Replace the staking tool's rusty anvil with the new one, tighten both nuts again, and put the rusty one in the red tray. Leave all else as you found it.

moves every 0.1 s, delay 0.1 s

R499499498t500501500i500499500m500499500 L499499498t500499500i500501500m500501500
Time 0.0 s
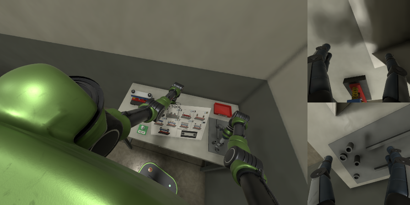C555 R622714316500600500558500582126t500425646i512574647m488574647e585628264 L532714380500600500442500419126t500575645i512426647m488426647e495628328

R501495504504497500500t500505500i500495500m500495500 L503495501502496499500t500495500i500505500m500505500
R505489513509493500500t500506500i500495500m500495500 L511490506504489497500t500494500i500506500m500506500
R510481522515487500500t500511500i500489500m500489500 L518484512506482495500t500488500i500512500m500512500
R514474527520481500500t500505501i500498500m500498500 L523480515507477494500t500489500i500511500m500511500
R514470528521476500500t500512503i500491502m500491502 L524476517508474494500t500489500i500511500m500511500
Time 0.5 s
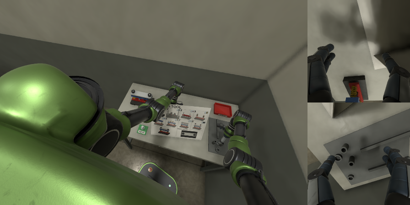C555 R624711321499600510551492586112t500435646i512564647m488564647e585629263 L535711383503600504452505412111t500565646i512437647m488437647e495628328

R512468525521472499500t500505499i500495499m500495499 L524473517507473494500t500489500i500511500m500511500
R507468521518470497500t500507498i500491499m500491499 L522470515506473495500t500489500i500511500m500511500
R503469516516468496500t500506498i500492499m500492499 L520468513505473495500t500489500i500511500m500511500
R496469511512465494500t500510499i500489499m500489499 L520463511505472495500t500489500i500511500m500511500
R490467506509460493500t500512500i500489500m500489500 L521457509504469495500t500489500i500511500m500511500
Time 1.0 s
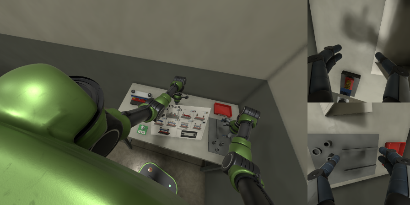C555 R628699331493594533515468594091t500445646i512554647m488554647e583632259 L545701389506599515487516402078t500548646i512453647m488453647e495628328

R480464500505453490500t500512500i500488500m500488500 L524448504503466495500t500499500i500501500m500501500
R470459495501446488500t500512500i500488500m500488500 L527440498501463495500t500490498i500508499m500508499
R461454491497441486500i500493500m500493500 L528436489498463496500t500496500i500504500m500504500
R455448490492439485500t500503500i500497500m500497500 L528436480496464496500t500490499i500508499m500508499
R452444494490441484500t500507499i500494499m500494499 L528440470494467497500t500480495i500517497m500517497
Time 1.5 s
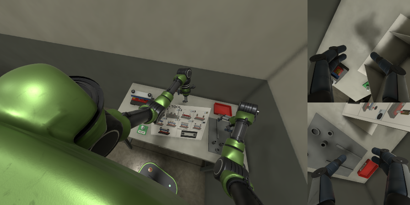C555 R618684331484594529449467579059t500462645i512538647m488538647e575638255 L555680390503598520534518408056t500537645i512463647m488463647e495629326

R452441499488444484500t500517496i500486498m500486498 L528446463492470497500t500501500i500500501m500500501
R453442503489449484500t500505500i500496500m500496500 L528452457490473498500i500495501m500495501
R455442506490454485500t500494501i500503501m500503501 L529456453488476498500
R461448507492462487500 L526462455488481499500
R467456507494470490500 L521468461489485499500
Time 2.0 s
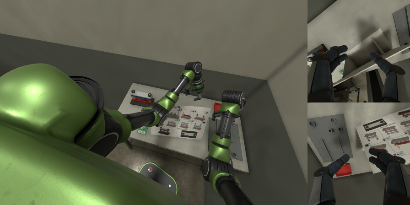C555 R601662331492600506404491527049t500467645i512533646m488533646e564641257 L567660375500600509567506426054t500536645i512465647m488465647e499630322

R477469505496480493500 L514477472492490500500
R487482503498488496500
L503494492
hold
R499499499
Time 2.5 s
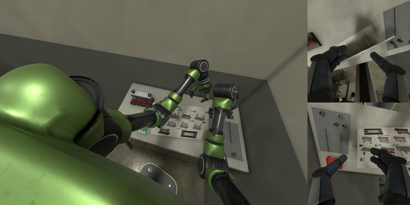C555 R594652333500600500400500504055t500463645i512535647m488535647e559639261 L571653366500600500575501434055t500537645i512464647m488464647e502629320

hold
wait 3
R499499498 L499498498
hold
hold
L499499498
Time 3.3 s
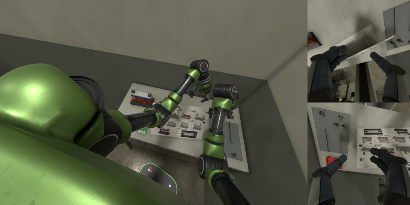C555 R594652333500600500400500504055t500463645i512535647m488535647e559639261 L571652366500600500575500434055t500537645i512464647m488464647e502629320

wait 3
B501501504
B504504513
B509508526
B513511538
B516515550
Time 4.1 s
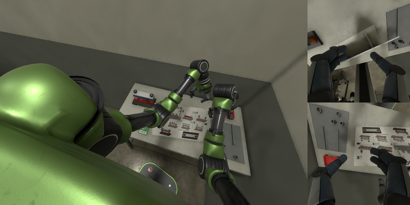C555 R593652334499600501400499504055t500463645i512535647m488535647e558640262 L571652367499600501575501434055t500537645i512464647m488464647e501629322

B519519560
B522522569
B524523575
B525524578
B525524579
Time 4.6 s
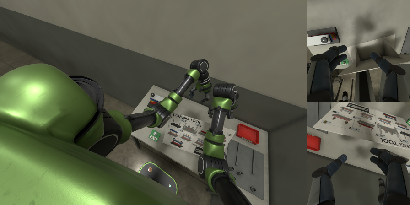C555 R593652333500600500400500504055t500463645i512535647m488535647e558639260 L571652366499600500575501434055t500537645i512464647m488464647e501629320

B524524579
B523523576
B522522570
B520519561
B517516552
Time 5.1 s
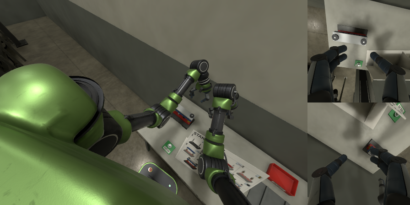C555 R593652333500600500400500504055t500463645i512535647m488535647e559640260 L571652366500600500575500434055t500537645i512464647m488464647e502630319

B513512541
B509508528
B505504514
hold
hold
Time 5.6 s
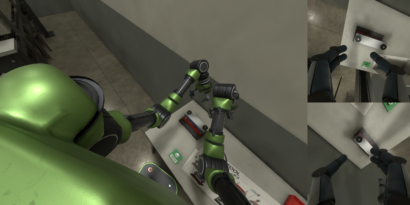C555 R594652332500600500400500504055t500463645i512535647m488535647e559640259 L571652365500600500575500434055t500537645i512464647m488464647e502630318

hold
hold
hold
hold
R499499499
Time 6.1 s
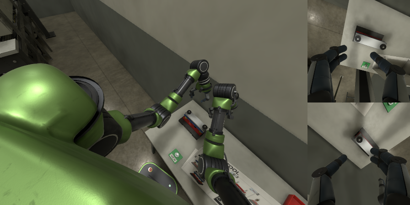C555 R594652333500600500400500504055t500463645i512535647m488535647e559639261 L571652366500600500575500434055t500537645i512464647m488464647e502629320

hold
hold
hold
hold
hold
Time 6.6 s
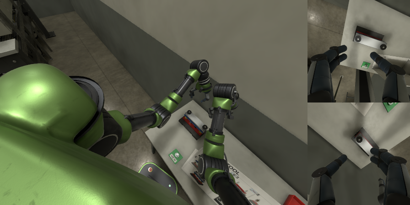C555 R594652333500600500400500504055t500463645i512535647m488535647e559640261 L571652366500600500575500434055t500537645i512464647m488464647e502629320

R499501499 L499501499
R499506499500503500500 L499506499500504500500
R499515499500507500500 L498514499500508500500
R499526500500512500500 L499525500500514500500
R499535501500515500500 L499535501500518500500
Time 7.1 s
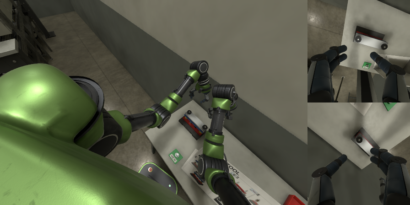C555 R594654333500600500400500508055t500463645i512535647m488535647e559640260 L571655366500600500572500430055t500537645i512464647m488464647e502630320

R499543501500518500500 L499543501500521500500
R498547501500519500500 L498546500500523500500
R497548500500520500500 L497547499500524500500
R497546500500519500500 L497545499500523500500
R497540500500517499500 L497539498500520499500
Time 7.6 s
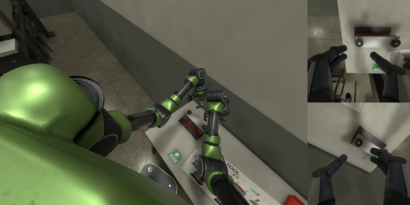C555 R593672334499600500405500532055t500463645i512535647m488535647e558641258 L570672367499600500549500413055t500537645i512464647m488464647e502629320

R499532500500513499500 L498531498500516499500
R499520500 L498519498
R500510500501504500500 L499509498500506500500
hold
hold
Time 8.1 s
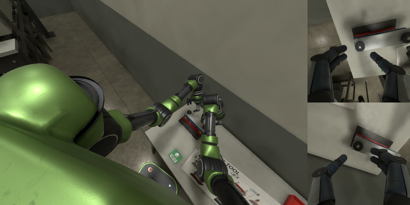C555 R593682334500600500411500545055t500463645i512535647m488535647e558641258 L570682366500600500532500405055t500537645i512464647m488464647e503628321

hold
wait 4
R499507497499507500500t500502500i500498500m500498500 L498508497500504500500t500498500i500502500m500502500
R499516496499514500500t500507499i500495499m500495499 L497517496500508500500t500493499i500505499m500505499
R500526494499519500500t500502500i500498500m500498500 L496527494500511500500t500498500i500502500m500502500
R501532494500519500500t500510499i500492499m500492499 L497532495501511500500t500490498i500508499m500508499
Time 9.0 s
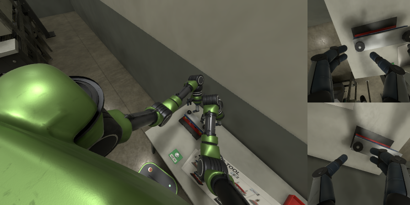C555 R593684334500600500413500550051t500465645i512534646m488534646e558641259 L570684366500600500529500404052t500534645i512466646m488466646e504628321

R501534495500514500500t500500501i500499500m500499500 L498533496501508500500t500500501i500500501m500500501
R500532497t500502500i500497500m500497500 L499530498t500498501i500503501m500503501
R499523499t500508501i500491501m500491501 L499521498t500492501i500509500m500509500
R499514499t500512500i500489500m500489500 L499513499500501500500t500488500i500512500m500512500
Rt500512500i500488500m500488500 Lt500488500i500513500m500513500
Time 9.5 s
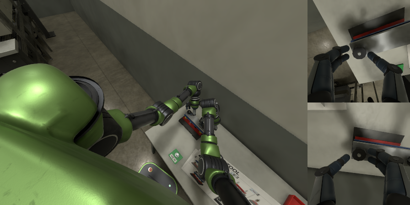C555 R593696333500600499423500564039t500471645i512528646m488528646e559640260 L569696365500600500519500402040t500528646i512471647m488471647e505626322

Rt500503499i500497499m500498499 Lt500497499i500501499m500501499
Rt500513494i500489496m500492497 Lt500487494i500507496m500508496
Rt500525488i500480492m500483493 Lt500475488i500515493m500517492
Rt500529485i500476490m500478491 Lt500471485i500520492m500522491
Ri500476490 Li500518493
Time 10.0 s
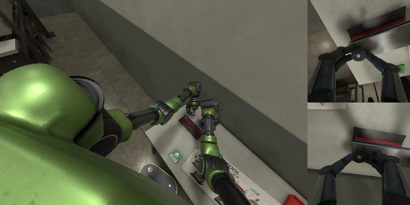C555 R593698333500600499424500564025t500479644i512522646m488520646e559640260 L569698365500600500518500402025t500522645i512481645m488479646e506625323

Rt500528486i500474490 Lt500471486i500520492m500523491
Li500520493
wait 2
R497500498500491500500 L499499501500491499500
R496500498500480500500 L498499501500480499500
R496500498500461500500 L498499501500462499500
R496499498500445500500 L498499501501445500500
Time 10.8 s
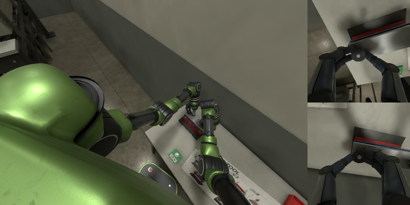C555 R593698333499600500419500559024t500480644i512522646m488519646e558641259 L569698365500600500525500403024t500521644i512481645m488479646e504627322

R497499498500433500500 L498499500500433500500
R497499498500427499500 L498498500500427499500
R497499498500425499500 L498498500500425498500
R498499497501425499500 L498499500500425498500
R498499497501425499500 L498499499500425498500
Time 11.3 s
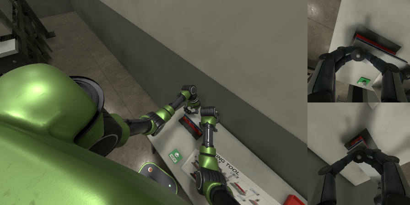C555 R592698333498600499402498481024t500479644i512521646m488518646e555647246 L569698365498600501588502452024t500521644i512481645m488479646e493639311

R499499497501429499500t500522490i500481493m500485494 L498499499501429498500t500478491i500515495m500518494
R499499497502450499500t500508497i500494498m500495498 L499498499501449498500t500492498i500505499m500506499
R500499497502477499500t500499500i500501500m500501500 L498498499501476498500t500501500i500499500m500499500
R500499497501514499500t500499500i500502500m500503500 L498499499501513499500t500502500i500498500m500498500
R500499498500544500500t500498500i500504500m500504500 L498500500500544500500t500502500i500497500m500497500
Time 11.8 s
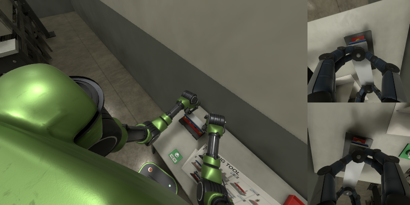C555 R592698333500600499446499416027t500476644i512522646m488519646e556651237 L569697365500600500595500531027t500523645i512480646m488478646e488645302

R500500499500564500500t500498500i500505500m500505500 L499500500500564500500t500503500i500496500m500496500
R500500500500574499500t500493500i500508500m500510500 L500500500500574500500t500507500i500491500m500493500
R501499500500577498500t500493501m500509501 L501499499500577499500t500507500i500492500m500494500
R500498501500578498500t500493501 L501498499499578499500t500507500i500493500
R500497501500578498500t500499501 L501497499499578499500t500502501i500496501m500497501
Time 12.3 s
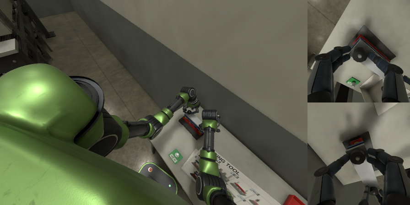C555 R592698332498600499403498476043t500468645i512529646m488528646e555648244 L569698365498600501590502457043t500532645i512472646m488471646e493640310

R501497500499575498500t500504500i500496500m500496500 L501496499498575500500t500496501i500504501m500504501
R501497499499557498500t500512500i500489500m500488500 L501496498498557500500t500489500i500511500m500511500
R501497498498532499500t500512500i500489500m500488500 L501496497498531500500t500488500i500512500m500512500
R500498498499492500500t500512500i500490500m500494500 L500497497499492500500t500488500i500507500m500506500
R499498498500458500500t500507498i500496499m500496499 L499498498500458500500t500501500i500505500m500505500
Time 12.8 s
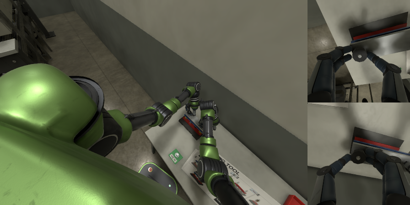C555 R592698332500600500420500559030t500475646i512523646m488522647e558641258 L569698365500600500524500403031t500526646i512478647m488478647e504627321

R498498498500435500500t500517492i500488495m500486494 L498498499501435500500t500494498i500504499m500506498
R498499498500424500500t500525487i500481492m500479491 L498499498500424499500t500482492i500512495m500515494
R498498499500420500500t500528486i500481492m500478491 L499499497500420499500t500471487i500518492m500522491
R498497499501418500500m500478491 L499498497500419498500t500469485i500520491m500524490
R498497498502419499500 L499497498501420498500i500520492m500524490
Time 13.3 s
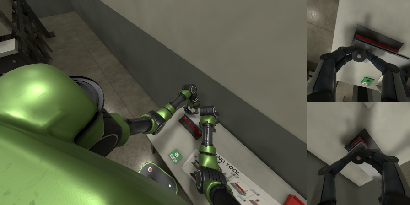C555 R592698332498600499401498489025t500477644i512518645m488520646e555647247 L569698365498600501584502446025t500523645i512483646m488480646e494638312

R498497499502423499500t500523490i500486495m500482493 L499497498501424498500t500476490i500517494m500520493
R498496499502444499500t500509497i500495498m500493498 L500497498501445497500t500491497i500507498m500508498
R498497499502472499500t500499500i500501500m500501500 L500498498501472497500t500501500i500499500m500499500
R498497499502509499500t500499500i500502500m500502500 L500498499501510498500t500502500i500498500m500498500
R499498499501541500500t500498500i500503500m500504500 L500499499501541500500t500503500i500497500m500497500
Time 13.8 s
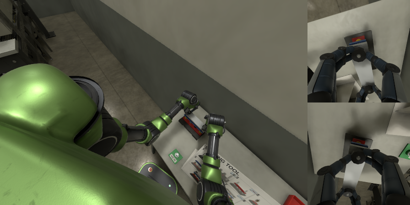C555 R592698332500600498445498416027t500475645i512519645m488520646e555651236 L569698365500600500595501530027t500524645i512482646m488479647e487645302

R499498500501562500500t500498500i500504500m500504500 L500499500501563501500t500504500i500497500m500497500
R500499501500573499500t500494500i500510501m500509501 L501499500500573500500t500508500i500489500m500491500
R501499501500577498500t500494500 L501499500499577499500t500509500
R501499501500578498500t500494500i500507501 L501498499499578499500t500506501
R501499500500578498500t500499500m500503500 L501498499499578499500t500500501
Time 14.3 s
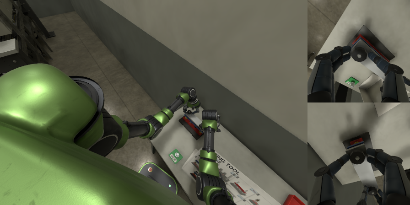C555 R592698332498600499404498474043t500468645i512527646m488528647e555648244 L569698365498600501591502459044t500533645i512472646m488471647e493640310

R501498499500576498500t500503501i500497501m500496500 L500497498499576499500t500497501i500503501m500504500
R501498499499559499500t500511500i500488500m500488500 L500497497498559500500t500488500i500511501m500512500
Rt500512500m500488500 L499497497t500488500i500512500m500512500
R500498498499496500500t500512500i500494500m500494500 L499498498499496500500t500487500i500507500m500507500
R499498498500461500500t500505500i500499500m500499500 L499498498500461500500t500499500i500506500m500506500
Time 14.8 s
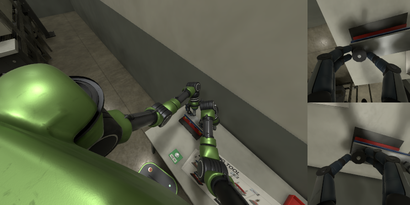C555 R592698333500600500419500559030t500474645i512522647m488522647e558641258 L569698365500600501525500403031t500526646i512477647m488478647e504627321

R498498498500436500500t500509497i500491497m500490497 L498498499500436500500t500489496i500507498m500509497
R498498498500425500500t500520491i500481493m500481493 L498498499500424500500t500478490i500515494m500518493
R498499499500420500500t500528486i500477491m500475490 L499498498500420499500t500472487i500519492m500522491
R499498498501419499500i500480492m500477491 L500498498500418499500i500517493
R499498498501419499500t500529486i500480492m500476490 L500497498500419498500t500473487i500518492m500522491
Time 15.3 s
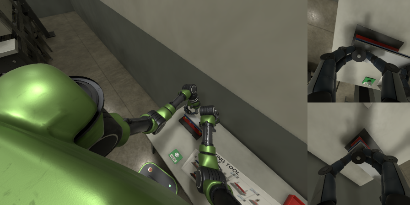C555 R592698333498600499400498491025t500477645i512518646m488520647e555647247 L569698365498600501583502444025t500523645i512483646m488480647e494638313

R499498498502422499500t500525489i500482493m500479492 L500497498501422497500t500477490i500516493m500519492
R500498499502442499500t500511497i500493498m500491498 L500497498501442497500t500490497i500507498m500508498
R499498499502468499500t500499500i500501500m500501500 L501497499502468497500t500501500i500499500m500499500
R499498499502506500500t500499500i500502500m500502500 L500498498501506498500t500502500i500498500m500498500
R499499499501538500500t500498500i500503500m500503500 L500498499501538500500t500503500i500497500m500497500
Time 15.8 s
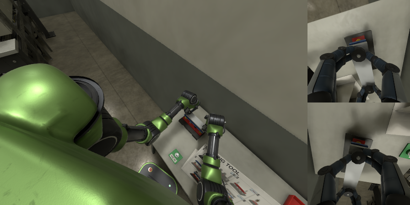C555 R592698332500600498445499416027t500475645i512518646m488520647e555651236 L569698365499600500595501530027t500524645i512481646m488479647e488645302

R499499500501561500500t500498500i500504500m500504500 L500499499500561500500t500503500i500497500m500497500
R500499500500572499500t500492500i500512500m500510500 L501498500500572500500t500509500i500489500m500491500
R500498501500577498500t500492499 L501499500499577499500t500510500
R500498501500578498500 L501498500499578499500t500506500
R500498501500578498500t500499500 L501498500499578499500t500500501
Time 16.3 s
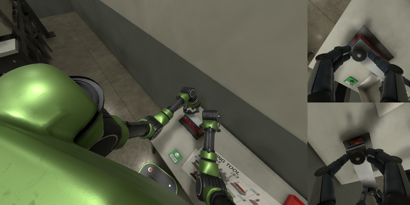C555 R592698332498600499404498472044t500467645i512528646m488529647e555648244 L569698365498600501592502461045t500533645i512472647m488471647e493640310

R500498500500577498500t500502501i500498501m500496500 L501497499499577499500t500498500i500503500m500504499
R501497499499561499500t500511501i500489501m500488500 L500497498499561500500t500490500i500512500m500513499
R500497499499538499500t500512500i500488500m500487499 L499497497498538500500t500488500m500512500
R500498498499500500500t500512500i500488500m500494500 L498498497499500500500t500488500i500511500m500510500
R499498498499464500500t500506500i500494500m500494500 L498498498500464500500t500496500i500505500
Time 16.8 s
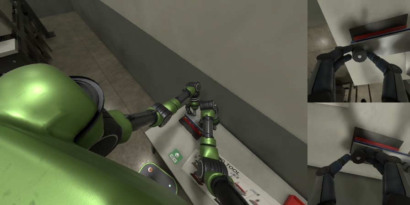C555 R592698333500600500419500559032t500473646i512523647m488522647e558641258 L569698365500600501525501403032t500527646i512478647m488478646e504627321

R499498498500438501500t500508497i500493497m500492497 L498498498500438500500t500496498i500502499
R499499498500425500500t500518492i500485494m500484494 L498498498500425500500t500484494i500509496m500513495
R499499498500420500500t500528487i500480491m500478491 L498499498499420499500t500473488i500517492m500521491
R500498499501419499500t500529487i500481492m500478491 L499498498500419499500t500469485i500520491m500525489
R500498499501419499500t500529486i500480491m500477490 L499498498500419498500m500525489
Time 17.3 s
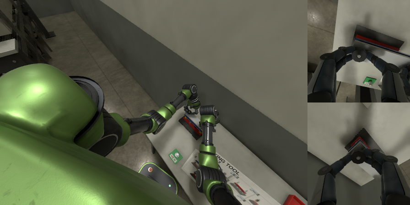C555 R592698333498600499400498493025t500477645i512518646m488519646e556647247 L569698365498600501581502442025t500524645i512483645m488480647e495638313

R500498499502421499500t500529486i500479491m500476490 L499498498501421498500i500520492
R500497500502438499500 L500497498501438497500
R500497500503462499500 L501497498501461497500
hold
R500497500502493500500
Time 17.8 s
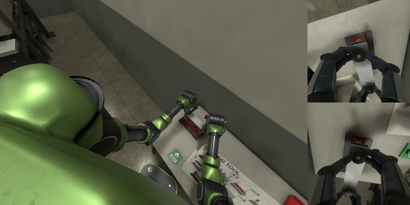C555 R592698333500600498446498416024t500478644i512518646m488519646e556651237 L569698365499600499595501531024t500523644i512484645m488480647e488645302

Rt500523491i500484494m500481493
hold
Rt500525489i500481493m500478491
Rm500479491 Lt500473488i500518493m500524490
R499498499500502500500t500512496i500491497m500490497 L501497498501502500500t500487496i500508498m500511497
R500498499500504500500t500499500i500501500m500501500 L501497498501504500500t500501500i500499500m500500501
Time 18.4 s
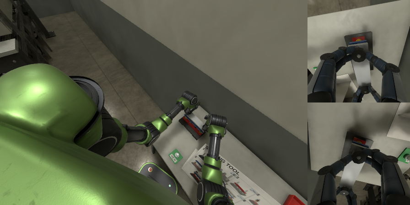C555 R593698333500600499451499413024t500478644i512519646m488520646e556651236 L569698365500600500593500537024t500523644i512483645m488480647e488645301

R499498498500520500500t500498500i500502500m500502500 L501497498501520500500t500502500i500499500m500498500
R499499498500542500500t500497500i500503500m500502500 L500498498500542500500t500503500i500498500m500498500
R499500498500562499500t500497500i500503500m500503500 L500499499500562500500t500503499i500498499m500497499
R500501500500572499500t500492500i500510500m500509500 L500499500500573499500t500508500i500489500m500491500
R500500500500577498500t500491500 L501499500499577499500t500509500i500488500
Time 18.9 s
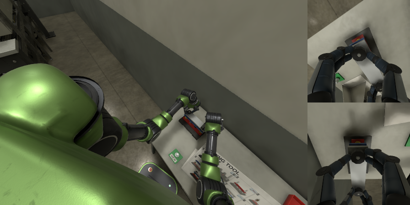C555 R592698333499600499418498442034t500472645i512523646m488524647e555650239 L569697365498600501600502493033t500528644i512479646m488476647e489644305

R500499501500578498500t500494501 L501498500499578499500t500506501m500494500
R500498500500579498500t500499501 L501498500499578499500t500500501i500496501
R500498500499578498500i500498500m500498500 L500498499499577499500t500499501i500501501m500503500
R501498498499563499500t500510500i500489500m500489500 L500497498498563500500t500491500i500510500m500512499
R500498498499541499500t500512500i500488500m500488500 L500496497498541500500t500488500i500512500m500513500
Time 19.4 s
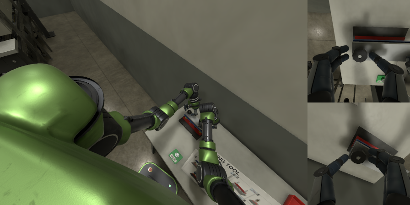C555 R592698333499600501409499542046t500467646i512530647m488530647e557644253 L569698366500600502544502410046t500533646i512469647m488471647e500633317

R500499497499504500500t500513500i500489500m500489500 L499497498499504500500t500488500i500512500m500511500
R499499497499467500500t500506500i500495500 L499497498500467500500t500496500i500505500m500505500
R499499497499440501500t500508497i500493498m500494498 L498498499500440500500t500497499
R499499497500426500500t500518492i500484494m500486494 L498498498500426500500t500485495i500508497m500512496
R499499497500421500500t500526487i500479491m500480491 L499499498499421499500t500474489i500516493m500520492
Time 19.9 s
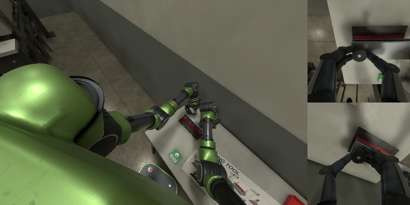C555 R592698333499600500404499527027t500477646i512521647m488519647e557643254 L569697365499600501558501418028t500526646i512481647m488480647e500632318

R499498497501419499500 L500498498500419499500t500470486i500519492m500523490
R500497497501419499500t500528487i500479491m500480491 L500498498500419498500t500472487i500517493
R500497497501420499500 L499498498501420498500t500473488
R501497498502437499500t500514495i500490497m500490497 L500497498501437497500t500487496i500508497m500512496
Rt500499500i500501500m500501500 L501497499502463498500t500501500i500500501m500501500
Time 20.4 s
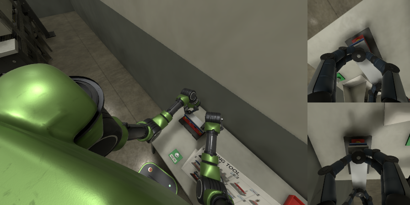C555 R592698332499600498430498428024t500477645i512520646m488518646e555650239 L569697365498600499599502512024t500523645i512484645m488480647e489643305

R501497499502498499500t500499500i500502500m500502500 L501498499501499498500t500502500i500499500m500499500
R501498499501532500500t500498500i500503500m500503500 L501498499501533499500t500503500i500498500m500498500
R500498499500557500500t500497500i500504500m500504500 L501499500501558500500t500503500i500497500m500497500
R499499500500571500500t500492500i500509500m500511500 L501500500501571500500t500508500i500489500m500489500
R499499500500576498500t500492500 L500500500500576499500t500510500i500486500m500490499
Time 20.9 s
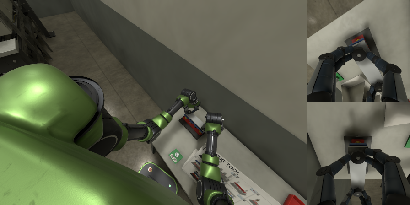C555 R593697333499600499420498440034t500472645i512524646m488523647e556650239 L569697366499600501600501495033t500528645i512479646m488477647e489644305

R499498501500578498500t500495500m500507500 L500499499499578499500t500505500i500490500m500493499
R500498500500578498500t500499500i500503500 L500498499499578499500t500500501i500496500m500498499
R500498500500578498500i500500501m500499500 L500497499499578500500t500499500m500501500
R501498499499565498500t500509500i500491500m500490500 L500497497498565500500t500492500i500509500m500510500
R501498499499544499500t500512500i500488500m500488500 L500497496498544500500t500488500i500512500m500512500
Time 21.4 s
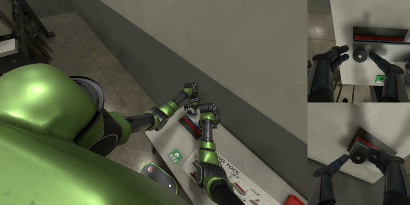C555 R593698333499600501408499539047t500467645i512531647m488530647e557644253 L569698366500600502546502411047t500533646i512469646m488469646e499633317

R501498499499508500500t500512500i500488500m500488500 L499498496499508500500t500488500i500512500m500512500
R500499499499471500500i500495500m500495500 L498498498500471500500t500493500i500505500m500505500
R499499498500443500500t500501500i500498500m500499500 L498498499500442500500t500502499i500505500m500501500
R498499498500427500500t500512495i500488495m500491496 L498498499500427500500t500491497i500504499m500506498
R499499498500421500500t500523490i500480492m500482493 L499499498499420499500t500479492i500512496m500515495
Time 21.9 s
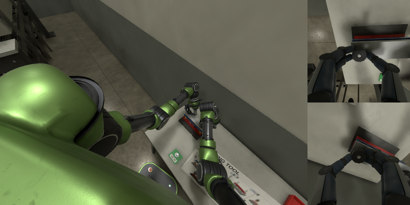C555 R593697333499600500404499529028t500476646i512523647m488520647e557643255 L569697366500600501556501417029t500526646i512481646m488479647e500631318

R499499498500419500500t500529486i500476490m500479491 L500499498499419499500t500468486i500519492m500523491
R500499497501419499500t500529485m500479491 L499498498500419498500t500467484i500521490m500525489
R499499497502420499500t500530486i500476490m500478491 L499498498501420498500t500469485
R500498497502435499500t500515494i500487496m500488496 L499498498501435498500t500484494i500511496m500513495
Rt500500501i500500501m500500501 Lt500501500i500500501m500500501
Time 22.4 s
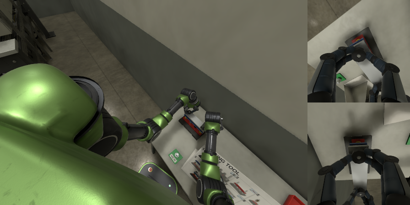C555 R592698333499600498429498429024t500478644i512521646m488518646e555650239 L569697365498600499600502510024t500523645i512483645m488480646e489643305

R501498498502494499500t500498500i500502500m500502500 L500498499501495498500t500502500i500498500m500498500
R501499498501529500500t500498500i500503500m500503500 L500499499501530499500t500502500i500497500m500497500
R500499499500555500500t500498499i500504499m500504499 L500500499501555500500t500503500i500496500m500496500
R500499500500570500500t500493500i500508500m500510500 L501499500501570500500t500507500i500489500m500491500
R500499500500576499500t500492500i500508500m500510500 L501499500500575499500t500509500i500489500
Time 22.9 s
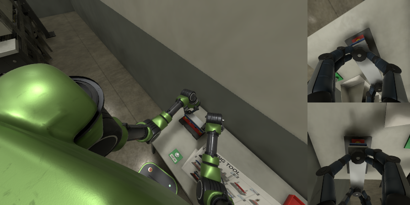C555 R593697333499600499421498439034t500472645i512524646m488522646e556650239 L569697365499600500600501497034t500528645i512479646m488476647e489644305

R500498501500578498500 L502497501499578499500i500492500m500494500
R500498501500578498500t500499500 L501497500499578499500t500501501
R499498501499578498500 L500497499499578500500
R500498499499567498500t500508500i500491500m500491500 L500497497498567500500t500492500i500508501m500509500
R500498499499546499500t500511500i500488500m500489500 L500497497498546500500t500488500i500511501m500512500
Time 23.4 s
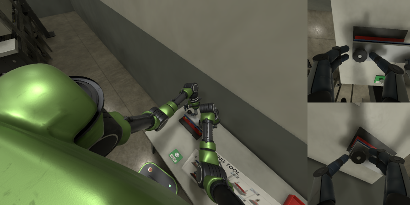C555 R593698333499600500407499538047t500467645i512531646m488531646e557644253 L569698366500600502548502412047t500533646i512470646m488469647e499633317

R500498498499512499500t500511500i500488500m500489500 L499498497499512500500t500487500i500512501m500513500
R499498498499474500500t500510500i500495500m500496500 L498499498500474500500t500492500i500506500m500506500
R498498498500445500500t500498500i500500499m500496500 L497499499500445500500t500498499i500502499m500501499
R498499498500428500500t500505498i500494498m500496499 L497499499500428500500t500487495i500508497m500510496
R498499498500421500500t500517493i500484495m500487496 L498499499499421499500t500477490i500515494m500518493
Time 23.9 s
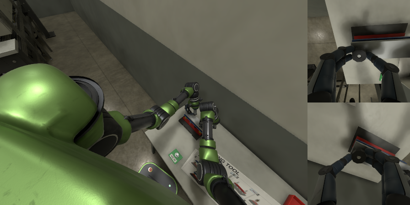C555 R592697333499600500405499531029t500475646i512523647m488520647e557643255 L569697365499600501554501416028t500525646i512481647m488479647e500631319

R499499498500419500500t500529487i500478492m500480492 L499499499500418499500t500470486i500520491m500522491
R500498498501419499500t500532485i500477491m500478491 L499498499500418498500t500470485i500520491m500523490
R500498498502420499500 L499498499501419498500t500470485i500520491m500524490
R500498498502432499500t500518494i500488496m500488496 L500497499501432497500t500483494i500512496m500514496
Rt500501500i500499500m500499500 Lt500499500i500501500m500501500
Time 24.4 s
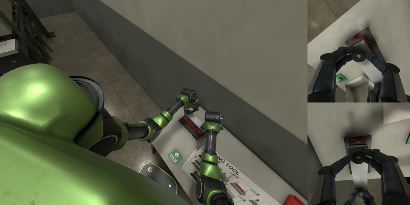C555 R592697333499600498428498431024t500477644i512519646m488518646e555650240 L568698365498600500600502507024t500523645i512483646m488480646e489643306

R500498499502490499500t500498500i500501500m500501500 L500497499501490498500t500502500i500499500m500499500
R500499499501526499500t500497500i500503500m500503500 L500498499501526499500t500502500i500498500m500498500
R500499499501553500500t500497500i500504500m500504500 L500498500500553500500t500503500i500497500m500497500
R500499500500569500500t500494500i500509500m500510500 L500499500500569500500t500506500i500490500m500492500
R500499500500576499500t500492500i500509500m500510500 L501499500500575499500t500509500i500489500m500491500
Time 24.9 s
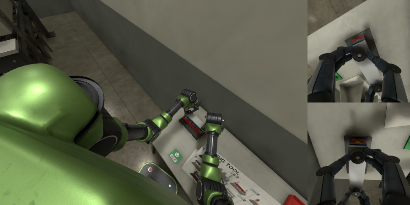C555 R592697333499600499422498437034t500472645i512523646m488522646e556650238 L569697366498600500600502499032t500528645i512480646m488477647e489644304

R500498501500578498500t500494500 L501499500499577499500t500508500i500491500
R500498500500578498500t500499500 L501498500499578499500t500502500
R500498500500578498500 L500498499499578499500t500498500
R500498499499569498500t500507500i500492500m500492500 L501497497498569499500t500492500i500508500m500508500
R500497499499548499500t500511500i500488500m500488500 L501497496498548500500t500488500i500511500m500512500
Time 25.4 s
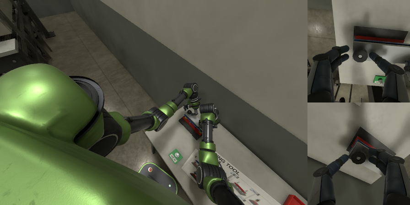C555 R593697333499600501407499536047t500467645i512531646m488531646e557645252 L569698366500600502549502413047t500533645i512469646m488469647e499633317

R500497499499516499500t500511500i500488500m500488500 L501497496499516500500t500488500i500511500m500512500
R499498499499478500500t500510500i500495500m500495500 L499498497500478500500t500490500i500504500m500505500
R499499498499448500500t500499500i500501500 L498498499500448500500t500502500i500504500m500501500
R499499498500429501500t500509497i500491497m500492498 L498499499500429500500t500495498i500503499m500506498
R499499498500421500500t500521491i500481493m500484494 L498499499499421499500t500483493i500511496m500515495
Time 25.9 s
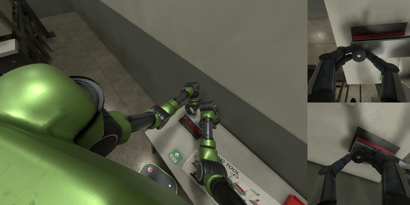C555 R592697333499600500406499533029t500476646i512523647m488521647e557643255 L569697365499600501552501415029t500526646i512481646m488478647e501631319

R500499498500419500500t500531485i500475490m500477490 L499499498500419499500t500470487i500518492m500522491
R500499498501419499500i500478491 L499498498500419498500t500468484i500521491m500524490
R500499498502420499500t500530485i500477491m500477490 L500498498501420498500t500469485m500524490
R500498498502430499500 L500497498501430498500t500470486
R500498499503452499500 L501497498501452498500
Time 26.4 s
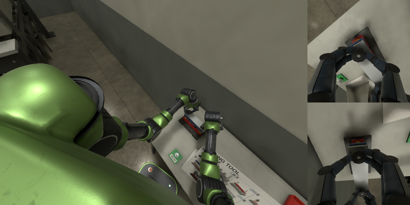C555 R592697333499600498426498433024t500478644i512519646m488519646e555650240 L569697365498600500600502506024t500522644i512482645m488480646e489643306

R500498499502474499500
L501497499
hold
hold
L501497499501500499500
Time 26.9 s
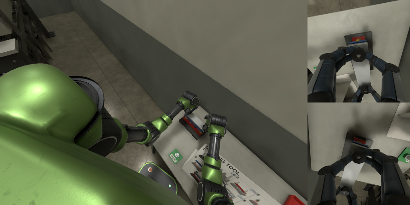C555 R593697333500600499451499413024t500478644i512519646m488519646e556651236 L569697365499600499593501537024t500522644i512482645m488480646e488645301

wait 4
R500498498
hold
hold
R501498498501502500500t500518493i500486495m500486495 L501497499501502500500t500482493i500513495m500516494
R501498498501507500500t500503499i500497499m500497499 L501497499501508500500t500497499i500502499m500503499
R501498498500527500500t500499500i500501500m500501500 L500498499501527500500t500501500i500499500m500499500
R500498498500548500500t500498500i500502500m500502500 L500498499500549500500t500502500i500498500m500498500
R500498498500566500500t500498500i500503500m500503500 L500498499500566500500t500503500i500497500m500497500
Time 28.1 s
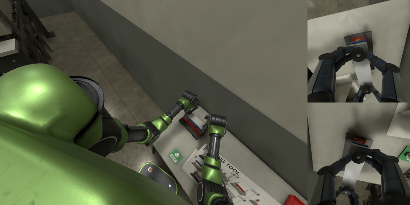C555 R593697333500600499444499417027t500476645i512520646m488520646e556651236 L569697365499600500596501529027t500524645i512480646m488478647e488645302

R500498499500574499500t500495500i500508500m500508500 L500499499500574499500t500506500i500492500m500493500
R500499500500577498500t500492500i500509500m500510500 L500499500499577499500t500509501i500491501m500492500
R500498501500578498500i500508500m500508500 L500499500499578499500t500508501i500492501
R500499501499578498500t500497500 L501498500499578499500t500502501
R500499500499575498500t500504501i500496500m500495500 L501498499498575499500t500495500i500504500m500505500
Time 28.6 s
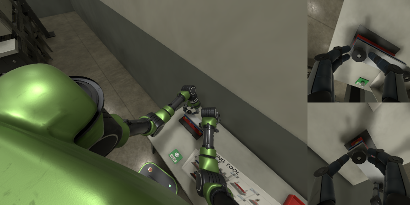C555 R593697332498600500400498497045t500467645i512529646m488530647e556647248 L569697366499600502579502439045t500533645i512471646m488470647e495637313

R500498499499557499500t500511501i500488500m500488500 L501497498498557500500t500488500i500512500m500512500
R500498498499532499500t500511500m500488500 L501496497498531500500t500487500i500512500m500512500
R500498498499492500500t500509500i500493500m500494500 L500497497499492500500t500497500i500499500m500500499
R499498498499458500500t500506497i500496498m500496498 L498497498500458500500t500494497i500501498m500502498
R499498498500434500500t500516493i500486495m500487495 L498498499501435500500t500483492i500509496m500512495
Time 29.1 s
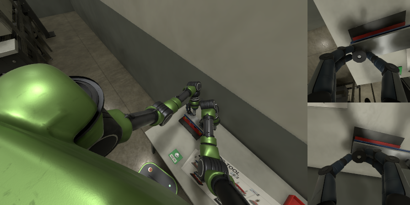C555 R592697332500600500419500559028t500477646i512523647m488522647e558641258 L569697365500600500526500403030t500526647i512480647m488478647e504627321

R499498498500424500500t500526487i500477491m500478491 L498498499500424500500t500472486i500520492m500520492
R499498498500420500500t500527487i500478491m500478491 L499497499500420499500t500472487m500519493
R499497498501419499500t500528487i500477491m500477491 L499497499500418498500t500471487i500519493m500522492
R499498497501419499500 L499496499501419498500
R499498497502423499500t500523490i500481493m500481493 L499497499501423498500t500477491i500515495m500518494
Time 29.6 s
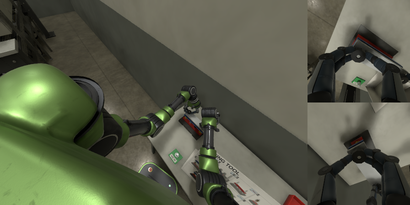C555 R592697333498600498405498468024t500479644i512520646m488520646e555648244 L569697365498600500594502465025t500523644i512482644m488479645e492640309

R500498497502444499500t500509497i500493498m500493498 L500497499501444497500t500491497i500506498m500507498
R500498497502472499500t500499500i500501500m500501500 L500497499502472497500t500501500i500499500m500499500
R500498497501509499500t500499500i500503500m500503500 L500497498501510498500t500502500i500498500m500498500
R500499498501541500500t500499500i500504500m500504500 L500498499501541500500t500502500i500497500m500497500
R500499499500562500500t500498500i500505500m500505500 L500499499500563500500t500503500i500496500m500496500
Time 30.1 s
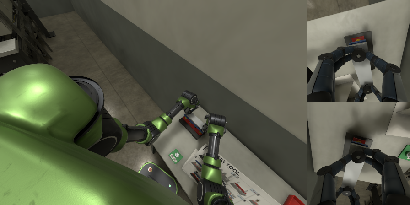C555 R593697332500600499444499417029t500475645i512521646m488521646e556651237 L569697365500600500596500528029t500525644i512480645m488478646e488645302

R500499500501573499500t500494500i500508500m500509500 L501499500500573500500t500507500i500491500m500493500
R501499500500577498500t500493500 L501499500500577499500t500508501i500491501m500494501
R500498501500578498500t500494500i500505500 L501498499499578499500t500505501m500495501
R500498501500578498500t500498501 L500498499499578499500t500501501i500496501
R501497501499576498500t500503501i500497501m500497501 L500497498498576500500t500497500i500502501m500503500
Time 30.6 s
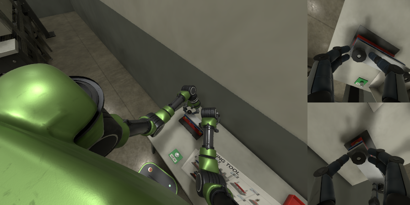C555 R593697332499600499400499495046t500467645i512530646m488530646e556647247 L569697366499600502580502441046t500533645i512471646m488470646e495638313

R501497499499559499500t500511501i500489501m500489501 L500497498498559500500t500488500i500511500m500512500
Rt500512500i500489500m500489500 L500497497t500488500
R500498498499496500500t500512500i500493500m500489500 L499498497499496500500t500488500i500510500m500510500
R499499498500461500500t500507497i500495498m500495498 L498498498500461500500t500495498i500501499m500501499
R499499498500436500500t500515493i500486495m500486495 L497499498500436500500t500485493i500508496m500510495
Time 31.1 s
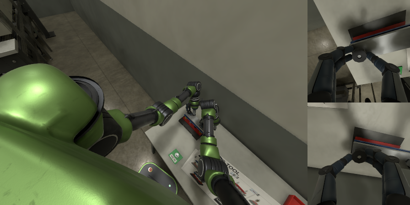C555 R593697332499600500419500559028t500477646i512523647m488523647e558641258 L569697365500600500524500403029t500525646i512480646m488478647e504627321

R498499498500425500500t500525487i500477491m500478491 L498499499500423500500t500475487i500516493m500519491
R499498498500420499500t500527487i500478491m500477491 L498498499500419499500t500473487i500517493m500521492
R499497497501419499500t500527487m500477491 L499497499500417499500t500471487i500519493m500523492
R499497497501419499500 L499497498501418498500m500523491
R500497497502422499500t500523489i500482493m500481492 L499497498501421497500t500476490i500516494m500520493
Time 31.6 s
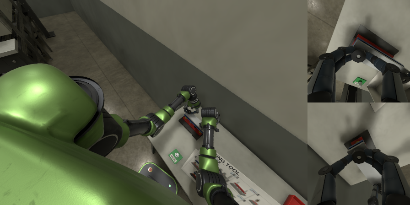C555 R592697333498600499405498470024t500479644i512520646m488521646e555648244 L569697365498600500593502462025t500523644i512482645m488480646e492640310

R500497498502442499500t500511497i500493498m500492498 L500497498501441497500t500489497i500507498m500508498
R500497498502468499500t500501500i500501500m500501500 L500497498501468497500t500501500i500499500m500499500
R500497498501505499500t500499500i500502500m500502500 L500497498501505498500t500502500i500498500m500498500
R500498498501538500500t500498500i500503500m500504500 L500498499501538499500t500502500i500497500m500497500
R500499498500561500500t500498499i500504500m500504500 L500498499500561500500t500503500i500496500m500496500
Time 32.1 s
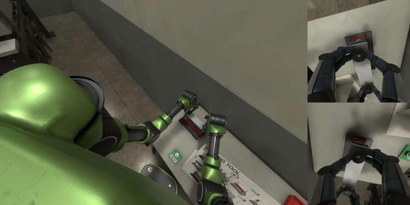C555 R593697332500600499444499417029t500475645i512521646m488522647e556651236 L569697365499600500596501529029t500525645i512481645m488478646e488645302

R500499499500572499500t500493500i500509500m500508500 L500498500500572499500t500507500i500491500m500492500
R501499500500577499500t500493500i500508500m500507500 L500499500500576499500t500508500i500491501
R500498502500578498500 L501498500499578498500i500493501
R500498502500578498500t500498500i500503500 L501498499499578499500t500501501i500496501
R500498501499577498500t500502500i500498500m500497500 L501497499499577499500t500499501i500501501m500502501
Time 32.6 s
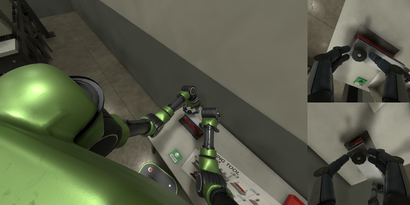C555 R593697332498600499400498493046t500467645i512530646m488530647e556647247 L569697365499600502582502442046t500534645i512471646m488470646e495638313

R500498499499561498500t500511500i500489500m500488500 L500497498499561500500t500490501i500511501m500511501
R500498498499538499500t500511500m500488500 L500497498498538500500t500488500i500512500m500511500
R500498497499500500500t500511500i500489500m500489500 L499498498499500500500t500488500i500511500m500511500
R499499498500464500500t500504500i500501500m500500499 L499498498500464500500t500500499
R499499498500438500500t500507498i500494498m500492497 L498499499500438500500t500491497i500506498m500507498
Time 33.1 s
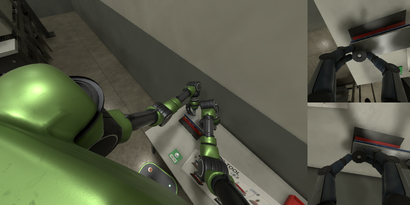C555 R592697332500600500420500559028t500477645i512522647m488522647e558641258 L569697365500600500524500403029t500525646i512481647m488479647e504627321

R499499498500425500500t500518492i500484494m500483493 L498499498500425500500t500478491i500513494m500515494
R500499498500420500500t500528486i500476491m500475490 L499498498499420499500t500468485i500520491m500522490
R500498498500418500500t500529485m500475490 L499498498500419499500t500468485m500522490
R500498497501419499500m500475490 L499497498500419498500i500520491m500523490
R500498497502420499500t500526488i500480492m500477491 L499497499501421498500t500472488i500519492m500521491
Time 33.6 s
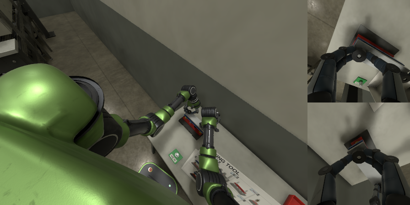C555 R592697333498600498404498472024t500479644i512520646m488521646e555648244 L569697365498600500592502461024t500524644i512483646m488481646e492640310

R500497497503439499500t500512496i500491497m500490497 L500497499501440497500t500487496i500509497m500510497
R500497497502465499500t500501500i500501500m500501500 L501497499502466498500t500501500i500499500m500499500
R500498497502502499500t500499500i500502500m500502500 L501497499502503499500t500502500i500498500m500499500
R500498498501535499500t500499500i500504500m500504500 L501498500501536500500t500503500i500497500m500498500
R500499499500559499500t500498499i500505500m500504500 L500499500500559500500t500503500i500497500m500497500
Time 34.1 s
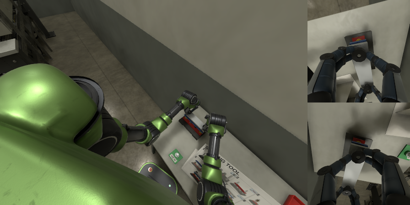C555 R593696332500600499444499417029t500475645i512520646m488522646e556651237 L569697365500600500596500530029t500526645i512481646m488479647e488645302

R500499500500571499500t500494500i500509501m500509500 L501499500500571499500t500509500i500489500m500489499
R500499501500576499500t500493500i500508501 L501500500499576499500t500507500i500489500m500490499
R500498501500578498500 L501499499499578499500t500504501m500493500
R500498501500578498500t500498500i500503500 L501498499499579499500t500500501i500496500
R500498501499578498500t500501500i500498500m500499500 L500498498499578499500i500501500m500501500
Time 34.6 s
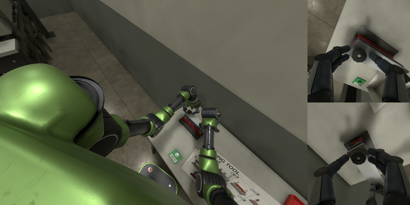C555 R593697332498600499400498490046t500467645i512529647m488530646e556647247 L569697366499600501583502445047t500534645i512470646m488469646e495638313

R500498500499563498500t500510500i500489500m500490500 L500497497498563500500t500491500i500511500m500510500
R500498499499541499500t500511500i500488500m500488500 L500497497498541500500t500488500m500512500
R500498498499504500500t500511500i500489500m500488500 L500497498499504500500t500488500i500511500m500512500
R500498498500467500500t500504501i500498500m500495500 L499498498500467500500t500497498i500501499m500502499
R500499498500440500500t500506498i500493497m500495498 L498498499500440500500t500487495i500507497m500507497
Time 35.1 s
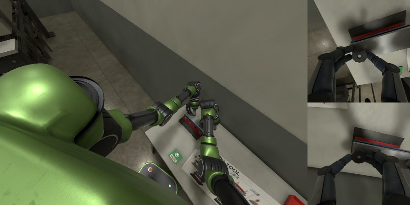C555 R592697332500600500420500560028t500476645i512521647m488522647e558641258 L569697365500600500524500403029t500525646i512480646m488478647e504627321

R499499498500426500500t500517493i500484494m500486495 L498498498500425500500t500476489i500514494m500515493
R499499498500421500500t500527486i500476490m500477490 L499497498500420499500t500471486i500519492m500520492
R499499498500419500500t500529486i500477490m500476490 L499497498500418499500i500517493
R499498498501419499500t500529486i500476490m500476490 L499497498500419498500t500471487i500519493m500522492
R499498498502420499500 L499496498501420498500
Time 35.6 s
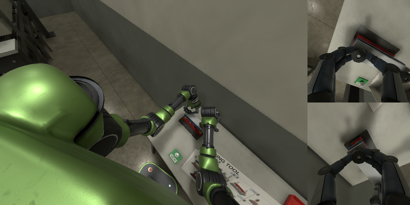C555 R592697333498600498403498474024t500478644i512519646m488521646e555648245 L569697365498600501591502459024t500522644i512483644m488479645e493640310

R500498498503435499500m500476490 L500496498501436497500m500523491
R500498498503459499500 L501496498501459497500
L501496498501480497500
hold
R499498499
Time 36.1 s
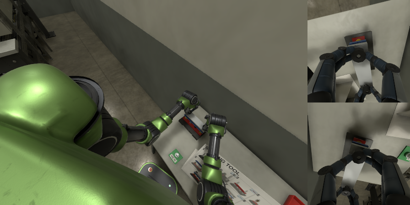C555 R593697332500600499449499414024t500478644i512518646m488520646e556651236 L569697365499600499594501534024t500522644i512483645m488479646e488645301

L501497499501499499500
hold
Rt500528487i500478491m500477491 Lt500474489i500519492m500522492
Rt500514495i500489496m500489496 L501497498501501499500t500487496i500510497m500511497
R500498499500503500500t500499500i500500501m500500501 L501497498501503499500t500501500i500500501m500501500
R500498499500518500500t500499500i500501500m500502500 L500497499500518500500t500502500i500499500m500499500
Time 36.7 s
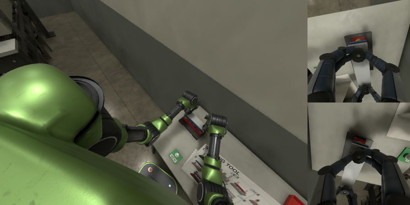C555 R593697333500600499451500413025t500478644i512519646m488520646e556651236 L569697365499600500593500536025t500522644i512482645m488479646e488645301

R500498499500540500500t500498500i500503500m500503500 L500498499500540500500t500502500i500498500m500498500
R500499499500560500500t500497499i500504499m500503499 L500499500500560500500t500503499i500497499m500497499
R500499500500571499500t500492500i500511500m500508500 L500499500500571499500t500507500i500490500m500493500
R500499501500576499500t500491500i500510500 L500498499499576499500t500509500m500493500
R500498502500578498500t500494501m500506500 L500497499499578499500t500506501i500492501
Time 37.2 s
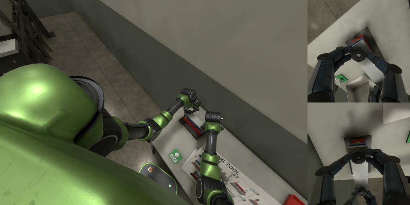C555 R593697333498600499414498449036t500472644i512524646m488525646e555649241 L569697366498600501599502485035t500528644i512477646m488474646e490642307

R500498501500578498500t500499501m500503500 L500497499499578499500t500502501
R501498500499578498500t500500501i500499500m500499500 L500498499499578500500t500501501i500500501m500500501
R501498498499565498500t500508500i500491500m500490500 L500498498498565500500t500492500i500509500m500509500
R501498498499544499500t500512500i500488500m500488500 L500497497498544500500t500488500i500512500m500511500
R500498498499508500500t500512500i500488500m500488500 L499498497499508500500t500488500i500512500m500512500
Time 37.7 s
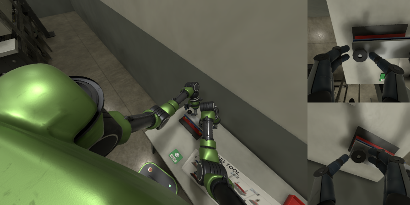C555 R593697333499600500412499547043t500468646i512529646m488528647e558642256 L569697366500600502538501407043t500532645i512472647m488471647e502630319

R499498498499471500500i500499500m500495500 L498498498500471500500t500496500i500505500m500504500
R499498498500442500500t500501500i500498500m500499500 L497498499500442500500t500499500i500501500m500500501
R499499498500427500500t500512495i500488496m500491496 L498498499500427500500t500487496i500508497m500509497
R499499498500421500500t500523489i500479492m500482492 L499499498500420499500t500475489i500517493m500518493
R500499498500419500500t500529485i500476490m500477490 L500499498500419499500t500467484i500522490m500524490
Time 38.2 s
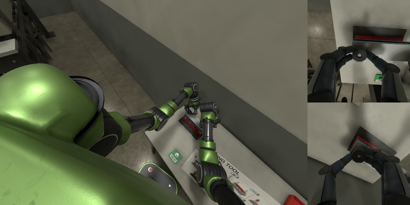C555 R593696333499600500402499519027t500477646i512522647m488520647e556645252 L569696366499600501564501423028t500526646i512482646m488480647e498634316

R500498498501419499500t500529486 L500498498500419498500t500469485
R500498497502420499500t500529486i500476491m500477491 L500498499501420498500i500522491
R501497498502434499500t500515494i500488496m500488496 L500498499501434497500t500484494i500511496m500512496
R501498498502459499500t500499500i500500501m500500501 L501498499t500501500i500500501m500501500
R501498498502494499500t500499500i500502500m500502500 L501498499501495498500t500502500i500499500m500499500
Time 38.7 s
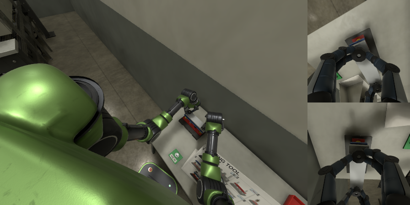C555 R592697333499600498435498424024t500478644i512521646m488519646e556650238 L569697365498600499598502518024t500523645i512483646m488480646e489644303

R501499498501530499500t500498500i500503500m500503500 L501499500501530499500t500502500i500498500m500498500
R501499498501555500500t500498500i500504500m500504500 L501500500500556500500t500503500i500497500m500497500
R500499499500570499500t500493500i500508500m500510500 L501500500500570500500t500508500i500489500m500491500
R500499500500576499500t500492500i500507500 L501499500500576499500t500509500i500489500m500491500
R500498501500578498500 L500498499499578499500t500505501i500491500
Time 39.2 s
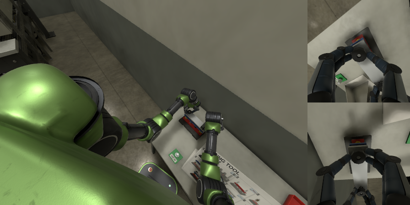C555 R593697332499600499415498447036t500472645i512526647m488524647e556650241 L569697366498600500599502487035t500529645i512478646m488475647e490642307

R501497501500578498500t500498501i500503500m500503500 L500497499499578499500t500500501
R500498500500578498500 L500497498499578499500
R501498499499567498500t500508500i500491500m500491500 L500497497498567500500t500492500i500509500m500509500
R501498499499546499500t500512500i500488500m500488500 L500497497498546500500t500488500i500512500m500512500
R501498498499512500500t500512500i500488500m500488500 L499497497499512500500t500487500i500512500m500512500
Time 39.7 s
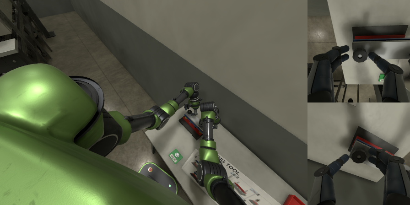C555 R593697333499600501411499546044t500469646i512529647m488529647e558642256 L569697366500600502540502408044t500531646i512471647m488470647e502630319

R499499498499474500500t500502499i500498499m500498499 L499498498499474500500t500497499i500501499m500502499
R499499498500445500500t500509496i500491496m500494497 L498499499500445500500t500488495i500505497m500506497
R498499498500428500500t500520491i500481493m500485494 L498499500500428500500t500477489i500513494m500516493
R499498497500420500500t500527487i500477491m500480492 L498498499500421499500t500471486i500519493m500521492
R499498497500418500500 L499497500500418499500i500516494m500520492
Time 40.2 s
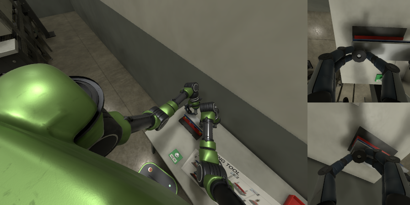C555 R593697333499600500402499522026t500478644i512522646m488520646e556645252 L569697365499600501562501421026t500523645i512482644m488479646e498634316

R500498497501418499500t500527487i500476491m500479492 L499497499500418498500t500471486i500518493m500523491
R500497496501419499500 L499497499501419498500t500471487
R500497496502432498500t500516494i500487496m500488496 L500497499501432497500t500483494i500510497m500513496
R500497497502456498500t500502500i500499500m500499500 L500497499t500498500i500501500m500501500
R501497498502490499500t500499500i500502500m500502500 L500497499501490498500t500501500i500499500m500499500
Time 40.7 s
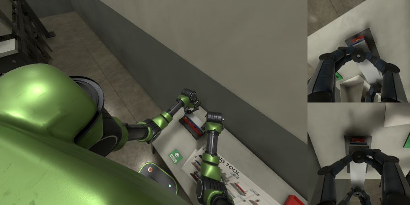C555 R592697333499600498434497425024t500478644i512521646m488519645e556650238 L569697365498600499599502516024t500522644i512483644m488479646e489644303

R501498498501525499500t500499500i500503500m500504500 L500497499501527499500t500503500i500498500m500498500
R501499499501552500500t500498499i500504500m500504500 L500498499501553500500t500503500i500497500m500497500
R500499500500568499500t500495500i500508500m500509500 L501499499500569500500t500506500i500491500m500493500
R500499501500575499500t500493500i500507500 L501499499500575499500t500508500i500490501m500493500
R500498501500578498500t500493501m500507501 L501498500499578499500t500507500i500492501
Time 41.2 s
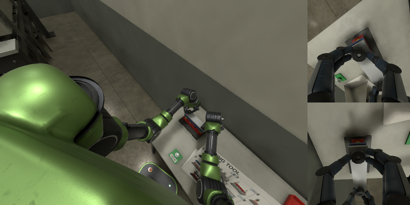C555 R593697332499600498416498445035t500472644i512526646m488524646e556650241 L569697366498600501599502489035t500528645i512478645m488474646e490643307

R501497501500578498500t500497501i500503500 L500497500499578499500t500502500i500495501m500497500
R501497500500578498500 L500497499499578499500
R501498500499568498500t500507500i500492500m500492500 L500497498498568500500t500493501i500507501m500507501
R501498499499548498500t500512500i500489500m500488500 L501498497498548500500t500489501i500511501m500511501
R500498498499516499500t500512500i500488500m500488500 L501498497499516500500t500489500i500512500m500512500
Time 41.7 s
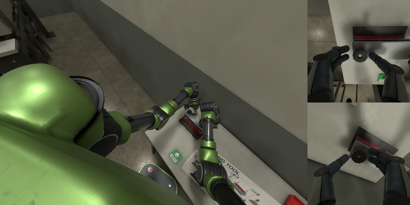C555 R593696333499600500410499544044t500468645i512530646m488529647e558643255 L569697366500600502541501409044t500532645i512471646m488470646e501630319

R499499498500478500500t500507500i500495500m500495500 L500498498500478500500t500495500i500506500m500506500
R499499498500448501500t500501500i500499500 L498498498500448500500t500498499i500501499m500501499
R499499497500430500500t500510496i500490497m500491497 L498498499500429500500t500488496i500507497m500509497
R500499498500422500500t500522490i500482493m500483493 L498499498500422499500t500476490i500516494m500518493
R499499497500419499500t500530485i500475490m500476490 L499499498500419499500t500468485i500522491m500525490
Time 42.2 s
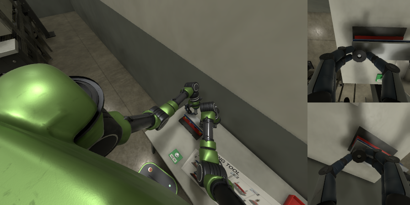C555 R593696333499600500403499523027t500477645i512523647m488521647e557644252 L569696366499600501561501421027t500525646i512482646m488479647e498634317

R499499497501418499500 L499498498500419498500t500469485i500519492
R499499497501419499500m500476490 L499498498500420498500i500519492m500525490
R500498497502430499500t500518493i500486495m500485495 L500497497501431498500t500481493i500512496m500516495
Rt500503499i500498499m500498499 L501497497501455498500t500497499i500502499m500503499
R501498497502487499500t500499500i500502500m500502500 L501498497502487498500t500501500i500499500m500499500
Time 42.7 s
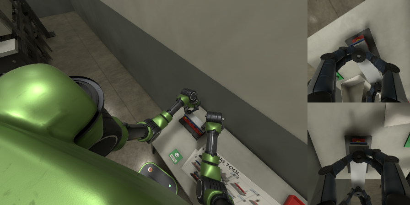C555 R592696333499600498433498426024t500479644i512521646m488519646e555650238 L569697365498600499599502515024t500523644i512484645m488479646e489644303

R501498498501523500500t500499500i500503500m500503500 L501498498501523499500t500503500i500498500m500498500
R501499498500550500500t500498500i500504500m500504500 L501499498501551500500t500503500i500497500m500497500
R500499499500568500500t500495500i500506500m500508500 L501499499500568500500t500506500i500492500m500493500
R500499500500575499500t500492500i500507500m500509500 L501499499500576499500t500509500i500487500m500492500
R500499501500577498500t500492500 L501499501499578499500i500488501
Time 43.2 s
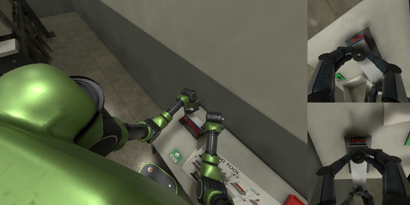C555 R593696332499600498417498444035t500473645i512526646m488524646e556650240 L569697365498600501600502491034t500528645i512479646m488475647e490643306

R500498501500578498500t500496500 L501498500499578499500t500502501i500493501
R500498501500578498500i500502500 L500498500499578499500i500498501
R501498500499570498500t500507500i500493500m500493500 L500497499498570500500t500494500i500507500m500508500
R501498499499551498500t500511500i500488500m500488500 L499497498498551500500t500488500i500512500m500512500
R501498498499520499500t500511500i500488500m500488500 L499497497499520500500t500488500i500512500m500512500
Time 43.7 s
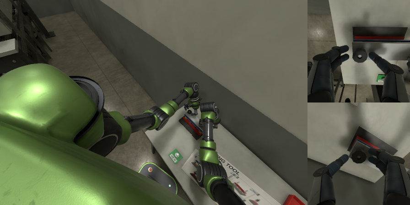C555 R593696333499600501409499543045t500468645i512530646m488530647e558643255 L569697366500600502543502410045t500532646i512470647m488471647e501631319

R499498498499482500500t500510500i500495500m500495500 L499498497499481500500i500505500m500506500
R499498498500450501500t500504501i500501500m500499500 L498499499500450500500t500502500i500506500m500505500
R499499498500430501500t500507497i500491497m500492497 L498499500500430500500t500490496i500506498m500508497
R499499498500422500500t500519492i500481494m500483494 L498499499500422500500t500478491i500515494m500517493
R499499497500419499500t500528485i500474490m500476490 L499498498500419499500t500468485i500520491m500523490
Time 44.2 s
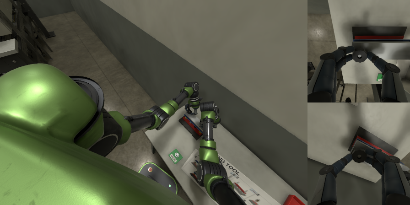C555 R593696333499600500403499525027t500478646i512523647m488521647e557644253 L569697366499600501559501419028t500526646i512482646m488480647e499633317

R500498497501418499500t500529485m500476490 L499497497500418498500t500468485m500524490
R500498497501417499500t500529485i500476490m500476490 L499497497501418498500m500525489
R500498498502427499500 L500496497501427497500
R500498498503450499500 L501496498501450497500
R501498498503473499500
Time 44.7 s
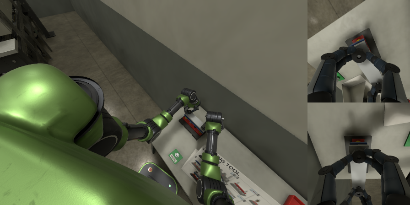C555 R592696332499600497432497427024t500479644i512520646m488519646e556650238 L568697365498600499599502514023t500523644i512485645m488481646e489644303

hold
hold
L501499498501499500500
Lt500472487i500519492m500527488
hold
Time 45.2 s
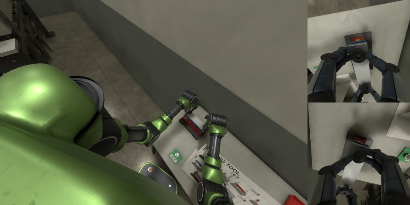C555 R593696333500600500451500413024t500479644i512521646m488519646e556651236 L569696366500600500593500536023t500522644i512484645m488479647e488645301

hold
R500497498 L501496498
R500495498 L501494498
R500495498 L501493498
hold
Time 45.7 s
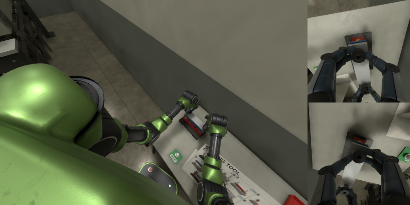C555 R593695333500600500451500413024t500479644i512521646m488519646e556651236 L569696365500600500593500537023t500522644i512484645m488480647e488645301

hold
hold
hold
R500490498 L501489499
R500481498500501500500 L500480498
R498473500500507500500 L494473495
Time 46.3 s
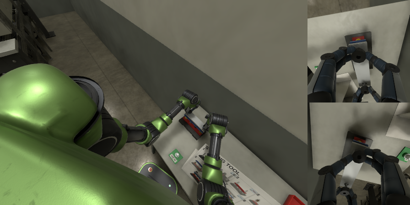C555 R593694333500600500451500413024t500479644i512521646m488519646e556651236 L569694365500600500593500537023t500522644i512484645m488480647e488645301

R496472502500512500500t500526488i500478492m500478491 L485472491500500500500
R490477502500514500500t500521492i500482494m500482493 L466478485500499500500
R483485501500511500500t500520492i500483494 L449485480
R472497495 L436493476
R462506489500502500500 L431499474
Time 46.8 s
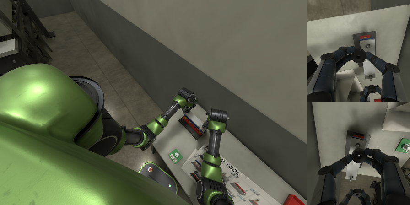C555 R589685334500600500440500420024t500479644i512521646m488519646e555650239 L559685361501600501593499537023t500522644i512484645m488480647e482648298

R450515482499497500500 L430505476
R443520479500494500500 L433511478
R441524478500492500500 L440519483t500472488m500528487
R444527480500492500500 L450527487
R454534483500492500500 L461538491500501501500
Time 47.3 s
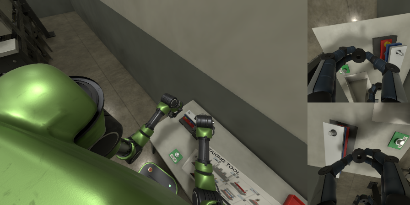C555 R570692328500600500443500417024t500479644i512521646m488519646e550653230 L533689354501600501593499537023t500522644i512484645m488480647e465654283

R464542486500493501500 L471547495
R475548488500495501500 L480553497
R482550490500496501500 L486555498
R489549492t500523490i500480492m500480492 L491555497
R493547495t500522491i500481493 L493554496
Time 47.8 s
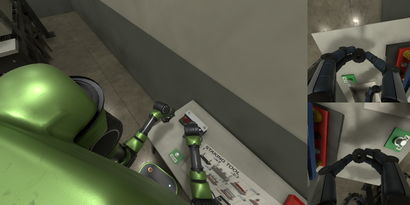C555 R558709323500600499450499413024t500479644i512521646m488519646e548654222 L523708352500600500593500537023t500522644i512484645m488480647e458655275

R496545497t500523490i500480492 L496552496500500500500
R497542498t500526489i500478492m500478491 L498548498
R498536499t500528486i500475490m500475489 L499540499
R499528499 L500532499
R500518500 L500521499
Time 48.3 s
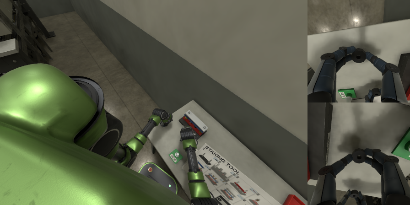C555 R556726322500600499451499413024t500479644i512521646m488519646e548654222 L522727352500600500593500536023t500522644i512484645m488480647e458655275

R500511500t500523491i500479493m500479492 L500512499
Rt500519493i500482494m500482493
hold
hold
R500500499
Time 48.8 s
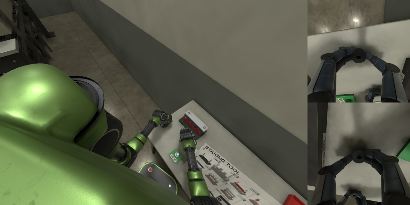C555 R556730323500600499451499413024t500479644i512521647m488519646e548654223 L522731352500600500593500537023t500522644i512485645m488480646e459655276

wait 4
R500500499
hold
hold
R500499500t500510497i500491497m500491497 L500500499t500486495i500510496m500515494
Rt500499500i500499500m500499500 L500499499t500501500i500501500m500501500
Rt500499500i500501500m500501500 L500498499t500501500i500499500m500499500
R500497499t500498500i500503500m500503500 L500497499t500502500i500497500m500498500
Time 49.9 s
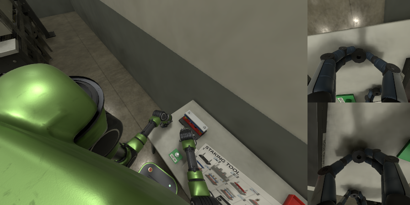C555 R556730323500600499451499413027t500477645i512522647m488520647e548654223 L522731352500600500593500537026t500524644i512484645m488479647e459655276

R499490499t500497500i500504500m500504500 L500490499t500502500i500496500m500496500
R499480499t500492500i500509500m500510500 L499482499t500508500i500488500m500491500
R501468499t500492501m500510500 L498478501500501500500t500509501i500488501m500491500
R503459500500501500500t500497501i500503500m500505500 L497478505500502500500t500504501i500492501m500496500
R508451505500503500500t500497501i500503500m500504500 L494478513500505500500i500496501m500498500
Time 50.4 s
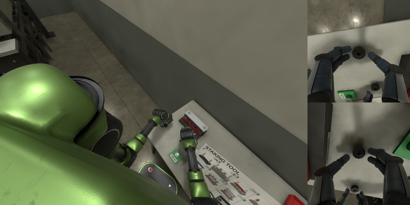C555 R556724323500600500451500413045t500469645i512531647m488530647e548654222 L522726352500600500593500536044t500533645i512472646m488470647e458655275

R513447512500506500500t500497500i500503500m500504500 L492477522500509500500t500500501i500499500m500501500
R520447521499509500500 L489473533500513500500t500497500i500503500m500503500
R526450528498513501500t500497500i500503500m500503500 L486469542500516500500i500501500m500502500
R531455535498516501500t500496500i500504500m500503500 L483465548500518500500t500495499i500503500m500503500
R535461540498519501500t500496500m500503500 L482463552500520500500t500499500i500499500m500501500
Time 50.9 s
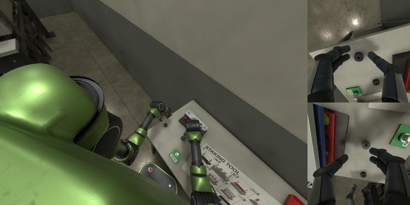C555 R563704329499600499442499419052t500465646i512534647m488534647e548653228 L518716363500600500597500522041t500530646i512472646m488471647e461655281

R537465544498520501500t500496500i500504500m500504500 L481462550500520500500t500497499i500503499m500503499
R538468544498520501500t500497500i500504500m500504500 L482463546500518500500t500499500i500501500m500501500
R536471538499518501500t500497500 L485468537500515500500
R531477530499515500500 L489474529500511501500t500501501
R522488518500510500500 L493483518500507501500
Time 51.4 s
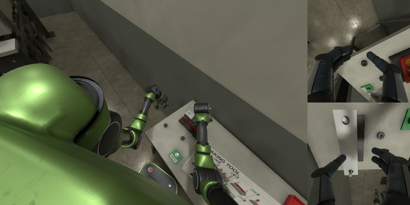C555 R577692345497600497423495436062t500460646i512539647m488539647e553646249 L512703381501600500600499498037t500528645i512473646m488473647e466651298

R512498509500506500500
R505503502
hold
hold
hold
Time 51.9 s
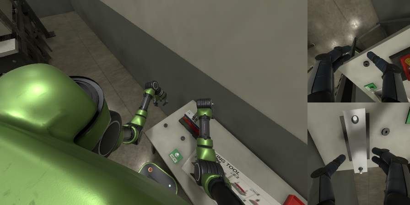C555 R581691349496600497419495442063t500459646i512539647m488539647e555643256 L510700385500600500600500494038t500529646i512473646m488473647e467650303

hold
hold
hold
hold
R500500498
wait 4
L501499498
hold
hold
R500505498
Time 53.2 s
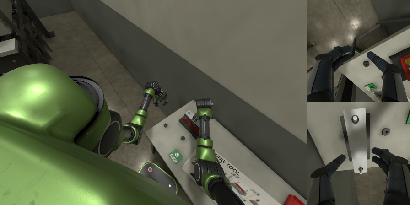C555 R581691349496600497419495442063t500459646i512539647m488539647e555643255 L511700385500600500600500494038t500529646i512473646m488473647e467650303

R499511497
R499519497
R499524498501500500500
R500525499
R500524499t500504500i500496500m500496500
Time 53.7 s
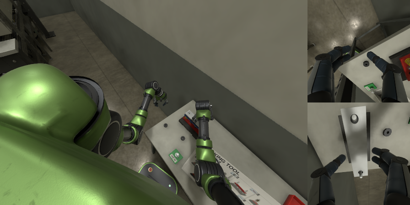C555 R581696349496600497419495442063t500459646i512539647m488539647e555643255 L511700385500600500600500494038t500529646i512473646m488473647e467650303

R500518498t500512500i500488500m500488500
R500512498t500512500i500488500m500488500
Rt500504500i500497500m500497500
Rt500508497i500494498m500494498
Rt500521494i500484496m500484496
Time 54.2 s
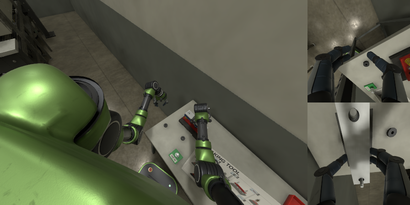C555 R581702349497600497419496442049t500467646i512532647m488532647e555644254 L511700385500600500600500494038t500529646i512473646m488473647e467650303

Rt500532488i500475493m500476493
Rm500476493
Rt500531488i500474492m500474492
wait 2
R500490498
R500480498
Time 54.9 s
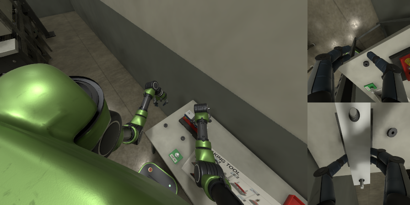C555 R581703349496600497419496442045t500469644i512531646m488532646e555644254 L511700385500600500600500494038t500529646i512473646m488473647e467650303

R500470498
R498465497
R494465493500502500500 L500499498
R489469486500505500500
R478476475500510500500
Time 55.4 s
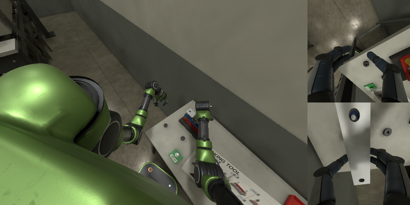C555 R581694348497600498419496442045t500469644i512531647m488532646e554644254 L511700385500600500600500494038t500529646i512473646m488473647e467650303

R468484464500515500500
R459492456500519500500
R456500452500521500500
R460512455499520500500
R466524460499518500500
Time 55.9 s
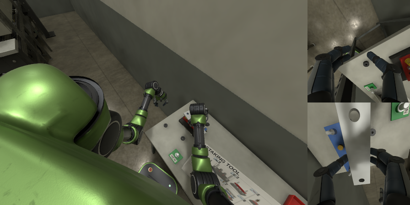C555 R569688336496600499409496459045t500469644i512531647m488532646e549649244 L511700385500600500600500494038t500529646i512473646m488473647e467650303

R475535469499514501500
R481542476499510501500
R487545482500507501500
R491545486500505500500
R494544490
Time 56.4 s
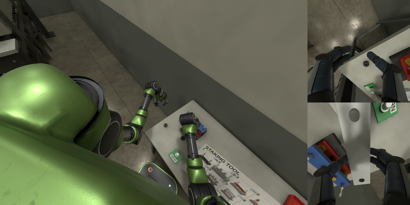C555 R558701324496600499403495477045t500469644i512531647m488532646e547652234 L511700385500600500600500494038t500529646i512473646m488473647e467650303

R497542493500502500500
R498540495
R499538496 L500499499
R499535497
R499531499
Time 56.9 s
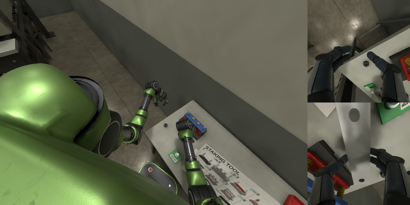C555 R557718322496600499402495480045t500469644i512531647m488532646e546652233 L511700385500600500600500494038t500529646i512473646m488473647e467650304

R500522499
R500513499
R500506499
R500502498
R499501498
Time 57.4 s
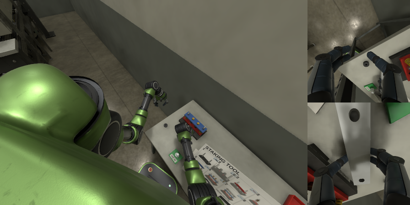C555 R556727322496600499402495480045t500469644i512531647m488532646e546652234 L511700385500600500600500494038t500529646i512473646m488473647e467650303

hold
hold
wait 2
R501498499t500516496i500486497m500486497
R501496498t500501500i500499500m500499500
Rt500499500i500501500m500501500
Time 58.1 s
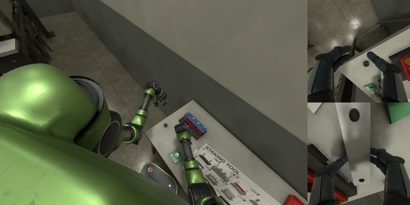C555 R556728322496600499402495480046t500468644i512532647m488532646e546652234 L511700385500600500600500494038t500529646i512473646m488473647e467650304

R500495498t500498500i500503500m500503500
R500488499t500497500i500503500m500503500
R500479500t500494500i500507500m500507500
R500468501t500493500i500506500m500505500
R501459503500499500500t500495501
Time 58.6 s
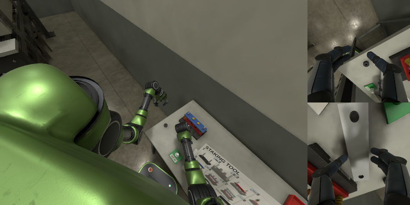C555 R556724322496600499402495480058t500463645i512538647m488538647e546652233 L511700385500600500600500494038t500529646i512473646m488473647e467650304

R505452507500497500500
R511448511500495500500m500501500
R519449519500491500500
R527452527500488500500
R534459536500484500500
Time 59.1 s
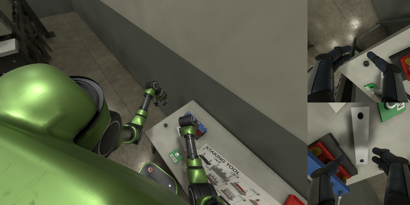C555 R560705326496600499404495473064t500459646i512540647m488540647e547652235 L511700385500600500600500494038t500529646i512473646m488473647e467650304

R538465543500481500500
R540472544500480499500
R539476542500481499500
R534481536501484499500
R528485529501487500500
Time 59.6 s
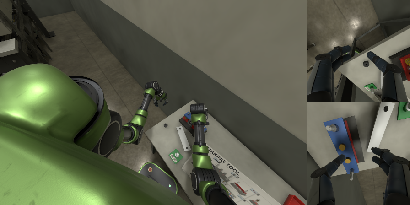C555 R574693342496600497413495451064t500459646i512540647m488540646e551647248 L511700385500600500600500494038t500529646i512473646m488473647e467650303

R520494519501491500500
R512501510
R505504503
R502503500
hold
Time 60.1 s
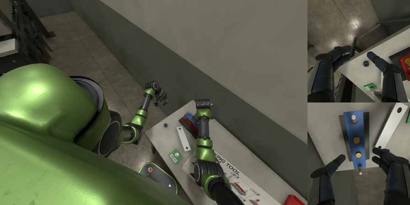C555 R581692349496600497419495442064t500459646i512540647m488540646e555643255 L511700385500600500600500494038t500529646i512473646m488473647e467650303

hold
R500500498
hold
hold
R500499498500499500500
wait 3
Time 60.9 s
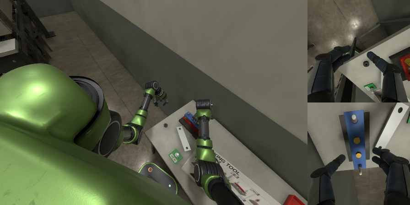C555 R581692349496600497419495442064t500459646i512540647m488540646e555643255 L511700385500600500600500494038t500529646i512473646m488473647e467650303

R501509498
R501519497
R501529496
R500534497
R499535498
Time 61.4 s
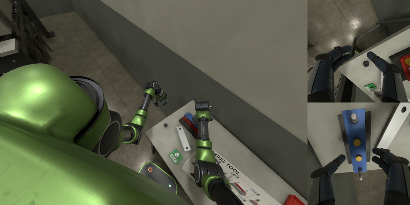C555 R581698349496600497419495442064t500459646i512540647m488540646e555644254 L511700385500600500600500494038t500529646i512473646m488473647e467650303

R498533498t500504500i500496500m500496500
R498524499t500512500i500488500m500488500
R499515499t500512500i500488500m500488500
R500507499t500504500i500493500m500493500
Rt500507498i500497499m500497499
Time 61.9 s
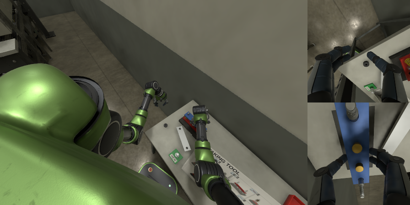C555 R581708349497600497419495442048t500466646i512531647m488531647e555644255 L511700385500600500600500494038t500529646i512473646m488473647e467650303

Rt500520494i500488497m500488497
Rt500531488i500479493m500479493
Rt500531488m500478493
Rt500533488i500475493m500475493
Ri500475493
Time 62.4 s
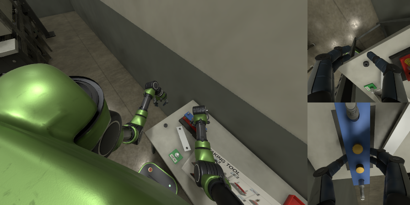C555 R581709349496600497419495442045t500468644i512531646m488531646e554643254 L511700385500600500600500494038t500529646i512473646m488473647e467650303

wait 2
R499490497
R499481496
R499470497
R499460498
R498455498
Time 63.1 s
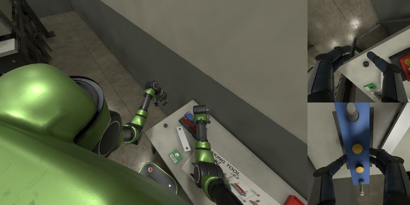C555 R580705347496600497419495442045t500468645i512530647m488530646e554644253 L510700384500600500600500494038t500529646i512473646m488473647e466650302

R497451498
R494455498
R490461500
R477471500
R463477500
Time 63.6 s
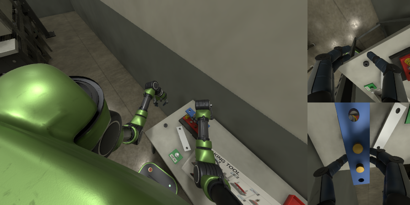C555 R578690348496600497419495442045t500468645i512530647m488531647e554644254 L511700385500600500600500494038t500529646i512473646m488473647e466650303

R448484500
R437490500
R429493501
R425494501
R424495500
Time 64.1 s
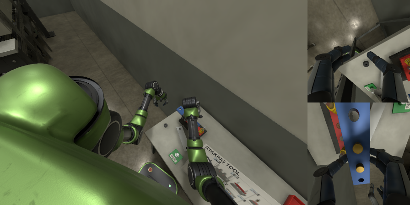C555 R557687349497600497419496442045t500468645i512531647m488531647e547644254 L511700384500600500600500494038t500529646i512473646m488473647e467650303

R426499499
R435508499
R445519499
R458530499t500532488m500474491
R469537499
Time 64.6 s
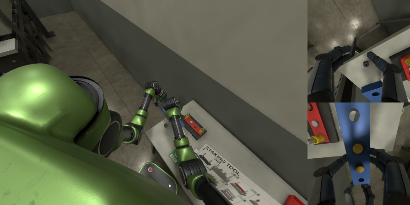C555 R531691350497600497419496442045t500468645i512531647m488531647e538642256 L511700384500600500600500494038t500529646i512473646m488473647e467650303

R479540498
R487541498
R492540499
R495538499
R497536499
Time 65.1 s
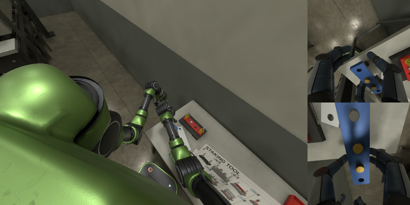C555 R523708350497600497419495442045t500468645i512531647m488531647e534641258 L511700384500600500600500494038t500529646i512473646m488473647e467650303

R498534498
R498531498
R498527498
R498519499
R499513499
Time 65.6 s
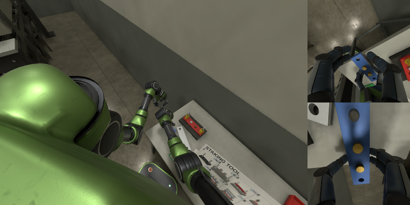C555 R522722350497600497419495442045t500468645i512531647m488531647e533638261 L511700384500600500600500494038t500529646i512473646m488473647e467650303

R500507499
R500503499
R501502498
R501500499
R501499499
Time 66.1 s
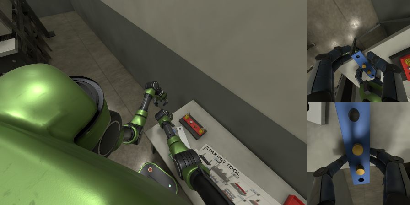C555 R522727350496600497419495442045t500468645i512531647m488531647e532636264 L511700384500600500600500494038t500529646i512473646m488473647e467650303

hold
R500497499
hold
hold
hold
R500498499t500517496i500487497m500486497
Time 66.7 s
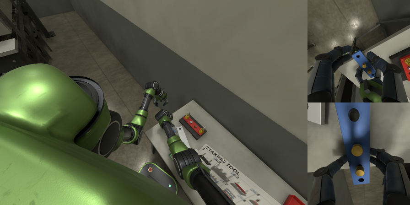C555 R522727350496600497419495442045t500468645i512531647m488531647e532636265 L511700385500600500600500494038t500529646i512473646m488473647e467650303

R500497498t500500501i500499500m500499500
Rt500499500i500501500m500501500
R500496498t500498500i500502500m500502500
R501490498t500497499i500503500m500503500
R501482497t500493500i500508500m500508500
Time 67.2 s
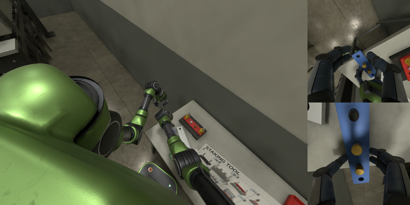C555 R522726351496600497419496442051t500465645i512533647m488533647e532636265 L511700385500600500600500494038t500529646i512473646m488473647e467650303

R501474497t500493500
R501470497t500496500
R506474495t500499500
R513482492
R527487487499500499500
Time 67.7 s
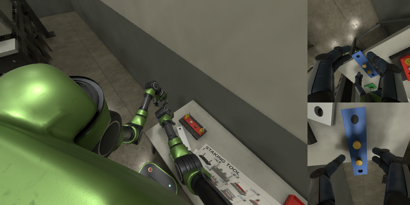C555 R523717350496600497419496441064t500459645i512540647m488540647e533639261 L511700385500600500600500494038t500529646i512473646m488473647e467650303

R539487483499500498500
R551485480498500498500
R559483479498500497500
R565482482497500497500
R567482487497500497500
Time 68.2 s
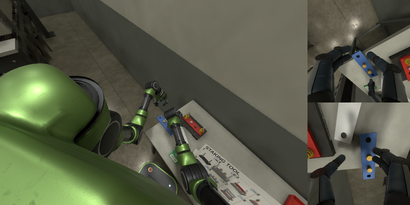C555 R540712344499600495419496442065t500459645i512540647m488540647e540645252 L511700385500600500600500494038t500529646i512473646m488473647e467650303

R568482495497500497500
R567482502498500497500
R565483509498499497500
R562485514498499497500
R554487516
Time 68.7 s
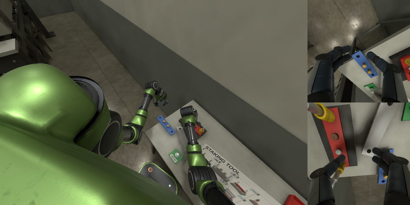C555 R566705344502600492419497441065t500459645i512540647m488540647e548646250 L511700385500600500600500494038t500529646i512473646m488473647e467650304

R544491514499500497500
R530498509
R517504505
R508506501
hold
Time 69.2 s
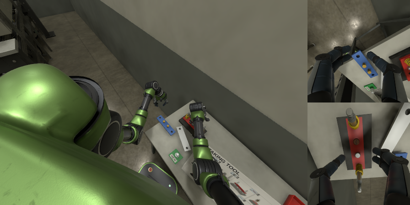C555 R580704348505599490419498441065t500459645i512540647m488540647e553642257 L511700385500600500600500494038t500529646i512473646m488473647e467650303

hold
hold
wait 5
R500507499
R500515499
R499525499
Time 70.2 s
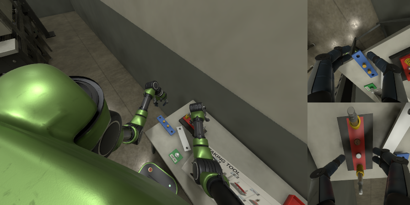C555 R581705348505599491419499441065t500459645i512540647m488540647e553642257 L511700385500600500600500494038t500529646i512473646m488473647e467650303

R499530499500501500500
R499534499
R500534499
R501532498
R501528498t500504500i500496499m500496499
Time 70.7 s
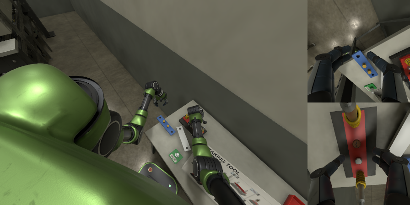C555 R580717349505599490419498442065t500459645i512540647m488540647e553641260 L511700385500600500600500494038t500529646i512473646m488473647e467650303

R501521498t500512500i500488499m500488499
R501513498t500512500i500488500m500488500
Ri500488500m500488500
Rt500503500i500499500m500499500
Rt500514496i500491497m500490497
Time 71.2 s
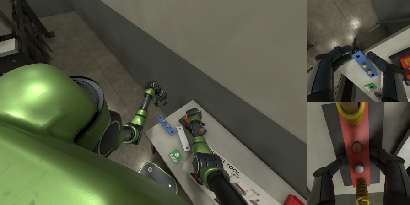C555 R581724349505599490419498442048t500466646i512531647m488532647e554639263 L511700385500600500600500494038t500529646i512473646m488473647e467650303

Rt500527491i500482495m500481495
Rt500532488i500477493m500477493
hold
Rt500532488i500475492m500475493
hold
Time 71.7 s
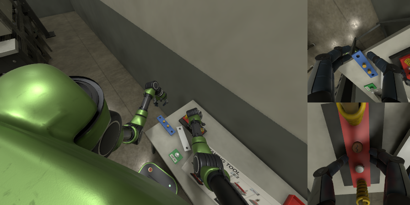C555 R581724349505599490419498442045t500468644i512531646m488531646e554639263 L511700385500600500600500494038t500529646i512473646m488473647e467650304

hold
R499498497499500499500
R498494497498500498500
R498490497
R498487498
R498486498
R498488498
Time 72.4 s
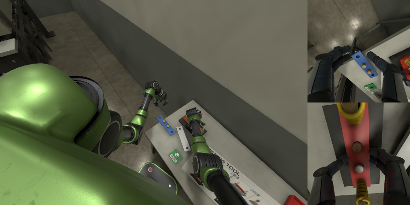C555 R580723348506599488419498442045t500468644i512531646m488531646e553639262 L510700384500600500600500494038t500529646i512473646m488473647e466650302

hold
hold
hold
R499488499500500500500
R500480499
R500470499
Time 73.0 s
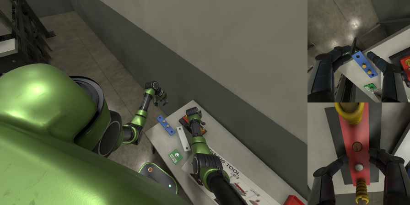C555 R580722348506599488419498442045t500468645i512530646m488530646e553639261 L510700384500600500600500494038t500529646i512473646m488473647e466650302

R501463499
R500455498
R500450498
R500448498
R500447498
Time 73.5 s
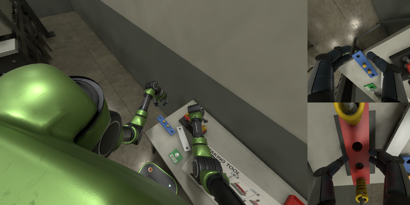C555 R581710348506599488419498442045t500468645i512530646m488531646e553641259 L511700384500600500600500494038t500529646i512473646m488473647e466650303

R500452498
R500459498
R501468498
R501477499
R501486500
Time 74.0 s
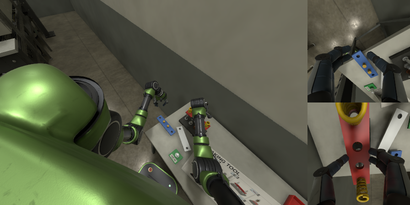C555 R581693348506599488419498442045t500468645i512531646m488531646e553642258 L511700384500600500600500494038t500529646i512473646m488473647e467650303

hold
hold
hold
hold
hold
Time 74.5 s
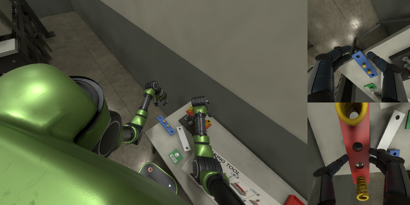C555 R581690349506599488419498442045t500468645i512531646m488531646e553641259 L511700384500600500600500494038t500529646i512473646m488473647e467650303

hold
hold
R502493497503500502500 L506500491
R505490496506500504500 L513500483500498500500
R513488495507500505500 L525499472500496501500
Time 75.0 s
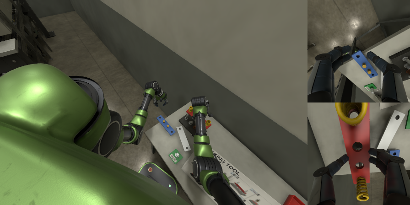C555 R581690349506599489419498442045t500468645i512531646m488531646e553641258 L511700384500600500600500494038t500529646i512473646m488473647e467650303

R521489493507500505500 L535498464501495502500
R531490493506500504500 L544498457501494502500
R538493492504500503500 L549500454500493502500
R544495492 L553500455500492502500
R548496492 L556500458500491502500
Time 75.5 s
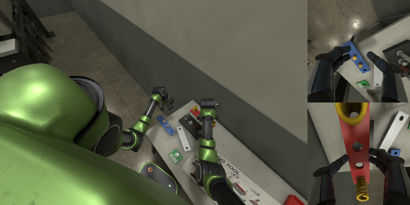C555 R589688347500600497419498442045t500468645i512531646m488531646e557643254 L524700372497600500600503500038t500529646i512473646m488473647e468652295

R551496491 L559500460500491502500
R552496490 L560500461500491502500
R551495490 L561501463500491502500
R549495491 L562501466500492502500
R543495493 L564502471500492502500
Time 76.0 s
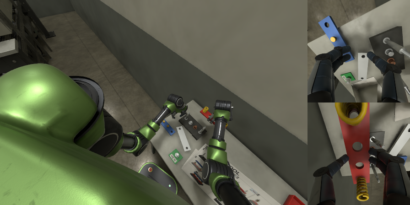C555 R608688344499600497419498442045t500468645i512531646m488531646e564642254 L546701356493600499599507513038t500529646i512473646m488473647e473652291

R537495494 L566503475500492502500
R529496495t500531489m500474492 L566503479499492502500
R522495496 L563502481499492501500
R514496497 L554500484500493501500
L544500486500495501500
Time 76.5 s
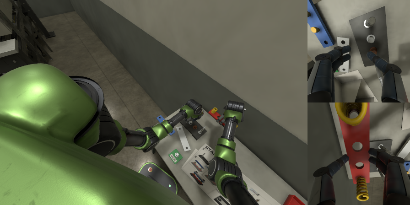C555 R623687342499600497419498442045t500468645i512531646m488531646e570640256 L572702347490599498597510523038t500529646i512473646m488473647e488647295

L529503490500497500500
L516507493
L506507497
L501505498
hold
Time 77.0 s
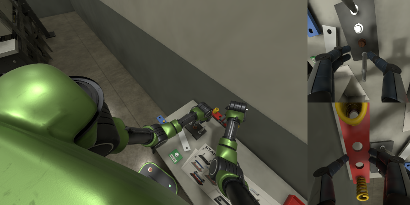C555 R625687342499600498419498442045t500468645i512531646m488531646e570639256 L584704343489599497595512528038t500529646i512473646m488473647e497642297

hold
hold
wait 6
R497495499 L498498500
L497498500
hold
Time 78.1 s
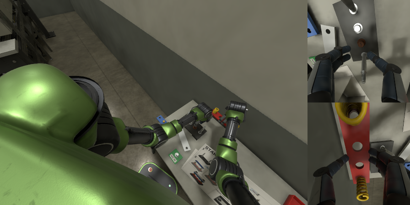C555 R625687342499600498419498442045t500468645i512531646m488531646e571639256 L584705343489599497595511528038t500529646i512473646m488473647e497642297

R498496500
hold
hold
hold
L499508499
L500518499
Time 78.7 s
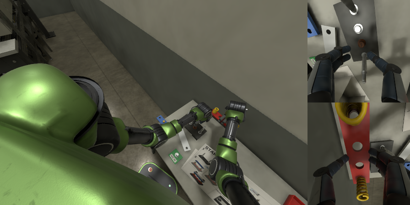C555 R624687342499600498419498442045t500468645i512531646m488531646e570639256 L584705343489599497595511528038t500529646i512473646m488473647e497642297

L500530499
L500536500
L499538501
L498535501t500495499i500503500m500504500
L498525501t500487499i500511500m500512500
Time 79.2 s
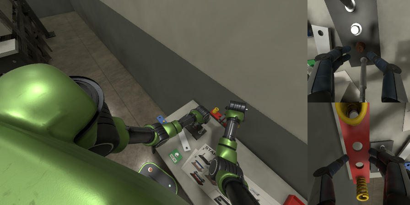C555 R624687342499600498419498442045t500468645i512531646m488531646e570639256 L584716343489599497595511528038t500529646i512473646m488473647e499641298

L499514500t500487500i500511500m500512500
Lt500490500i500511500m500511500
L498502499t500494498i500505499m500506498
Lt500486493i500510496m500511495
L498500499500499500500t500480489i500514493m500516492
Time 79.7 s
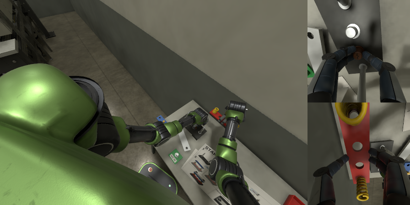C555 R624687342499600498419498442045t500468645i512531646m488531646e570639256 L585722344489599497595511528014t500516646i512485646m488484647e501640299

hold
Lt500479489i500514494m500518492
Lt500477487i500516492m500521490
Lt500477487i500517492m500522490
hold
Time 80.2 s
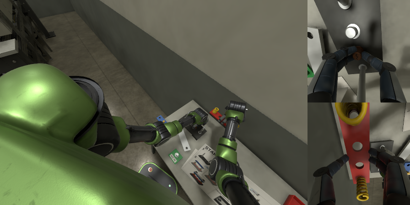C555 R624687342499600498419498442045t500468645i512531646m488531646e570639256 L584723344489599497595511529011t500514643i512487645m488485646e501640299

Lm500522489
L498497499
L497490499
L497482499
L494477497
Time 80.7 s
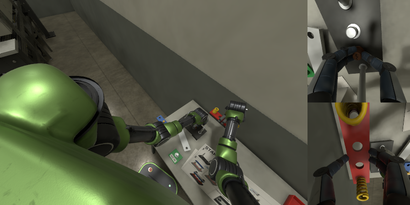C555 R624687342499600498419498442045t500468645i512531646m488531646e570639256 L584722344489599497595511529010t500513643i512487645m488485646e501640299

L490477494500501500500
L479481486
L466486478500502500500
L454492468500502500500
L445495462500503500500
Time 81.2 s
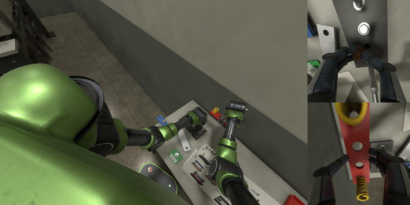C555 R624687342499600498419498442045t500468645i512531646m488531646e570639256 L578715339490599497596511527010t500513643i512487645m488485646e493645295

L439498460500503501500
L435498460500503501500
L433499460500503501500
R499496499 L433499459500503500500
L434500459500503500500
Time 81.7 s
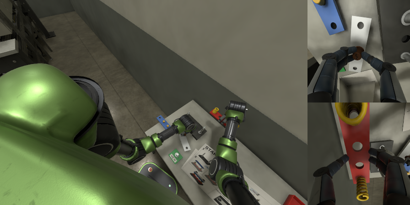C555 R624687342499600498419498442045t500468645i512531646m488531646e571639256 L554714325489599498597511524010t500513643i512487645m488485646e470654281

L435500460500503500500t500478489m500523489
L441499463499503501500
L450498468499503501500
L463500476
L476502483
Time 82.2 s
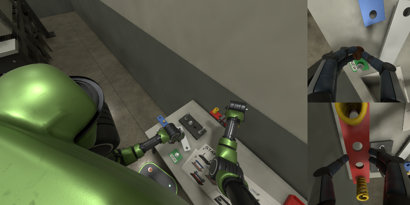C555 R625687342499600498419498442045t500468645i512531646m488531646e571639257 L531714311489599498597511520010t500513643i512487645m488485646e446654268

L487503490
hold
L497500498
Rt500530490i500474492m500474491
hold
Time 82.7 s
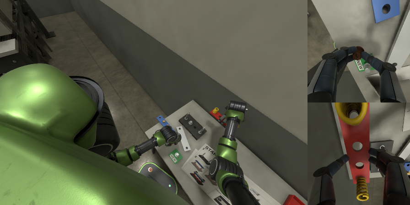C555 R625687342499600498419498442045t500468645i512531646m488531646e571639257 L527715308489599498598511519010t500513643i512487645m488485646e439653265

Lt500479489m500524488
hold
hold
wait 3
L500500498
hold
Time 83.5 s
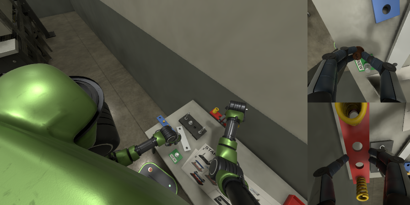C555 R625687342499600498419498442045t500468645i512530646m488531646e571639256 L527715308489599498597512519010t500513643i512487645m488485646e439653265

hold
hold
hold
L500506500
L500514501
L500522500
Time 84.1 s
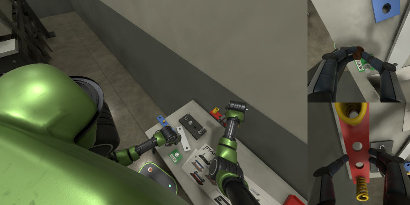C555 R625687342499600498419498442045t500468645i512530646m488531646e571639257 L527716308489599498598512519010t500513643i512487645m488485646e439653265

L500526499
L500524499
L500521499
L500515499
L500510499t500479490m500525487
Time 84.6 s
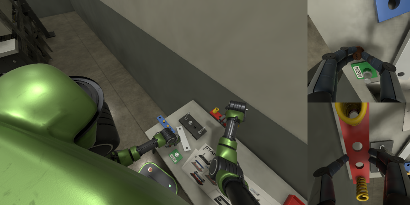C555 R625687342499600498419498442045t500468645i512530646m488531646e571639256 L527725308489599498597512519010t500513643i512487645m488485646e441653266

L500505499
hold
hold
hold
Lt500489496i500509497m500513495
L499499499t500501500i500501500m500501500
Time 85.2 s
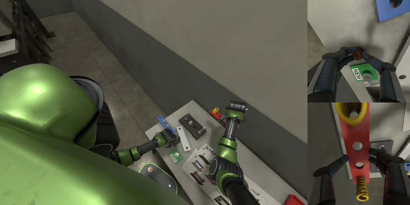C555 R625687342499600498419498442045t500468645i512530646m488531646e571639257 L528727308489599498598511519010t500514643i512488644m488485645e442653266

Lt500501500i500499500m500499500
L499498499t500502500i500497500m500498500
L498491499t500503500i500496500m500497500
L498482498t500509500i500490500m500492500
L500477497501501500500t500510501i500489501m500491500
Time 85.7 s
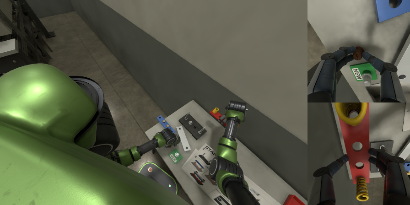C555 R625687342499600498419498442045t500468645i512530646m488531646e571639257 L528726308489599498598512519017t500517644i512484645m488482646e441653266

L502476494501502500500
L508476487500505500500t500504501i500495501
L513475478500508500500t500502501i500498501m500499501
L521471468500512500500
L525468461500515500500
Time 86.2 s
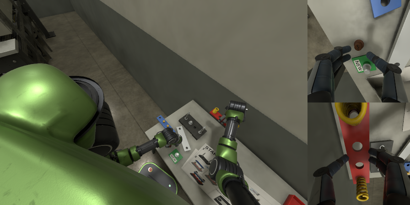C555 R625687342499600498419498442045t500468645i512530646m488531646e571639257 L530718305489599499598511515037t500527645i512474646m488473646e440653266

L525470460500515500500
L522475463499513500500
L515487474499509500500
L508497484499506500500
L503503492
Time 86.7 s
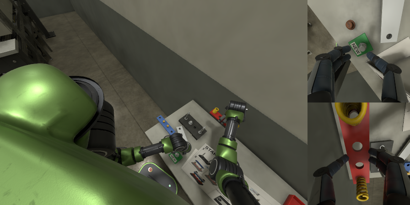C555 R625687342499600498419498442045t500468645i512530646m488531646e571639257 L539707292489599501599511497037t500528645i512473647m488473647e443654271

hold
hold
L499500499
hold
hold
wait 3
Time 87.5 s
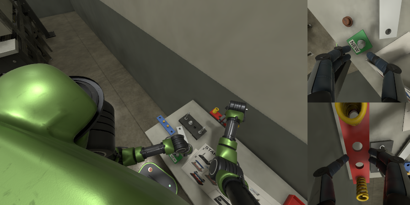C555 R625687342499600498419498442045t500468645i512530646m488531646e571639257 L540708290488599501599512494037t500528645i512473647m488473647e444654271

L499508499
L499517499
L499527499
L500533499
L500534499
L499531498t500496500i500504500m500505500
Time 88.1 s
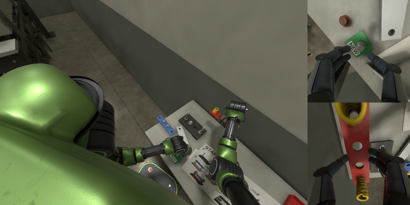C555 R625687342499600498419498442045t500468645i512530646m488531646e571639257 L540715290488599501599512494037t500528645i512473647m488473647e444654271

L499523498t500488500i500512500m500512500
L500514498t500488500i500512500m500513500
L500506499t500494500i500505500m500504500
Lt500493497i500506498m500506498
Lt500485493i500511495m500512495
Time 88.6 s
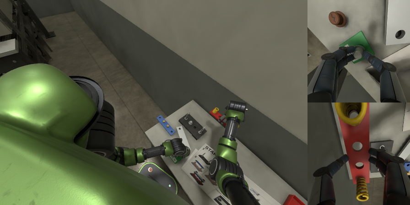C555 R625687342499600498419498442045t500468645i512530646m488531646e571639257 L540724290488599501599512494016t500517646i512484647m488484647e445654272

Lt500481490i500515493m500515493
Lt500480490i500517493m500516493
Lt500479489i500518492m500517492
Lt500479489i500519492m500518492
L499499499t500477488i500520491m500520491
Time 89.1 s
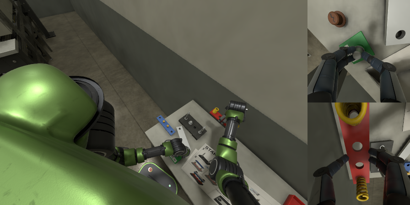C555 R625687342499600498419498442045t500468645i512530646m488531646e571639257 L540724290489599501599512494011t500514643i512485645m488487646e445654272

Li500521491
Lt500477488
L499498499t500476487i500522490m500521490
Rt500530491m500473490 L498490499
L499483500
L501481504500499499500
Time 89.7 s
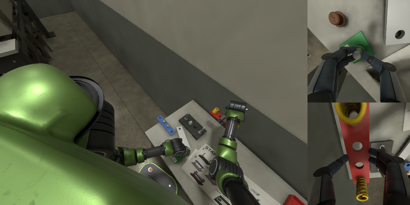C555 R625687342499600498419498442045t500467645i512530646m488530646e571639256 L540723290489599501599511494010t500514643i512486645m488487645e445654272

L505484509500498499500
L514488519500496497500
L523490530500494497500
L532491540500492495500
L539491548501491495500
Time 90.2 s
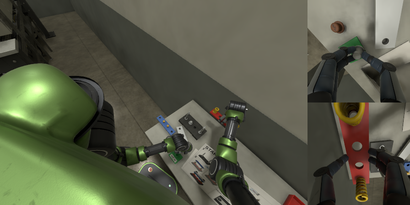C555 R625687342499600498419498442045t500467645i512530646m488530646e571639257 L545718296491600500600509499010t500514643i512486645m488487645e448654272

L543491552501490494500
L545490555501490493500
L545490555501490493500
L545490556502490493500
L544490556502489493500
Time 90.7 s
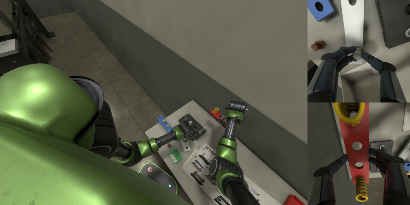C555 R625687342499600498419498442045t500467645i512530646m488530646e571639256 L562715317499600499599501512010t500514643i512486645m488487645e464654277

L542489557502489493500
L540489553502490494500
L536491547502491495500
L529494536502493496500
L521499526t500477488
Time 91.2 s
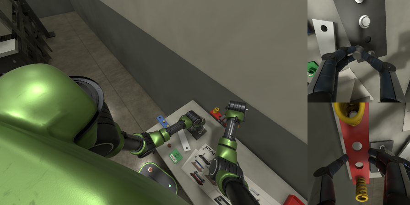C555 R624687342499600498419498442045t500467645i512530646m488530646e570639256 L579712338507600502596493525010t500514643i512486645m488487645e481650288

L512507514
L505513506501499498500
L501512501
hold
hold
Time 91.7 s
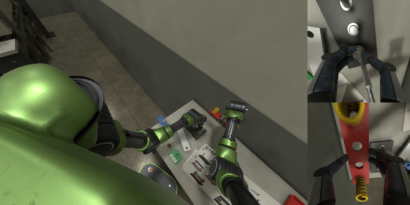C555 R624687342499600498419498442045t500467645i512530646m488530646e570639256 L583715343509600503595490528010t500514643i512486645m488487645e487648292

L499500499
hold
hold
hold
hold
Li500522489m500522489
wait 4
L498498499
hold
Rt500532489m500475491
hold
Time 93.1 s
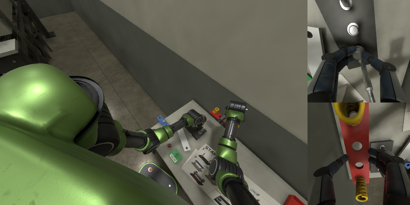C555 R624687342499600498419498442045t500467645i512530646m488530646e570639256 L583716343509599503595490528010t500514643i512486645m488487645e487648292

hold
L499503500
L500508501
L500511501t500477489
L500510501
L499507500500500500500
L498504500
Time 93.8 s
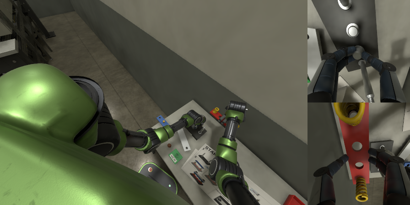C555 R624687342499600498419498442045t500467645i512530646m488530646e570639256 L584719343509600503595490528010t500514643i512486645m488487645e488647293

L496502499
L496501498500500501500
L497501499499500505500
L500501500497500510500
L504500501496500514500
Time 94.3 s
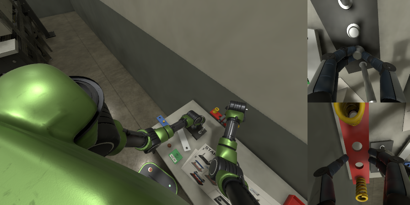C555 R624687342499600498419498442045t500467645i512530646m488530646e570639256 L583721343508600503596492528010t500514643i512486645m488487645e489647293

L505500502495500515500
L504501502496500512500
L503501502498500508500
L501502500499500505500
L501502500500500502500
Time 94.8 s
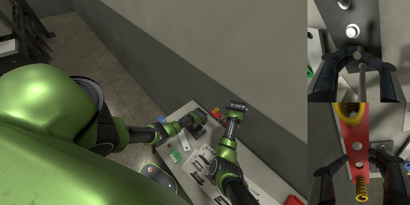C555 R624687342499600498419498442045t500467645i512530646m488530646e570639256 L584722344491600497596509528010t500514643i512486645m488487645e500640299

L500502500
hold
L499500500
hold
hold
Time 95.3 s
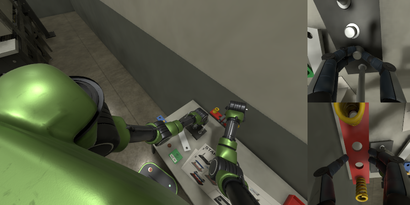C555 R624687342499600498419498442045t500467645i512530646m488530646e571639256 L585723344489599497595512528010t500514643i512486645m488487645e502639300

Lt500488495i500512495m500512495
L499498501t500499500i500501500m500501500
Lt500501500i500499500m500499500
R498496500 L499496501t500502500i500498500m500498500
R494497500 L500490500t500503500i500497500m500497500
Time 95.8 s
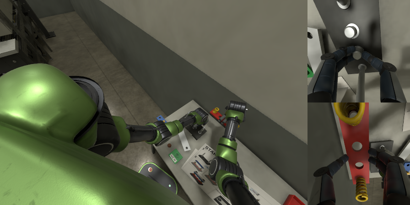C555 R624687342499600498419498442045t500467645i512530646m488530646e571639256 L585723344489599497595511528014t500516644i512484646m488485646e502639300

R489497501 L500482499t500509500i500492500m500491500
R481497501 L498477499t500510501i500490500m500488500
R474496502 L493477499i500492501m500488500
R465495504 L482482501500501500500t500504501i500496501m500494501
R459495506 L471486504500503499500t500502501m500499501
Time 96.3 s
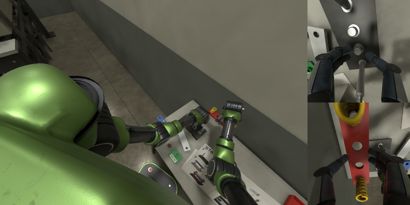C555 R619687343499600498419498442045t500467645i512530646m488530646e568640256 L585716344489599497595511528036t500526645i512474646m488472646e500640299

R454495508 L457490507500505498500
R451496508 L446491510500507498500t500501500m500502500
R449496507 L437490512501507498500
R448495506 L434488515501508498500
R451495505 L433486519501508498500
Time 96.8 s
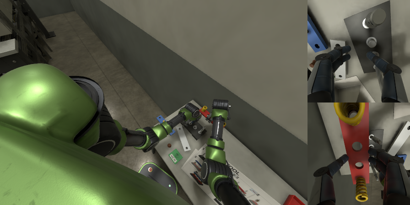C555 R601687346499600498419498442045t500467645i512530646m488530646e562642255 L567712348492600498597508521038t500528645i512473647m488473647e486648295

R454497504 L435484525500509498500
R459499504 L436485529500509498500
R464501503 L437486533500509498500
R472503503 L438487535500508498500
R479506501 L439488537500508498500
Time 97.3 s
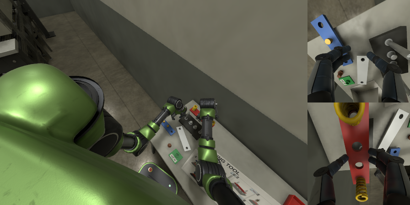C555 R585687348500600498419498442045t500467645i512530646m488530646e556643255 L542707359495600500599505510038t500528645i512473647m488473647e472652291

R487508500 L441488539500508498500
R493508500500500500500 L442489540501509498500
R497505499 L446488541501508498500
L452488540500507498500
L460489534500506498500
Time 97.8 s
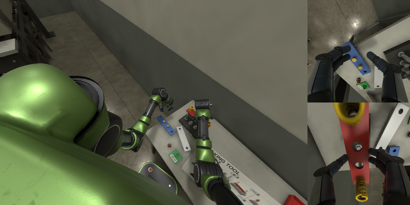C555 R581691349499600497419498442045t500467645i512530646m488530646e554644254 L520703375499600500600501498038t500528645i512473647m488473647e467652295

R500497499 L469491526500505499500
L479495515
L489496507
hold
hold
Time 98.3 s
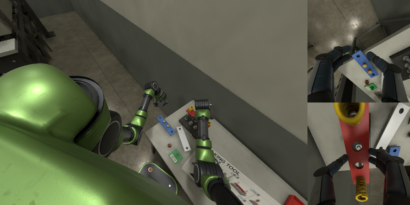C555 R581692349499600497419498442045t500467645i512530646m488530646e554644254 L510700384500600500600500493038t500528645i512473647m488473647e466650302

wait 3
R500496498 L501499498
R501496498
L501499498
hold
hold
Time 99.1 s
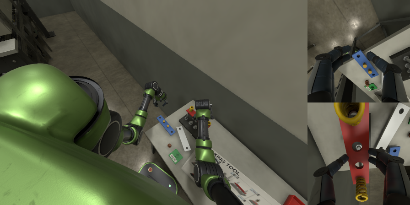C555 R581691349499600497419498442045t500467645i512530646m488530646e554644254 L510700384500600500600500493038t500528645i512473647m488473647e466650302

R499501497499500499500
R498504497498500498500
R498506497
R499506498
R500507498
R500508498
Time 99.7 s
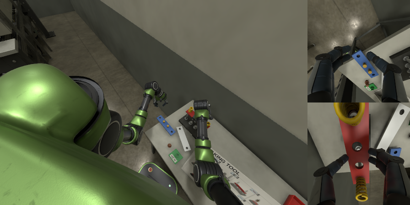C555 R581694348501600495419498442045t500467645i512530646m488530646e554643254 L510700384500600500600500493038t500528645i512473647m488473647e466650302

R500510498
R500512498
R500512498
R501510498 L500499498
R501508498
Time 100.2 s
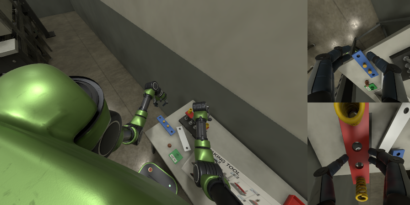C555 R581699348501600495419498442045t500467645i512530646m488530646e554644254 L510700384500600500600500493038t500528645i512473647m488473647e466650302

R501506498
R501506498
R500507498
R500509498
R500512497
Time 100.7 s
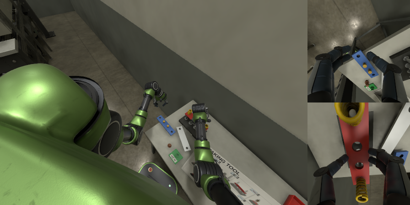C555 R581703348501600495419498442045t500467645i512530646m488530646e554644254 L510700384500600500600500493038t500528645i512473647m488473647e466650302

R500515497
R499518497
R499521497
R500521498
R500519498
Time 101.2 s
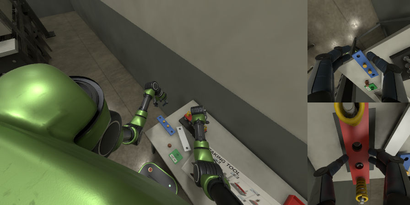C555 R581711348501600495419498442045t500467645i512530646m488530646e554643255 L510700384500600500600500493038t500528645i512473647m488473647e466650302

R500516498
R499513498
R500510498
R500508498
R500507498
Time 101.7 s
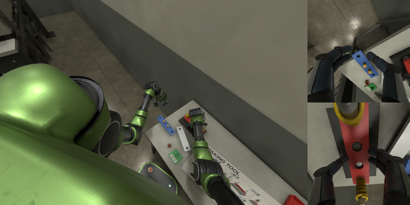C555 R581718348501600495419498442045t500467645i512530646m488530646e554643256 L510700384500600500600500493038t500528645i512473647m488473647e466650302

R500507498
R500508498
R499506499
R499505499
R499502499
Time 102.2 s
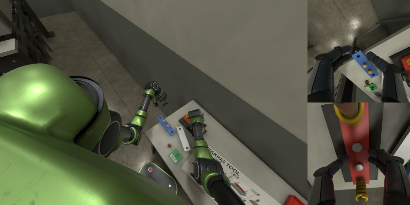C555 R581723348501600495419498442045t500467645i512530646m488530646e554642257 L510700384500600500600500493038t500528645i512473647m488473647e466650302

R499501499
R500500498
Ri500475491m500476492
hold
hold
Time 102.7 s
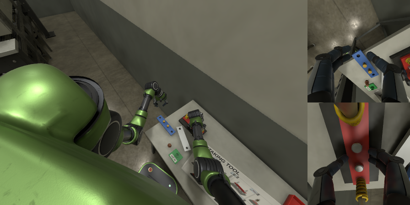C555 R581724349501600496419499442045t500467645i512530646m488530646e554641258 L510700384500600500600500493038t500528645i512473647m488473647e466650303

R500501498t500517496i500487497m500487497
R500500498t500500501i500500501m500499500
Rt500499500i500501500m500501500
R500499498t500497500i500502500m500502500
R500491499t500497500i500503500m500503500
R499481499t500494500i500508500m500508500
R498472500
R495469499t500497500
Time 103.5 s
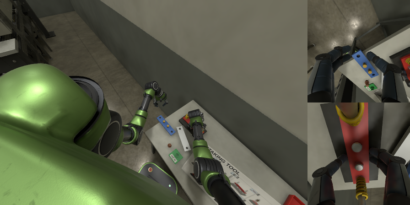C555 R581722348501600495419498442055t500462646i512534647m488534646e554642258 L510700384500600500600500493038t500528645i512473647m488473647e466650303

R487471499
R476476499m500501501
R460483500500500501500
R446489501
R435494502501500502500
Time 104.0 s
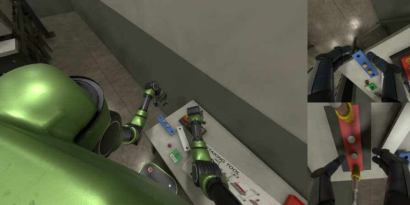C555 R574712349501600496419498442063t500459646i512539646m488540647e552643255 L510700384500600500600500493038t500528645i512473647m488473647e466650303

R429498502501500502500
R426499502
R426498503500500502500
R429498503500500502500
R433499502501500502500
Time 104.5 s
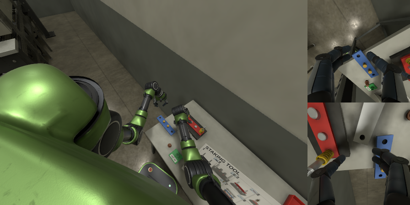C555 R548710350499600497419497442063t500459646i512539646m488540647e543643256 L511700384500600500600500493038t500528645i512473647m488473647e467650303

R441499501501500502500
R451499500501500502500
R467503499
R481507498
R492508497
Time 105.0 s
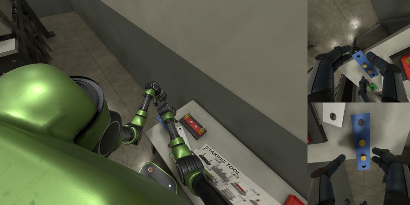C555 R525710352497600498419496442063t500459646i512539646m488540647e535640260 L511700384500600500600500493038t500528645i512473647m488473647e467650303

hold
hold
hold
R500499499
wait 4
R500508497
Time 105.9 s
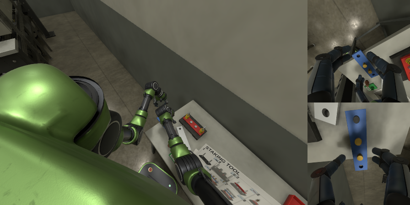C555 R523713351497600497419496442063t500459646i512539646m488540647e534639260 L511700384500600500600500493038t500528645i512473647m488473647e467650303

R499517496
R499526495
R499530495
R499531495
R499529495t500504500i500496500m500496500
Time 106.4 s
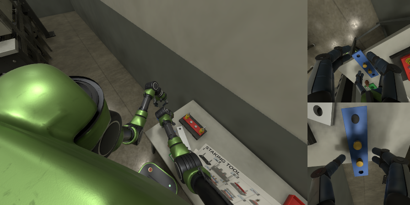C555 R523720351497600497419496442063t500459646i512539646m488540647e533638262 L511700384500600500600500493038t500528645i512473647m488473647e467650303

R499522496t500512500i500488500m500488500
R499513498t500512500i500488500m500488500
R499506499t500505500i500497500m500497500
Rt500508498i500496499m500496499
R499501498t500520493i500487496m500487496
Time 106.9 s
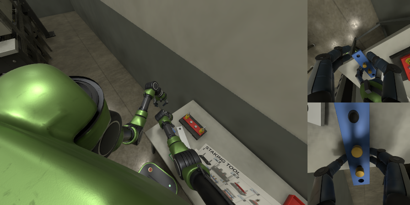C555 R522728350497600497419496442049t500466646i512532647m488532647e532636265 L511700384500600500600500493038t500528645i512473647m488473647e467650303

Rt500531488i500477493m500477493
hold
Rt500532488i500475493m500475493
hold
hold
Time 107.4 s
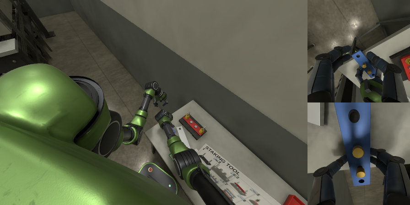C555 R522728350497600498419496442045t500468644i512531646m488531646e532636265 L511700384500600500600500493038t500528645i512473647m488473647e467650303

R499490498
R498481498
R499469498
R500459499
R506454498
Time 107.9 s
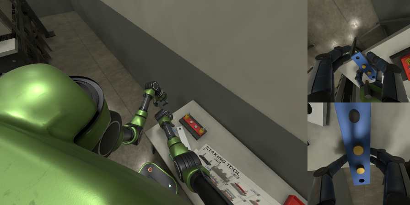C555 R522723349497600497419496442045t500469644i512531646m488531647e532637262 L511700384500600500600500493038t500528645i512473647m488473647e467650302

R514447498
R524447499
R535449499
R546457498
R556464496
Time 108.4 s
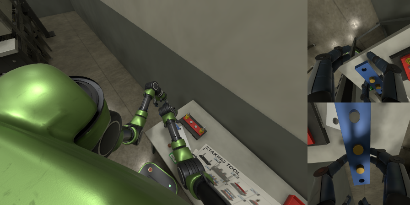C555 R530706349497600497419496442045t500469644i512531646m488531647e536642256 L511700384500600500600500493038t500528645i512473647m488473647e467650302

R564469496
R569472495
R571474497
R570477497t500531489i500474492m500474492
R568479498
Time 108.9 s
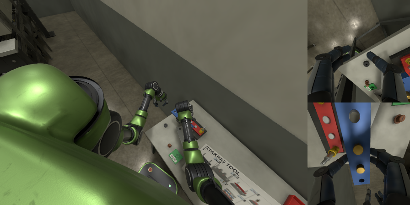C555 R555695348496600497419495442045t500469644i512531646m488531647e545645253 L510700384500600500600500493038t500528645i512473647m488473647e466650302

R565480498
R558482498
R548486497
R533493497
R519500498
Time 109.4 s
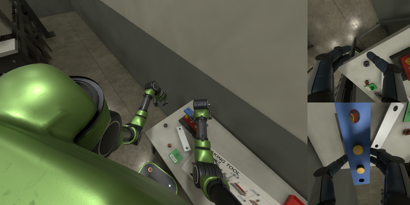C555 R578690348496600497419495442045t500469645i512531646m488531647e553644253 L510700384500600500600500493038t500528645i512473647m488473647e466650302

R508502498
hold
hold
hold
hold
hold
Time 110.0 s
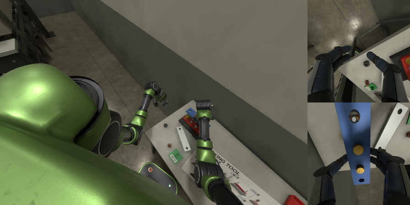C555 R581692348497600497419496442045t500469645i512531646m488531647e554644253 L510700384500600500600500493038t500528645i512473647m488473647e466650302

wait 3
R501497500501500501500
R501499500501500502500
R501501500
R500502499
R500503499
R500504498
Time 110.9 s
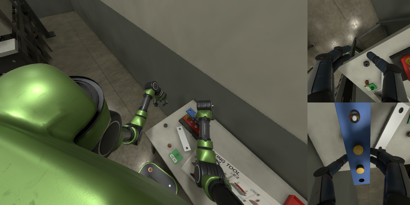C555 R581693348495600498419495442045t500469645i512531646m488531647e555644254 L510700384500600500600500493038t500528645i512473647m488473647e466650302

R500507498
R499510497
R500512498
R500512499
R501510499
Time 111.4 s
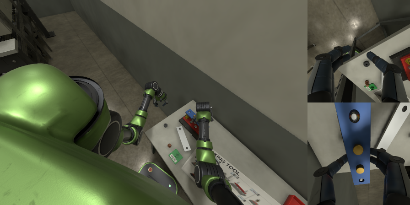C555 R581698348495600498419495442045t500469645i512531646m488531647e555644253 L510700384500600500600500493038t500528645i512473647m488473647e466650302

R501507499
R501505499
R500503498
R500504498
R500505498
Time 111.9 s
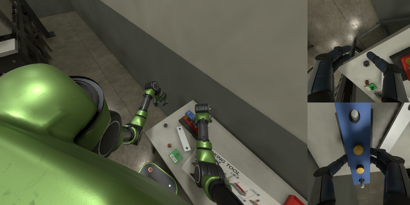C555 R581703348495600498419495442045t500469645i512531646m488531647e555644253 L510700384500600500600500493038t500528645i512473647m488473647e466650302

R500506498
R499506498t500530490i500473491m500473491
R499505499
R499505498
R499502498
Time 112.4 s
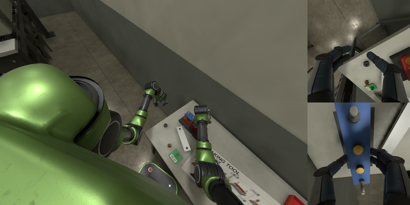C555 R581707348495600498419495442045t500469645i512531646m488531647e555644253 L510700384500600500600500493038t500528645i512473647m488473647e466650302

R499500498
R499499498
hold
hold
hold
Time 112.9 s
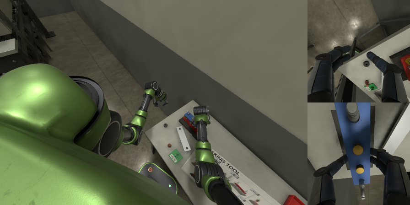C555 R581709348495600498419495442045t500468645i512531646m488531647e555644253 L510700384500600500600500493038t500528645i512473647m488473647e466650302

R500498498t500516496i500486497m500486497
R500498499t500501500i500499500m500500501
Rt500499500i500501500m500501500
R500496499t500498500i500502500m500502500
R500490498t500497500i500503500m500503499
R501482498t500493500i500507500m500507499
R501474498
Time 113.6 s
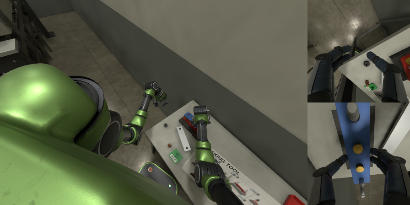C555 R581708349495600498419495442052t500465645i512534647m488534647e555644254 L510700384500600500600500493038t500528645i512473647m488473647e467650303

R500471496i500504500m500504500
R495476491500503500500
R489486484500506500500
R479495474499511500500
R471499466499514500500
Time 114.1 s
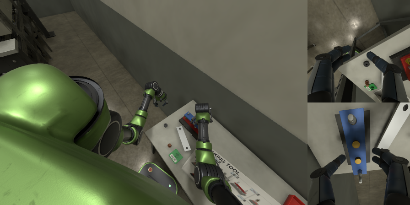C555 R580699347495600499418495444063t500459645i512539647m488540647e554645252 L510700384500600500600500493038t500528645i512473647m488473647e466650303

R463501457499518499500
R459501452499520499500
R457506450499521499500
R459513453499520500500
R466522462499516500500
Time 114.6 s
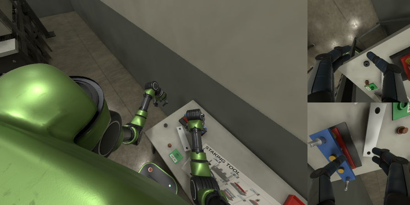C555 R567699332496600499407496464063t500459645i512540647m488540647e549650240 L510700384500600500600500493038t500528645i512473647m488473647e467650303

R475530472499512500500
R485533483
R492532490500504500500
R497522495
hold
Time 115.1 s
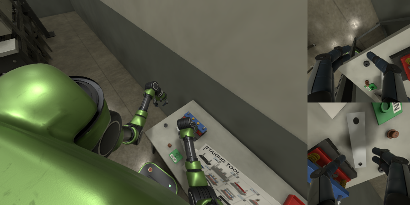C555 R557710322496600499402496479063t500459645i512540647m488540647e547652232 L511700384500600500600500493038t500528645i512473647m488473647e467650303

R500504498
R500501498
hold
hold
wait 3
R500507499
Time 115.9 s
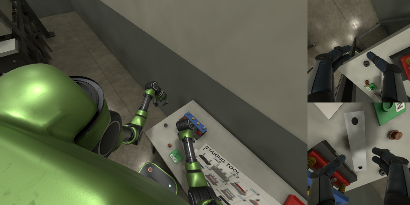C555 R556713321496600499402496480063t500459645i512540647m488540647e546653231 L511700384500600500600500493038t500528645i512473647m488473647e467650303

R499515499
R499525498
R498530498
R499532497
R499530498t500504501i500496500m500496500
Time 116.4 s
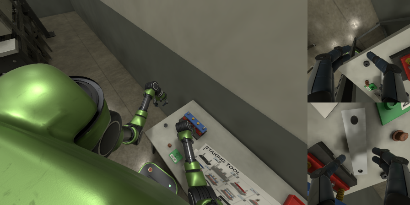C555 R556719321496600499402496480063t500459645i512540647m488540647e546652232 L511700384500600500600500493038t500528645i512473647m488473647e467650303

R499522498t500512501i500488500m500488500
R499513499t500512500i500488500m500488500
Rt500507500i500493500m500493500
Rt500507498i500496499m500497499
R500501499t500520493i500487496m500487496
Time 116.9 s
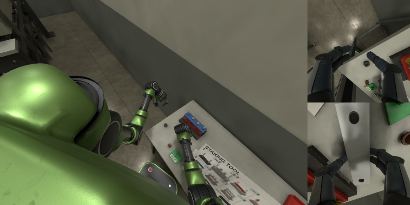C555 R556728321496600499402496480048t500466646i512532647m488532647e546652233 L511700384500600500600500493038t500528645i512473647m488473647e467650303

Rt500531488i500478493m500478493
Ri500477493
Rt500531488i500473492m500474492
Rt500530489
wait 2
R500491500
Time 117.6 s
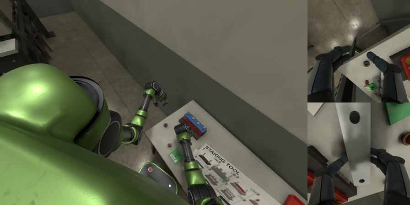C555 R556728321496600499402496480045t500469644i512532646m488532646e546652233 L511700384500600500600500493038t500528645i512473647m488473647e467650303

R500481500
R499471501500499500500
R499464500
R499460499
R500457499
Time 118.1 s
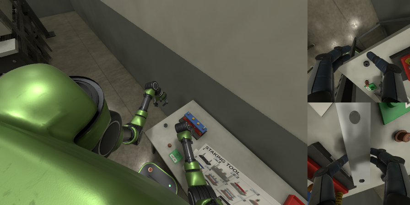C555 R556720321496600499402496479045t500469644i512532646m488532646e546652232 L511700384500600500600500493038t500528645i512473647m488473647e467650303

R503456501500499500500
R505455504500498500500
R510454508500496500500
R514453512500495500500
R519453517500492500500
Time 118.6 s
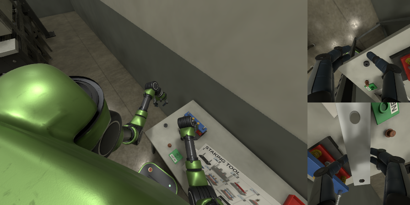C555 R557703323496600499403496477045t500469644i512532646m488532646e546652232 L511700384500600500600500493038t500528645i512473647m488473647e467650303

R523456523500490500500
R530467531500486500500
R535478538500483500500
R540489542500481500500
R540494541501481500500
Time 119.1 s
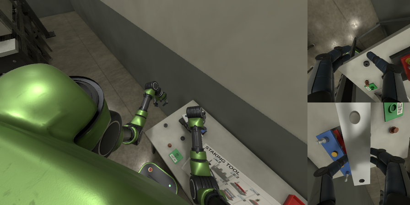C555 R568690334496600498408495461045t500469644i512532646m488532646e549649242 L511700384500600500600500493038t500528645i512473647m488473647e467650303

R538497536501483500500
R533499529501486500500
R522503520501491499500
R512507511501495499500
R504507504
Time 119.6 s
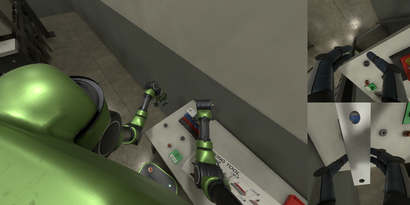C555 R581690347496600497418495444045t500469644i512532646m488532646e554644253 L510700384500600500600500493038t500528645i512473647m488473647e466650302

R502504500501499500500
hold
hold
hold
hold
hold
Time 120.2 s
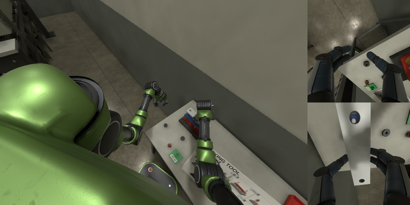C555 R581692348496600497418496442045t500469644i512532646m488532646e555644254 L510700384500600500600500493038t500528645i512473647m488473647e466650303

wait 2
R500502500
R500505502499499501500
R499507502
R499506501
R499507499
R500508498
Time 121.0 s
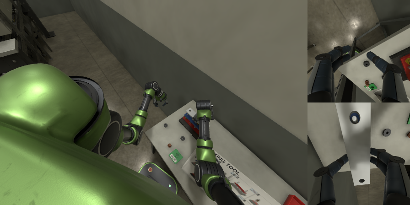C555 R581694349496600496419494442045t500469644i512532646m488532646e555643255 L510700384500600500600500493038t500528645i512473647m488473647e466650303

R500510498
R500512499
R500514499
R500514499
R500512499
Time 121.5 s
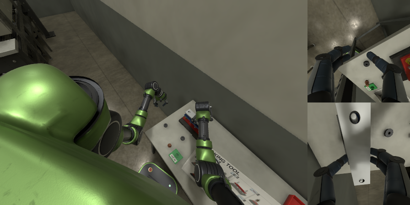C555 R581699349496600496419494442045t500469644i512532646m488532646e555643255 L510700384500600500600500493038t500528645i512473647m488473647e466650303

R500509499
R500506500
hold
R499505500
hold
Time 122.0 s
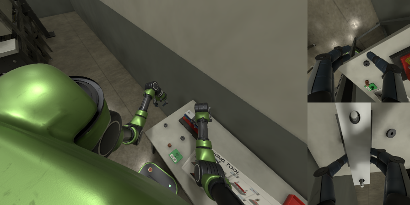C555 R581702349496600496419494442045t500469644i512532646m488532646e555643256 L510700384500600500600500493038t500528645i512473647m488473647e467650303

hold
hold
R499499500t500515496i500486497m500486497 L503501491500497500500t500501500i500499500
R499498500t500501500i500500501m500500501 L507504483500494500500t500502500i500498500m500499500
Rt500499500i500501500m500501500 L511509471500490500500
R499497500t500498500i500502500m500502500 L515513463500486500500t500502500i500498500m500497500
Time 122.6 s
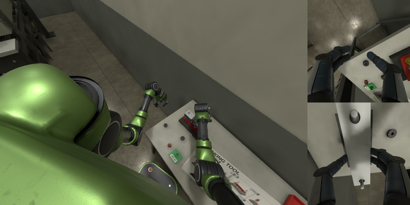C555 R581703349496600496419494442047t500468644i512533647m488533647e555643255 L511701383500600500600500496039t500529645i512473647m488473647e466650301

R499490499t500497500i500503500m500503500 L518517453500482500500m500498500
R500482497t500493500i500506499m500506499 L519519446500480500500t500502500i500498500m500497500
R500479494t500493501i500505500m500506500 L519519444500480499500
R499481489500498500500t500496501i500502500m500502500 L517518446501480499500t500502500i500498500
R497487480501495499500 L515516453501483499500
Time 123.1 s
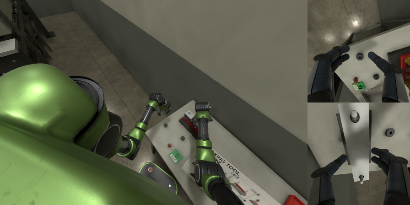C555 R581699349496600497419494442060t500462645i512539647m488539646e555644254 L518707365500600500598501518044t500531645i512470647m488470647e462654284

R494492470501491499500t500502500i500497500m500496500 L512514462501486500500
R489497456501487499500t500505500i500496500 L508513474500491500500
R482498447501483499500t500503500i500497500 L505514485
R472499446501481498500t500505499i500496499m500496499 L502511492
R463499453502480498500t500512498i500490499m500490499
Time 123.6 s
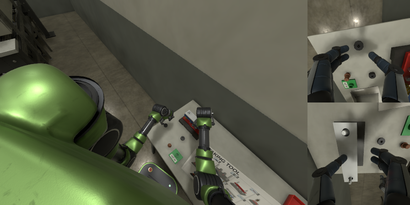C555 R578695337497600497427496432056t500464645i512536647m488537647e553649242 L522713352500600500594500535046t500532645i512469647m488469647e457655274

R456502465502481499500t500502500i500498500m500499500
R454507476501483499500t500506500i500495500m500495500
R458518485501486500500t500497501i500501500m500501500
R465529490500490500500m500500501
R476538494501493500500
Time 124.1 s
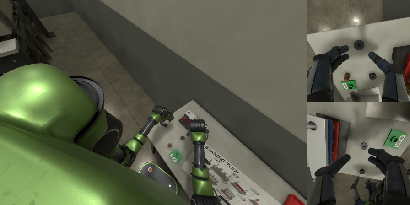C555 R563697324500600499445500416042t500471645i512530646m488530646e548654224 L523715351500600500593500536046t500532645i512469647m488469647e457655274

R485542496
R493540497t500499500
R498534497
R499523497500499500500
hold
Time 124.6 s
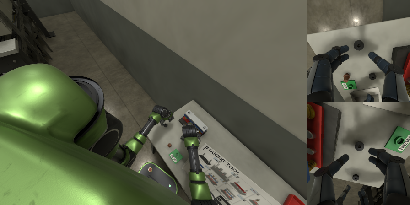C555 R556712323500600500451500413047t500468645i512531646m488532647e548654221 L523715351500600500593500536046t500532645i512469647m488469647e457655274

hold
R500501498
hold
hold
hold
hold
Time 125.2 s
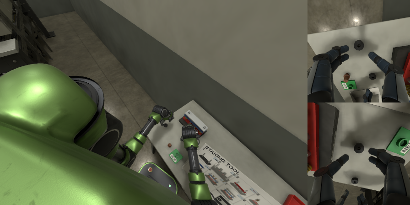C555 R556716322500600500451500413047t500467645i512531646m488532647e548654221 L523715351500600500593500536046t500532645i512469647m488469647e457655274

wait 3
L500499500
hold
hold
R499508499 L500508499
R498516499 L500517498
R498526499 L501528498
R499531499 L501533498
R500533498 L501534499
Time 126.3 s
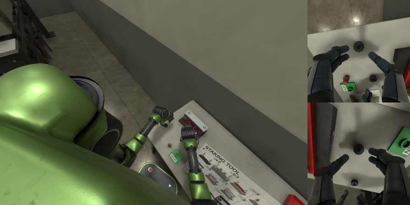C555 R556720322500600499451500413047t500467645i512531646m488532647e548654221 L523719351500600500593500536046t500532645i512469647m488469647e457655274

R500530498t500504500i500497500m500495499 L500530499t500496500i500504500m500504500
R500522499t500512500i500489500m500487499 L500522499t500489500i500512500m500512500
R499513499i500489500 L500513499t500489500i500512500m500512500
R499506499t500510500i500489500m500490500 Lt500495500i500504500m500504500
Rt500507498i500496499m500495499 Lt500492498i500506498m500507498
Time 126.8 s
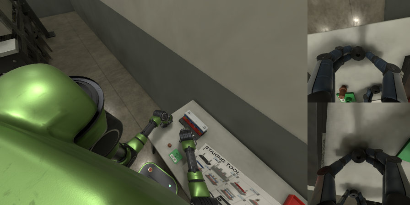C555 R556730322500600499451500413030t500476645i512523646m488523646e548654223 L523730351500600500593500536030t500524645i512478647m488477647e458655276

Rt500516493i500490496m500488496 Lt500481492i500514495m500516494
R500502499t500526487i500482493m500480492 Lt500471486i500523491m500525490
Rt500528486i500480492m500478491 Lt500477490i500517494m500520493
Rt500528486i500478491m500475490 Lt500482493i500514495m500518494
Rt500527487i500477491
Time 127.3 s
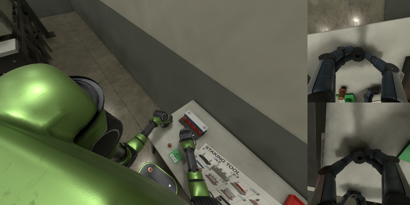C555 R556731322500600500451500413024t500480644i512521646m488521646e548654223 L523731351500600500593500536025t500521644i512480646m488478646e459655276

hold
hold
R500491498 L500491499
R500480499 L500480499
R500465500t500525489i500479492m500476490 L500467499
R501455502501500501500t500519493i500483494m500481493 L502458499
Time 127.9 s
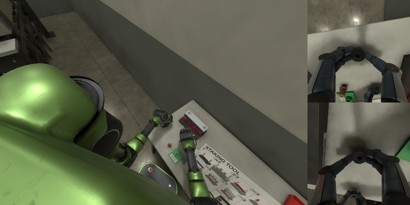C555 R556728322500600500451500413024t500480644i512521646m488521646e548654222 L523728351500600500593500536025t500521644i512480646m488478646e458655276

R504448506t500518493i500484494 L507451498
R508446511501501502500i500484495 L515447497499500499500
R515450518501501502500t500519493 L526450495498501499500
R523456525502501503500 L536457493496501499500
R533461530502502505500 L548466492495502499500
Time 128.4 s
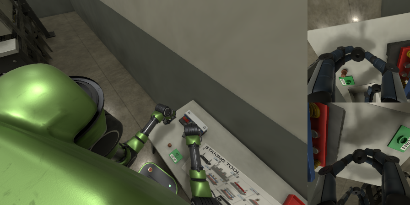C555 R559708327498600501451500413025t500479644i512521646m488521646e548654223 L528709351501600499594500535025t500521644i512480646m488478646e458655276

R542464532503502506500 L557472494495502498500
R551465524503502507500 L563474499494502498500
R557467514504502506500 L564473507494502497500
R557469501504502506500 L560471518494502497500t500481492i500516494m500520492
R553471493504502505500 L554471527494503497500
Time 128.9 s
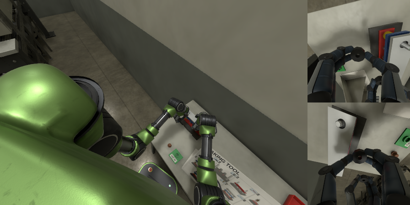C555 R576695336490599505448499414025t500479644i512521646m488521646e552652234 L551698350503600492594500533025t500521644i512480646m488478646e470653286

R543477490503502504500 L546473533494503498500t500482493i500515495m500519493
R531485491 L539476534495502498500i500514495m500518493
R519498494 L530482529t500481493i500515495m500519493
R509508496 L521489521498501499500t500478491i500518493m500522491
R504510498 L512500512t500479492i500517494m500521492
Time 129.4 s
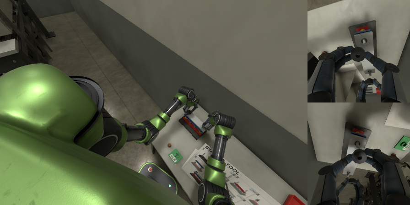C555 R590689333486599509447500415025t500479644i512521646m488521646e557651235 L567689362505599485595500530025t500521644i512480646m488478646e486645303

L506508506t500483493i500514495m500518493
L502509501
R499500499 L500506500500500499500
hold
hold
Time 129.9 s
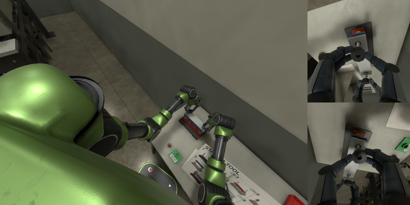C555 R591691333486599509447500415025t500479644i512521646m488521646e557651235 L570691364505599484596500530025t500521644i512480646m488478646e489643307

hold
hold
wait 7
R504500499499500501500 L498499504500500501500
R508501499497499502500 L496499509499500502500
R509503498 L496500509
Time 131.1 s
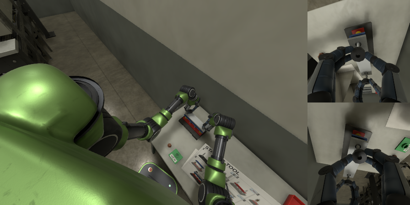C555 R592691333486599508447499415025t500479644i512521646m488521646e557651235 L570692365505599484596500530025t500521644i512480646m488478646e489643307

R505504498 L497502506499500502500
R502504498499500501500
Rt500518494i500484494m500481492
hold
hold
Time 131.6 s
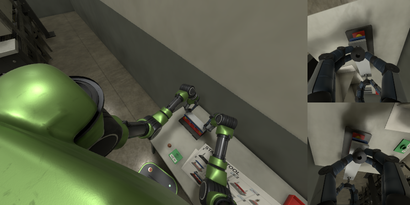C555 R593693333484598505447496415025t500479644i512521646m488521646e559651236 L569692367503598482595503530025t500521644i512480646m488478646e490642309

hold
hold
R500500500 L499501499
R500501500 L499503498
R499502499
R498502499 L499503497
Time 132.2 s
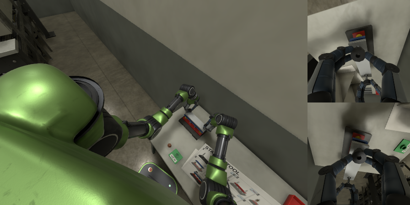C555 R594693333484598505447496415025t500478645i512520645m488520646e559650236 L569693367503598483595503530025t500521644i512480646m488478646e490642309

R497502500 L500502497
R497502501500500499500 L500501496501500500500
R496501501498500496500 L500501496505500501500
R495501501495500492500 L500500495509500503500
R494501502493500489500t500523491i500483494m500480492 L500500496513500504500
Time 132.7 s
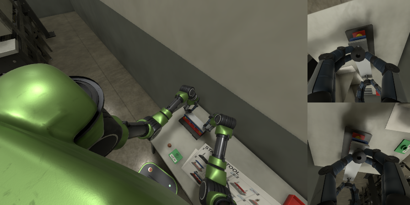C555 R593694333485599505447496415025t500478645i512520645m488520646e558651237 L569694366503599484595502530025t500521644i512480646m488478646e490642308

R495502502492500487500t500526489i500481493m500478491 L500501496514500504500
R496504501t500528487i500479492m500476490 L499503497511500503500t500481493i500515494m500520492
R498506500 L499504499506500502500t500478491i500517493m500522491
R498506500 L499505500t500483494i500514495m500518493
R498506500m500475489 L499505500
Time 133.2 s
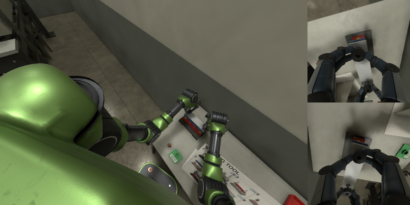C555 R593695334498600497447496415024t500479644i512520645m488520646e557650239 L569695366498600499595502530025t500521644i512481645m488479646e489645303

R498504500 L499504500
Lt500482494
hold
hold
hold
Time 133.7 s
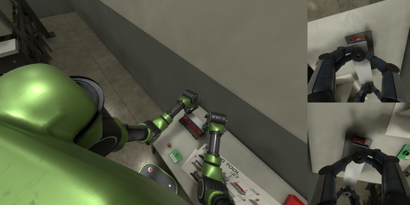C555 R593697334498600497447496415024t500480644i512521646m488520646e556650239 L569696366498600499595503530025t500522644i512481645m488479646e489644303

Ri500477491
L498498500
hold
Lt500480492i500514495m500519493
Lt500477491i500516494m500521492
Lt500474489i500519493m500523491
Lt500473487i500520492m500524489
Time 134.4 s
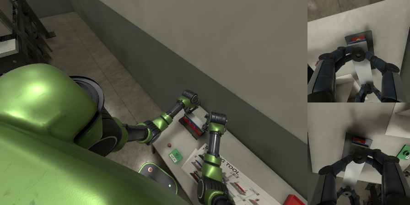C555 R592697334498600497447496415024t500480644i512521646m488520646e556650239 L569696366498600499595502530025t500522644i512481645m488479646e489645303

L498499500t500478491i500515494m500521492
Lt500481493i500514495m500519493
R498501500500510500500 L498500500500511500500t500476490i500517493m500522491
R498501499499528500500 L500500500500529500500t500473488i500519492m500525490
R499501498499546500500 L500500500500546500500
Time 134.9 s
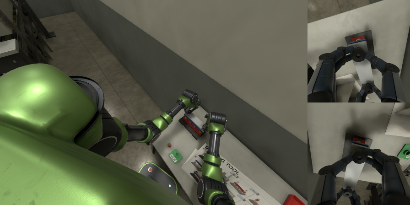C555 R592697334498600497443496418024t500480644i512521646m488520646e556650239 L569696366498600499597503525024t500522644i512481645m488479646e489644304

R499501498499557500500 L500500499500557500500
R499501498500562500500 L500499499500561500500
R499501497500563499500 L499499499500563499500
R499501497500564499500 L499499498500564499500
R499501497499564500500 L499499498499564499500
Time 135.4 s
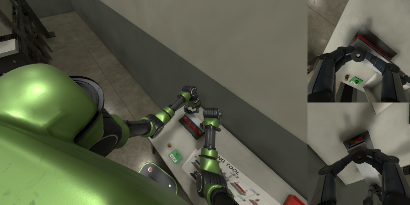C555 R593697333496600499402495479024t500479644i512520646m488520646e556648245 L569697365497600502588504452024t500521644i512481645m488479646e493640310

R498501498499564500500 L499499499499564500500
R498501498499564500500 L498499499499563500500
R497500498498553499500t500514495i500488496m500487495 L498498499499552500500t500486495i500510497m500513496
R496499499498533497500t500501500i500499500m500499500 L497497501497532499500t500499500i500500501m500501500
R496499500497502496500t500499500i500501500m500501500 L496496502497502499500t500501500i500499500m500499500
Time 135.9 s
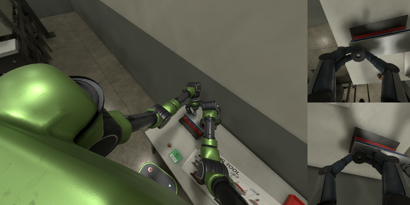C555 R593697333496600502417496556025t500479644i512521646m488521646e558642257 L569697365500600503527503404025t500522644i512481646m488479646e502629320

R496499500499469497500t500498500i500503500m500502500 L496497501498469499500t500502500i500497500m500497500
R496499499499444498500t500497500i500504500m500504500 L496498500499444500500t500502500i500496500m500496500
R497499498500429499500t500494500i500509500m500509500 L497498499500430500500t500506500i500491500m500492500
R498498499500424499500t500493500 L499498498500424499500t500507500i500491500m500493500
R500499499501422499500t500493500 L500498498500423499500t500506500
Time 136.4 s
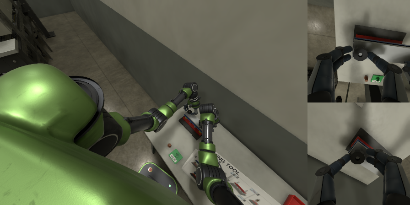C555 R592697333499600499400499509040t500471645i512527646m488527646e556645251 L568696366499600501570502429040t500530645i512474646m488473646e498634316

R501499499501422499500i500503501m500503501 L501499498500422498500m500497500
R502499499502422499500t500499501 L501499498500422498500t500500501i500498500
R502498499502434499500t500509501i500492501m500492501 L501498498501434498500t500492500i500508500m500508500
R502498499503455499500t500511500i500488500m500488500 L501498498501455498500t500488500i500511500m500511500
R501499499502488500500t500512500i500487500m500487500 L501498499501488498500t500488500i500511501m500511501
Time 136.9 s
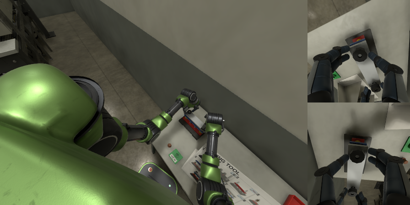C555 R592697333500600498439499421040t500470646i512528647m488528647e555650238 L568696366499600499598501521040t500530646i512473646m488473646e489644304

R500499499501524500500t500503499i500498499m500497499 L500500499501524499500t500497500i500499500m500500501
R499500499500553500500t500512495i500493497m500493497 L499500500500553500500t500492497i500503498m500504498
R499500499500570500500t500524489i500485493m500486493 L499500500500570500500t500481491i500512495m500514494
R499499499500578499500t500530486i500480492m500481492 L499499499500578500500t500471486i500521492m500522491
R498498499500581499500m500483493 L499498498500581499500i500516494m500519492
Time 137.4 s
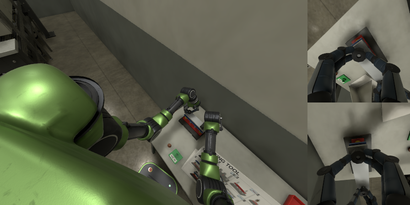C555 R592697332498600499412498453025t500476644i512520645m488518645e555650239 L569696365499600500598501478025t500523644i512483644m488480645e490643306

R498498498500582498500t500529487i500478492m500481493 L498498498499582499500t500471487i500517494m500522492
R498498498499583498500 L497498499499582499500
R498498498498571498500t500517494i500488496m500489496 L497498498498570500500t500484494i500509497m500513496
Rt500502500i500499500m500499500 L496498498498545500500t500498500i500501500m500501500
R498498497498511499500t500499500i500501500m500501500 L496498499498511500500t500501500i500498500m500498500
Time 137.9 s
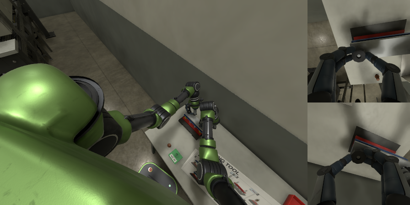C555 R592697333499600501415499552025t500477644i512520646m488518645e557643256 L569696366500600502530501405024t500523644i512484644m488480646e501630319

R497498497499474500500t500498500i500502500m500503500 L496499499499474500500t500502500i500497500m500497500
R497499497500447500500t500497500i500504500m500504500 L496499499500447501500t500502500i500496500m500496500
R498499497500431500500t500494500i500508500m500509500 L496498498500431500500t500505500i500491501m500492500
R500499498501424499500t500493500i500508500m500510500 L498498498500425500500t500507500i500490501m500492500
R501499499501423499500t500493501i500506501m500508501 L500499498500423499500t500507500i500491501
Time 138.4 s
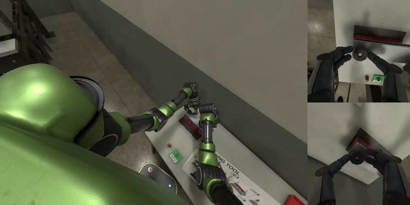C555 R592697333499600500401499511039t500469645i512526646m488525645e556645252 L569696366499600501568501427037t500530645i512477645m488474646e498634317

R502500500501422499500t500495501 L502499498500422499500i500494501m500497501
R502499500501422499500t500500501i500502501 L502499498500422498500t500500501m500498501
R501498500502432499500t500508500i500492500m500493501 L502498498501432498500t500493501i500507501m500507501
R501497500503453499500t500512500i500488500m500489501 L501498498501452497500t500489500i500511500m500512500
R501498499502484499500t500513500i500487500m500488500 L501499499501484498500t500488500i500512500m500512500
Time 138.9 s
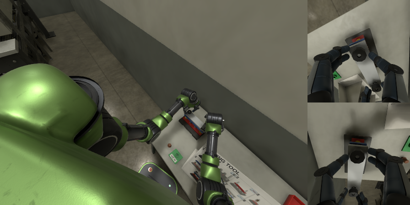C555 R592697333500600498438498421041t500469646i512527647m488528647e555650238 L569696366499600499598501519041t500531646i512473647m488472647e489644304

R500499499501521500500t500511500i500494500m500494500 L499500499501521499500t500489500i500505500m500506500
R499500499500550500500t500504499i500497499m500497499 L499500499501550500500t500498500i500504500m500501500
R498501499500569500500t500515494i500489496m500490496 L498500499500569500500t500492497i500507498m500509497
R498501499500578500500t500526488i500481492m500482493 L499500499500577500500t500480491i500515494m500517493
R499500499500581499500t500529486i500479491m500481492 L499499499499581499500t500471486i500520492m500523491
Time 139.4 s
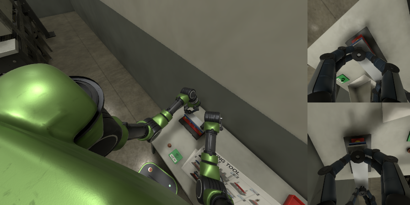C555 R592697333499600499413499451026t500475646i512519646m488517646e555650240 L569696365499600501598501481026t500524646i512482646m488480647e490643306

R499499499500582499500t500530485i500478490m500481492 L499499499499582499500t500470486i500520492m500523491
R499499498499583499500t500530486 L498498499499582499500t500470485i500521491m500524490
R499499498498573498500t500519493i500486495m500488496 L498498499499573500500t500481493i500513496m500515495
R499498497498549498500t500503500i500497500m500498500 L498498499498548500500t500497499i500502499m500503499
R498499497498516499500t500499500i500501500m500501500 L497498499498515500500t500501500i500499500m500499500
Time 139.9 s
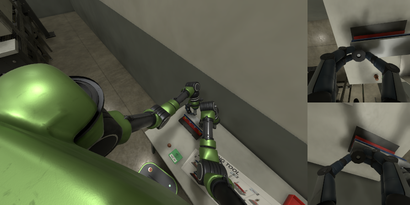C555 R592697333499600501414498551025t500476645i512519646m488517646e557643255 L569696366500600502532502405025t500523645i512483646m488480646e501631319

R498499497499478499500t500498500i500502500m500502500 L497499499499478500500t500502500i500497500m500497500
R498500497499450500500t500497500i500503500m500503500 L497499499500450500500t500502500i500496500m500496500
R498499497500432499500t500495500i500508500m500509500 L498499498500433500500t500505500i500491500m500492500
R499499497500425499500t500492500i500510500m500513500 L498498498500425499500t500508500i500489500m500491500
R500499498501423499500t500492500m500510500 L500499498500423499500t500508500
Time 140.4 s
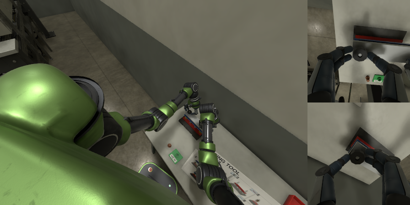C555 R592697333499600500401499513037t500470645i512525647m488523646e556645252 L569696366499600501567501426037t500530645i512476646m488474646e499634317

R501499499501423499500 L500499498500422499500t500503500
R502498499501422499500t500501500 L501499497500422498500t500499500i500497500
R502498500502430499500t500507500i500493500m500494500 L501498498501430498500t500494500i500506500m500507500
R502498500503450499500t500512500i500488500m500489500 L502498498501450498500t500489500i500511500m500512500
R501499500502480499500t500512500i500488500m500489500 L501498499501480498500t500489500m500512500
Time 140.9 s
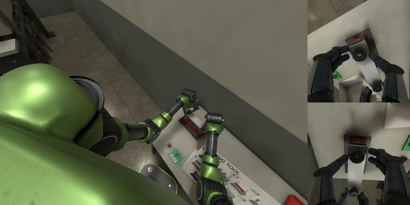C555 R592697333499600498437498422043t500468645i512528647m488528646e555650238 L569696366499600499598501518042t500531645i512472646m488472646e489644304

R499499500501517500500t500512500i500495500m500490500 L500499499501518499500t500489500i500509500m500505500
R498500499500548500500t500499500i500495500m500496501 L498500500501548500500t500499501i500504501m500499500
R498500499500568500500t500502499i500498499m500499500 L498500500500568500500t500498499i500500501m500502499
R499500498500577499500t500516494i500490496m500492497 L498500500500577500500t500486494i500508497m500512496
R500500499500581499500t500527489i500483493m500484493 L499500499499580499500t500474489i500517493m500520493
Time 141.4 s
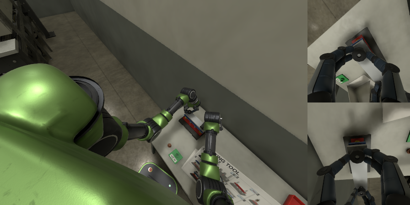C555 R591697333499600499414498449029t500473646i512519646m488518646e555650239 L569696366499600501598501482029t500525646i512481647m488479646e490643306

R500499498500582499500t500534484i500478491m500480491 L498499498499582499500t500468484i500521490m500524490
R500499497499582499500i500477491 L498499498499582500500t500469486i500519492
R499498497498575498500t500531486i500477490 L497499498499575500500
R499498496498553498500 L497498498498553500500
R498498496498530499500i500476490
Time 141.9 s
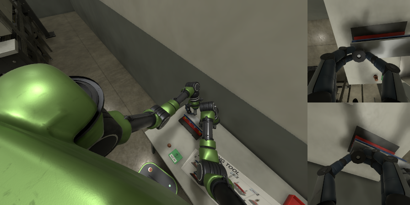C555 R592697333499600501414498550024t500476644i512519646m488516645e557643255 L569696365500600502533502406024t500523644i512484645m488481646e501631319

hold
hold
hold
hold
R498498497499498500500t500520492i500484494m500487495 L496498500500499500500t500480492i500512495m500516494
R498498498499492500500t500505499i500496499m500497499 L497498500500493500500t500495499i500503499m500504499
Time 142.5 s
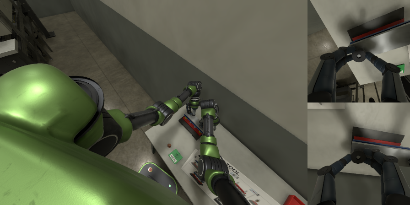C555 R592697333500600501423499564024t500477644i512519646m488516645e558640258 L569696365500600500517500401024t500523644i512484645m488481646e504626321

R498498499499473500500t500499500i500501500m500501500 L497498500500473500500t500501500i500499500m500499500
R498498499500451500500t500498500i500502500m500502500 L497499499500451500500t500502500i500497500m500498500
R498499498500434499500t500497500i500503500m500503500 L497499499500434500500t500502500i500496500m500496500
R499499498500426499500t500496500i500506500m500507500 L498499498500426500500t500504500i500493500m500493500
R499499498500423499500t500492500i500509500m500513501 L499499498500423499500t500508500i500489501m500491500
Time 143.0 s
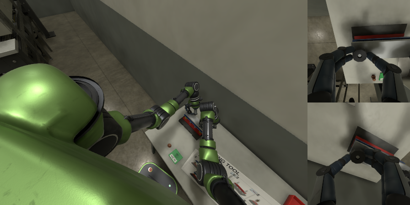C555 R592697333498600500404498529030t500473645i512522646m488519645e557644253 L569696366500600501554501416030t500527645i512481645m488478646e499632318

R501499499501422499500t500492500 L500499498500423499500t500508500i500490501
R501499499502422499500t500495500i500505500m500507501 L500499498500422498500t500504501i500493501m500495501
R501498499502425499500t500504500i500496500m500496500 L500498498500426498500t500496501i500504501m500504501
R501498499503443499500t500511500i500489500m500488500 L501498498501444498500t500488500i500511500m500511500
R501498500503469499500t500511500i500489500m500488500 L501498498501469498500t500488500i500512500m500512500
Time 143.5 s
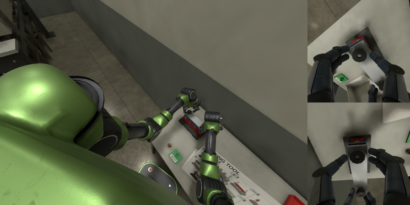C555 R592697333499600498427498432047t500465645i512530646m488530647e555650239 L569696366499600499600502505046t500534646i512471647m488470647e489644305

R501499500502507500500t500511500i500494500m500494500 L500499498501507499500t500488500i500505500m500505500
R500499500500539500500t500503500i500496500m500495500 L499499499501539500500t500495500i500504500m500499500
R499500499500563500500t500503499i500496499m500497499 L499500499500563500500t500490496i500508497m500509497
R499500499500575499500t500515494i500487496m500488496 L499500499500575500500t500479491i500517494m500518494
R500499499500580499500t500527488i500480492m500481492 L499500499500580500500t500472486i500521491m500523491
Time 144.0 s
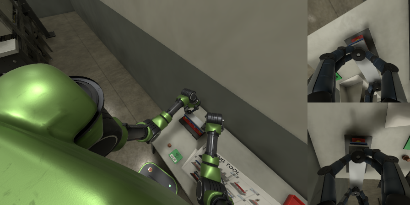C555 R592697333499600499423498436028t500474646i512520647m488519647e555650239 L569696366499600500600501499027t500524646i512481647m488478647e489643305

R500498499500581499500t500531485i500478490m500479491 L500499498499582499500t500471486i500521491m500522491
R499498499499582499500i500477490m500479491 L499499498499583499500t500471486m500522491
R499498498499579499500t500524490i500481493m500483493 L499499499498580499500t500476490i500517493m500519493
R498498498498558499500t500509497i500493498m500493498 L499499499498559499500t500491497i500507498m500507498
R498498498498529499500t500499500i500501500m500501500 L499499499498530500500t500501500i500499500m500499500
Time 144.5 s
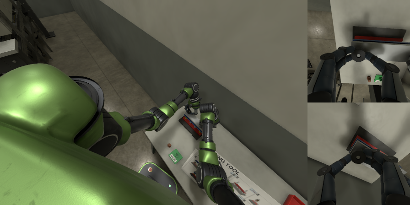C555 R592697333499600501407498538024t500477644i512519646m488517646e557643254 L569697365500600502546502411024t500523645i512483646m488480646e500632318

R498498499499491499500t500498500i500502500m500502500 L498499500499491500500t500501500i500498500m500498500
R498498498499459500500t500497500i500503500m500503500 L498499499500460500500t500502500i500496500m500496500
R498498498500437500500t500497500i500504500m500504500 L497499499500438500500t500502500i500495500m500496500
R498499498500426500500t500492500i500510500m500512500 L498498498500427499500t500508500i500489500m500491500
R499499498500423499500 L499498497499423499500t500509500i500490500
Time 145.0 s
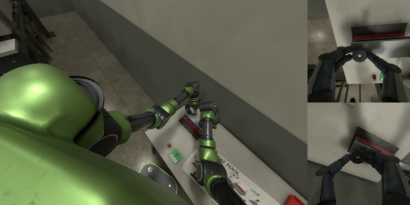C555 R592697333499600500405499531032t500472644i512522646m488520646e556644253 L569697365499600501553501415032t500527645i512479646m488477646e500632318

R500499499501422499500t500495501 L500499497499422499500
R501499499501422499500t500500501 L500499497500422499500t500501500m500497500
R502499500502424500500t500503501i500497501m500497501 L501499498501425498500t500497501i500503501m500503501
R502498501503441499500t500511500i500489500m500489500 L501498499501442498500t500488501i500511501m500511501
Rt500512500i500488500m500489500 L501498499t500488500m500512500
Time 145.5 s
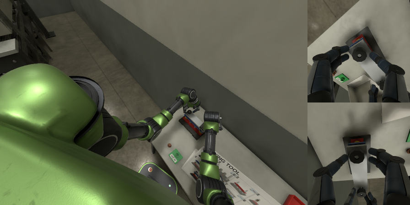C555 R592697333499600498426498433047t500467645i512531647m488530646e555650239 L569697366498600499600502503047t500534645i512470646m488470646e490643305

R500498501502503500500t500512500i500489500m500489500 L500499499501503499500t500487500i500510500m500507500
R499499500501537500500t500500499i500495500m500496500 L499500499501537500500t500494500m500501500
R499500500500562500500t500504499i500497499m500499500 L499500499501561500500t500496499i500503499m500505499
R499500500500574500500t500516494i500489496m500491497 L499500500500574500500t500485493i500511495m500514495
R500499500500579499500t500528489i500482493m500483493 L499500500500580500500t500475488i500519492m500521492
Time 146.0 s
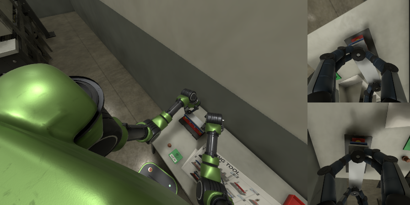C555 R592697333499600499424499435028t500474646i512520647m488519647e555650239 L569696366499600500600501501028t500524647i512480647m488478647e489644305

R500499499500581499500t500533484i500477490m500479491 L500499500499582499500t500473488m500520492
R499498498499582499500 L500498500499582499500t500471486i500520492m500523491
R499498497499580499500t500527488i500480492m500483493 L499498500498580499500t500474488i500517493m500520492
R498498497498560499500t500512496i500491497m500493497 L499498500498561499500t500489497i500507498m500509498
R498498498498533499500t500499500i500501500m500501500 L498498500498534500500t500501500i500499500m500499500
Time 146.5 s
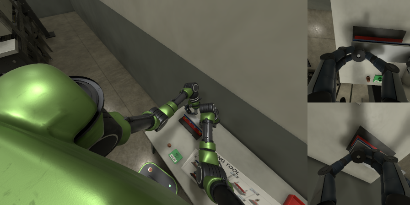C555 R592697334499600501407498536024t500477645i512520646m488517646e557643254 L569697366500600502548502412024t500522645i512483646m488480646e500632319

R498499498498495500500t500498500i500502500m500502500 L498498500499495500500t500501500i500498500m500498500
R497499498499462500500t500497500i500503500m500503500 L498499499500462500500t500502500i500496500m500496500
R497499498500439500500t500497500i500504500m500504500 L498499499500439500500t500502500i500495500m500495500
R498499497500427500500t500491500i500509500m500511500 L498498498500428500500t500507500i500489501m500490500
R499499498501423499500t500491500 L499498498500424499500t500508500i500490501
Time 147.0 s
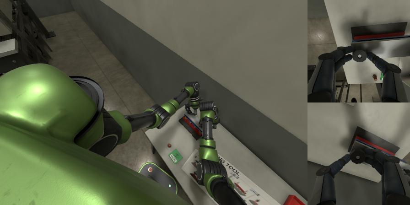C555 R592697333499600500405499533032t500473645i512523647m488520646e557644254 L569697366500600501551501414032t500527645i512479646m488477646e500632318

R501499499501422499500t500492501i500506500m500508501 L500499497500422499500t500507500
R502499499501422499500t500500501 L500499497500422499500t500501500i500496500
R502499499502424499500t500502500i500497500m500498500 L500498498500424498500t500498500i500503500m500502500
R501498500502440499500t500511500i500488500m500489500 L501498498501440498500t500489500i500512500m500511500
R501498500503462500500t500512500i500488500m500488500 L501499498501463498500t500488500m500512500
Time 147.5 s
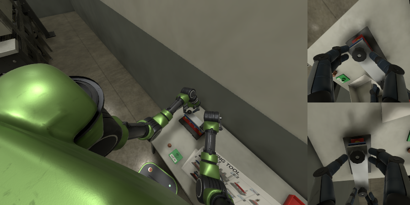C555 R592697333499600498424498435048t500465646i512531647m488530647e555650239 L569697366498600499600502501047t500534645i512470647m488469646e490643306

R500498500502499500500t500512500i500489500m500489500 L500500499501499499500t500488500i500507500m500512500
R499499499501533500500t500506500i500494500m500495500 L499500499501533500500t500495500i500505500m500505500
R499499500500560500500t500508497i500493497m500495498 L499500499501559500500t500493498i500507498m500505498
R499500500500573500500t500520492i500486494m500488495 L499500499500573500500t500481492i500515494m500514494
R500499500500579499500t500529486i500480491m500482492 L499500499500579499500t500471486i500522491m500521491
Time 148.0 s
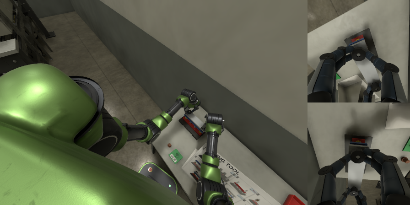C555 R592697333499600499426499433027t500474646i512519647m488518647e555650239 L569696366499600500600501503027t500524646i512481647m488479647e489644305

R500499499500582499500t500529486i500479491m500482492 L499499499499582499500t500471486i500521491m500522492
R499498498499582499500t500530486i500477490m500480492 L499498499499582499500t500471486i500522491m500522491
R499499498499582499500t500527488i500479491m500482493 L498498500499581500500t500474488i500520492m500521492
R498499498498563498500t500513496i500490497m500492497 L498497500498563500500t500488496i500509497m500510497
R498498498498537498500t500499500i500501500m500501500 L498497500498537500500t500501500i500499500m500499500
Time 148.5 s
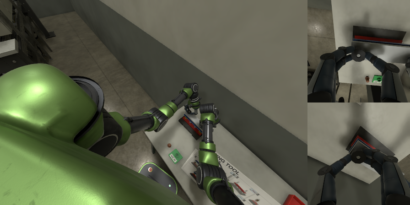C555 R592697333498600501406498533024t500477645i512519646m488517646e557644254 L569697365500600502550502413024t500522645i512483646m488480646e500632318

R498499499499499499500t500498500i500502500m500502500 L498497500499499500500t500501500i500498500m500498500
R498499498499465500500t500498500i500503500m500503500 L498498500500465500500t500501500i500497500m500496500
R498499498500441500500t500497500i500504500m500504500 L497498499500441500500t500502500i500496500m500496500
R499499498500429500500t500492500i500510500m500511500 L498499499500428499500t500507500i500489500m500491500
R500499499500424499500t500491500m500510501 L499499498500424499500t500508500i500489500
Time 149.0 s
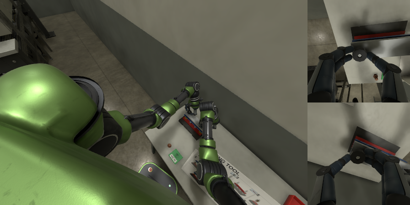C555 R592697333499600500406499534032t500473645i512523646m488520646e557644254 L569696365499600501549501413032t500527645i512480646m488477646e500632318

R501499499501423499500t500492500m500508501 L500500498500423499500t500508500
R501499499501422499500t500499500 L501499497500422499500t500501500
R501499499502423499500i500498500m500498500 L501499497500423498500i500501500m500501500
R501498500503438499500t500510500i500489500m500489500 L501498498501438498500t500489500i500510500m500510500
R501498500503460499500t500512500i500488500m500488500 L501498498501460498500t500488500i500511500m500511500
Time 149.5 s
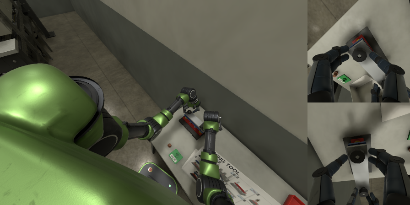C555 R592698333499600498423498436048t500465645i512531647m488530647e555650239 L569697366498600499600502499048t500534645i512469646m488470646e490643306

R501499500502495500500t500512500i500488500m500489500 L500499499501495499500t500488500i500511500m500511500
R500500499501530500500t500510500i500495500m500494500 L499500499501530500500t500499500i500501500m500501500
R499501499500557501500t500501500i500498500m500499500 L499500500501557500500t500490496i500507497m500508497
R499501500500572500500t500512495i500490496m500491496 L499500500500573500500t500478490i500515494m500516494
R500501500500579500500t500523489i500482492m500482492 L500500500500579499500t500470485i500521491m500521491
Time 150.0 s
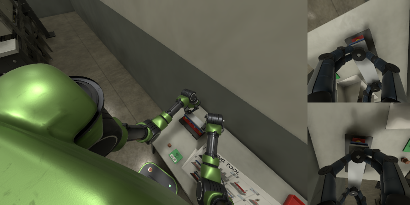C555 R592697333499600500427499432027t500475646i512521647m488519647e555650239 L569696366499600500600501504028t500525645i512480646m488479646e489644305

R500500499500581499500t500528487i500479491m500480491 L499499500499581499500t500472486i500518493
R500499499499582499500t500529487i500478491m500480492 L499498500499582499500t500472487i500519493m500523492
R499498498498582499500i500477491m500479491 L498498500499582499500
R499498498498567499500 L498498499498567500500
R499498498498543499500 L498498499498543500500
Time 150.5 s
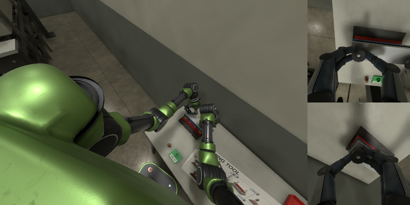C555 R592698334498600501405498532024t500477644i512519646m488516646e557644254 L569697366500600502551502414024t500523644i512483645m488480645e500632318

Ri500477490
hold
hold
hold
Rt500527488i500478491m500480492 Lt500473488i500517493m500521492
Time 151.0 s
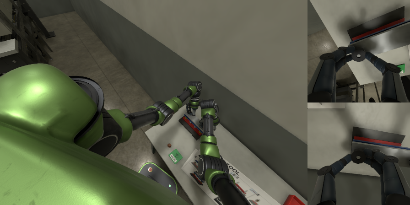C555 R592698333500600500423500564024t500477644i512519646m488517646e558640259 L569697365500600500516500401024t500523644i512483645m488480646e505626322

R498498498499498500500t500514496i500489497m500490497 L497499500500498500500t500486495i500508497m500510496
R497498498500492500500t500499500i500500501m500500501 L497499500500492500500t500501500i500500501m500500501
R497498498500473500500t500498500i500501500m500501500 L497499500500473500500t500501500i500498500m500499500
R497499498500451500500t500498500i500502500m500503500 L498499500500451500500t500502500i500497500m500497500
R498499498500434500500t500498499i500504499m500504499 L498499499500434500500t500502500i500496500m500496500
R498499498500425500500t500493500i500510500m500513500 L499499499500426499500t500506500i500490500m500491500
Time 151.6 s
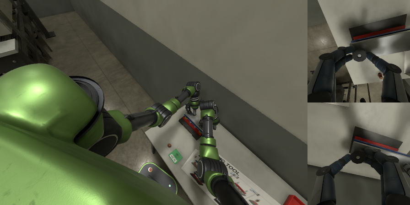C555 R592698333499600500412499547029t500474645i512521647m488519646e557642256 L569697365500600501538501407029t500526644i512481645m488479646e502629320

R499498499500422499500t500491500m500513500 L499499498500423499500t500508500i500490501
R500498499501421499500t500491501m500509500 L500499498500423499500t500508501i500491501m500494500
R502498499502422499500t500498501 L500499498500422499500t500502501
R502498499502425499500t500504501i500495500m500496500 L501499498500426498500t500496501i500503501m500504501
R502498500503444499500t500512500i500488500m500489500 L502498498501444498500t500488500i500511500m500511500
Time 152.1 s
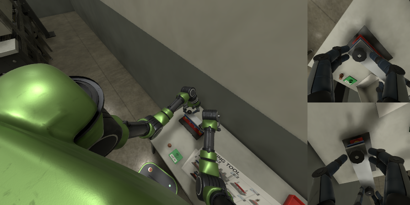C555 R592698333499600498414498448050t500463645i512531647m488531646e555649241 L569697366498600500599502484048t500535645i512470646m488470646e491642308

R501498501503469499500t500512500i500488500m500489500 L502498499501469498500t500488500i500512500m500512500
R500499501502507500500t500512500i500495500m500489500 L500499499501507499500t500488500i500506500m500507500
R499499501501539500500t500505500i500498500m500496500 L499500499501539500500t500495500i500505500m500499500
R499500500500563500500t500499499i500499499m500496500 L499500500501563500500t500496499i500504499m500505499
R500500500500574500500t500512496i500491497m500494498 L500500500500575500500t500484493i500513495m500514495
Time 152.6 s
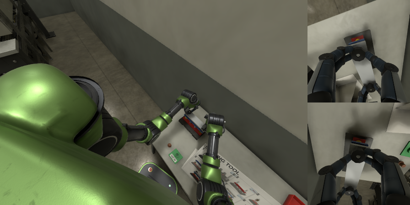C555 R592697333499600500435499424028t500475646i512522647m488519646e556651238 L569697366499600500599501516028t500523646i512479647m488477647e489644304

R501500499500580499500t500524491i500483494m500486495 L500499499499580499500t500474488i500519492m500522492
R501498499500581499500t500533484i500477491m500480491 L500499498499582499500t500472486i500519492m500522491
R500498498499582499500i500476491m500480491 L499498498499582499500t500471486i500520492m500524491
R499498498498579499500t500525489i500480493m500483493 L498498498499579499500t500476490i500517494m500520493
R499498498498558499500t500510497i500492498m500494498 L498497499498558500500t500491497i500506498m500508498
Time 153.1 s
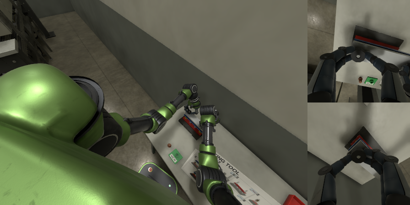C555 R592698334498600501401498517023t500478645i512520646m488517646e556645251 L569697365499600502564502423023t500521644i512483645m488479646e498634316

R498498498498530499500t500499500i500501500m500501500 L497497499498530500500t500501500i500499500m500499500
R498498498499491499500t500498500i500502500m500502500 L497498500499491500500t500502500i500498500m500498500
R497498498499459500500t500497500i500503500m500503500 L497498500500459500500t500502500i500496500m500496500
R497498497500437500500t500497500i500504500m500504500 L497498499500437500500t500502500i500495500m500495500
R498498497500427500500t500491500i500509500m500512500 L498498498500427500500t500507500i500489500m500492500
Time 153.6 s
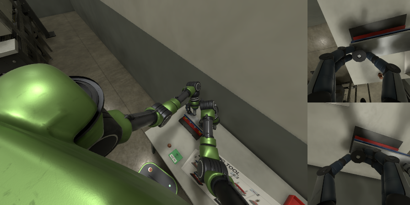C555 R592697333499600500412499547030t500474645i512522646m488519646e557642256 L569697365500600501537501407030t500526645i512481646m488477646e502629319

R499499498501423499500t500491500m500511501 L499499498500424499500t500508500i500490501m500493500
R501499499501422499500t500492500 L500500498500423499500t500508500
R502500499501422499500t500499500 L501500498500422498500t500502500
R502499499502425499500t500503500i500496500m500497500 L501499498500424498500t500497500i500503500m500503500
R502498499503442499500t500512500i500488500m500488500 L501498498501442498500t500488500i500512500m500512500
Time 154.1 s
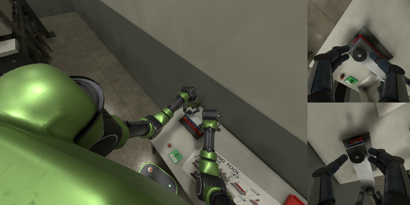C555 R592697333499600498414498450050t500464645i512531647m488530647e555649241 L569697366498600500598502482049t500535645i512470647m488469646e491642308

Rt500512500i500488500m500488500 Lt500488500i500512500
R500499499502503500500t500512500i500490500m500493500 L500499499501503499500t500488500i500507500m500511500
R499500499500537500500t500505500m500495500 L499500499501536500500t500495500i500505500m500501500
R499500499500561500500t500508498i500493498m500493498 L499501500500561500500t500493498i500507498m500507498
R499500500500574500500t500520492i500485494m500485494 L499501499500574500500t500481492i500516494m500516494
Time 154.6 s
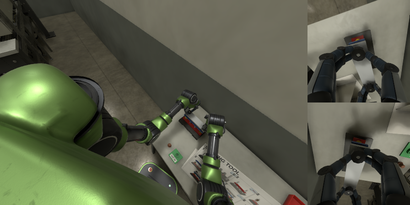C555 R592697333499600500437499422028t500475646i512520647m488520647e556651238 L569697366500600500598500518028t500524646i512480647m488478647e489645304

R500500500500580499500t500530485i500478490m500479490 L500501500500580499500t500472486i500522490m500523490
R499500499500582499500t500529486m500481492 L500500499499582499500i500520491m500522491
R499499499499583499500t500530486i500476490m500479491 L500499500499582499500t500471486i500522491m500524490
R499499498499581499500t500526489i500479492m500481493 L499498500499580500500t500475489i500518493m500521492
R499499498498561499500t500511496i500491497m500492497 L499498500498561500500t500489497i500508498m500509498
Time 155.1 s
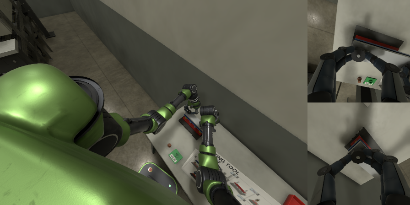C555 R592698333498600501401498514024t500476644i512519646m488517646e556646251 L569697366499600502566502425024t500522644i512483646m488480646e497635316

R498499498498534499500t500499500i500501500m500501500 L499498500498534500500t500501500i500499500m500499500
R498499498498495499500t500498500i500502500m500502500 L499498500499495500500t500501500i500498500m500498500
R498499498499462499500t500498500i500503500m500503500 L498499500500462500500t500502500i500496500m500496500
R498499498500439500500t500497500i500504500m500504500 L497499499500439500500t500502500i500495500m500495500
R499498498500428499500t500492500i500510500m500511500 L497498498500428499500t500507500i500489500m500491500
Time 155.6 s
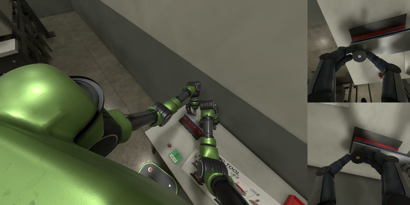C555 R592698333499600500412499548030t500473645i512521646m488519646e557642256 L569697365500600501535501406030t500527645i512481646m488478646e503629320

R500498498501424499500t500491500m500511500 L498498497500424499500t500508500i500490500
R501499499501422499500 L499499497500423499500t500507500
R502499499501422499500t500499501i500503500 L500499497500422499500t500501500i500496500m500497500
R502499500502424499500t500502501i500497500m500498501 L501499497500423498500t500498501i500502501m500502501
R502499500503440499500t500511500i500488500m500489500 L501499498501440498500t500489501i500511501m500511501
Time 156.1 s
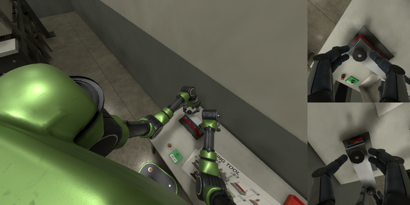C555 R592698333499600498413498452049t500464645i512531647m488531646e556649242 L569697366498600500598502480048t500535645i512470646m488469646e491642308

R502499500503463499500t500512500m500489500 L501499498501463498500t500488500m500512500
R501499500502499500500t500512500i500490500m500489500 L500499499501500499500t500487500i500511500m500511500
R499499500500533500500m500495500 L500499500501533500500t500494500
R498500500500559500500t500502499i500498499m500499500 L500500501501559500500t500493497i500506498m500507497
R498500500500573500500t500514495i500489496m500491497 L500500501500573500500t500482492i500513495m500515494
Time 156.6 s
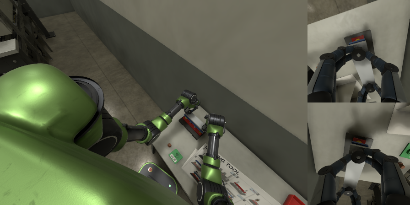C555 R592697333500600500438499422028t500475646i512521647m488520647e556651237 L569697366499600500598501519027t500524647i512480647m488479648e489645304

R499500500500579499500t500525489i500482493m500483493 L500500500500579499500t500474488i500518492m500520491
R500499499500582499500t500532485i500477491m500479491 L500499500499581499500t500474488i500518493m500521492
R499499499499582499500t500531485i500477490 L499498499499582499500t500471486i500520491m500523490
R498498499499582499500t500528487i500478491m500482492 L499498499499581499500t500474488i500518492m500522491
R498498499498564499500t500513496i500490497m500492497 L498498499498563499500t500488496i500508497m500510497
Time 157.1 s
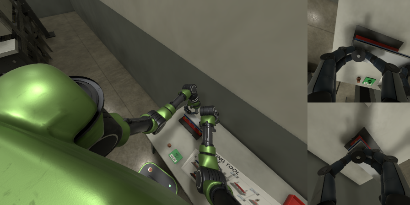C555 R592698333498600501401498512024t500477645i512519646m488517646e556646250 L569697366499600502568502426024t500522644i512483646m488480646e497635316

R499498499498537499500t500499500i500501500m500501500 L498498499498537500500t500501500i500499500m500499500
R498498499499499499500t500498500i500502500m500502500 L498498500499499500500t500501500i500498500m500498500
R498498499499465499500t500498500i500503500m500503500 L498498500500465500500t500502500i500497500m500497500
R498498498500441500500t500497500i500504500m500504500 L497498499500441500500t500502500i500496500m500496500
R499499498500428500500t500492500i500510500m500511500 L498498498500429499500t500507500i500488500m500490500
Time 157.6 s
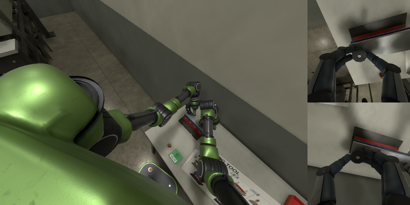C555 R592698333499600500413499550030t500473645i512521646m488519646e557642256 L569697365500600501534501406030t500526645i512481646m488478646e502629320

R500499498501424499500t500491500m500511501 L499498498499424499500t500508500i500489501
R501499499501422499500 L500499498499422499500t500508500
R501499499501422499500t500500501 L500499498500422499500t500501500
R501499499502423499500t500501500i500498500m500499500 L501499498500423499500i500502500m500501500
R501499499502438499500t500510500i500489500m500489500 L501498498501438498500t500490500i500511500m500510500
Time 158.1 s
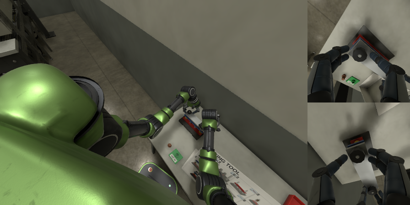C555 R592698333499600498412498453049t500464645i512531646m488530647e556649242 L569697366498600500597502478049t500535645i512470647m488469646e491641308

R501498500503460499500t500512500i500488500m500488500 L502498498501460498500t500489500i500512500m500512500
R501499500502496500500t500512500i500489500m500489500 L501499499502495499500t500489500i500511500m500512500
R500500500501530500500t500510500i500495500m500495500 L500500499501530500500t500490500i500506500m500505500
R499500499500557500500t500501499i500498499m500499499 L500500500501557500500t500501500i500501499m500501499
R499501500500572500500t500513495i500489496m500491496 L500501500500573500500t500489496i500510496m500510497
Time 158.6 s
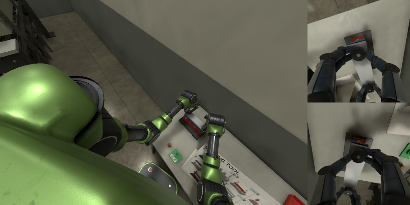C555 R592697334500600500439499421027t500476646i512521647m488519647e556651238 L569697366499600500598501521027t500524646i512480647m488478647e489645304

R499500499500579499500t500524489i500482493m500483493 L500501499500579499500t500478490i500519492m500519493
R499499499500582499500t500530486i500478491m500479492 L500500499499581499500t500470486i500523491m500523491
R499499499499582499500t500530486i500477491m500480492 L499499499499582499500t500471486m500523491
R499499498499582499500t500530486 L499498499498582500500t500471486i500521491m500524490
R499498498498567499500 L499498499498567500500
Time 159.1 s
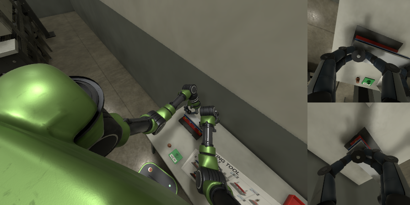C555 R592698333498600501401498510024t500477645i512519646m488516645e556646250 L569697366499600502569502428023t500522644i512484646m488480646e497635315

R498498498498543499500 L498498499498543500500
R498498498498521499500
hold
hold
hold
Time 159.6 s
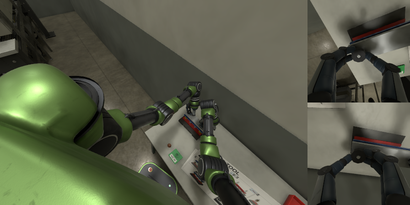C555 R592698333500600500423500564024t500477644i512519646m488516645e558640259 L569697365500600500517500402023t500522644i512484646m488480646e505626322

Rt500528487m500481492 Lt500472487i500520492m500522491
R497498498500498500500t500514495i500489496m500491497 L498498500500498500500t500486495i500510497m500511497
R497499498500493500500t500499500i500500501m500500501 L498498501500493500500t500501500i500500501m500500501
R497499499500473500500t500499500i500502500m500502500 L498498501500473500500t500501500i500498500m500498500
R497499499500452500500t500498500i500503500m500503500 L498498500500452500500t500502500i500497500m500497500
R498499499500434500500t500498500i500504500m500504500 L498499499500434500500t500502500i500496500m500496500
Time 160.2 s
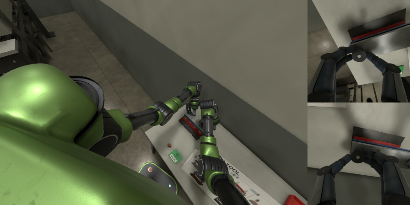C555 R592698333500600501419500558028t500474645i512521647m488517646e558641258 L569697365500600501524500403028t500526645i512483646m488479647e504627321

R499499499500426500500t500493500i500509500m500512500 L499499498500426499500t500507500i500488500m500491500
R500499499500423499500t500492500m500511500 L499499498500423499500t500508500i500488500
R501499498501422499500t500492500i500506500m500509500 L500499498500422499500m500494500
R501499498501422499500t500499500i500503500 L500499497500422498500t500501500
R501499498502426499500t500504500i500495500m500496500 L501499497501426498500t500496500i500504500m500504500
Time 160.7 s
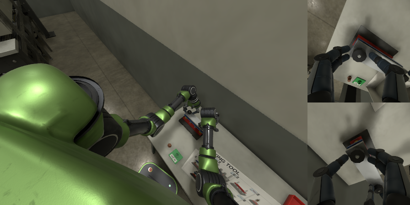C555 R592698333498600499406498467047t500465645i512530647m488529646e556648244 L569697366498600500593502464047t500534645i512470646m488470646e493640310

R501499499503444499500t500512500i500488500m500489500 L501499497501444498500t500489500i500511500m500512500
R501499500503469499500t500511500i500488500m500489500 L501499498501469498500t500489500i500511500m500512500
R501499500501507500500t500511500i500495500m500490500 L500500499501507499500t500489500i500510500m500506500
R500500499500539500500t500504500m500496500 L500500500501540500500t500496501i500504501m500499500
R499500499500563500500t500503499i500495499 L500500500500563500500t500497499i500503499m500505498
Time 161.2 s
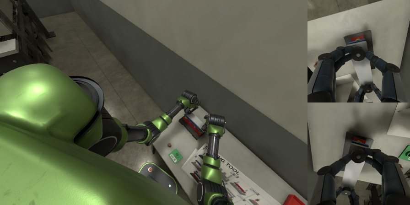C555 R592698334500600500445500416028t500476645i512522647m488520646e556651237 L569697366500600500596500528028t500524645i512479647m488477647e488645303

R499500499500575500500t500515494i500486495m500491496 L500500500500575500500t500485494i500511495m500515495
R499499499500580499500t500527488i500479491m500482492 L500499499499579499500t500474488i500519492m500523492
R499498499500582499500t500531485i500476490m500479491 L500499499499581499500t500471485i500521491m500524490
R499498499499582499500m500481492 L499498499499582499500t500471485m500525490
R499498498499579499500t500525490i500481493m500485495 L498498500499579499500t500477490i500517494m500521493
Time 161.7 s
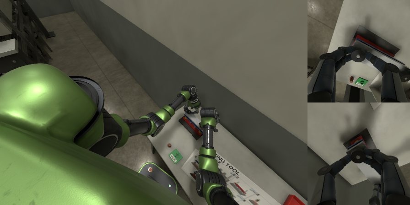C555 R592698333498600500400498495024t500477644i512519646m488516645e555647247 L569698365499600501579502439024t500522644i512482645m488479646e495637313

R499498498498558499500t500510497i500493498m500494498 L498497500499558499500t500491497i500506498m500508498
R498498498498530499500t500499500i500501500m500501500 L498497500498530500500t500501500i500499500m500499500
R498498498498491499500t500498500i500502500m500502500 L498497500499491500500t500501500i500497500m500497500
R498498498499459500500t500497500i500503500m500503500 L498497500500459500500t500501500i500496500m500496500
R498498498500437500500t500497500i500504500m500504500 L498498499500437500500t500502500i500495500m500495500
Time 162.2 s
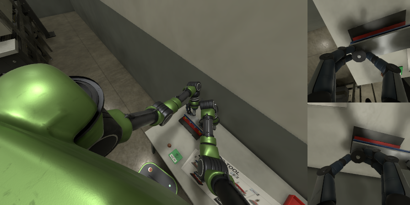C555 R592698333500600500418500558028t500474645i512521647m488518645e558641258 L569697365500600500525500403028t500525645i512482645m488479646e504627321

R498499498500427500500t500492500i500509500m500511500 L498498498500427500500t500507500i500489500m500492500
R499499498501423499500t500491500m500510501 L499499497499423499500t500508501i500490501
R501499498501423499500t500492501i500506500m500508501 L500500497500422499500t500507501
R502499499501422499500t500499501m500504501 L500500498500422499500t500501501m500497501
R502498499502425499500t500503500i500496500m500497500 L501499499501425498500t500496500i500503500m500503500
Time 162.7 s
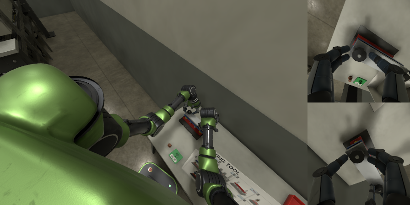C555 R592698333499600499405498469048t500464645i512530647m488529646e556648244 L569697366499600500592501462047t500534645i512470646m488470646e493640311

R502498500502442499500t500512500i500488500m500488500 L501498499501442498500t500488500i500512500m500512500
Rt500512500i500488500 Lt500487500
R501499500502503500500t500512500i500493500m500494500 L500499499501503499500t500488500i500510500m500510500
R500501500501536500500t500505500i500499500m500495500 L500500499501536500500t500494498i500503499m500504499
R499501500500561501500t500503499i500496499m500497499 L499500500500561500500t500485493i500511496m500513495
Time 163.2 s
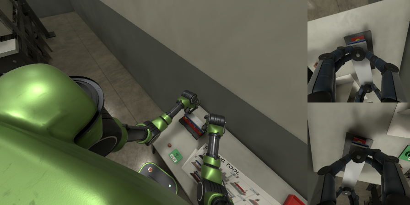C555 R592698333500600499445500416028t500476646i512522647m488520647e556651237 L569697366500600500596500528027t500523646i512479647m488477647e488645303

R499501500500574500500t500515494i500487496m500488496 L499501500500574500500t500474486i500519491m500521491
R500500500500580499500t500526488i500479492m500481492 L499500500500580499500t500473486m500521491
R500499500500581498500t500530485i500476490m500478490 L499499499500582499500t500473487i500518493
R499499500499582498500t500530486i500475490m500478491 L499498499499582499500i500517493m500521491
R498499500499580499500t500525489i500479492m500481493 L499498500498580499500t500477490i500515494m500518493
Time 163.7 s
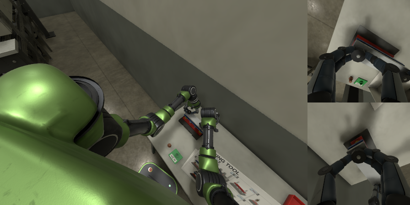C555 R592698333498600500400498493024t500478644i512520646m488518646e555647248 L569698366499600502581502441024t500522644i512482645m488479646e495638313

R498498499499560499500t500511496i500491497m500492497 L499497499498560500500t500490497i500506498m500508498
R498498499499533499500t500499500i500501500m500501500 L498497500498533500500t500501500i500499500m500499500
R498499499499495500500t500499500i500502500m500502500 L498498500499495500500t500501500i500498500m500498500
R498499499499462500500t500498500i500504500m500504500 L498498500500462500500t500502500i500497500m500497500
R498499498500439500500t500498500i500504500m500505500 L498498499500439500500t500502499i500496500m500496500
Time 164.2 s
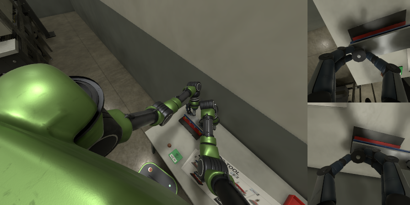C555 R592698333500600500419500558028t500475645i512521647m488518646e558641258 L569697365500600500524500403028t500525645i512481645m488478646e504627321

R498499498500427500500t500492500i500509500m500511500 L498498498500428500500t500506500i500490501m500492501
R499498498501423499500t500491500i500508500 L498498498500424499500t500508501i500490501m500493501
R500498499501422499500t500491500m500507500 L499499498500423499500t500507501
R501499499502422499500t500498501m500504501 L500499498500422498500t500502501i500496501m500497500
R502499499502424499500t500502501i500497500m500498501 L501499498500423498500t500498501i500502501m500503500
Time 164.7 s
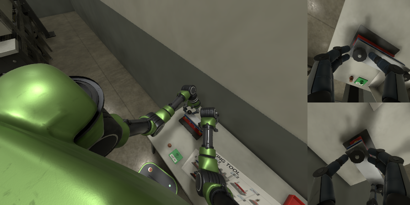C555 R592698333498600499404498471048t500465645i512530647m488529646e556648245 L569697366498600500591502459046t500534645i512471646m488470647e493640311

R502499499502440499500t500512500i500488500m500489500 L502498498501439498500t500489500i500511500m500512500
R501498500503463499500t500512500i500488500m500488500 L502498498501462498500t500488500i500512500
R501499499502499500500t500513500i500489500m500489500 L500499499501500499500t500487500i500510500m500507500
R500500499501533500500t500505500i500495500m500495500 L499500499501534500500t500495500m500500499
R500500499500559500500t500502499i500497499m500499499 L499501500501560500500t500493497i500506498m500508497
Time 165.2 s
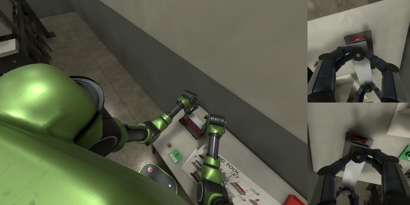C555 R592698333500600500446500416028t500476646i512522647m488520647e556651237 L569697366500600500596500529028t500523646i512479647m488477647e488645303

R499500500500573500500t500515494i500489496m500491496 L499501500500573500500t500482492i500514495m500517495
R500500500500580499500t500525489i500482493m500484493 L500500500500579499500t500472486i500520491m500523492
R500500500500581499500t500530485i500478490m500480491 L500500500499581499500t500470486i500521491m500523491
R500499499499582499500t500530485i500477490m500480492 L499499500499582499500t500470486i500521491m500524491
R499499498499581499500t500527488i500478491m500482493 L499499500499582499500t500473487i500519492m500522491
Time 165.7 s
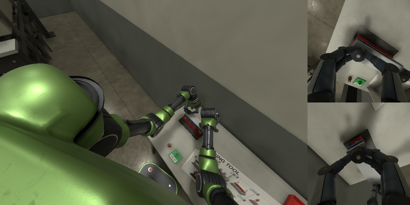C555 R592698333498600500400498490024t500477645i512520646m488517645e555647247 L569698366499600501582502443024t500522645i512482646m488480646e495638313

R499498498498563499500t500512496i500490497m500492497 L499498500498564499500t500487496i500509497m500510497
R499498498498537499500t500499500i500500501m500501500 L499498500498537500500t500501500i500499500m500499500
R499498499498499499500t500498500i500502500m500502500 L499498501499499500500t500501500i500498500m500498500
R498498499499464500500t500497500i500503500m500503500 L499499501500465500500t500501499i500496500m500496500
R498499498500440500500t500497500i500504500m500504500 L498499500500441500500t500501499i500495500m500495500
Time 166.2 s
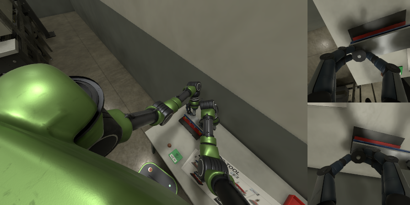C555 R592698333500600500419500559028t500475645i512521647m488519646e558641258 L569697365500600500524500403028t500526645i512482646m488479646e504626322

R499499497500428500500t500492501i500510500m500510501 L497499498500428500500t500507500i500489501m500491501
R499499497501424499500t500491501i500508500m500510501 L498498497500424499500t500508501i500490501
R500499498501423499500t500494501 L499498497500422499500t500507500i500492500
R501499499501422499500t500499500m500504500 L500498497500422498500t500501500i500496500m500497500
R501499499502423499500t500502500i500498500m500499500 L501499498500423498500i500502500m500502500
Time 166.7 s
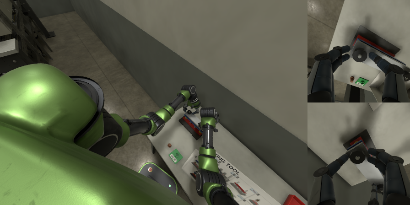C555 R592698333499600499404498473047t500465646i512530647m488529646e556648245 L569697366498600501591502458047t500534645i512471647m488470647e494639311

R501498500503438499500t500511500i500489500m500489500 L501499498501438498500t500490500i500511500m500511499
R501498501503460499500t500512500i500488500m500488500 L502499498501460498500t500489500i500512500m500513499
R501498501502494500500t500513500i500489500m500489500 L501498499501496499500t500489500i500511500m500511500
R500499500501527500500t500503500m500495500 L499499499501532500500t500491500i500505500m500499500
R499500500500552501500t500508497i500493497m500495498 L499499500501559500500t500499500i500502499m500502499
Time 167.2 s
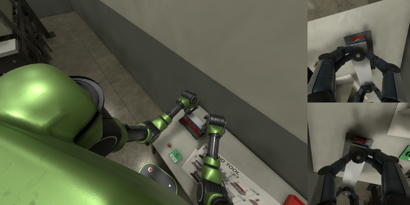C555 R592698333500600500446500416028t500476646i512522647m488520647e556651237 L569697366500600500596500529028t500524645i512480647m488477647e488645303

R499500500500565500500t500519492i500485494m500487495 L500499499500574500500t500488495i500511496m500512496
R500499500500570499500t500522491i500485494m500487495 L500499499500580499500t500477490i500518493m500521493
R500499499500571499500t500524490i500483493m500485494 L500499498499582499500t500469485i500522491m500524491
R500498499500557498500t500528487i500479491m500482492 L500499499499582499500
R499498499500536498500t500526488i500479492m500483493 L499498499498581500500i500521491m500524490
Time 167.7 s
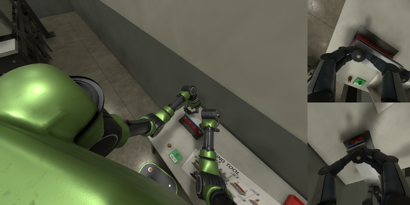C555 R592698333499600500402499479025t500477645i512520646m488518646e555648245 L569697366499600502582502443024t500522645i512483646m488480646e494638312

Rt500526488m500482493 L499497498498564500500
Rt500525489i500480492m500483493 L498497498498541500500
R499498499499502500500t500528487i500477491m500481492
Rt500529486i500476490m500480491
Rt500523490i500481493m500484494
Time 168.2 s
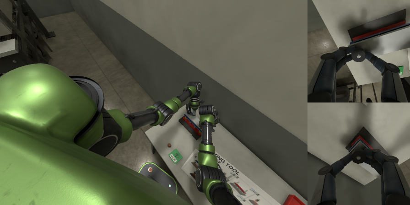C555 R592698333500600500401500510024t500478645i512520646m488518646e555646250 L569697365500600501520501402023t500522644i512484646m488480646e505626322

Rt500521492i500483494m500486495
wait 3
R498498498
hold
hold
R498497498500498500500t500521492 L498498500500499500500t500473488i500519493m500521492
R498497498500496500500t500510497i500492498m500494498 L498498500500495500500t500487496i500509497m500510497
R498497498500492500500t500499500i500501500m500501500 L498498500500484500500t500501500i500499500m500499500
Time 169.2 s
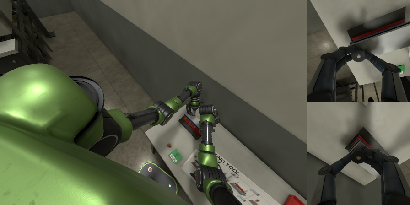C555 R592698333500600500400500510025t500477645i512520646m488518646e555646250 L569697365500600500519500402024t500522645i512483646m488480646e505626322

R498498498500490500500t500503499i500497499m500498500 L498498500500472499500t500502500i500498500m500498500
R498498499500490500500t500516495i500488496m500490497 L498499500500462499500t500502500i500497500m500497500
R498498499500492500500t500528488i500479492m500481493 L498499499500460499500t500496499i500502499m500504499
R498498499501496500500t500533484i500476490m500478490 L498499499500468500500t500483494i500512496m500513496
R498498499501502500500 L498499499500479500500t500473488i500520492m500522492
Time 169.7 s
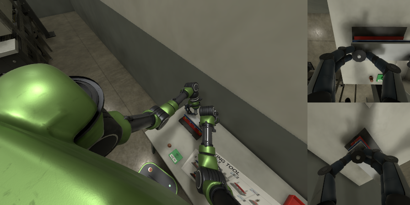C555 R592698333499600499400499499025t500476645i512519646m488517646e555646248 L569697366500600501555501417028t500525645i512482646m488478646e500632318

R498498499500515500500t500531485 L499499499500490500500t500477491i500517494m500519494
R497498499500529499500 L499499499500500499500t500475490i500519493m500520493
R497498499500541499500 L499498499500515499500t500472488i500521491m500523491
R497497499500545499500 L499498499500529499500t500471487i500522491m500524490
R497497499499535500500 L500499499500541500500
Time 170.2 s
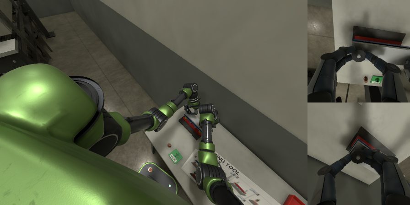C555 R592698333500600500404500528024t500477645i512519646m488516646e556645252 L569698366500600501559501419024t500523644i512484645m488480646e498634317

R497497498499521500500 L499499499500545500500
L499498499499535500500
L498498499499522500500
L497498498499510500500i500517492
hold
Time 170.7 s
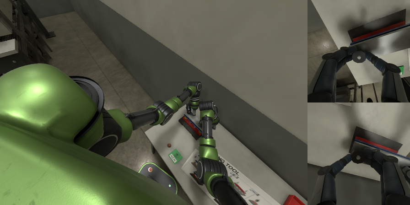C555 R591698333500600500413500549024t500477645i512519646m488517646e556642256 L569698365500600500519500402022t500523644i512487645m488480646e504625322

hold
L496498499
Rt500524490i500482493m500483493 Lt500478491i500513494m500518493
R497497499500499500500t500508497i500494498m500494498 L496498499500499500500t500492498i500505499m500506499
R497497499500496500500t500499500i500501500m500501500 L496498499500495500500t500501500i500499500m500499500
R497498499500487500500t500498500i500502500m500502500 L496498499500478500500t500502500i500498500m500498500
R498498498500480500500t500504499i500497499m500498499 L496499499500463500500t500497500i500501500m500503499
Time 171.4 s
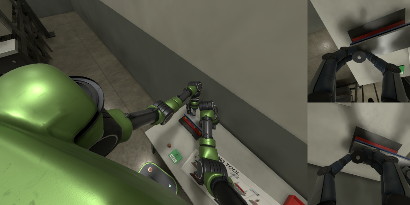C555 R591698333499600500412500548027t500475645i512520646m488518646e557642256 L569697365500600500519500402025t500525644i512486645m488479646e505625322

R498498498500480500500t500518494i500487496m500488496 L497499498500463500500t500484495i500511496m500513496
R499498499500485499500t500529488i500479492m500480492 L498499498500474500500t500472489i500519492m500522492
R499499499500493499500t500532486i500478491m500478491 L498499498499488500500t500469486i500522490m500524490
R499498499500500500500t500530486m500478491 L497499497500498500500t500471487
R498498499501511500500 L497498497500511500500i500520491m500525490
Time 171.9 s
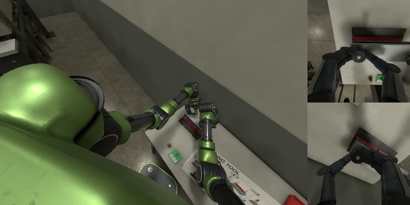C555 R592698333500600499404500529024t500476644i512518646m488517645e556644253 L570697366500600500553500415023t500523644i512488645m488479646e500632318

R499498499500521500500 L497498497500522500500
R499498499500530499500 L497498497499530500500
R499498500500533499500 L496499497499534500500
R499498500500526499500 L496499498499527500500
hold
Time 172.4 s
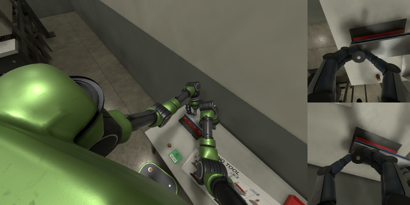C555 R592698333499600500415499553024t500476644i512518646m488518646e557642257 L570697366500600501531501405023t500523644i512488645m488479646e503628321

Li500517492m500526490
hold
L494499498
hold
Rt500522491i500483494m500482493 Lt500478491i500513494m500519493
R499498500500501500500t500508497i500494498m500494498 L494499498500500501500t500492498i500505498m500507498
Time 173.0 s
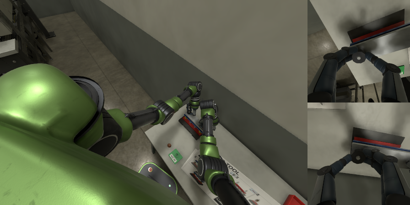C555 R591698333499600500422500563024t500476644i512518646m488518646e558640259 L570697366501600500518500402022t500523644i512489645m488479646e505625322

R499498500500496500500t500499500i500501500m500501500 L494499499500495501500t500501500i500499500m500499500
R498498500500479500500t500498500i500502500m500502500 L494499499500479501500t500502500i500498500m500498500
R498498499500464499500t500503500i500497500m500498500 L495499499499463500500t500497500i500501500m500503499
R498499499500464499500t500516495i500487496m500488496 L495499499499464500500t500484495i500510497m500513496
R499499498500474499500t500528489i500478492m500480492 L496499498499474499500t500472489i500518492m500522492
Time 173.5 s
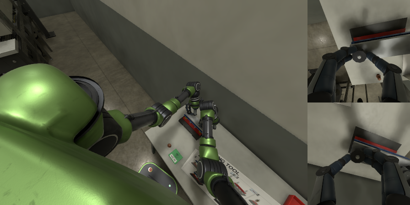C555 R592698333499600500410499543028t500474645i512519646m488518646e557642257 L570697366500600501540501408026t500526645i512488645m488478646e503628321

R499499499500488499500t500531486i500478490m500477490 L496499498500488500500t500470486i500520490m500524490
R498499500500498500500 L496499497500498500500t500472487i500520490m500525490
R498499500500510500500t500529487i500478491 L496499496500510501500t500473488
R498499500500521500500 L495499496499521501500
R498499500500530499500 L495499497499530501500
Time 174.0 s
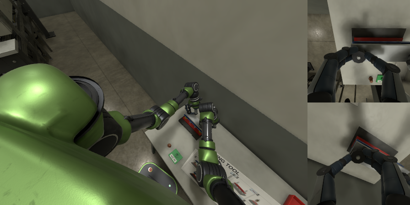C555 R592698333499600500406499535025t500476644i512517646m488518646e556644254 L570697366500600501549501413020t500522643i512490645m488479646e500631318

R498499499500533499500 L495499497499534500500
R498499499500526499500 L494499497499527500500
Li500515493m500526490
L491499497499508501500
Li500502500m500525490
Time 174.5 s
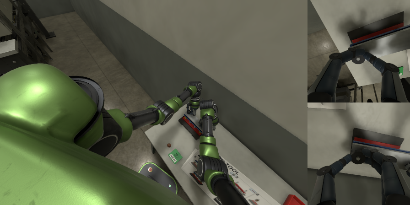C555 R591698333499600500421499562024t500476644i512516645m488519646e557641259 L570697366501600501519501402010t500519643i512507637m488478646e504625322

Ri500481492m500475490
L490499499
R499498501500502499500 Lt500482492m500520493
R499499501500496499500 L488500499499499501500t500494498m500507498
R499499501500489499500 L486500499499495501500t500501500i500499500m500499500
R499499501500489499500 L486501499499490501500t500502500i500498500m500498500
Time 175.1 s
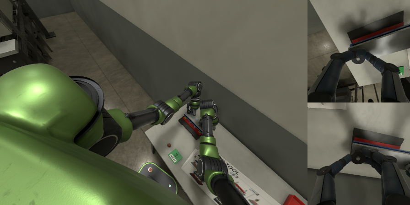C555 R591698333499600500420500560024t500476644i512516645m488519646e557641259 L570697366501600501519501402011t500520644i512508637m488477647e505625323

L487501498499484501500t500502500i500496501m500497500
L488501499499478501500t500502499i500494501m500496500
L489501499499473501500t500512501i500470508m500490500
L490500499499471501500t500514501i500462509
L490499500499472501500t500499502i500471513m500506500
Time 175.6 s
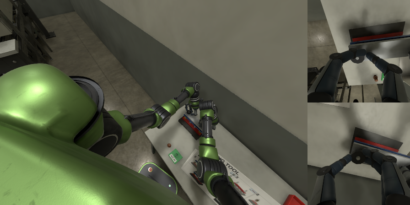C555 R591698333499600500415500553024t500476644i512516646m488519646e556642258 L570697365501600501543500410025t500530644i512506635m488469647e501630320

R499499501 L492502499499478500500t500489501i500484511m500513500
R499499501500500500500 Li500491508
L497506499t500488500i500492507m500511500
R499499501 L497507499500502501500t500495498i500492505m500503499
L497507498500515501500i500493504m500501498
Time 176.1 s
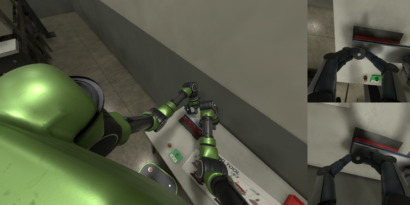C555 R592698334500600500415500553024t500476644i512516646m488518646e558641258 L569695366501600500563500422020t500524647i512494641m488480648e498634317

L496508498500528501500
L497507498499538501500m500500499
L496507498499542501500
L497507498499533501500
hold
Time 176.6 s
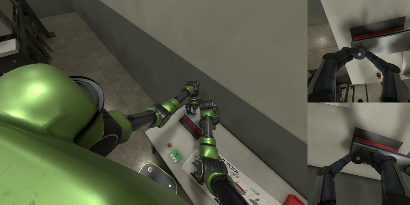C555 R592698334500600500415500553024t500476644i512516646m488518646e558641259 L569696367501600501528501404022t500525645i512492641m488480646e503629321

hold
L497507497499504501500
hold
hold
L497501497
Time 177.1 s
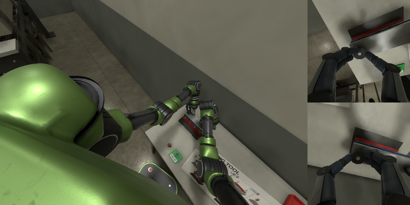C555 R592698334500600500415500553024t500476644i512516646m488518646e558641259 L569695366501600501517500401022t500524645i512491641m488480646e505626323

L497494497500499501500t500498500i500492505m500499501
L497489498500493501500t500506500i500482505m500491501
L498486499500484501500t500512501i500477504m500487501
L499486500499473500500i500481502m500488500
L499490500499465500500
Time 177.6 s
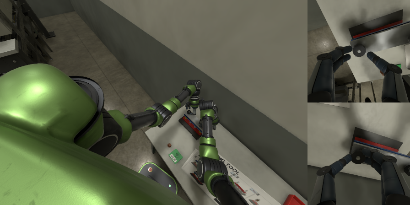C555 R592698333499600500415500553024t500476644i512516646m488518646e558642258 L568692366500600501526501403042t500531645i512473646m488471647e503628321

L499495499499465500500
L499497499500469500500
L500498499500479500500
hold
hold
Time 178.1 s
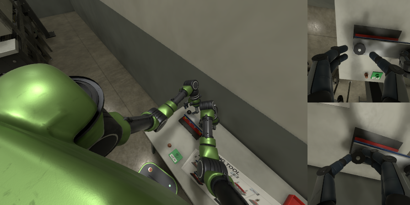C555 R592698333500600500415500553024t500476644i512516646m488518646e558642258 L568690366500600500562500422051t500535646i512466647m488466646e498634317

L499500499
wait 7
L500500499
hold
hold
hold
L499505499i500501500m500501500
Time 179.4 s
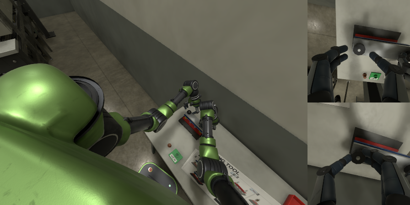C555 R592698333500600500415500553024t500476644i512516646m488518646e558642258 L568691365500600500564500423051t500535646i512466647m488466646e497635316

Rt500528488m500475489 L499511499t500499500
L499516499t500495499i500503499m500503500
L499517499t500496500i500504500m500503500
L499514499t500489500i500511500m500511500
L500510499t500488500i500511500m500512500
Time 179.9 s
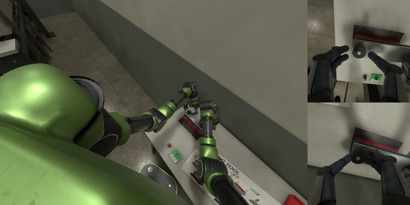C555 R592698333500600500415500553024t500476644i512516646m488518646e558642258 L568695365500600500564500423045t500531645i512469646m488469647e497635316

Lt500488500i500512500m500512500
Lt500498500i500502500m500502500
Lt500489496i500506498m500506498
L498502500500502500500t500478490i500515494m500515494
L498501500500510500500t500470484i500521491m500521491
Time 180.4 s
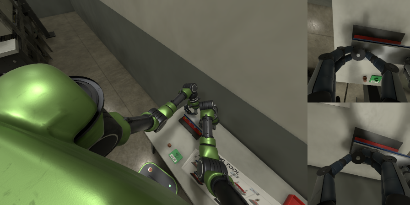C555 R592698333500600500415500553024t500476644i512516646m488518646e558641258 L569697365500600500564500423027t500523645i512479646m488478646e498634317

L497500501500519500500t500472485
L497499501500527500500t500470485i500522491m500523491
L497499500500531500500t500470486
L498499500500531500500
L500499501500528499500i500523491m500519493
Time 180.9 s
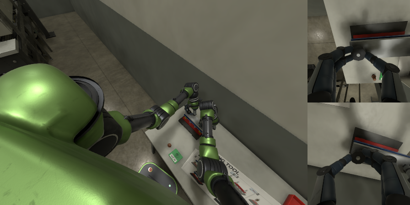C555 R592698333500600500415500553024t500476644i512516646m488518646e558641258 L568698365500600500541500409024t500522644i512479646m488482645e501631319

L501498501500520500500
L501498501
Li500525490m500515494
L502498501500504499500
hold
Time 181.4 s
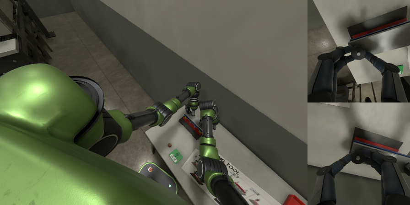C555 R592698333500600500415500553024t500476644i512516646m488518646e558641258 L568698365499600500522500403023t500521644i512478646m488484645e504627322

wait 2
R499498500t500522492i500486495m500480492 Lt500477491i500520493m500511496
R499497500t500508498i500495499m500493498 L503497501t500492498i500507499m500504499
Rt500499500i500501500m500501500 Lt500501500i500499500m500499500
R500496500t500498500i500502500m500502500 L503495501t500502500i500498500m500498500
R500489500t500498500i500503500m500503500 L502488501t500502500i500497500m500497500
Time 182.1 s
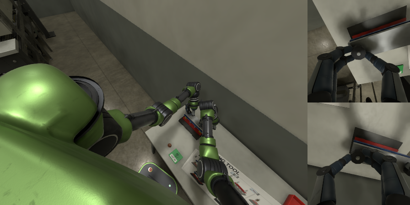C555 R592698333500600500415500553026t500474645i512516646m488519646e558641258 L568698365500600500521500402026t500523645i512477646m488483645e504627322

R499482499t500497500i500504500m500504500 L501480500t500503500i500496500m500497500
R497478498t500491500i500514500m500511500 L500476500501500500500t500509500i500493500m500487500
R494480496500499500500t500495500i500510500m500507500 L496477501500498500500t500506500i500497500m500490500
R485487492500497501500t500496500i500509500m500507500 L490481509500493500500t500506500i500494500m500490500
R474495488501494501500t500501501i500503500m500503500 L482485520500487500500m500494501
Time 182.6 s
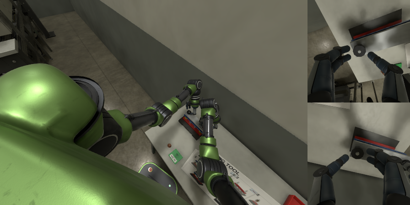C555 R591692333500600500415500553044t500466645i512528646m488528646e557642257 L568692365500600500521500402043t500531645i512471646m488472646e503628321

R458503482501491502500t500502501 L475487532500480500500t500503501i500495501
R446508478501488502500i500499500m500500501 L469486541500475500500t500504501i500495501m500496501
R438511474501486503500t500502500i500497500m500497500 L464485549500471500500i500497500m500497500
R435511471501485503500t500502500i500499500m500498500 L461484554500469500500t500503500i500497500m500497500
R433511471501485504500t500504499i500498500m500497499 L461484554500468500500
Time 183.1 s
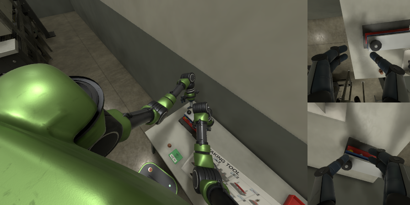C555 R576692327498600501409497542045t500468646i512530646m488530647e551647248 L560686378500600500545500411054t500536646i512465647m488465647e498628325

R432511471501485504500t500501500i500500501m500499500 L464483550500470500500t500502500i500498500m500498500
R433511472501485504500t500503500i500497500m500497500 L470486542500475500500m500498500
R434511472501485504500t500500501i500499500m500500501 L476489533501481500500
R436512472501485504500t500504499i500497499m500497499 L484493521501488500500
R439515472500486504500t500501500i500499500m500499500
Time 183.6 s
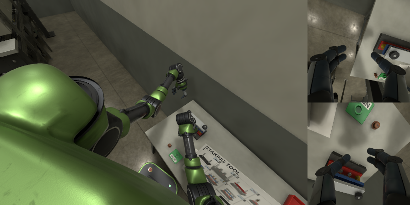C555 R550697316493600502403493523039t500471646i512528647m488527647e545652234 L547681397500600499575499434059t500539646i512463647m488462647e491626333

R447520475500487503500m500499500
R456525480500490503500m500501500
R470529487500493502500t500499500m500501500
R482528492
R492521496
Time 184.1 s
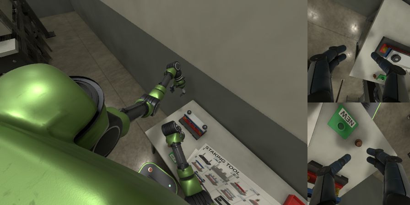C555 R529705308490599501401490507037t500472645i512527647m488527646e543653226 L545680400500600500578500438059t500539646i512462647m488462647e490625335

hold
hold
L500499498
hold
hold
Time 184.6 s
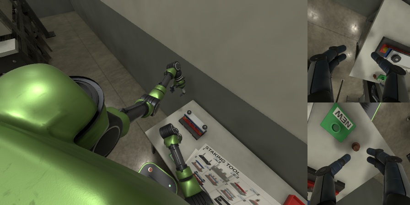C555 R527710307489599500401489505038t500472645i512527647m488527646e543653226 L545680400500600500578500438059t500539646i512462647m488462647e490625334

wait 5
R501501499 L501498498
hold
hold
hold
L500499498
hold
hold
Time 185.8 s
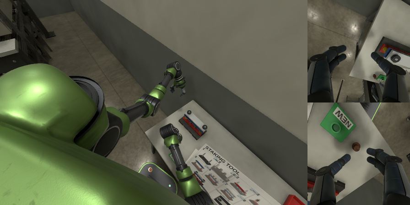C555 R527711308489599500401489505038t500472645i512527647m488527646e543653225 L545680400500600500578500438059t500539646i512462647m488462647e490625334

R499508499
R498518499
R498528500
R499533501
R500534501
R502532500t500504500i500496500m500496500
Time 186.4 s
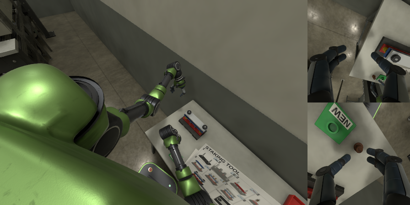C555 R527718308489599500401489505038t500472645i512527647m488527646e542653226 L545680400500600500578500438059t500539646i512462647m488462647e490625334

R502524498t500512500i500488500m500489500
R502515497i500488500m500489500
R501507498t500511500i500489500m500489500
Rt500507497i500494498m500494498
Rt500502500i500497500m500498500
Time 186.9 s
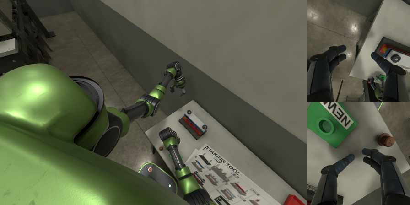C555 R527727308489599500401489505015t500483645i512515647m488516647e542653227 L545680400500600500578500438059t500539646i512462647m488462647e490625334

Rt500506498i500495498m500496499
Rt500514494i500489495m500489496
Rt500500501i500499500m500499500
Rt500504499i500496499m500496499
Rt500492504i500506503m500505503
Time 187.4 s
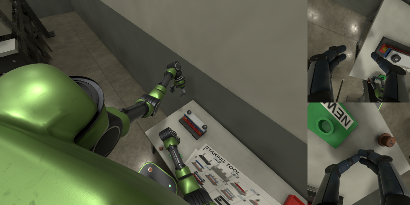C555 R527727308489599500401489505000t500495641i512506643m488507644e542653227 L545680400500600500578500438059t500539646i512462647m488462647e490625334

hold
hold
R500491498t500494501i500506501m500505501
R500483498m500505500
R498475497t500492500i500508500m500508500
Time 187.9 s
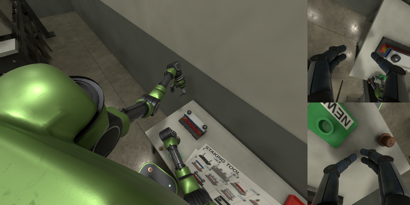C555 R527727308489599500401489505009t500486645i512512646m488512647e542653227 L545680400500600500578500438059t500539646i512462647m488462647e490625334

R494472496500499500500t500497500i500503500m500504500
R485475493500498500500t500492500i500508500m500508500
R476480490500496500500t500496500i500504500m500504500
R466488487500495500500t500493500i500507500m500506500
R460494486500494500500t500497500i500504500
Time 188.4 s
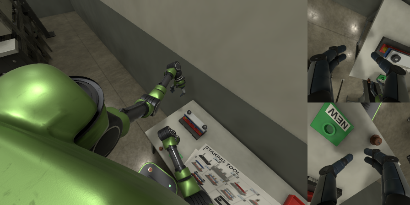C555 R524718307489599500401489504027t500477646i512521647m488522647e542653225 L545680400500600500578500438059t500539646i512462647m488462647e490625334

R461497486500495501500t500496500i500504500m500504500
R467499488500496501500i500503500m500503500
R479499491
Ri500501500
R496499498500499500500
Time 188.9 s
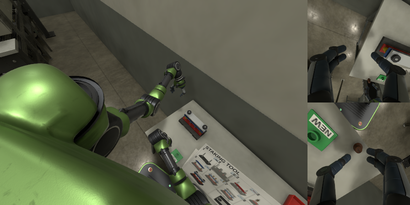C555 R510716302489599500401489497038t500472646i512527647m488527647e540653225 L545680400500600500578500438059t500539646i512462647m488462647e490625334

hold
hold
hold
hold
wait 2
R501510498
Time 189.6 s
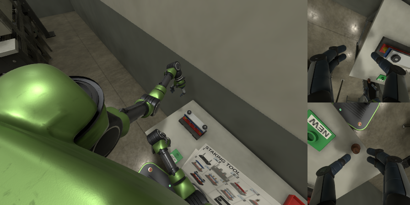C555 R509716302489599500401489496038t500472646i512527647m488527647e539653225 L545680400500600500578500438059t500539646i512462647m488462647e490625334

R502520499
R502528499
R502529499t500505500i500496500m500495500
R501523499t500512500i500488500m500487500
R501515499t500512500i500488500
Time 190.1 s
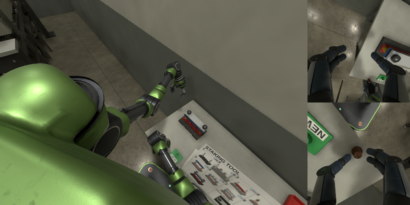C555 R510724302489599499401489496033t500474646i512525647m488525647e539653226 L545680400500600500578500438059t500539646i512462647m488462647e490625334

Rt500506500i500495500m500495500
Rt500509497i500493498m500493498
Rt500517492i500487495m500487495
R500500499t500514494i500489496m500489496
Rt500513494i500487495m500489495
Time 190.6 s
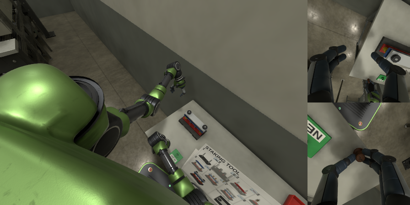C555 R510727302489599500401489496012t500486644i512516646m488514646e539653227 L545680400500600500578500438059t500539646i512462647m488462647e490625334

Rt500514494i500486495m500488495
hold
Rt500515494
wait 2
R500490499
R500480500
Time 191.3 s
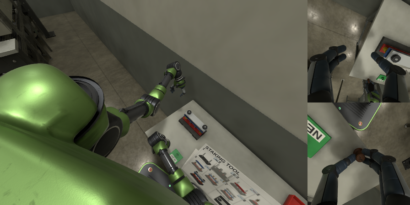C555 R510727302489599500401489496011t500486644i512516646m488513646e539653227 L545680400500600500578500438059t500539646i512462647m488462647e490625334

R502467500500498500500
R504457500500496500500
R509451500500495500500t500517493i500484494m500486495
R513448501500495500500t500519491i500482493m500485494
R522448504t500521490i500481492m500483493
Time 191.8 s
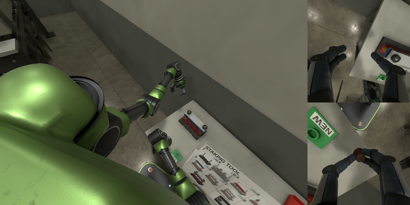C555 R511713303489599499401489493011t500486644i512515646m488513646e540653225 L545680400500600500578500438059t500539646i512462647m488462647e490625334

R531450507
R543456511500501500500t500520490i500482492m500484493
R551462513500504500500
R559468514500506500500
R563471515500507500500t500519491
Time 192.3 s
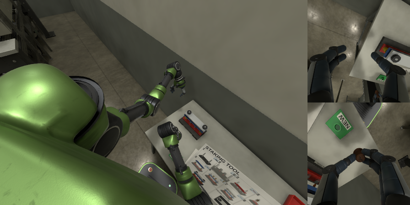C555 R526696307488599499401488493011t500486644i512515646m488513646e542654225 L545680400500600500578500438059t500539646i512462647m488462647e490625334

R567472516500508499500
R569472516500508499500
R571473514500508499500
R572475510500508499500
R573478504500508499500
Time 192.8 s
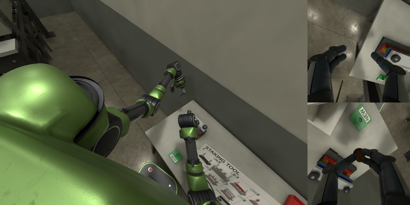C555 R552685313488599500401488503011t500486644i512515646m488513646e546653230 L545680400500600500578500438059t500539646i512462647m488462647e490625334

R574480498500507499500
R574484490500506499500
R573487484500505499500
R572492476500505499500
R570496470500504499500
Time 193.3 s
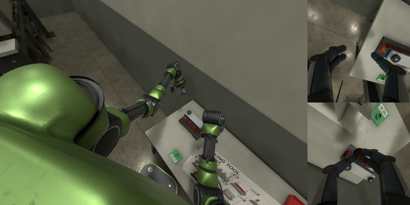C555 R581678311488599501401488512011t500486644i512515646m488513646e552652233 L545680400500600500578500438059t500539646i512462647m488462647e490625334

R566500463500503499500
R561503457
R556505453
R553506450
R551507447
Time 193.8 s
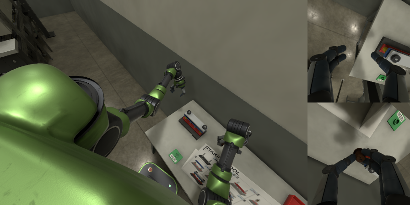C555 R606679296488599501402488515011t500486644i512515646m488513646e556653228 L545680400500600500578500438059t500539646i512462647m488462647e489626334

R549509445
R549510443
R549510442
R551509441
R551509442
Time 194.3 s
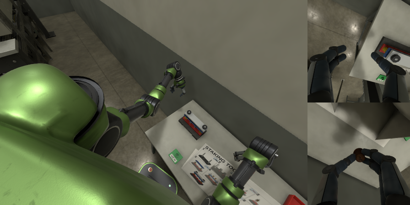C555 R625683275488599502402488515011t500486644i512515646m488513646e556654220 L545680400500600500578500438059t500539646i512462647m488462647e489625334

R552510444
R553510446
R553509447
R552508446500499499500
R551508446
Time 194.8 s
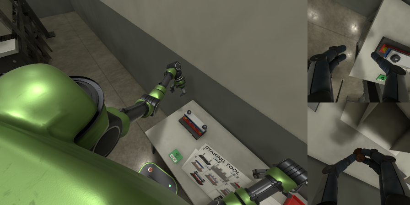C555 R646687254488599502402488515011t500486644i512515646m488513646e560654218 L545680400500600500578500438059t500539646i512462647m488462647e489625334

R551509446
R551508447
R551507447
R546508450
R540509454
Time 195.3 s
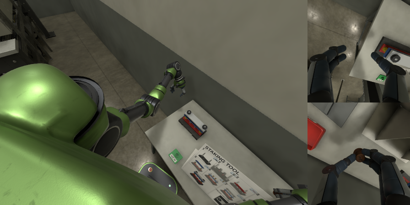C555 R666691233488599502402488514010t500486644i512515646m488513646e571652216 L545679400500600500578500438059t500539646i512462647m488462647e489625335

R530512463
R522512473
R512509484
Rt500518492
hold
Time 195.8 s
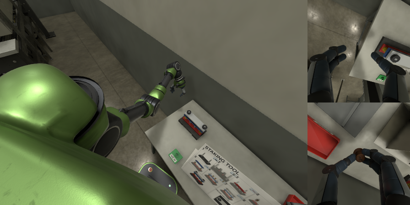C555 R677695221488599502402488514010t500486644i512515646m488513646e580649214 L545679400500600500578500438059t500539646i512462647m488462647e489625335

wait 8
R498498500
hold
hold
R498499500
hold
hold
B500496500
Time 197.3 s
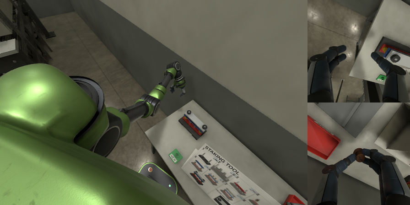C555 R677696221489599501402489514011t500486644i512515646m488513646e580649214 L545679400500600500578500438059t500539646i512462647m488462647e489625335

B500486500
B500472500
B500459500
B500451500
B500449500
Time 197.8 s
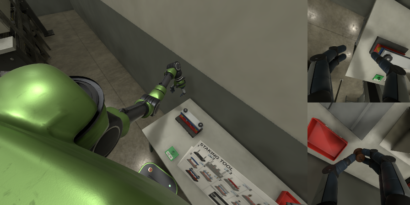C555 R678695219489599501402489514011t500486644i512515646m488513646e580649213 L546680399501600500578499438059t500539646i512462647m488462647e490625334

B500454500
B500465500
B500479500
hold
Rt500517493i500482492m500483492
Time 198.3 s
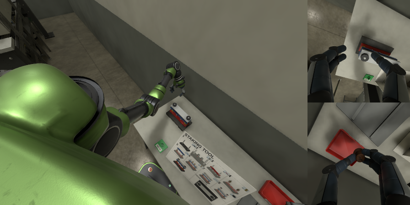C555 R675696222488599502402488514011t500486644i512515646m488513646e576649216 L543679401500600501578501438059t500539646i512462647m488462647e486625337

hold
hold
hold
hold
hold
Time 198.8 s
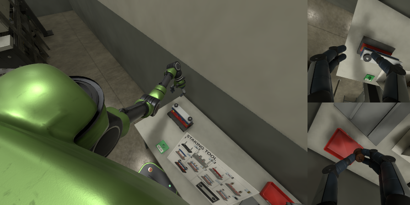C555 R677696220489599501402489514011t500486645i512514646m488513646e580649213 L545680400500600500578500438059t500539646i512462647m488462647e490625334

hold
Rm500485493
Ri500483492
hold
hold
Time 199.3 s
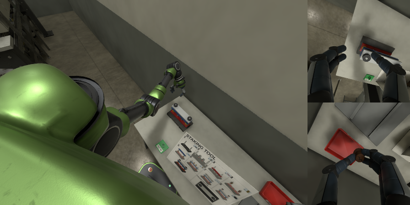C555 R677695220489599501402489514011t500486645i512514646m488513645e580649213 L545680400500600500578500438059t500539646i512462647m488462647e489625334

hold
R505506501500501500500
R511514503500503500500
R519524506500505500500
R526531507500507500500
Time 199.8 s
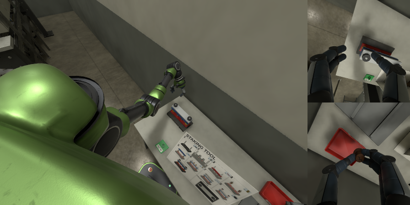C555 R679698221489599502402488516011t500486645i512514646m488513645e581648214 L545679400500600500578500438059t500539646i512462647m488462647e489625335

R530534510500508500500
R531532511500507499500
R524527509500505499500
R515520505500504499500
R507512502
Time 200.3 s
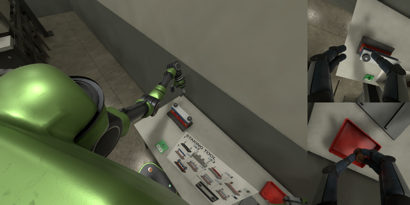C555 R690711225488599503404488524011t500485645i512514645m488513645e593643216 L544680400500600500578500438059t500539646i512462647m488462647e489625335

R502505500
hold
hold
hold
hold
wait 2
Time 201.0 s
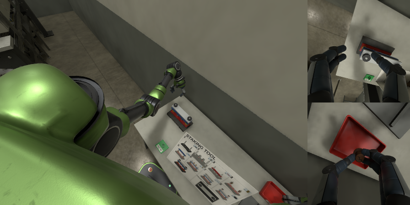C555 R691714225489599503404488526011t500486645i512514645m488513645e596641217 L545680400500600500578500438059t500539646i512462647m488462647e489626334

hold
R498506498
R497513497
R497522497500499500500
R497525498
R498524499
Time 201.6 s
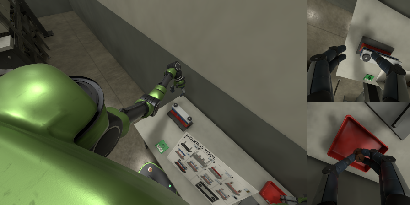C555 R691718224489599503404488526011t500485645i512514645m488513645e596641217 L545679400500600500578500438059t500539646i512462647m488462647e489626335

R498520500
R499515500
R499510500
hold
hold
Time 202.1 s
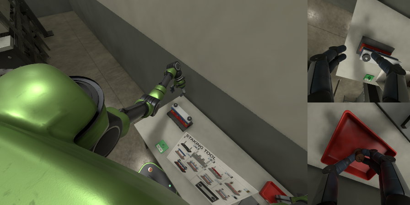C555 R691726224489599503404488525011t500485645i512514645m488513645e599639217 L544679400500600500578500438059t500539646i512462647m488462647e489626334

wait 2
R498498499t500514494i500488495m500488495
R498497499t500505498i500496498m500496498
Rt500499500i500501500m500501500
R499496499t500498500i500502500m500502500
R498490500t500497500i500503500m500503500
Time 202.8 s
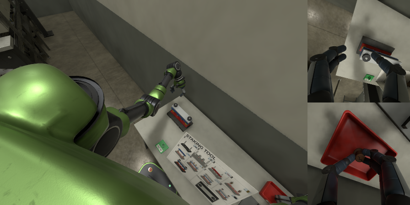C555 R691726224489599503404488525014t500484645i512516646m488514646e599639217 L544680400500600500578500438059t500539646i512462647m488462647e489626334

R497482500t500500499i500500499m500500499
R496473500t500496500i500504500m500505500
R495466499t500495500i500505500m500505500
R491461499t500488501i500512501m500513501
R487458499t500495501i500504501m500506501
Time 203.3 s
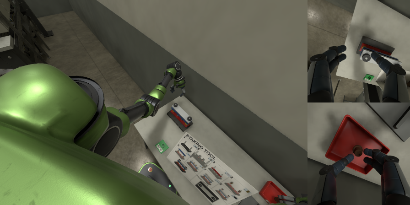C555 R690718224489599503404489525025t500478645i512521646m488520646e596641216 L545679400500600500578500438059t500539646i512462647m488462647e489626334

R483458499t500491501i500509501m500510501
R483459499t500496500i500504500m500505500
R484463498t500493500i500507500m500507500
R487469498
R491479498
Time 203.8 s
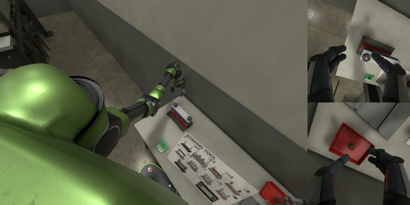C555 R685702224489599503404489525046t500468646i512531647m488531646e588645216 L545679400500600500578500438059t500539646i512462647m488462647e489625335

hold
hold
hold
hold
hold
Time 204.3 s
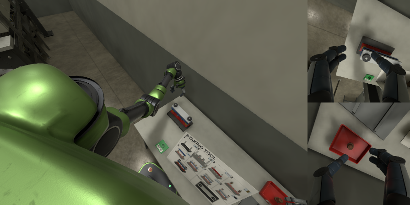C555 R683699224489599503404489525050t500466646i512533647m488533646e587646215 L545680400500600500578500438059t500539646i512462647m488462647e489625335

hold
hold
hold
hold
hold
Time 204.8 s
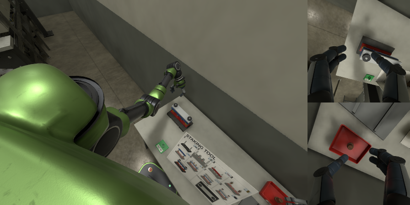C555 R684699224489599503404488525050t500466646i512533647m488533646e587646215 L545679400500600500578500438059t500539646i512462647m488462647e489625335

done
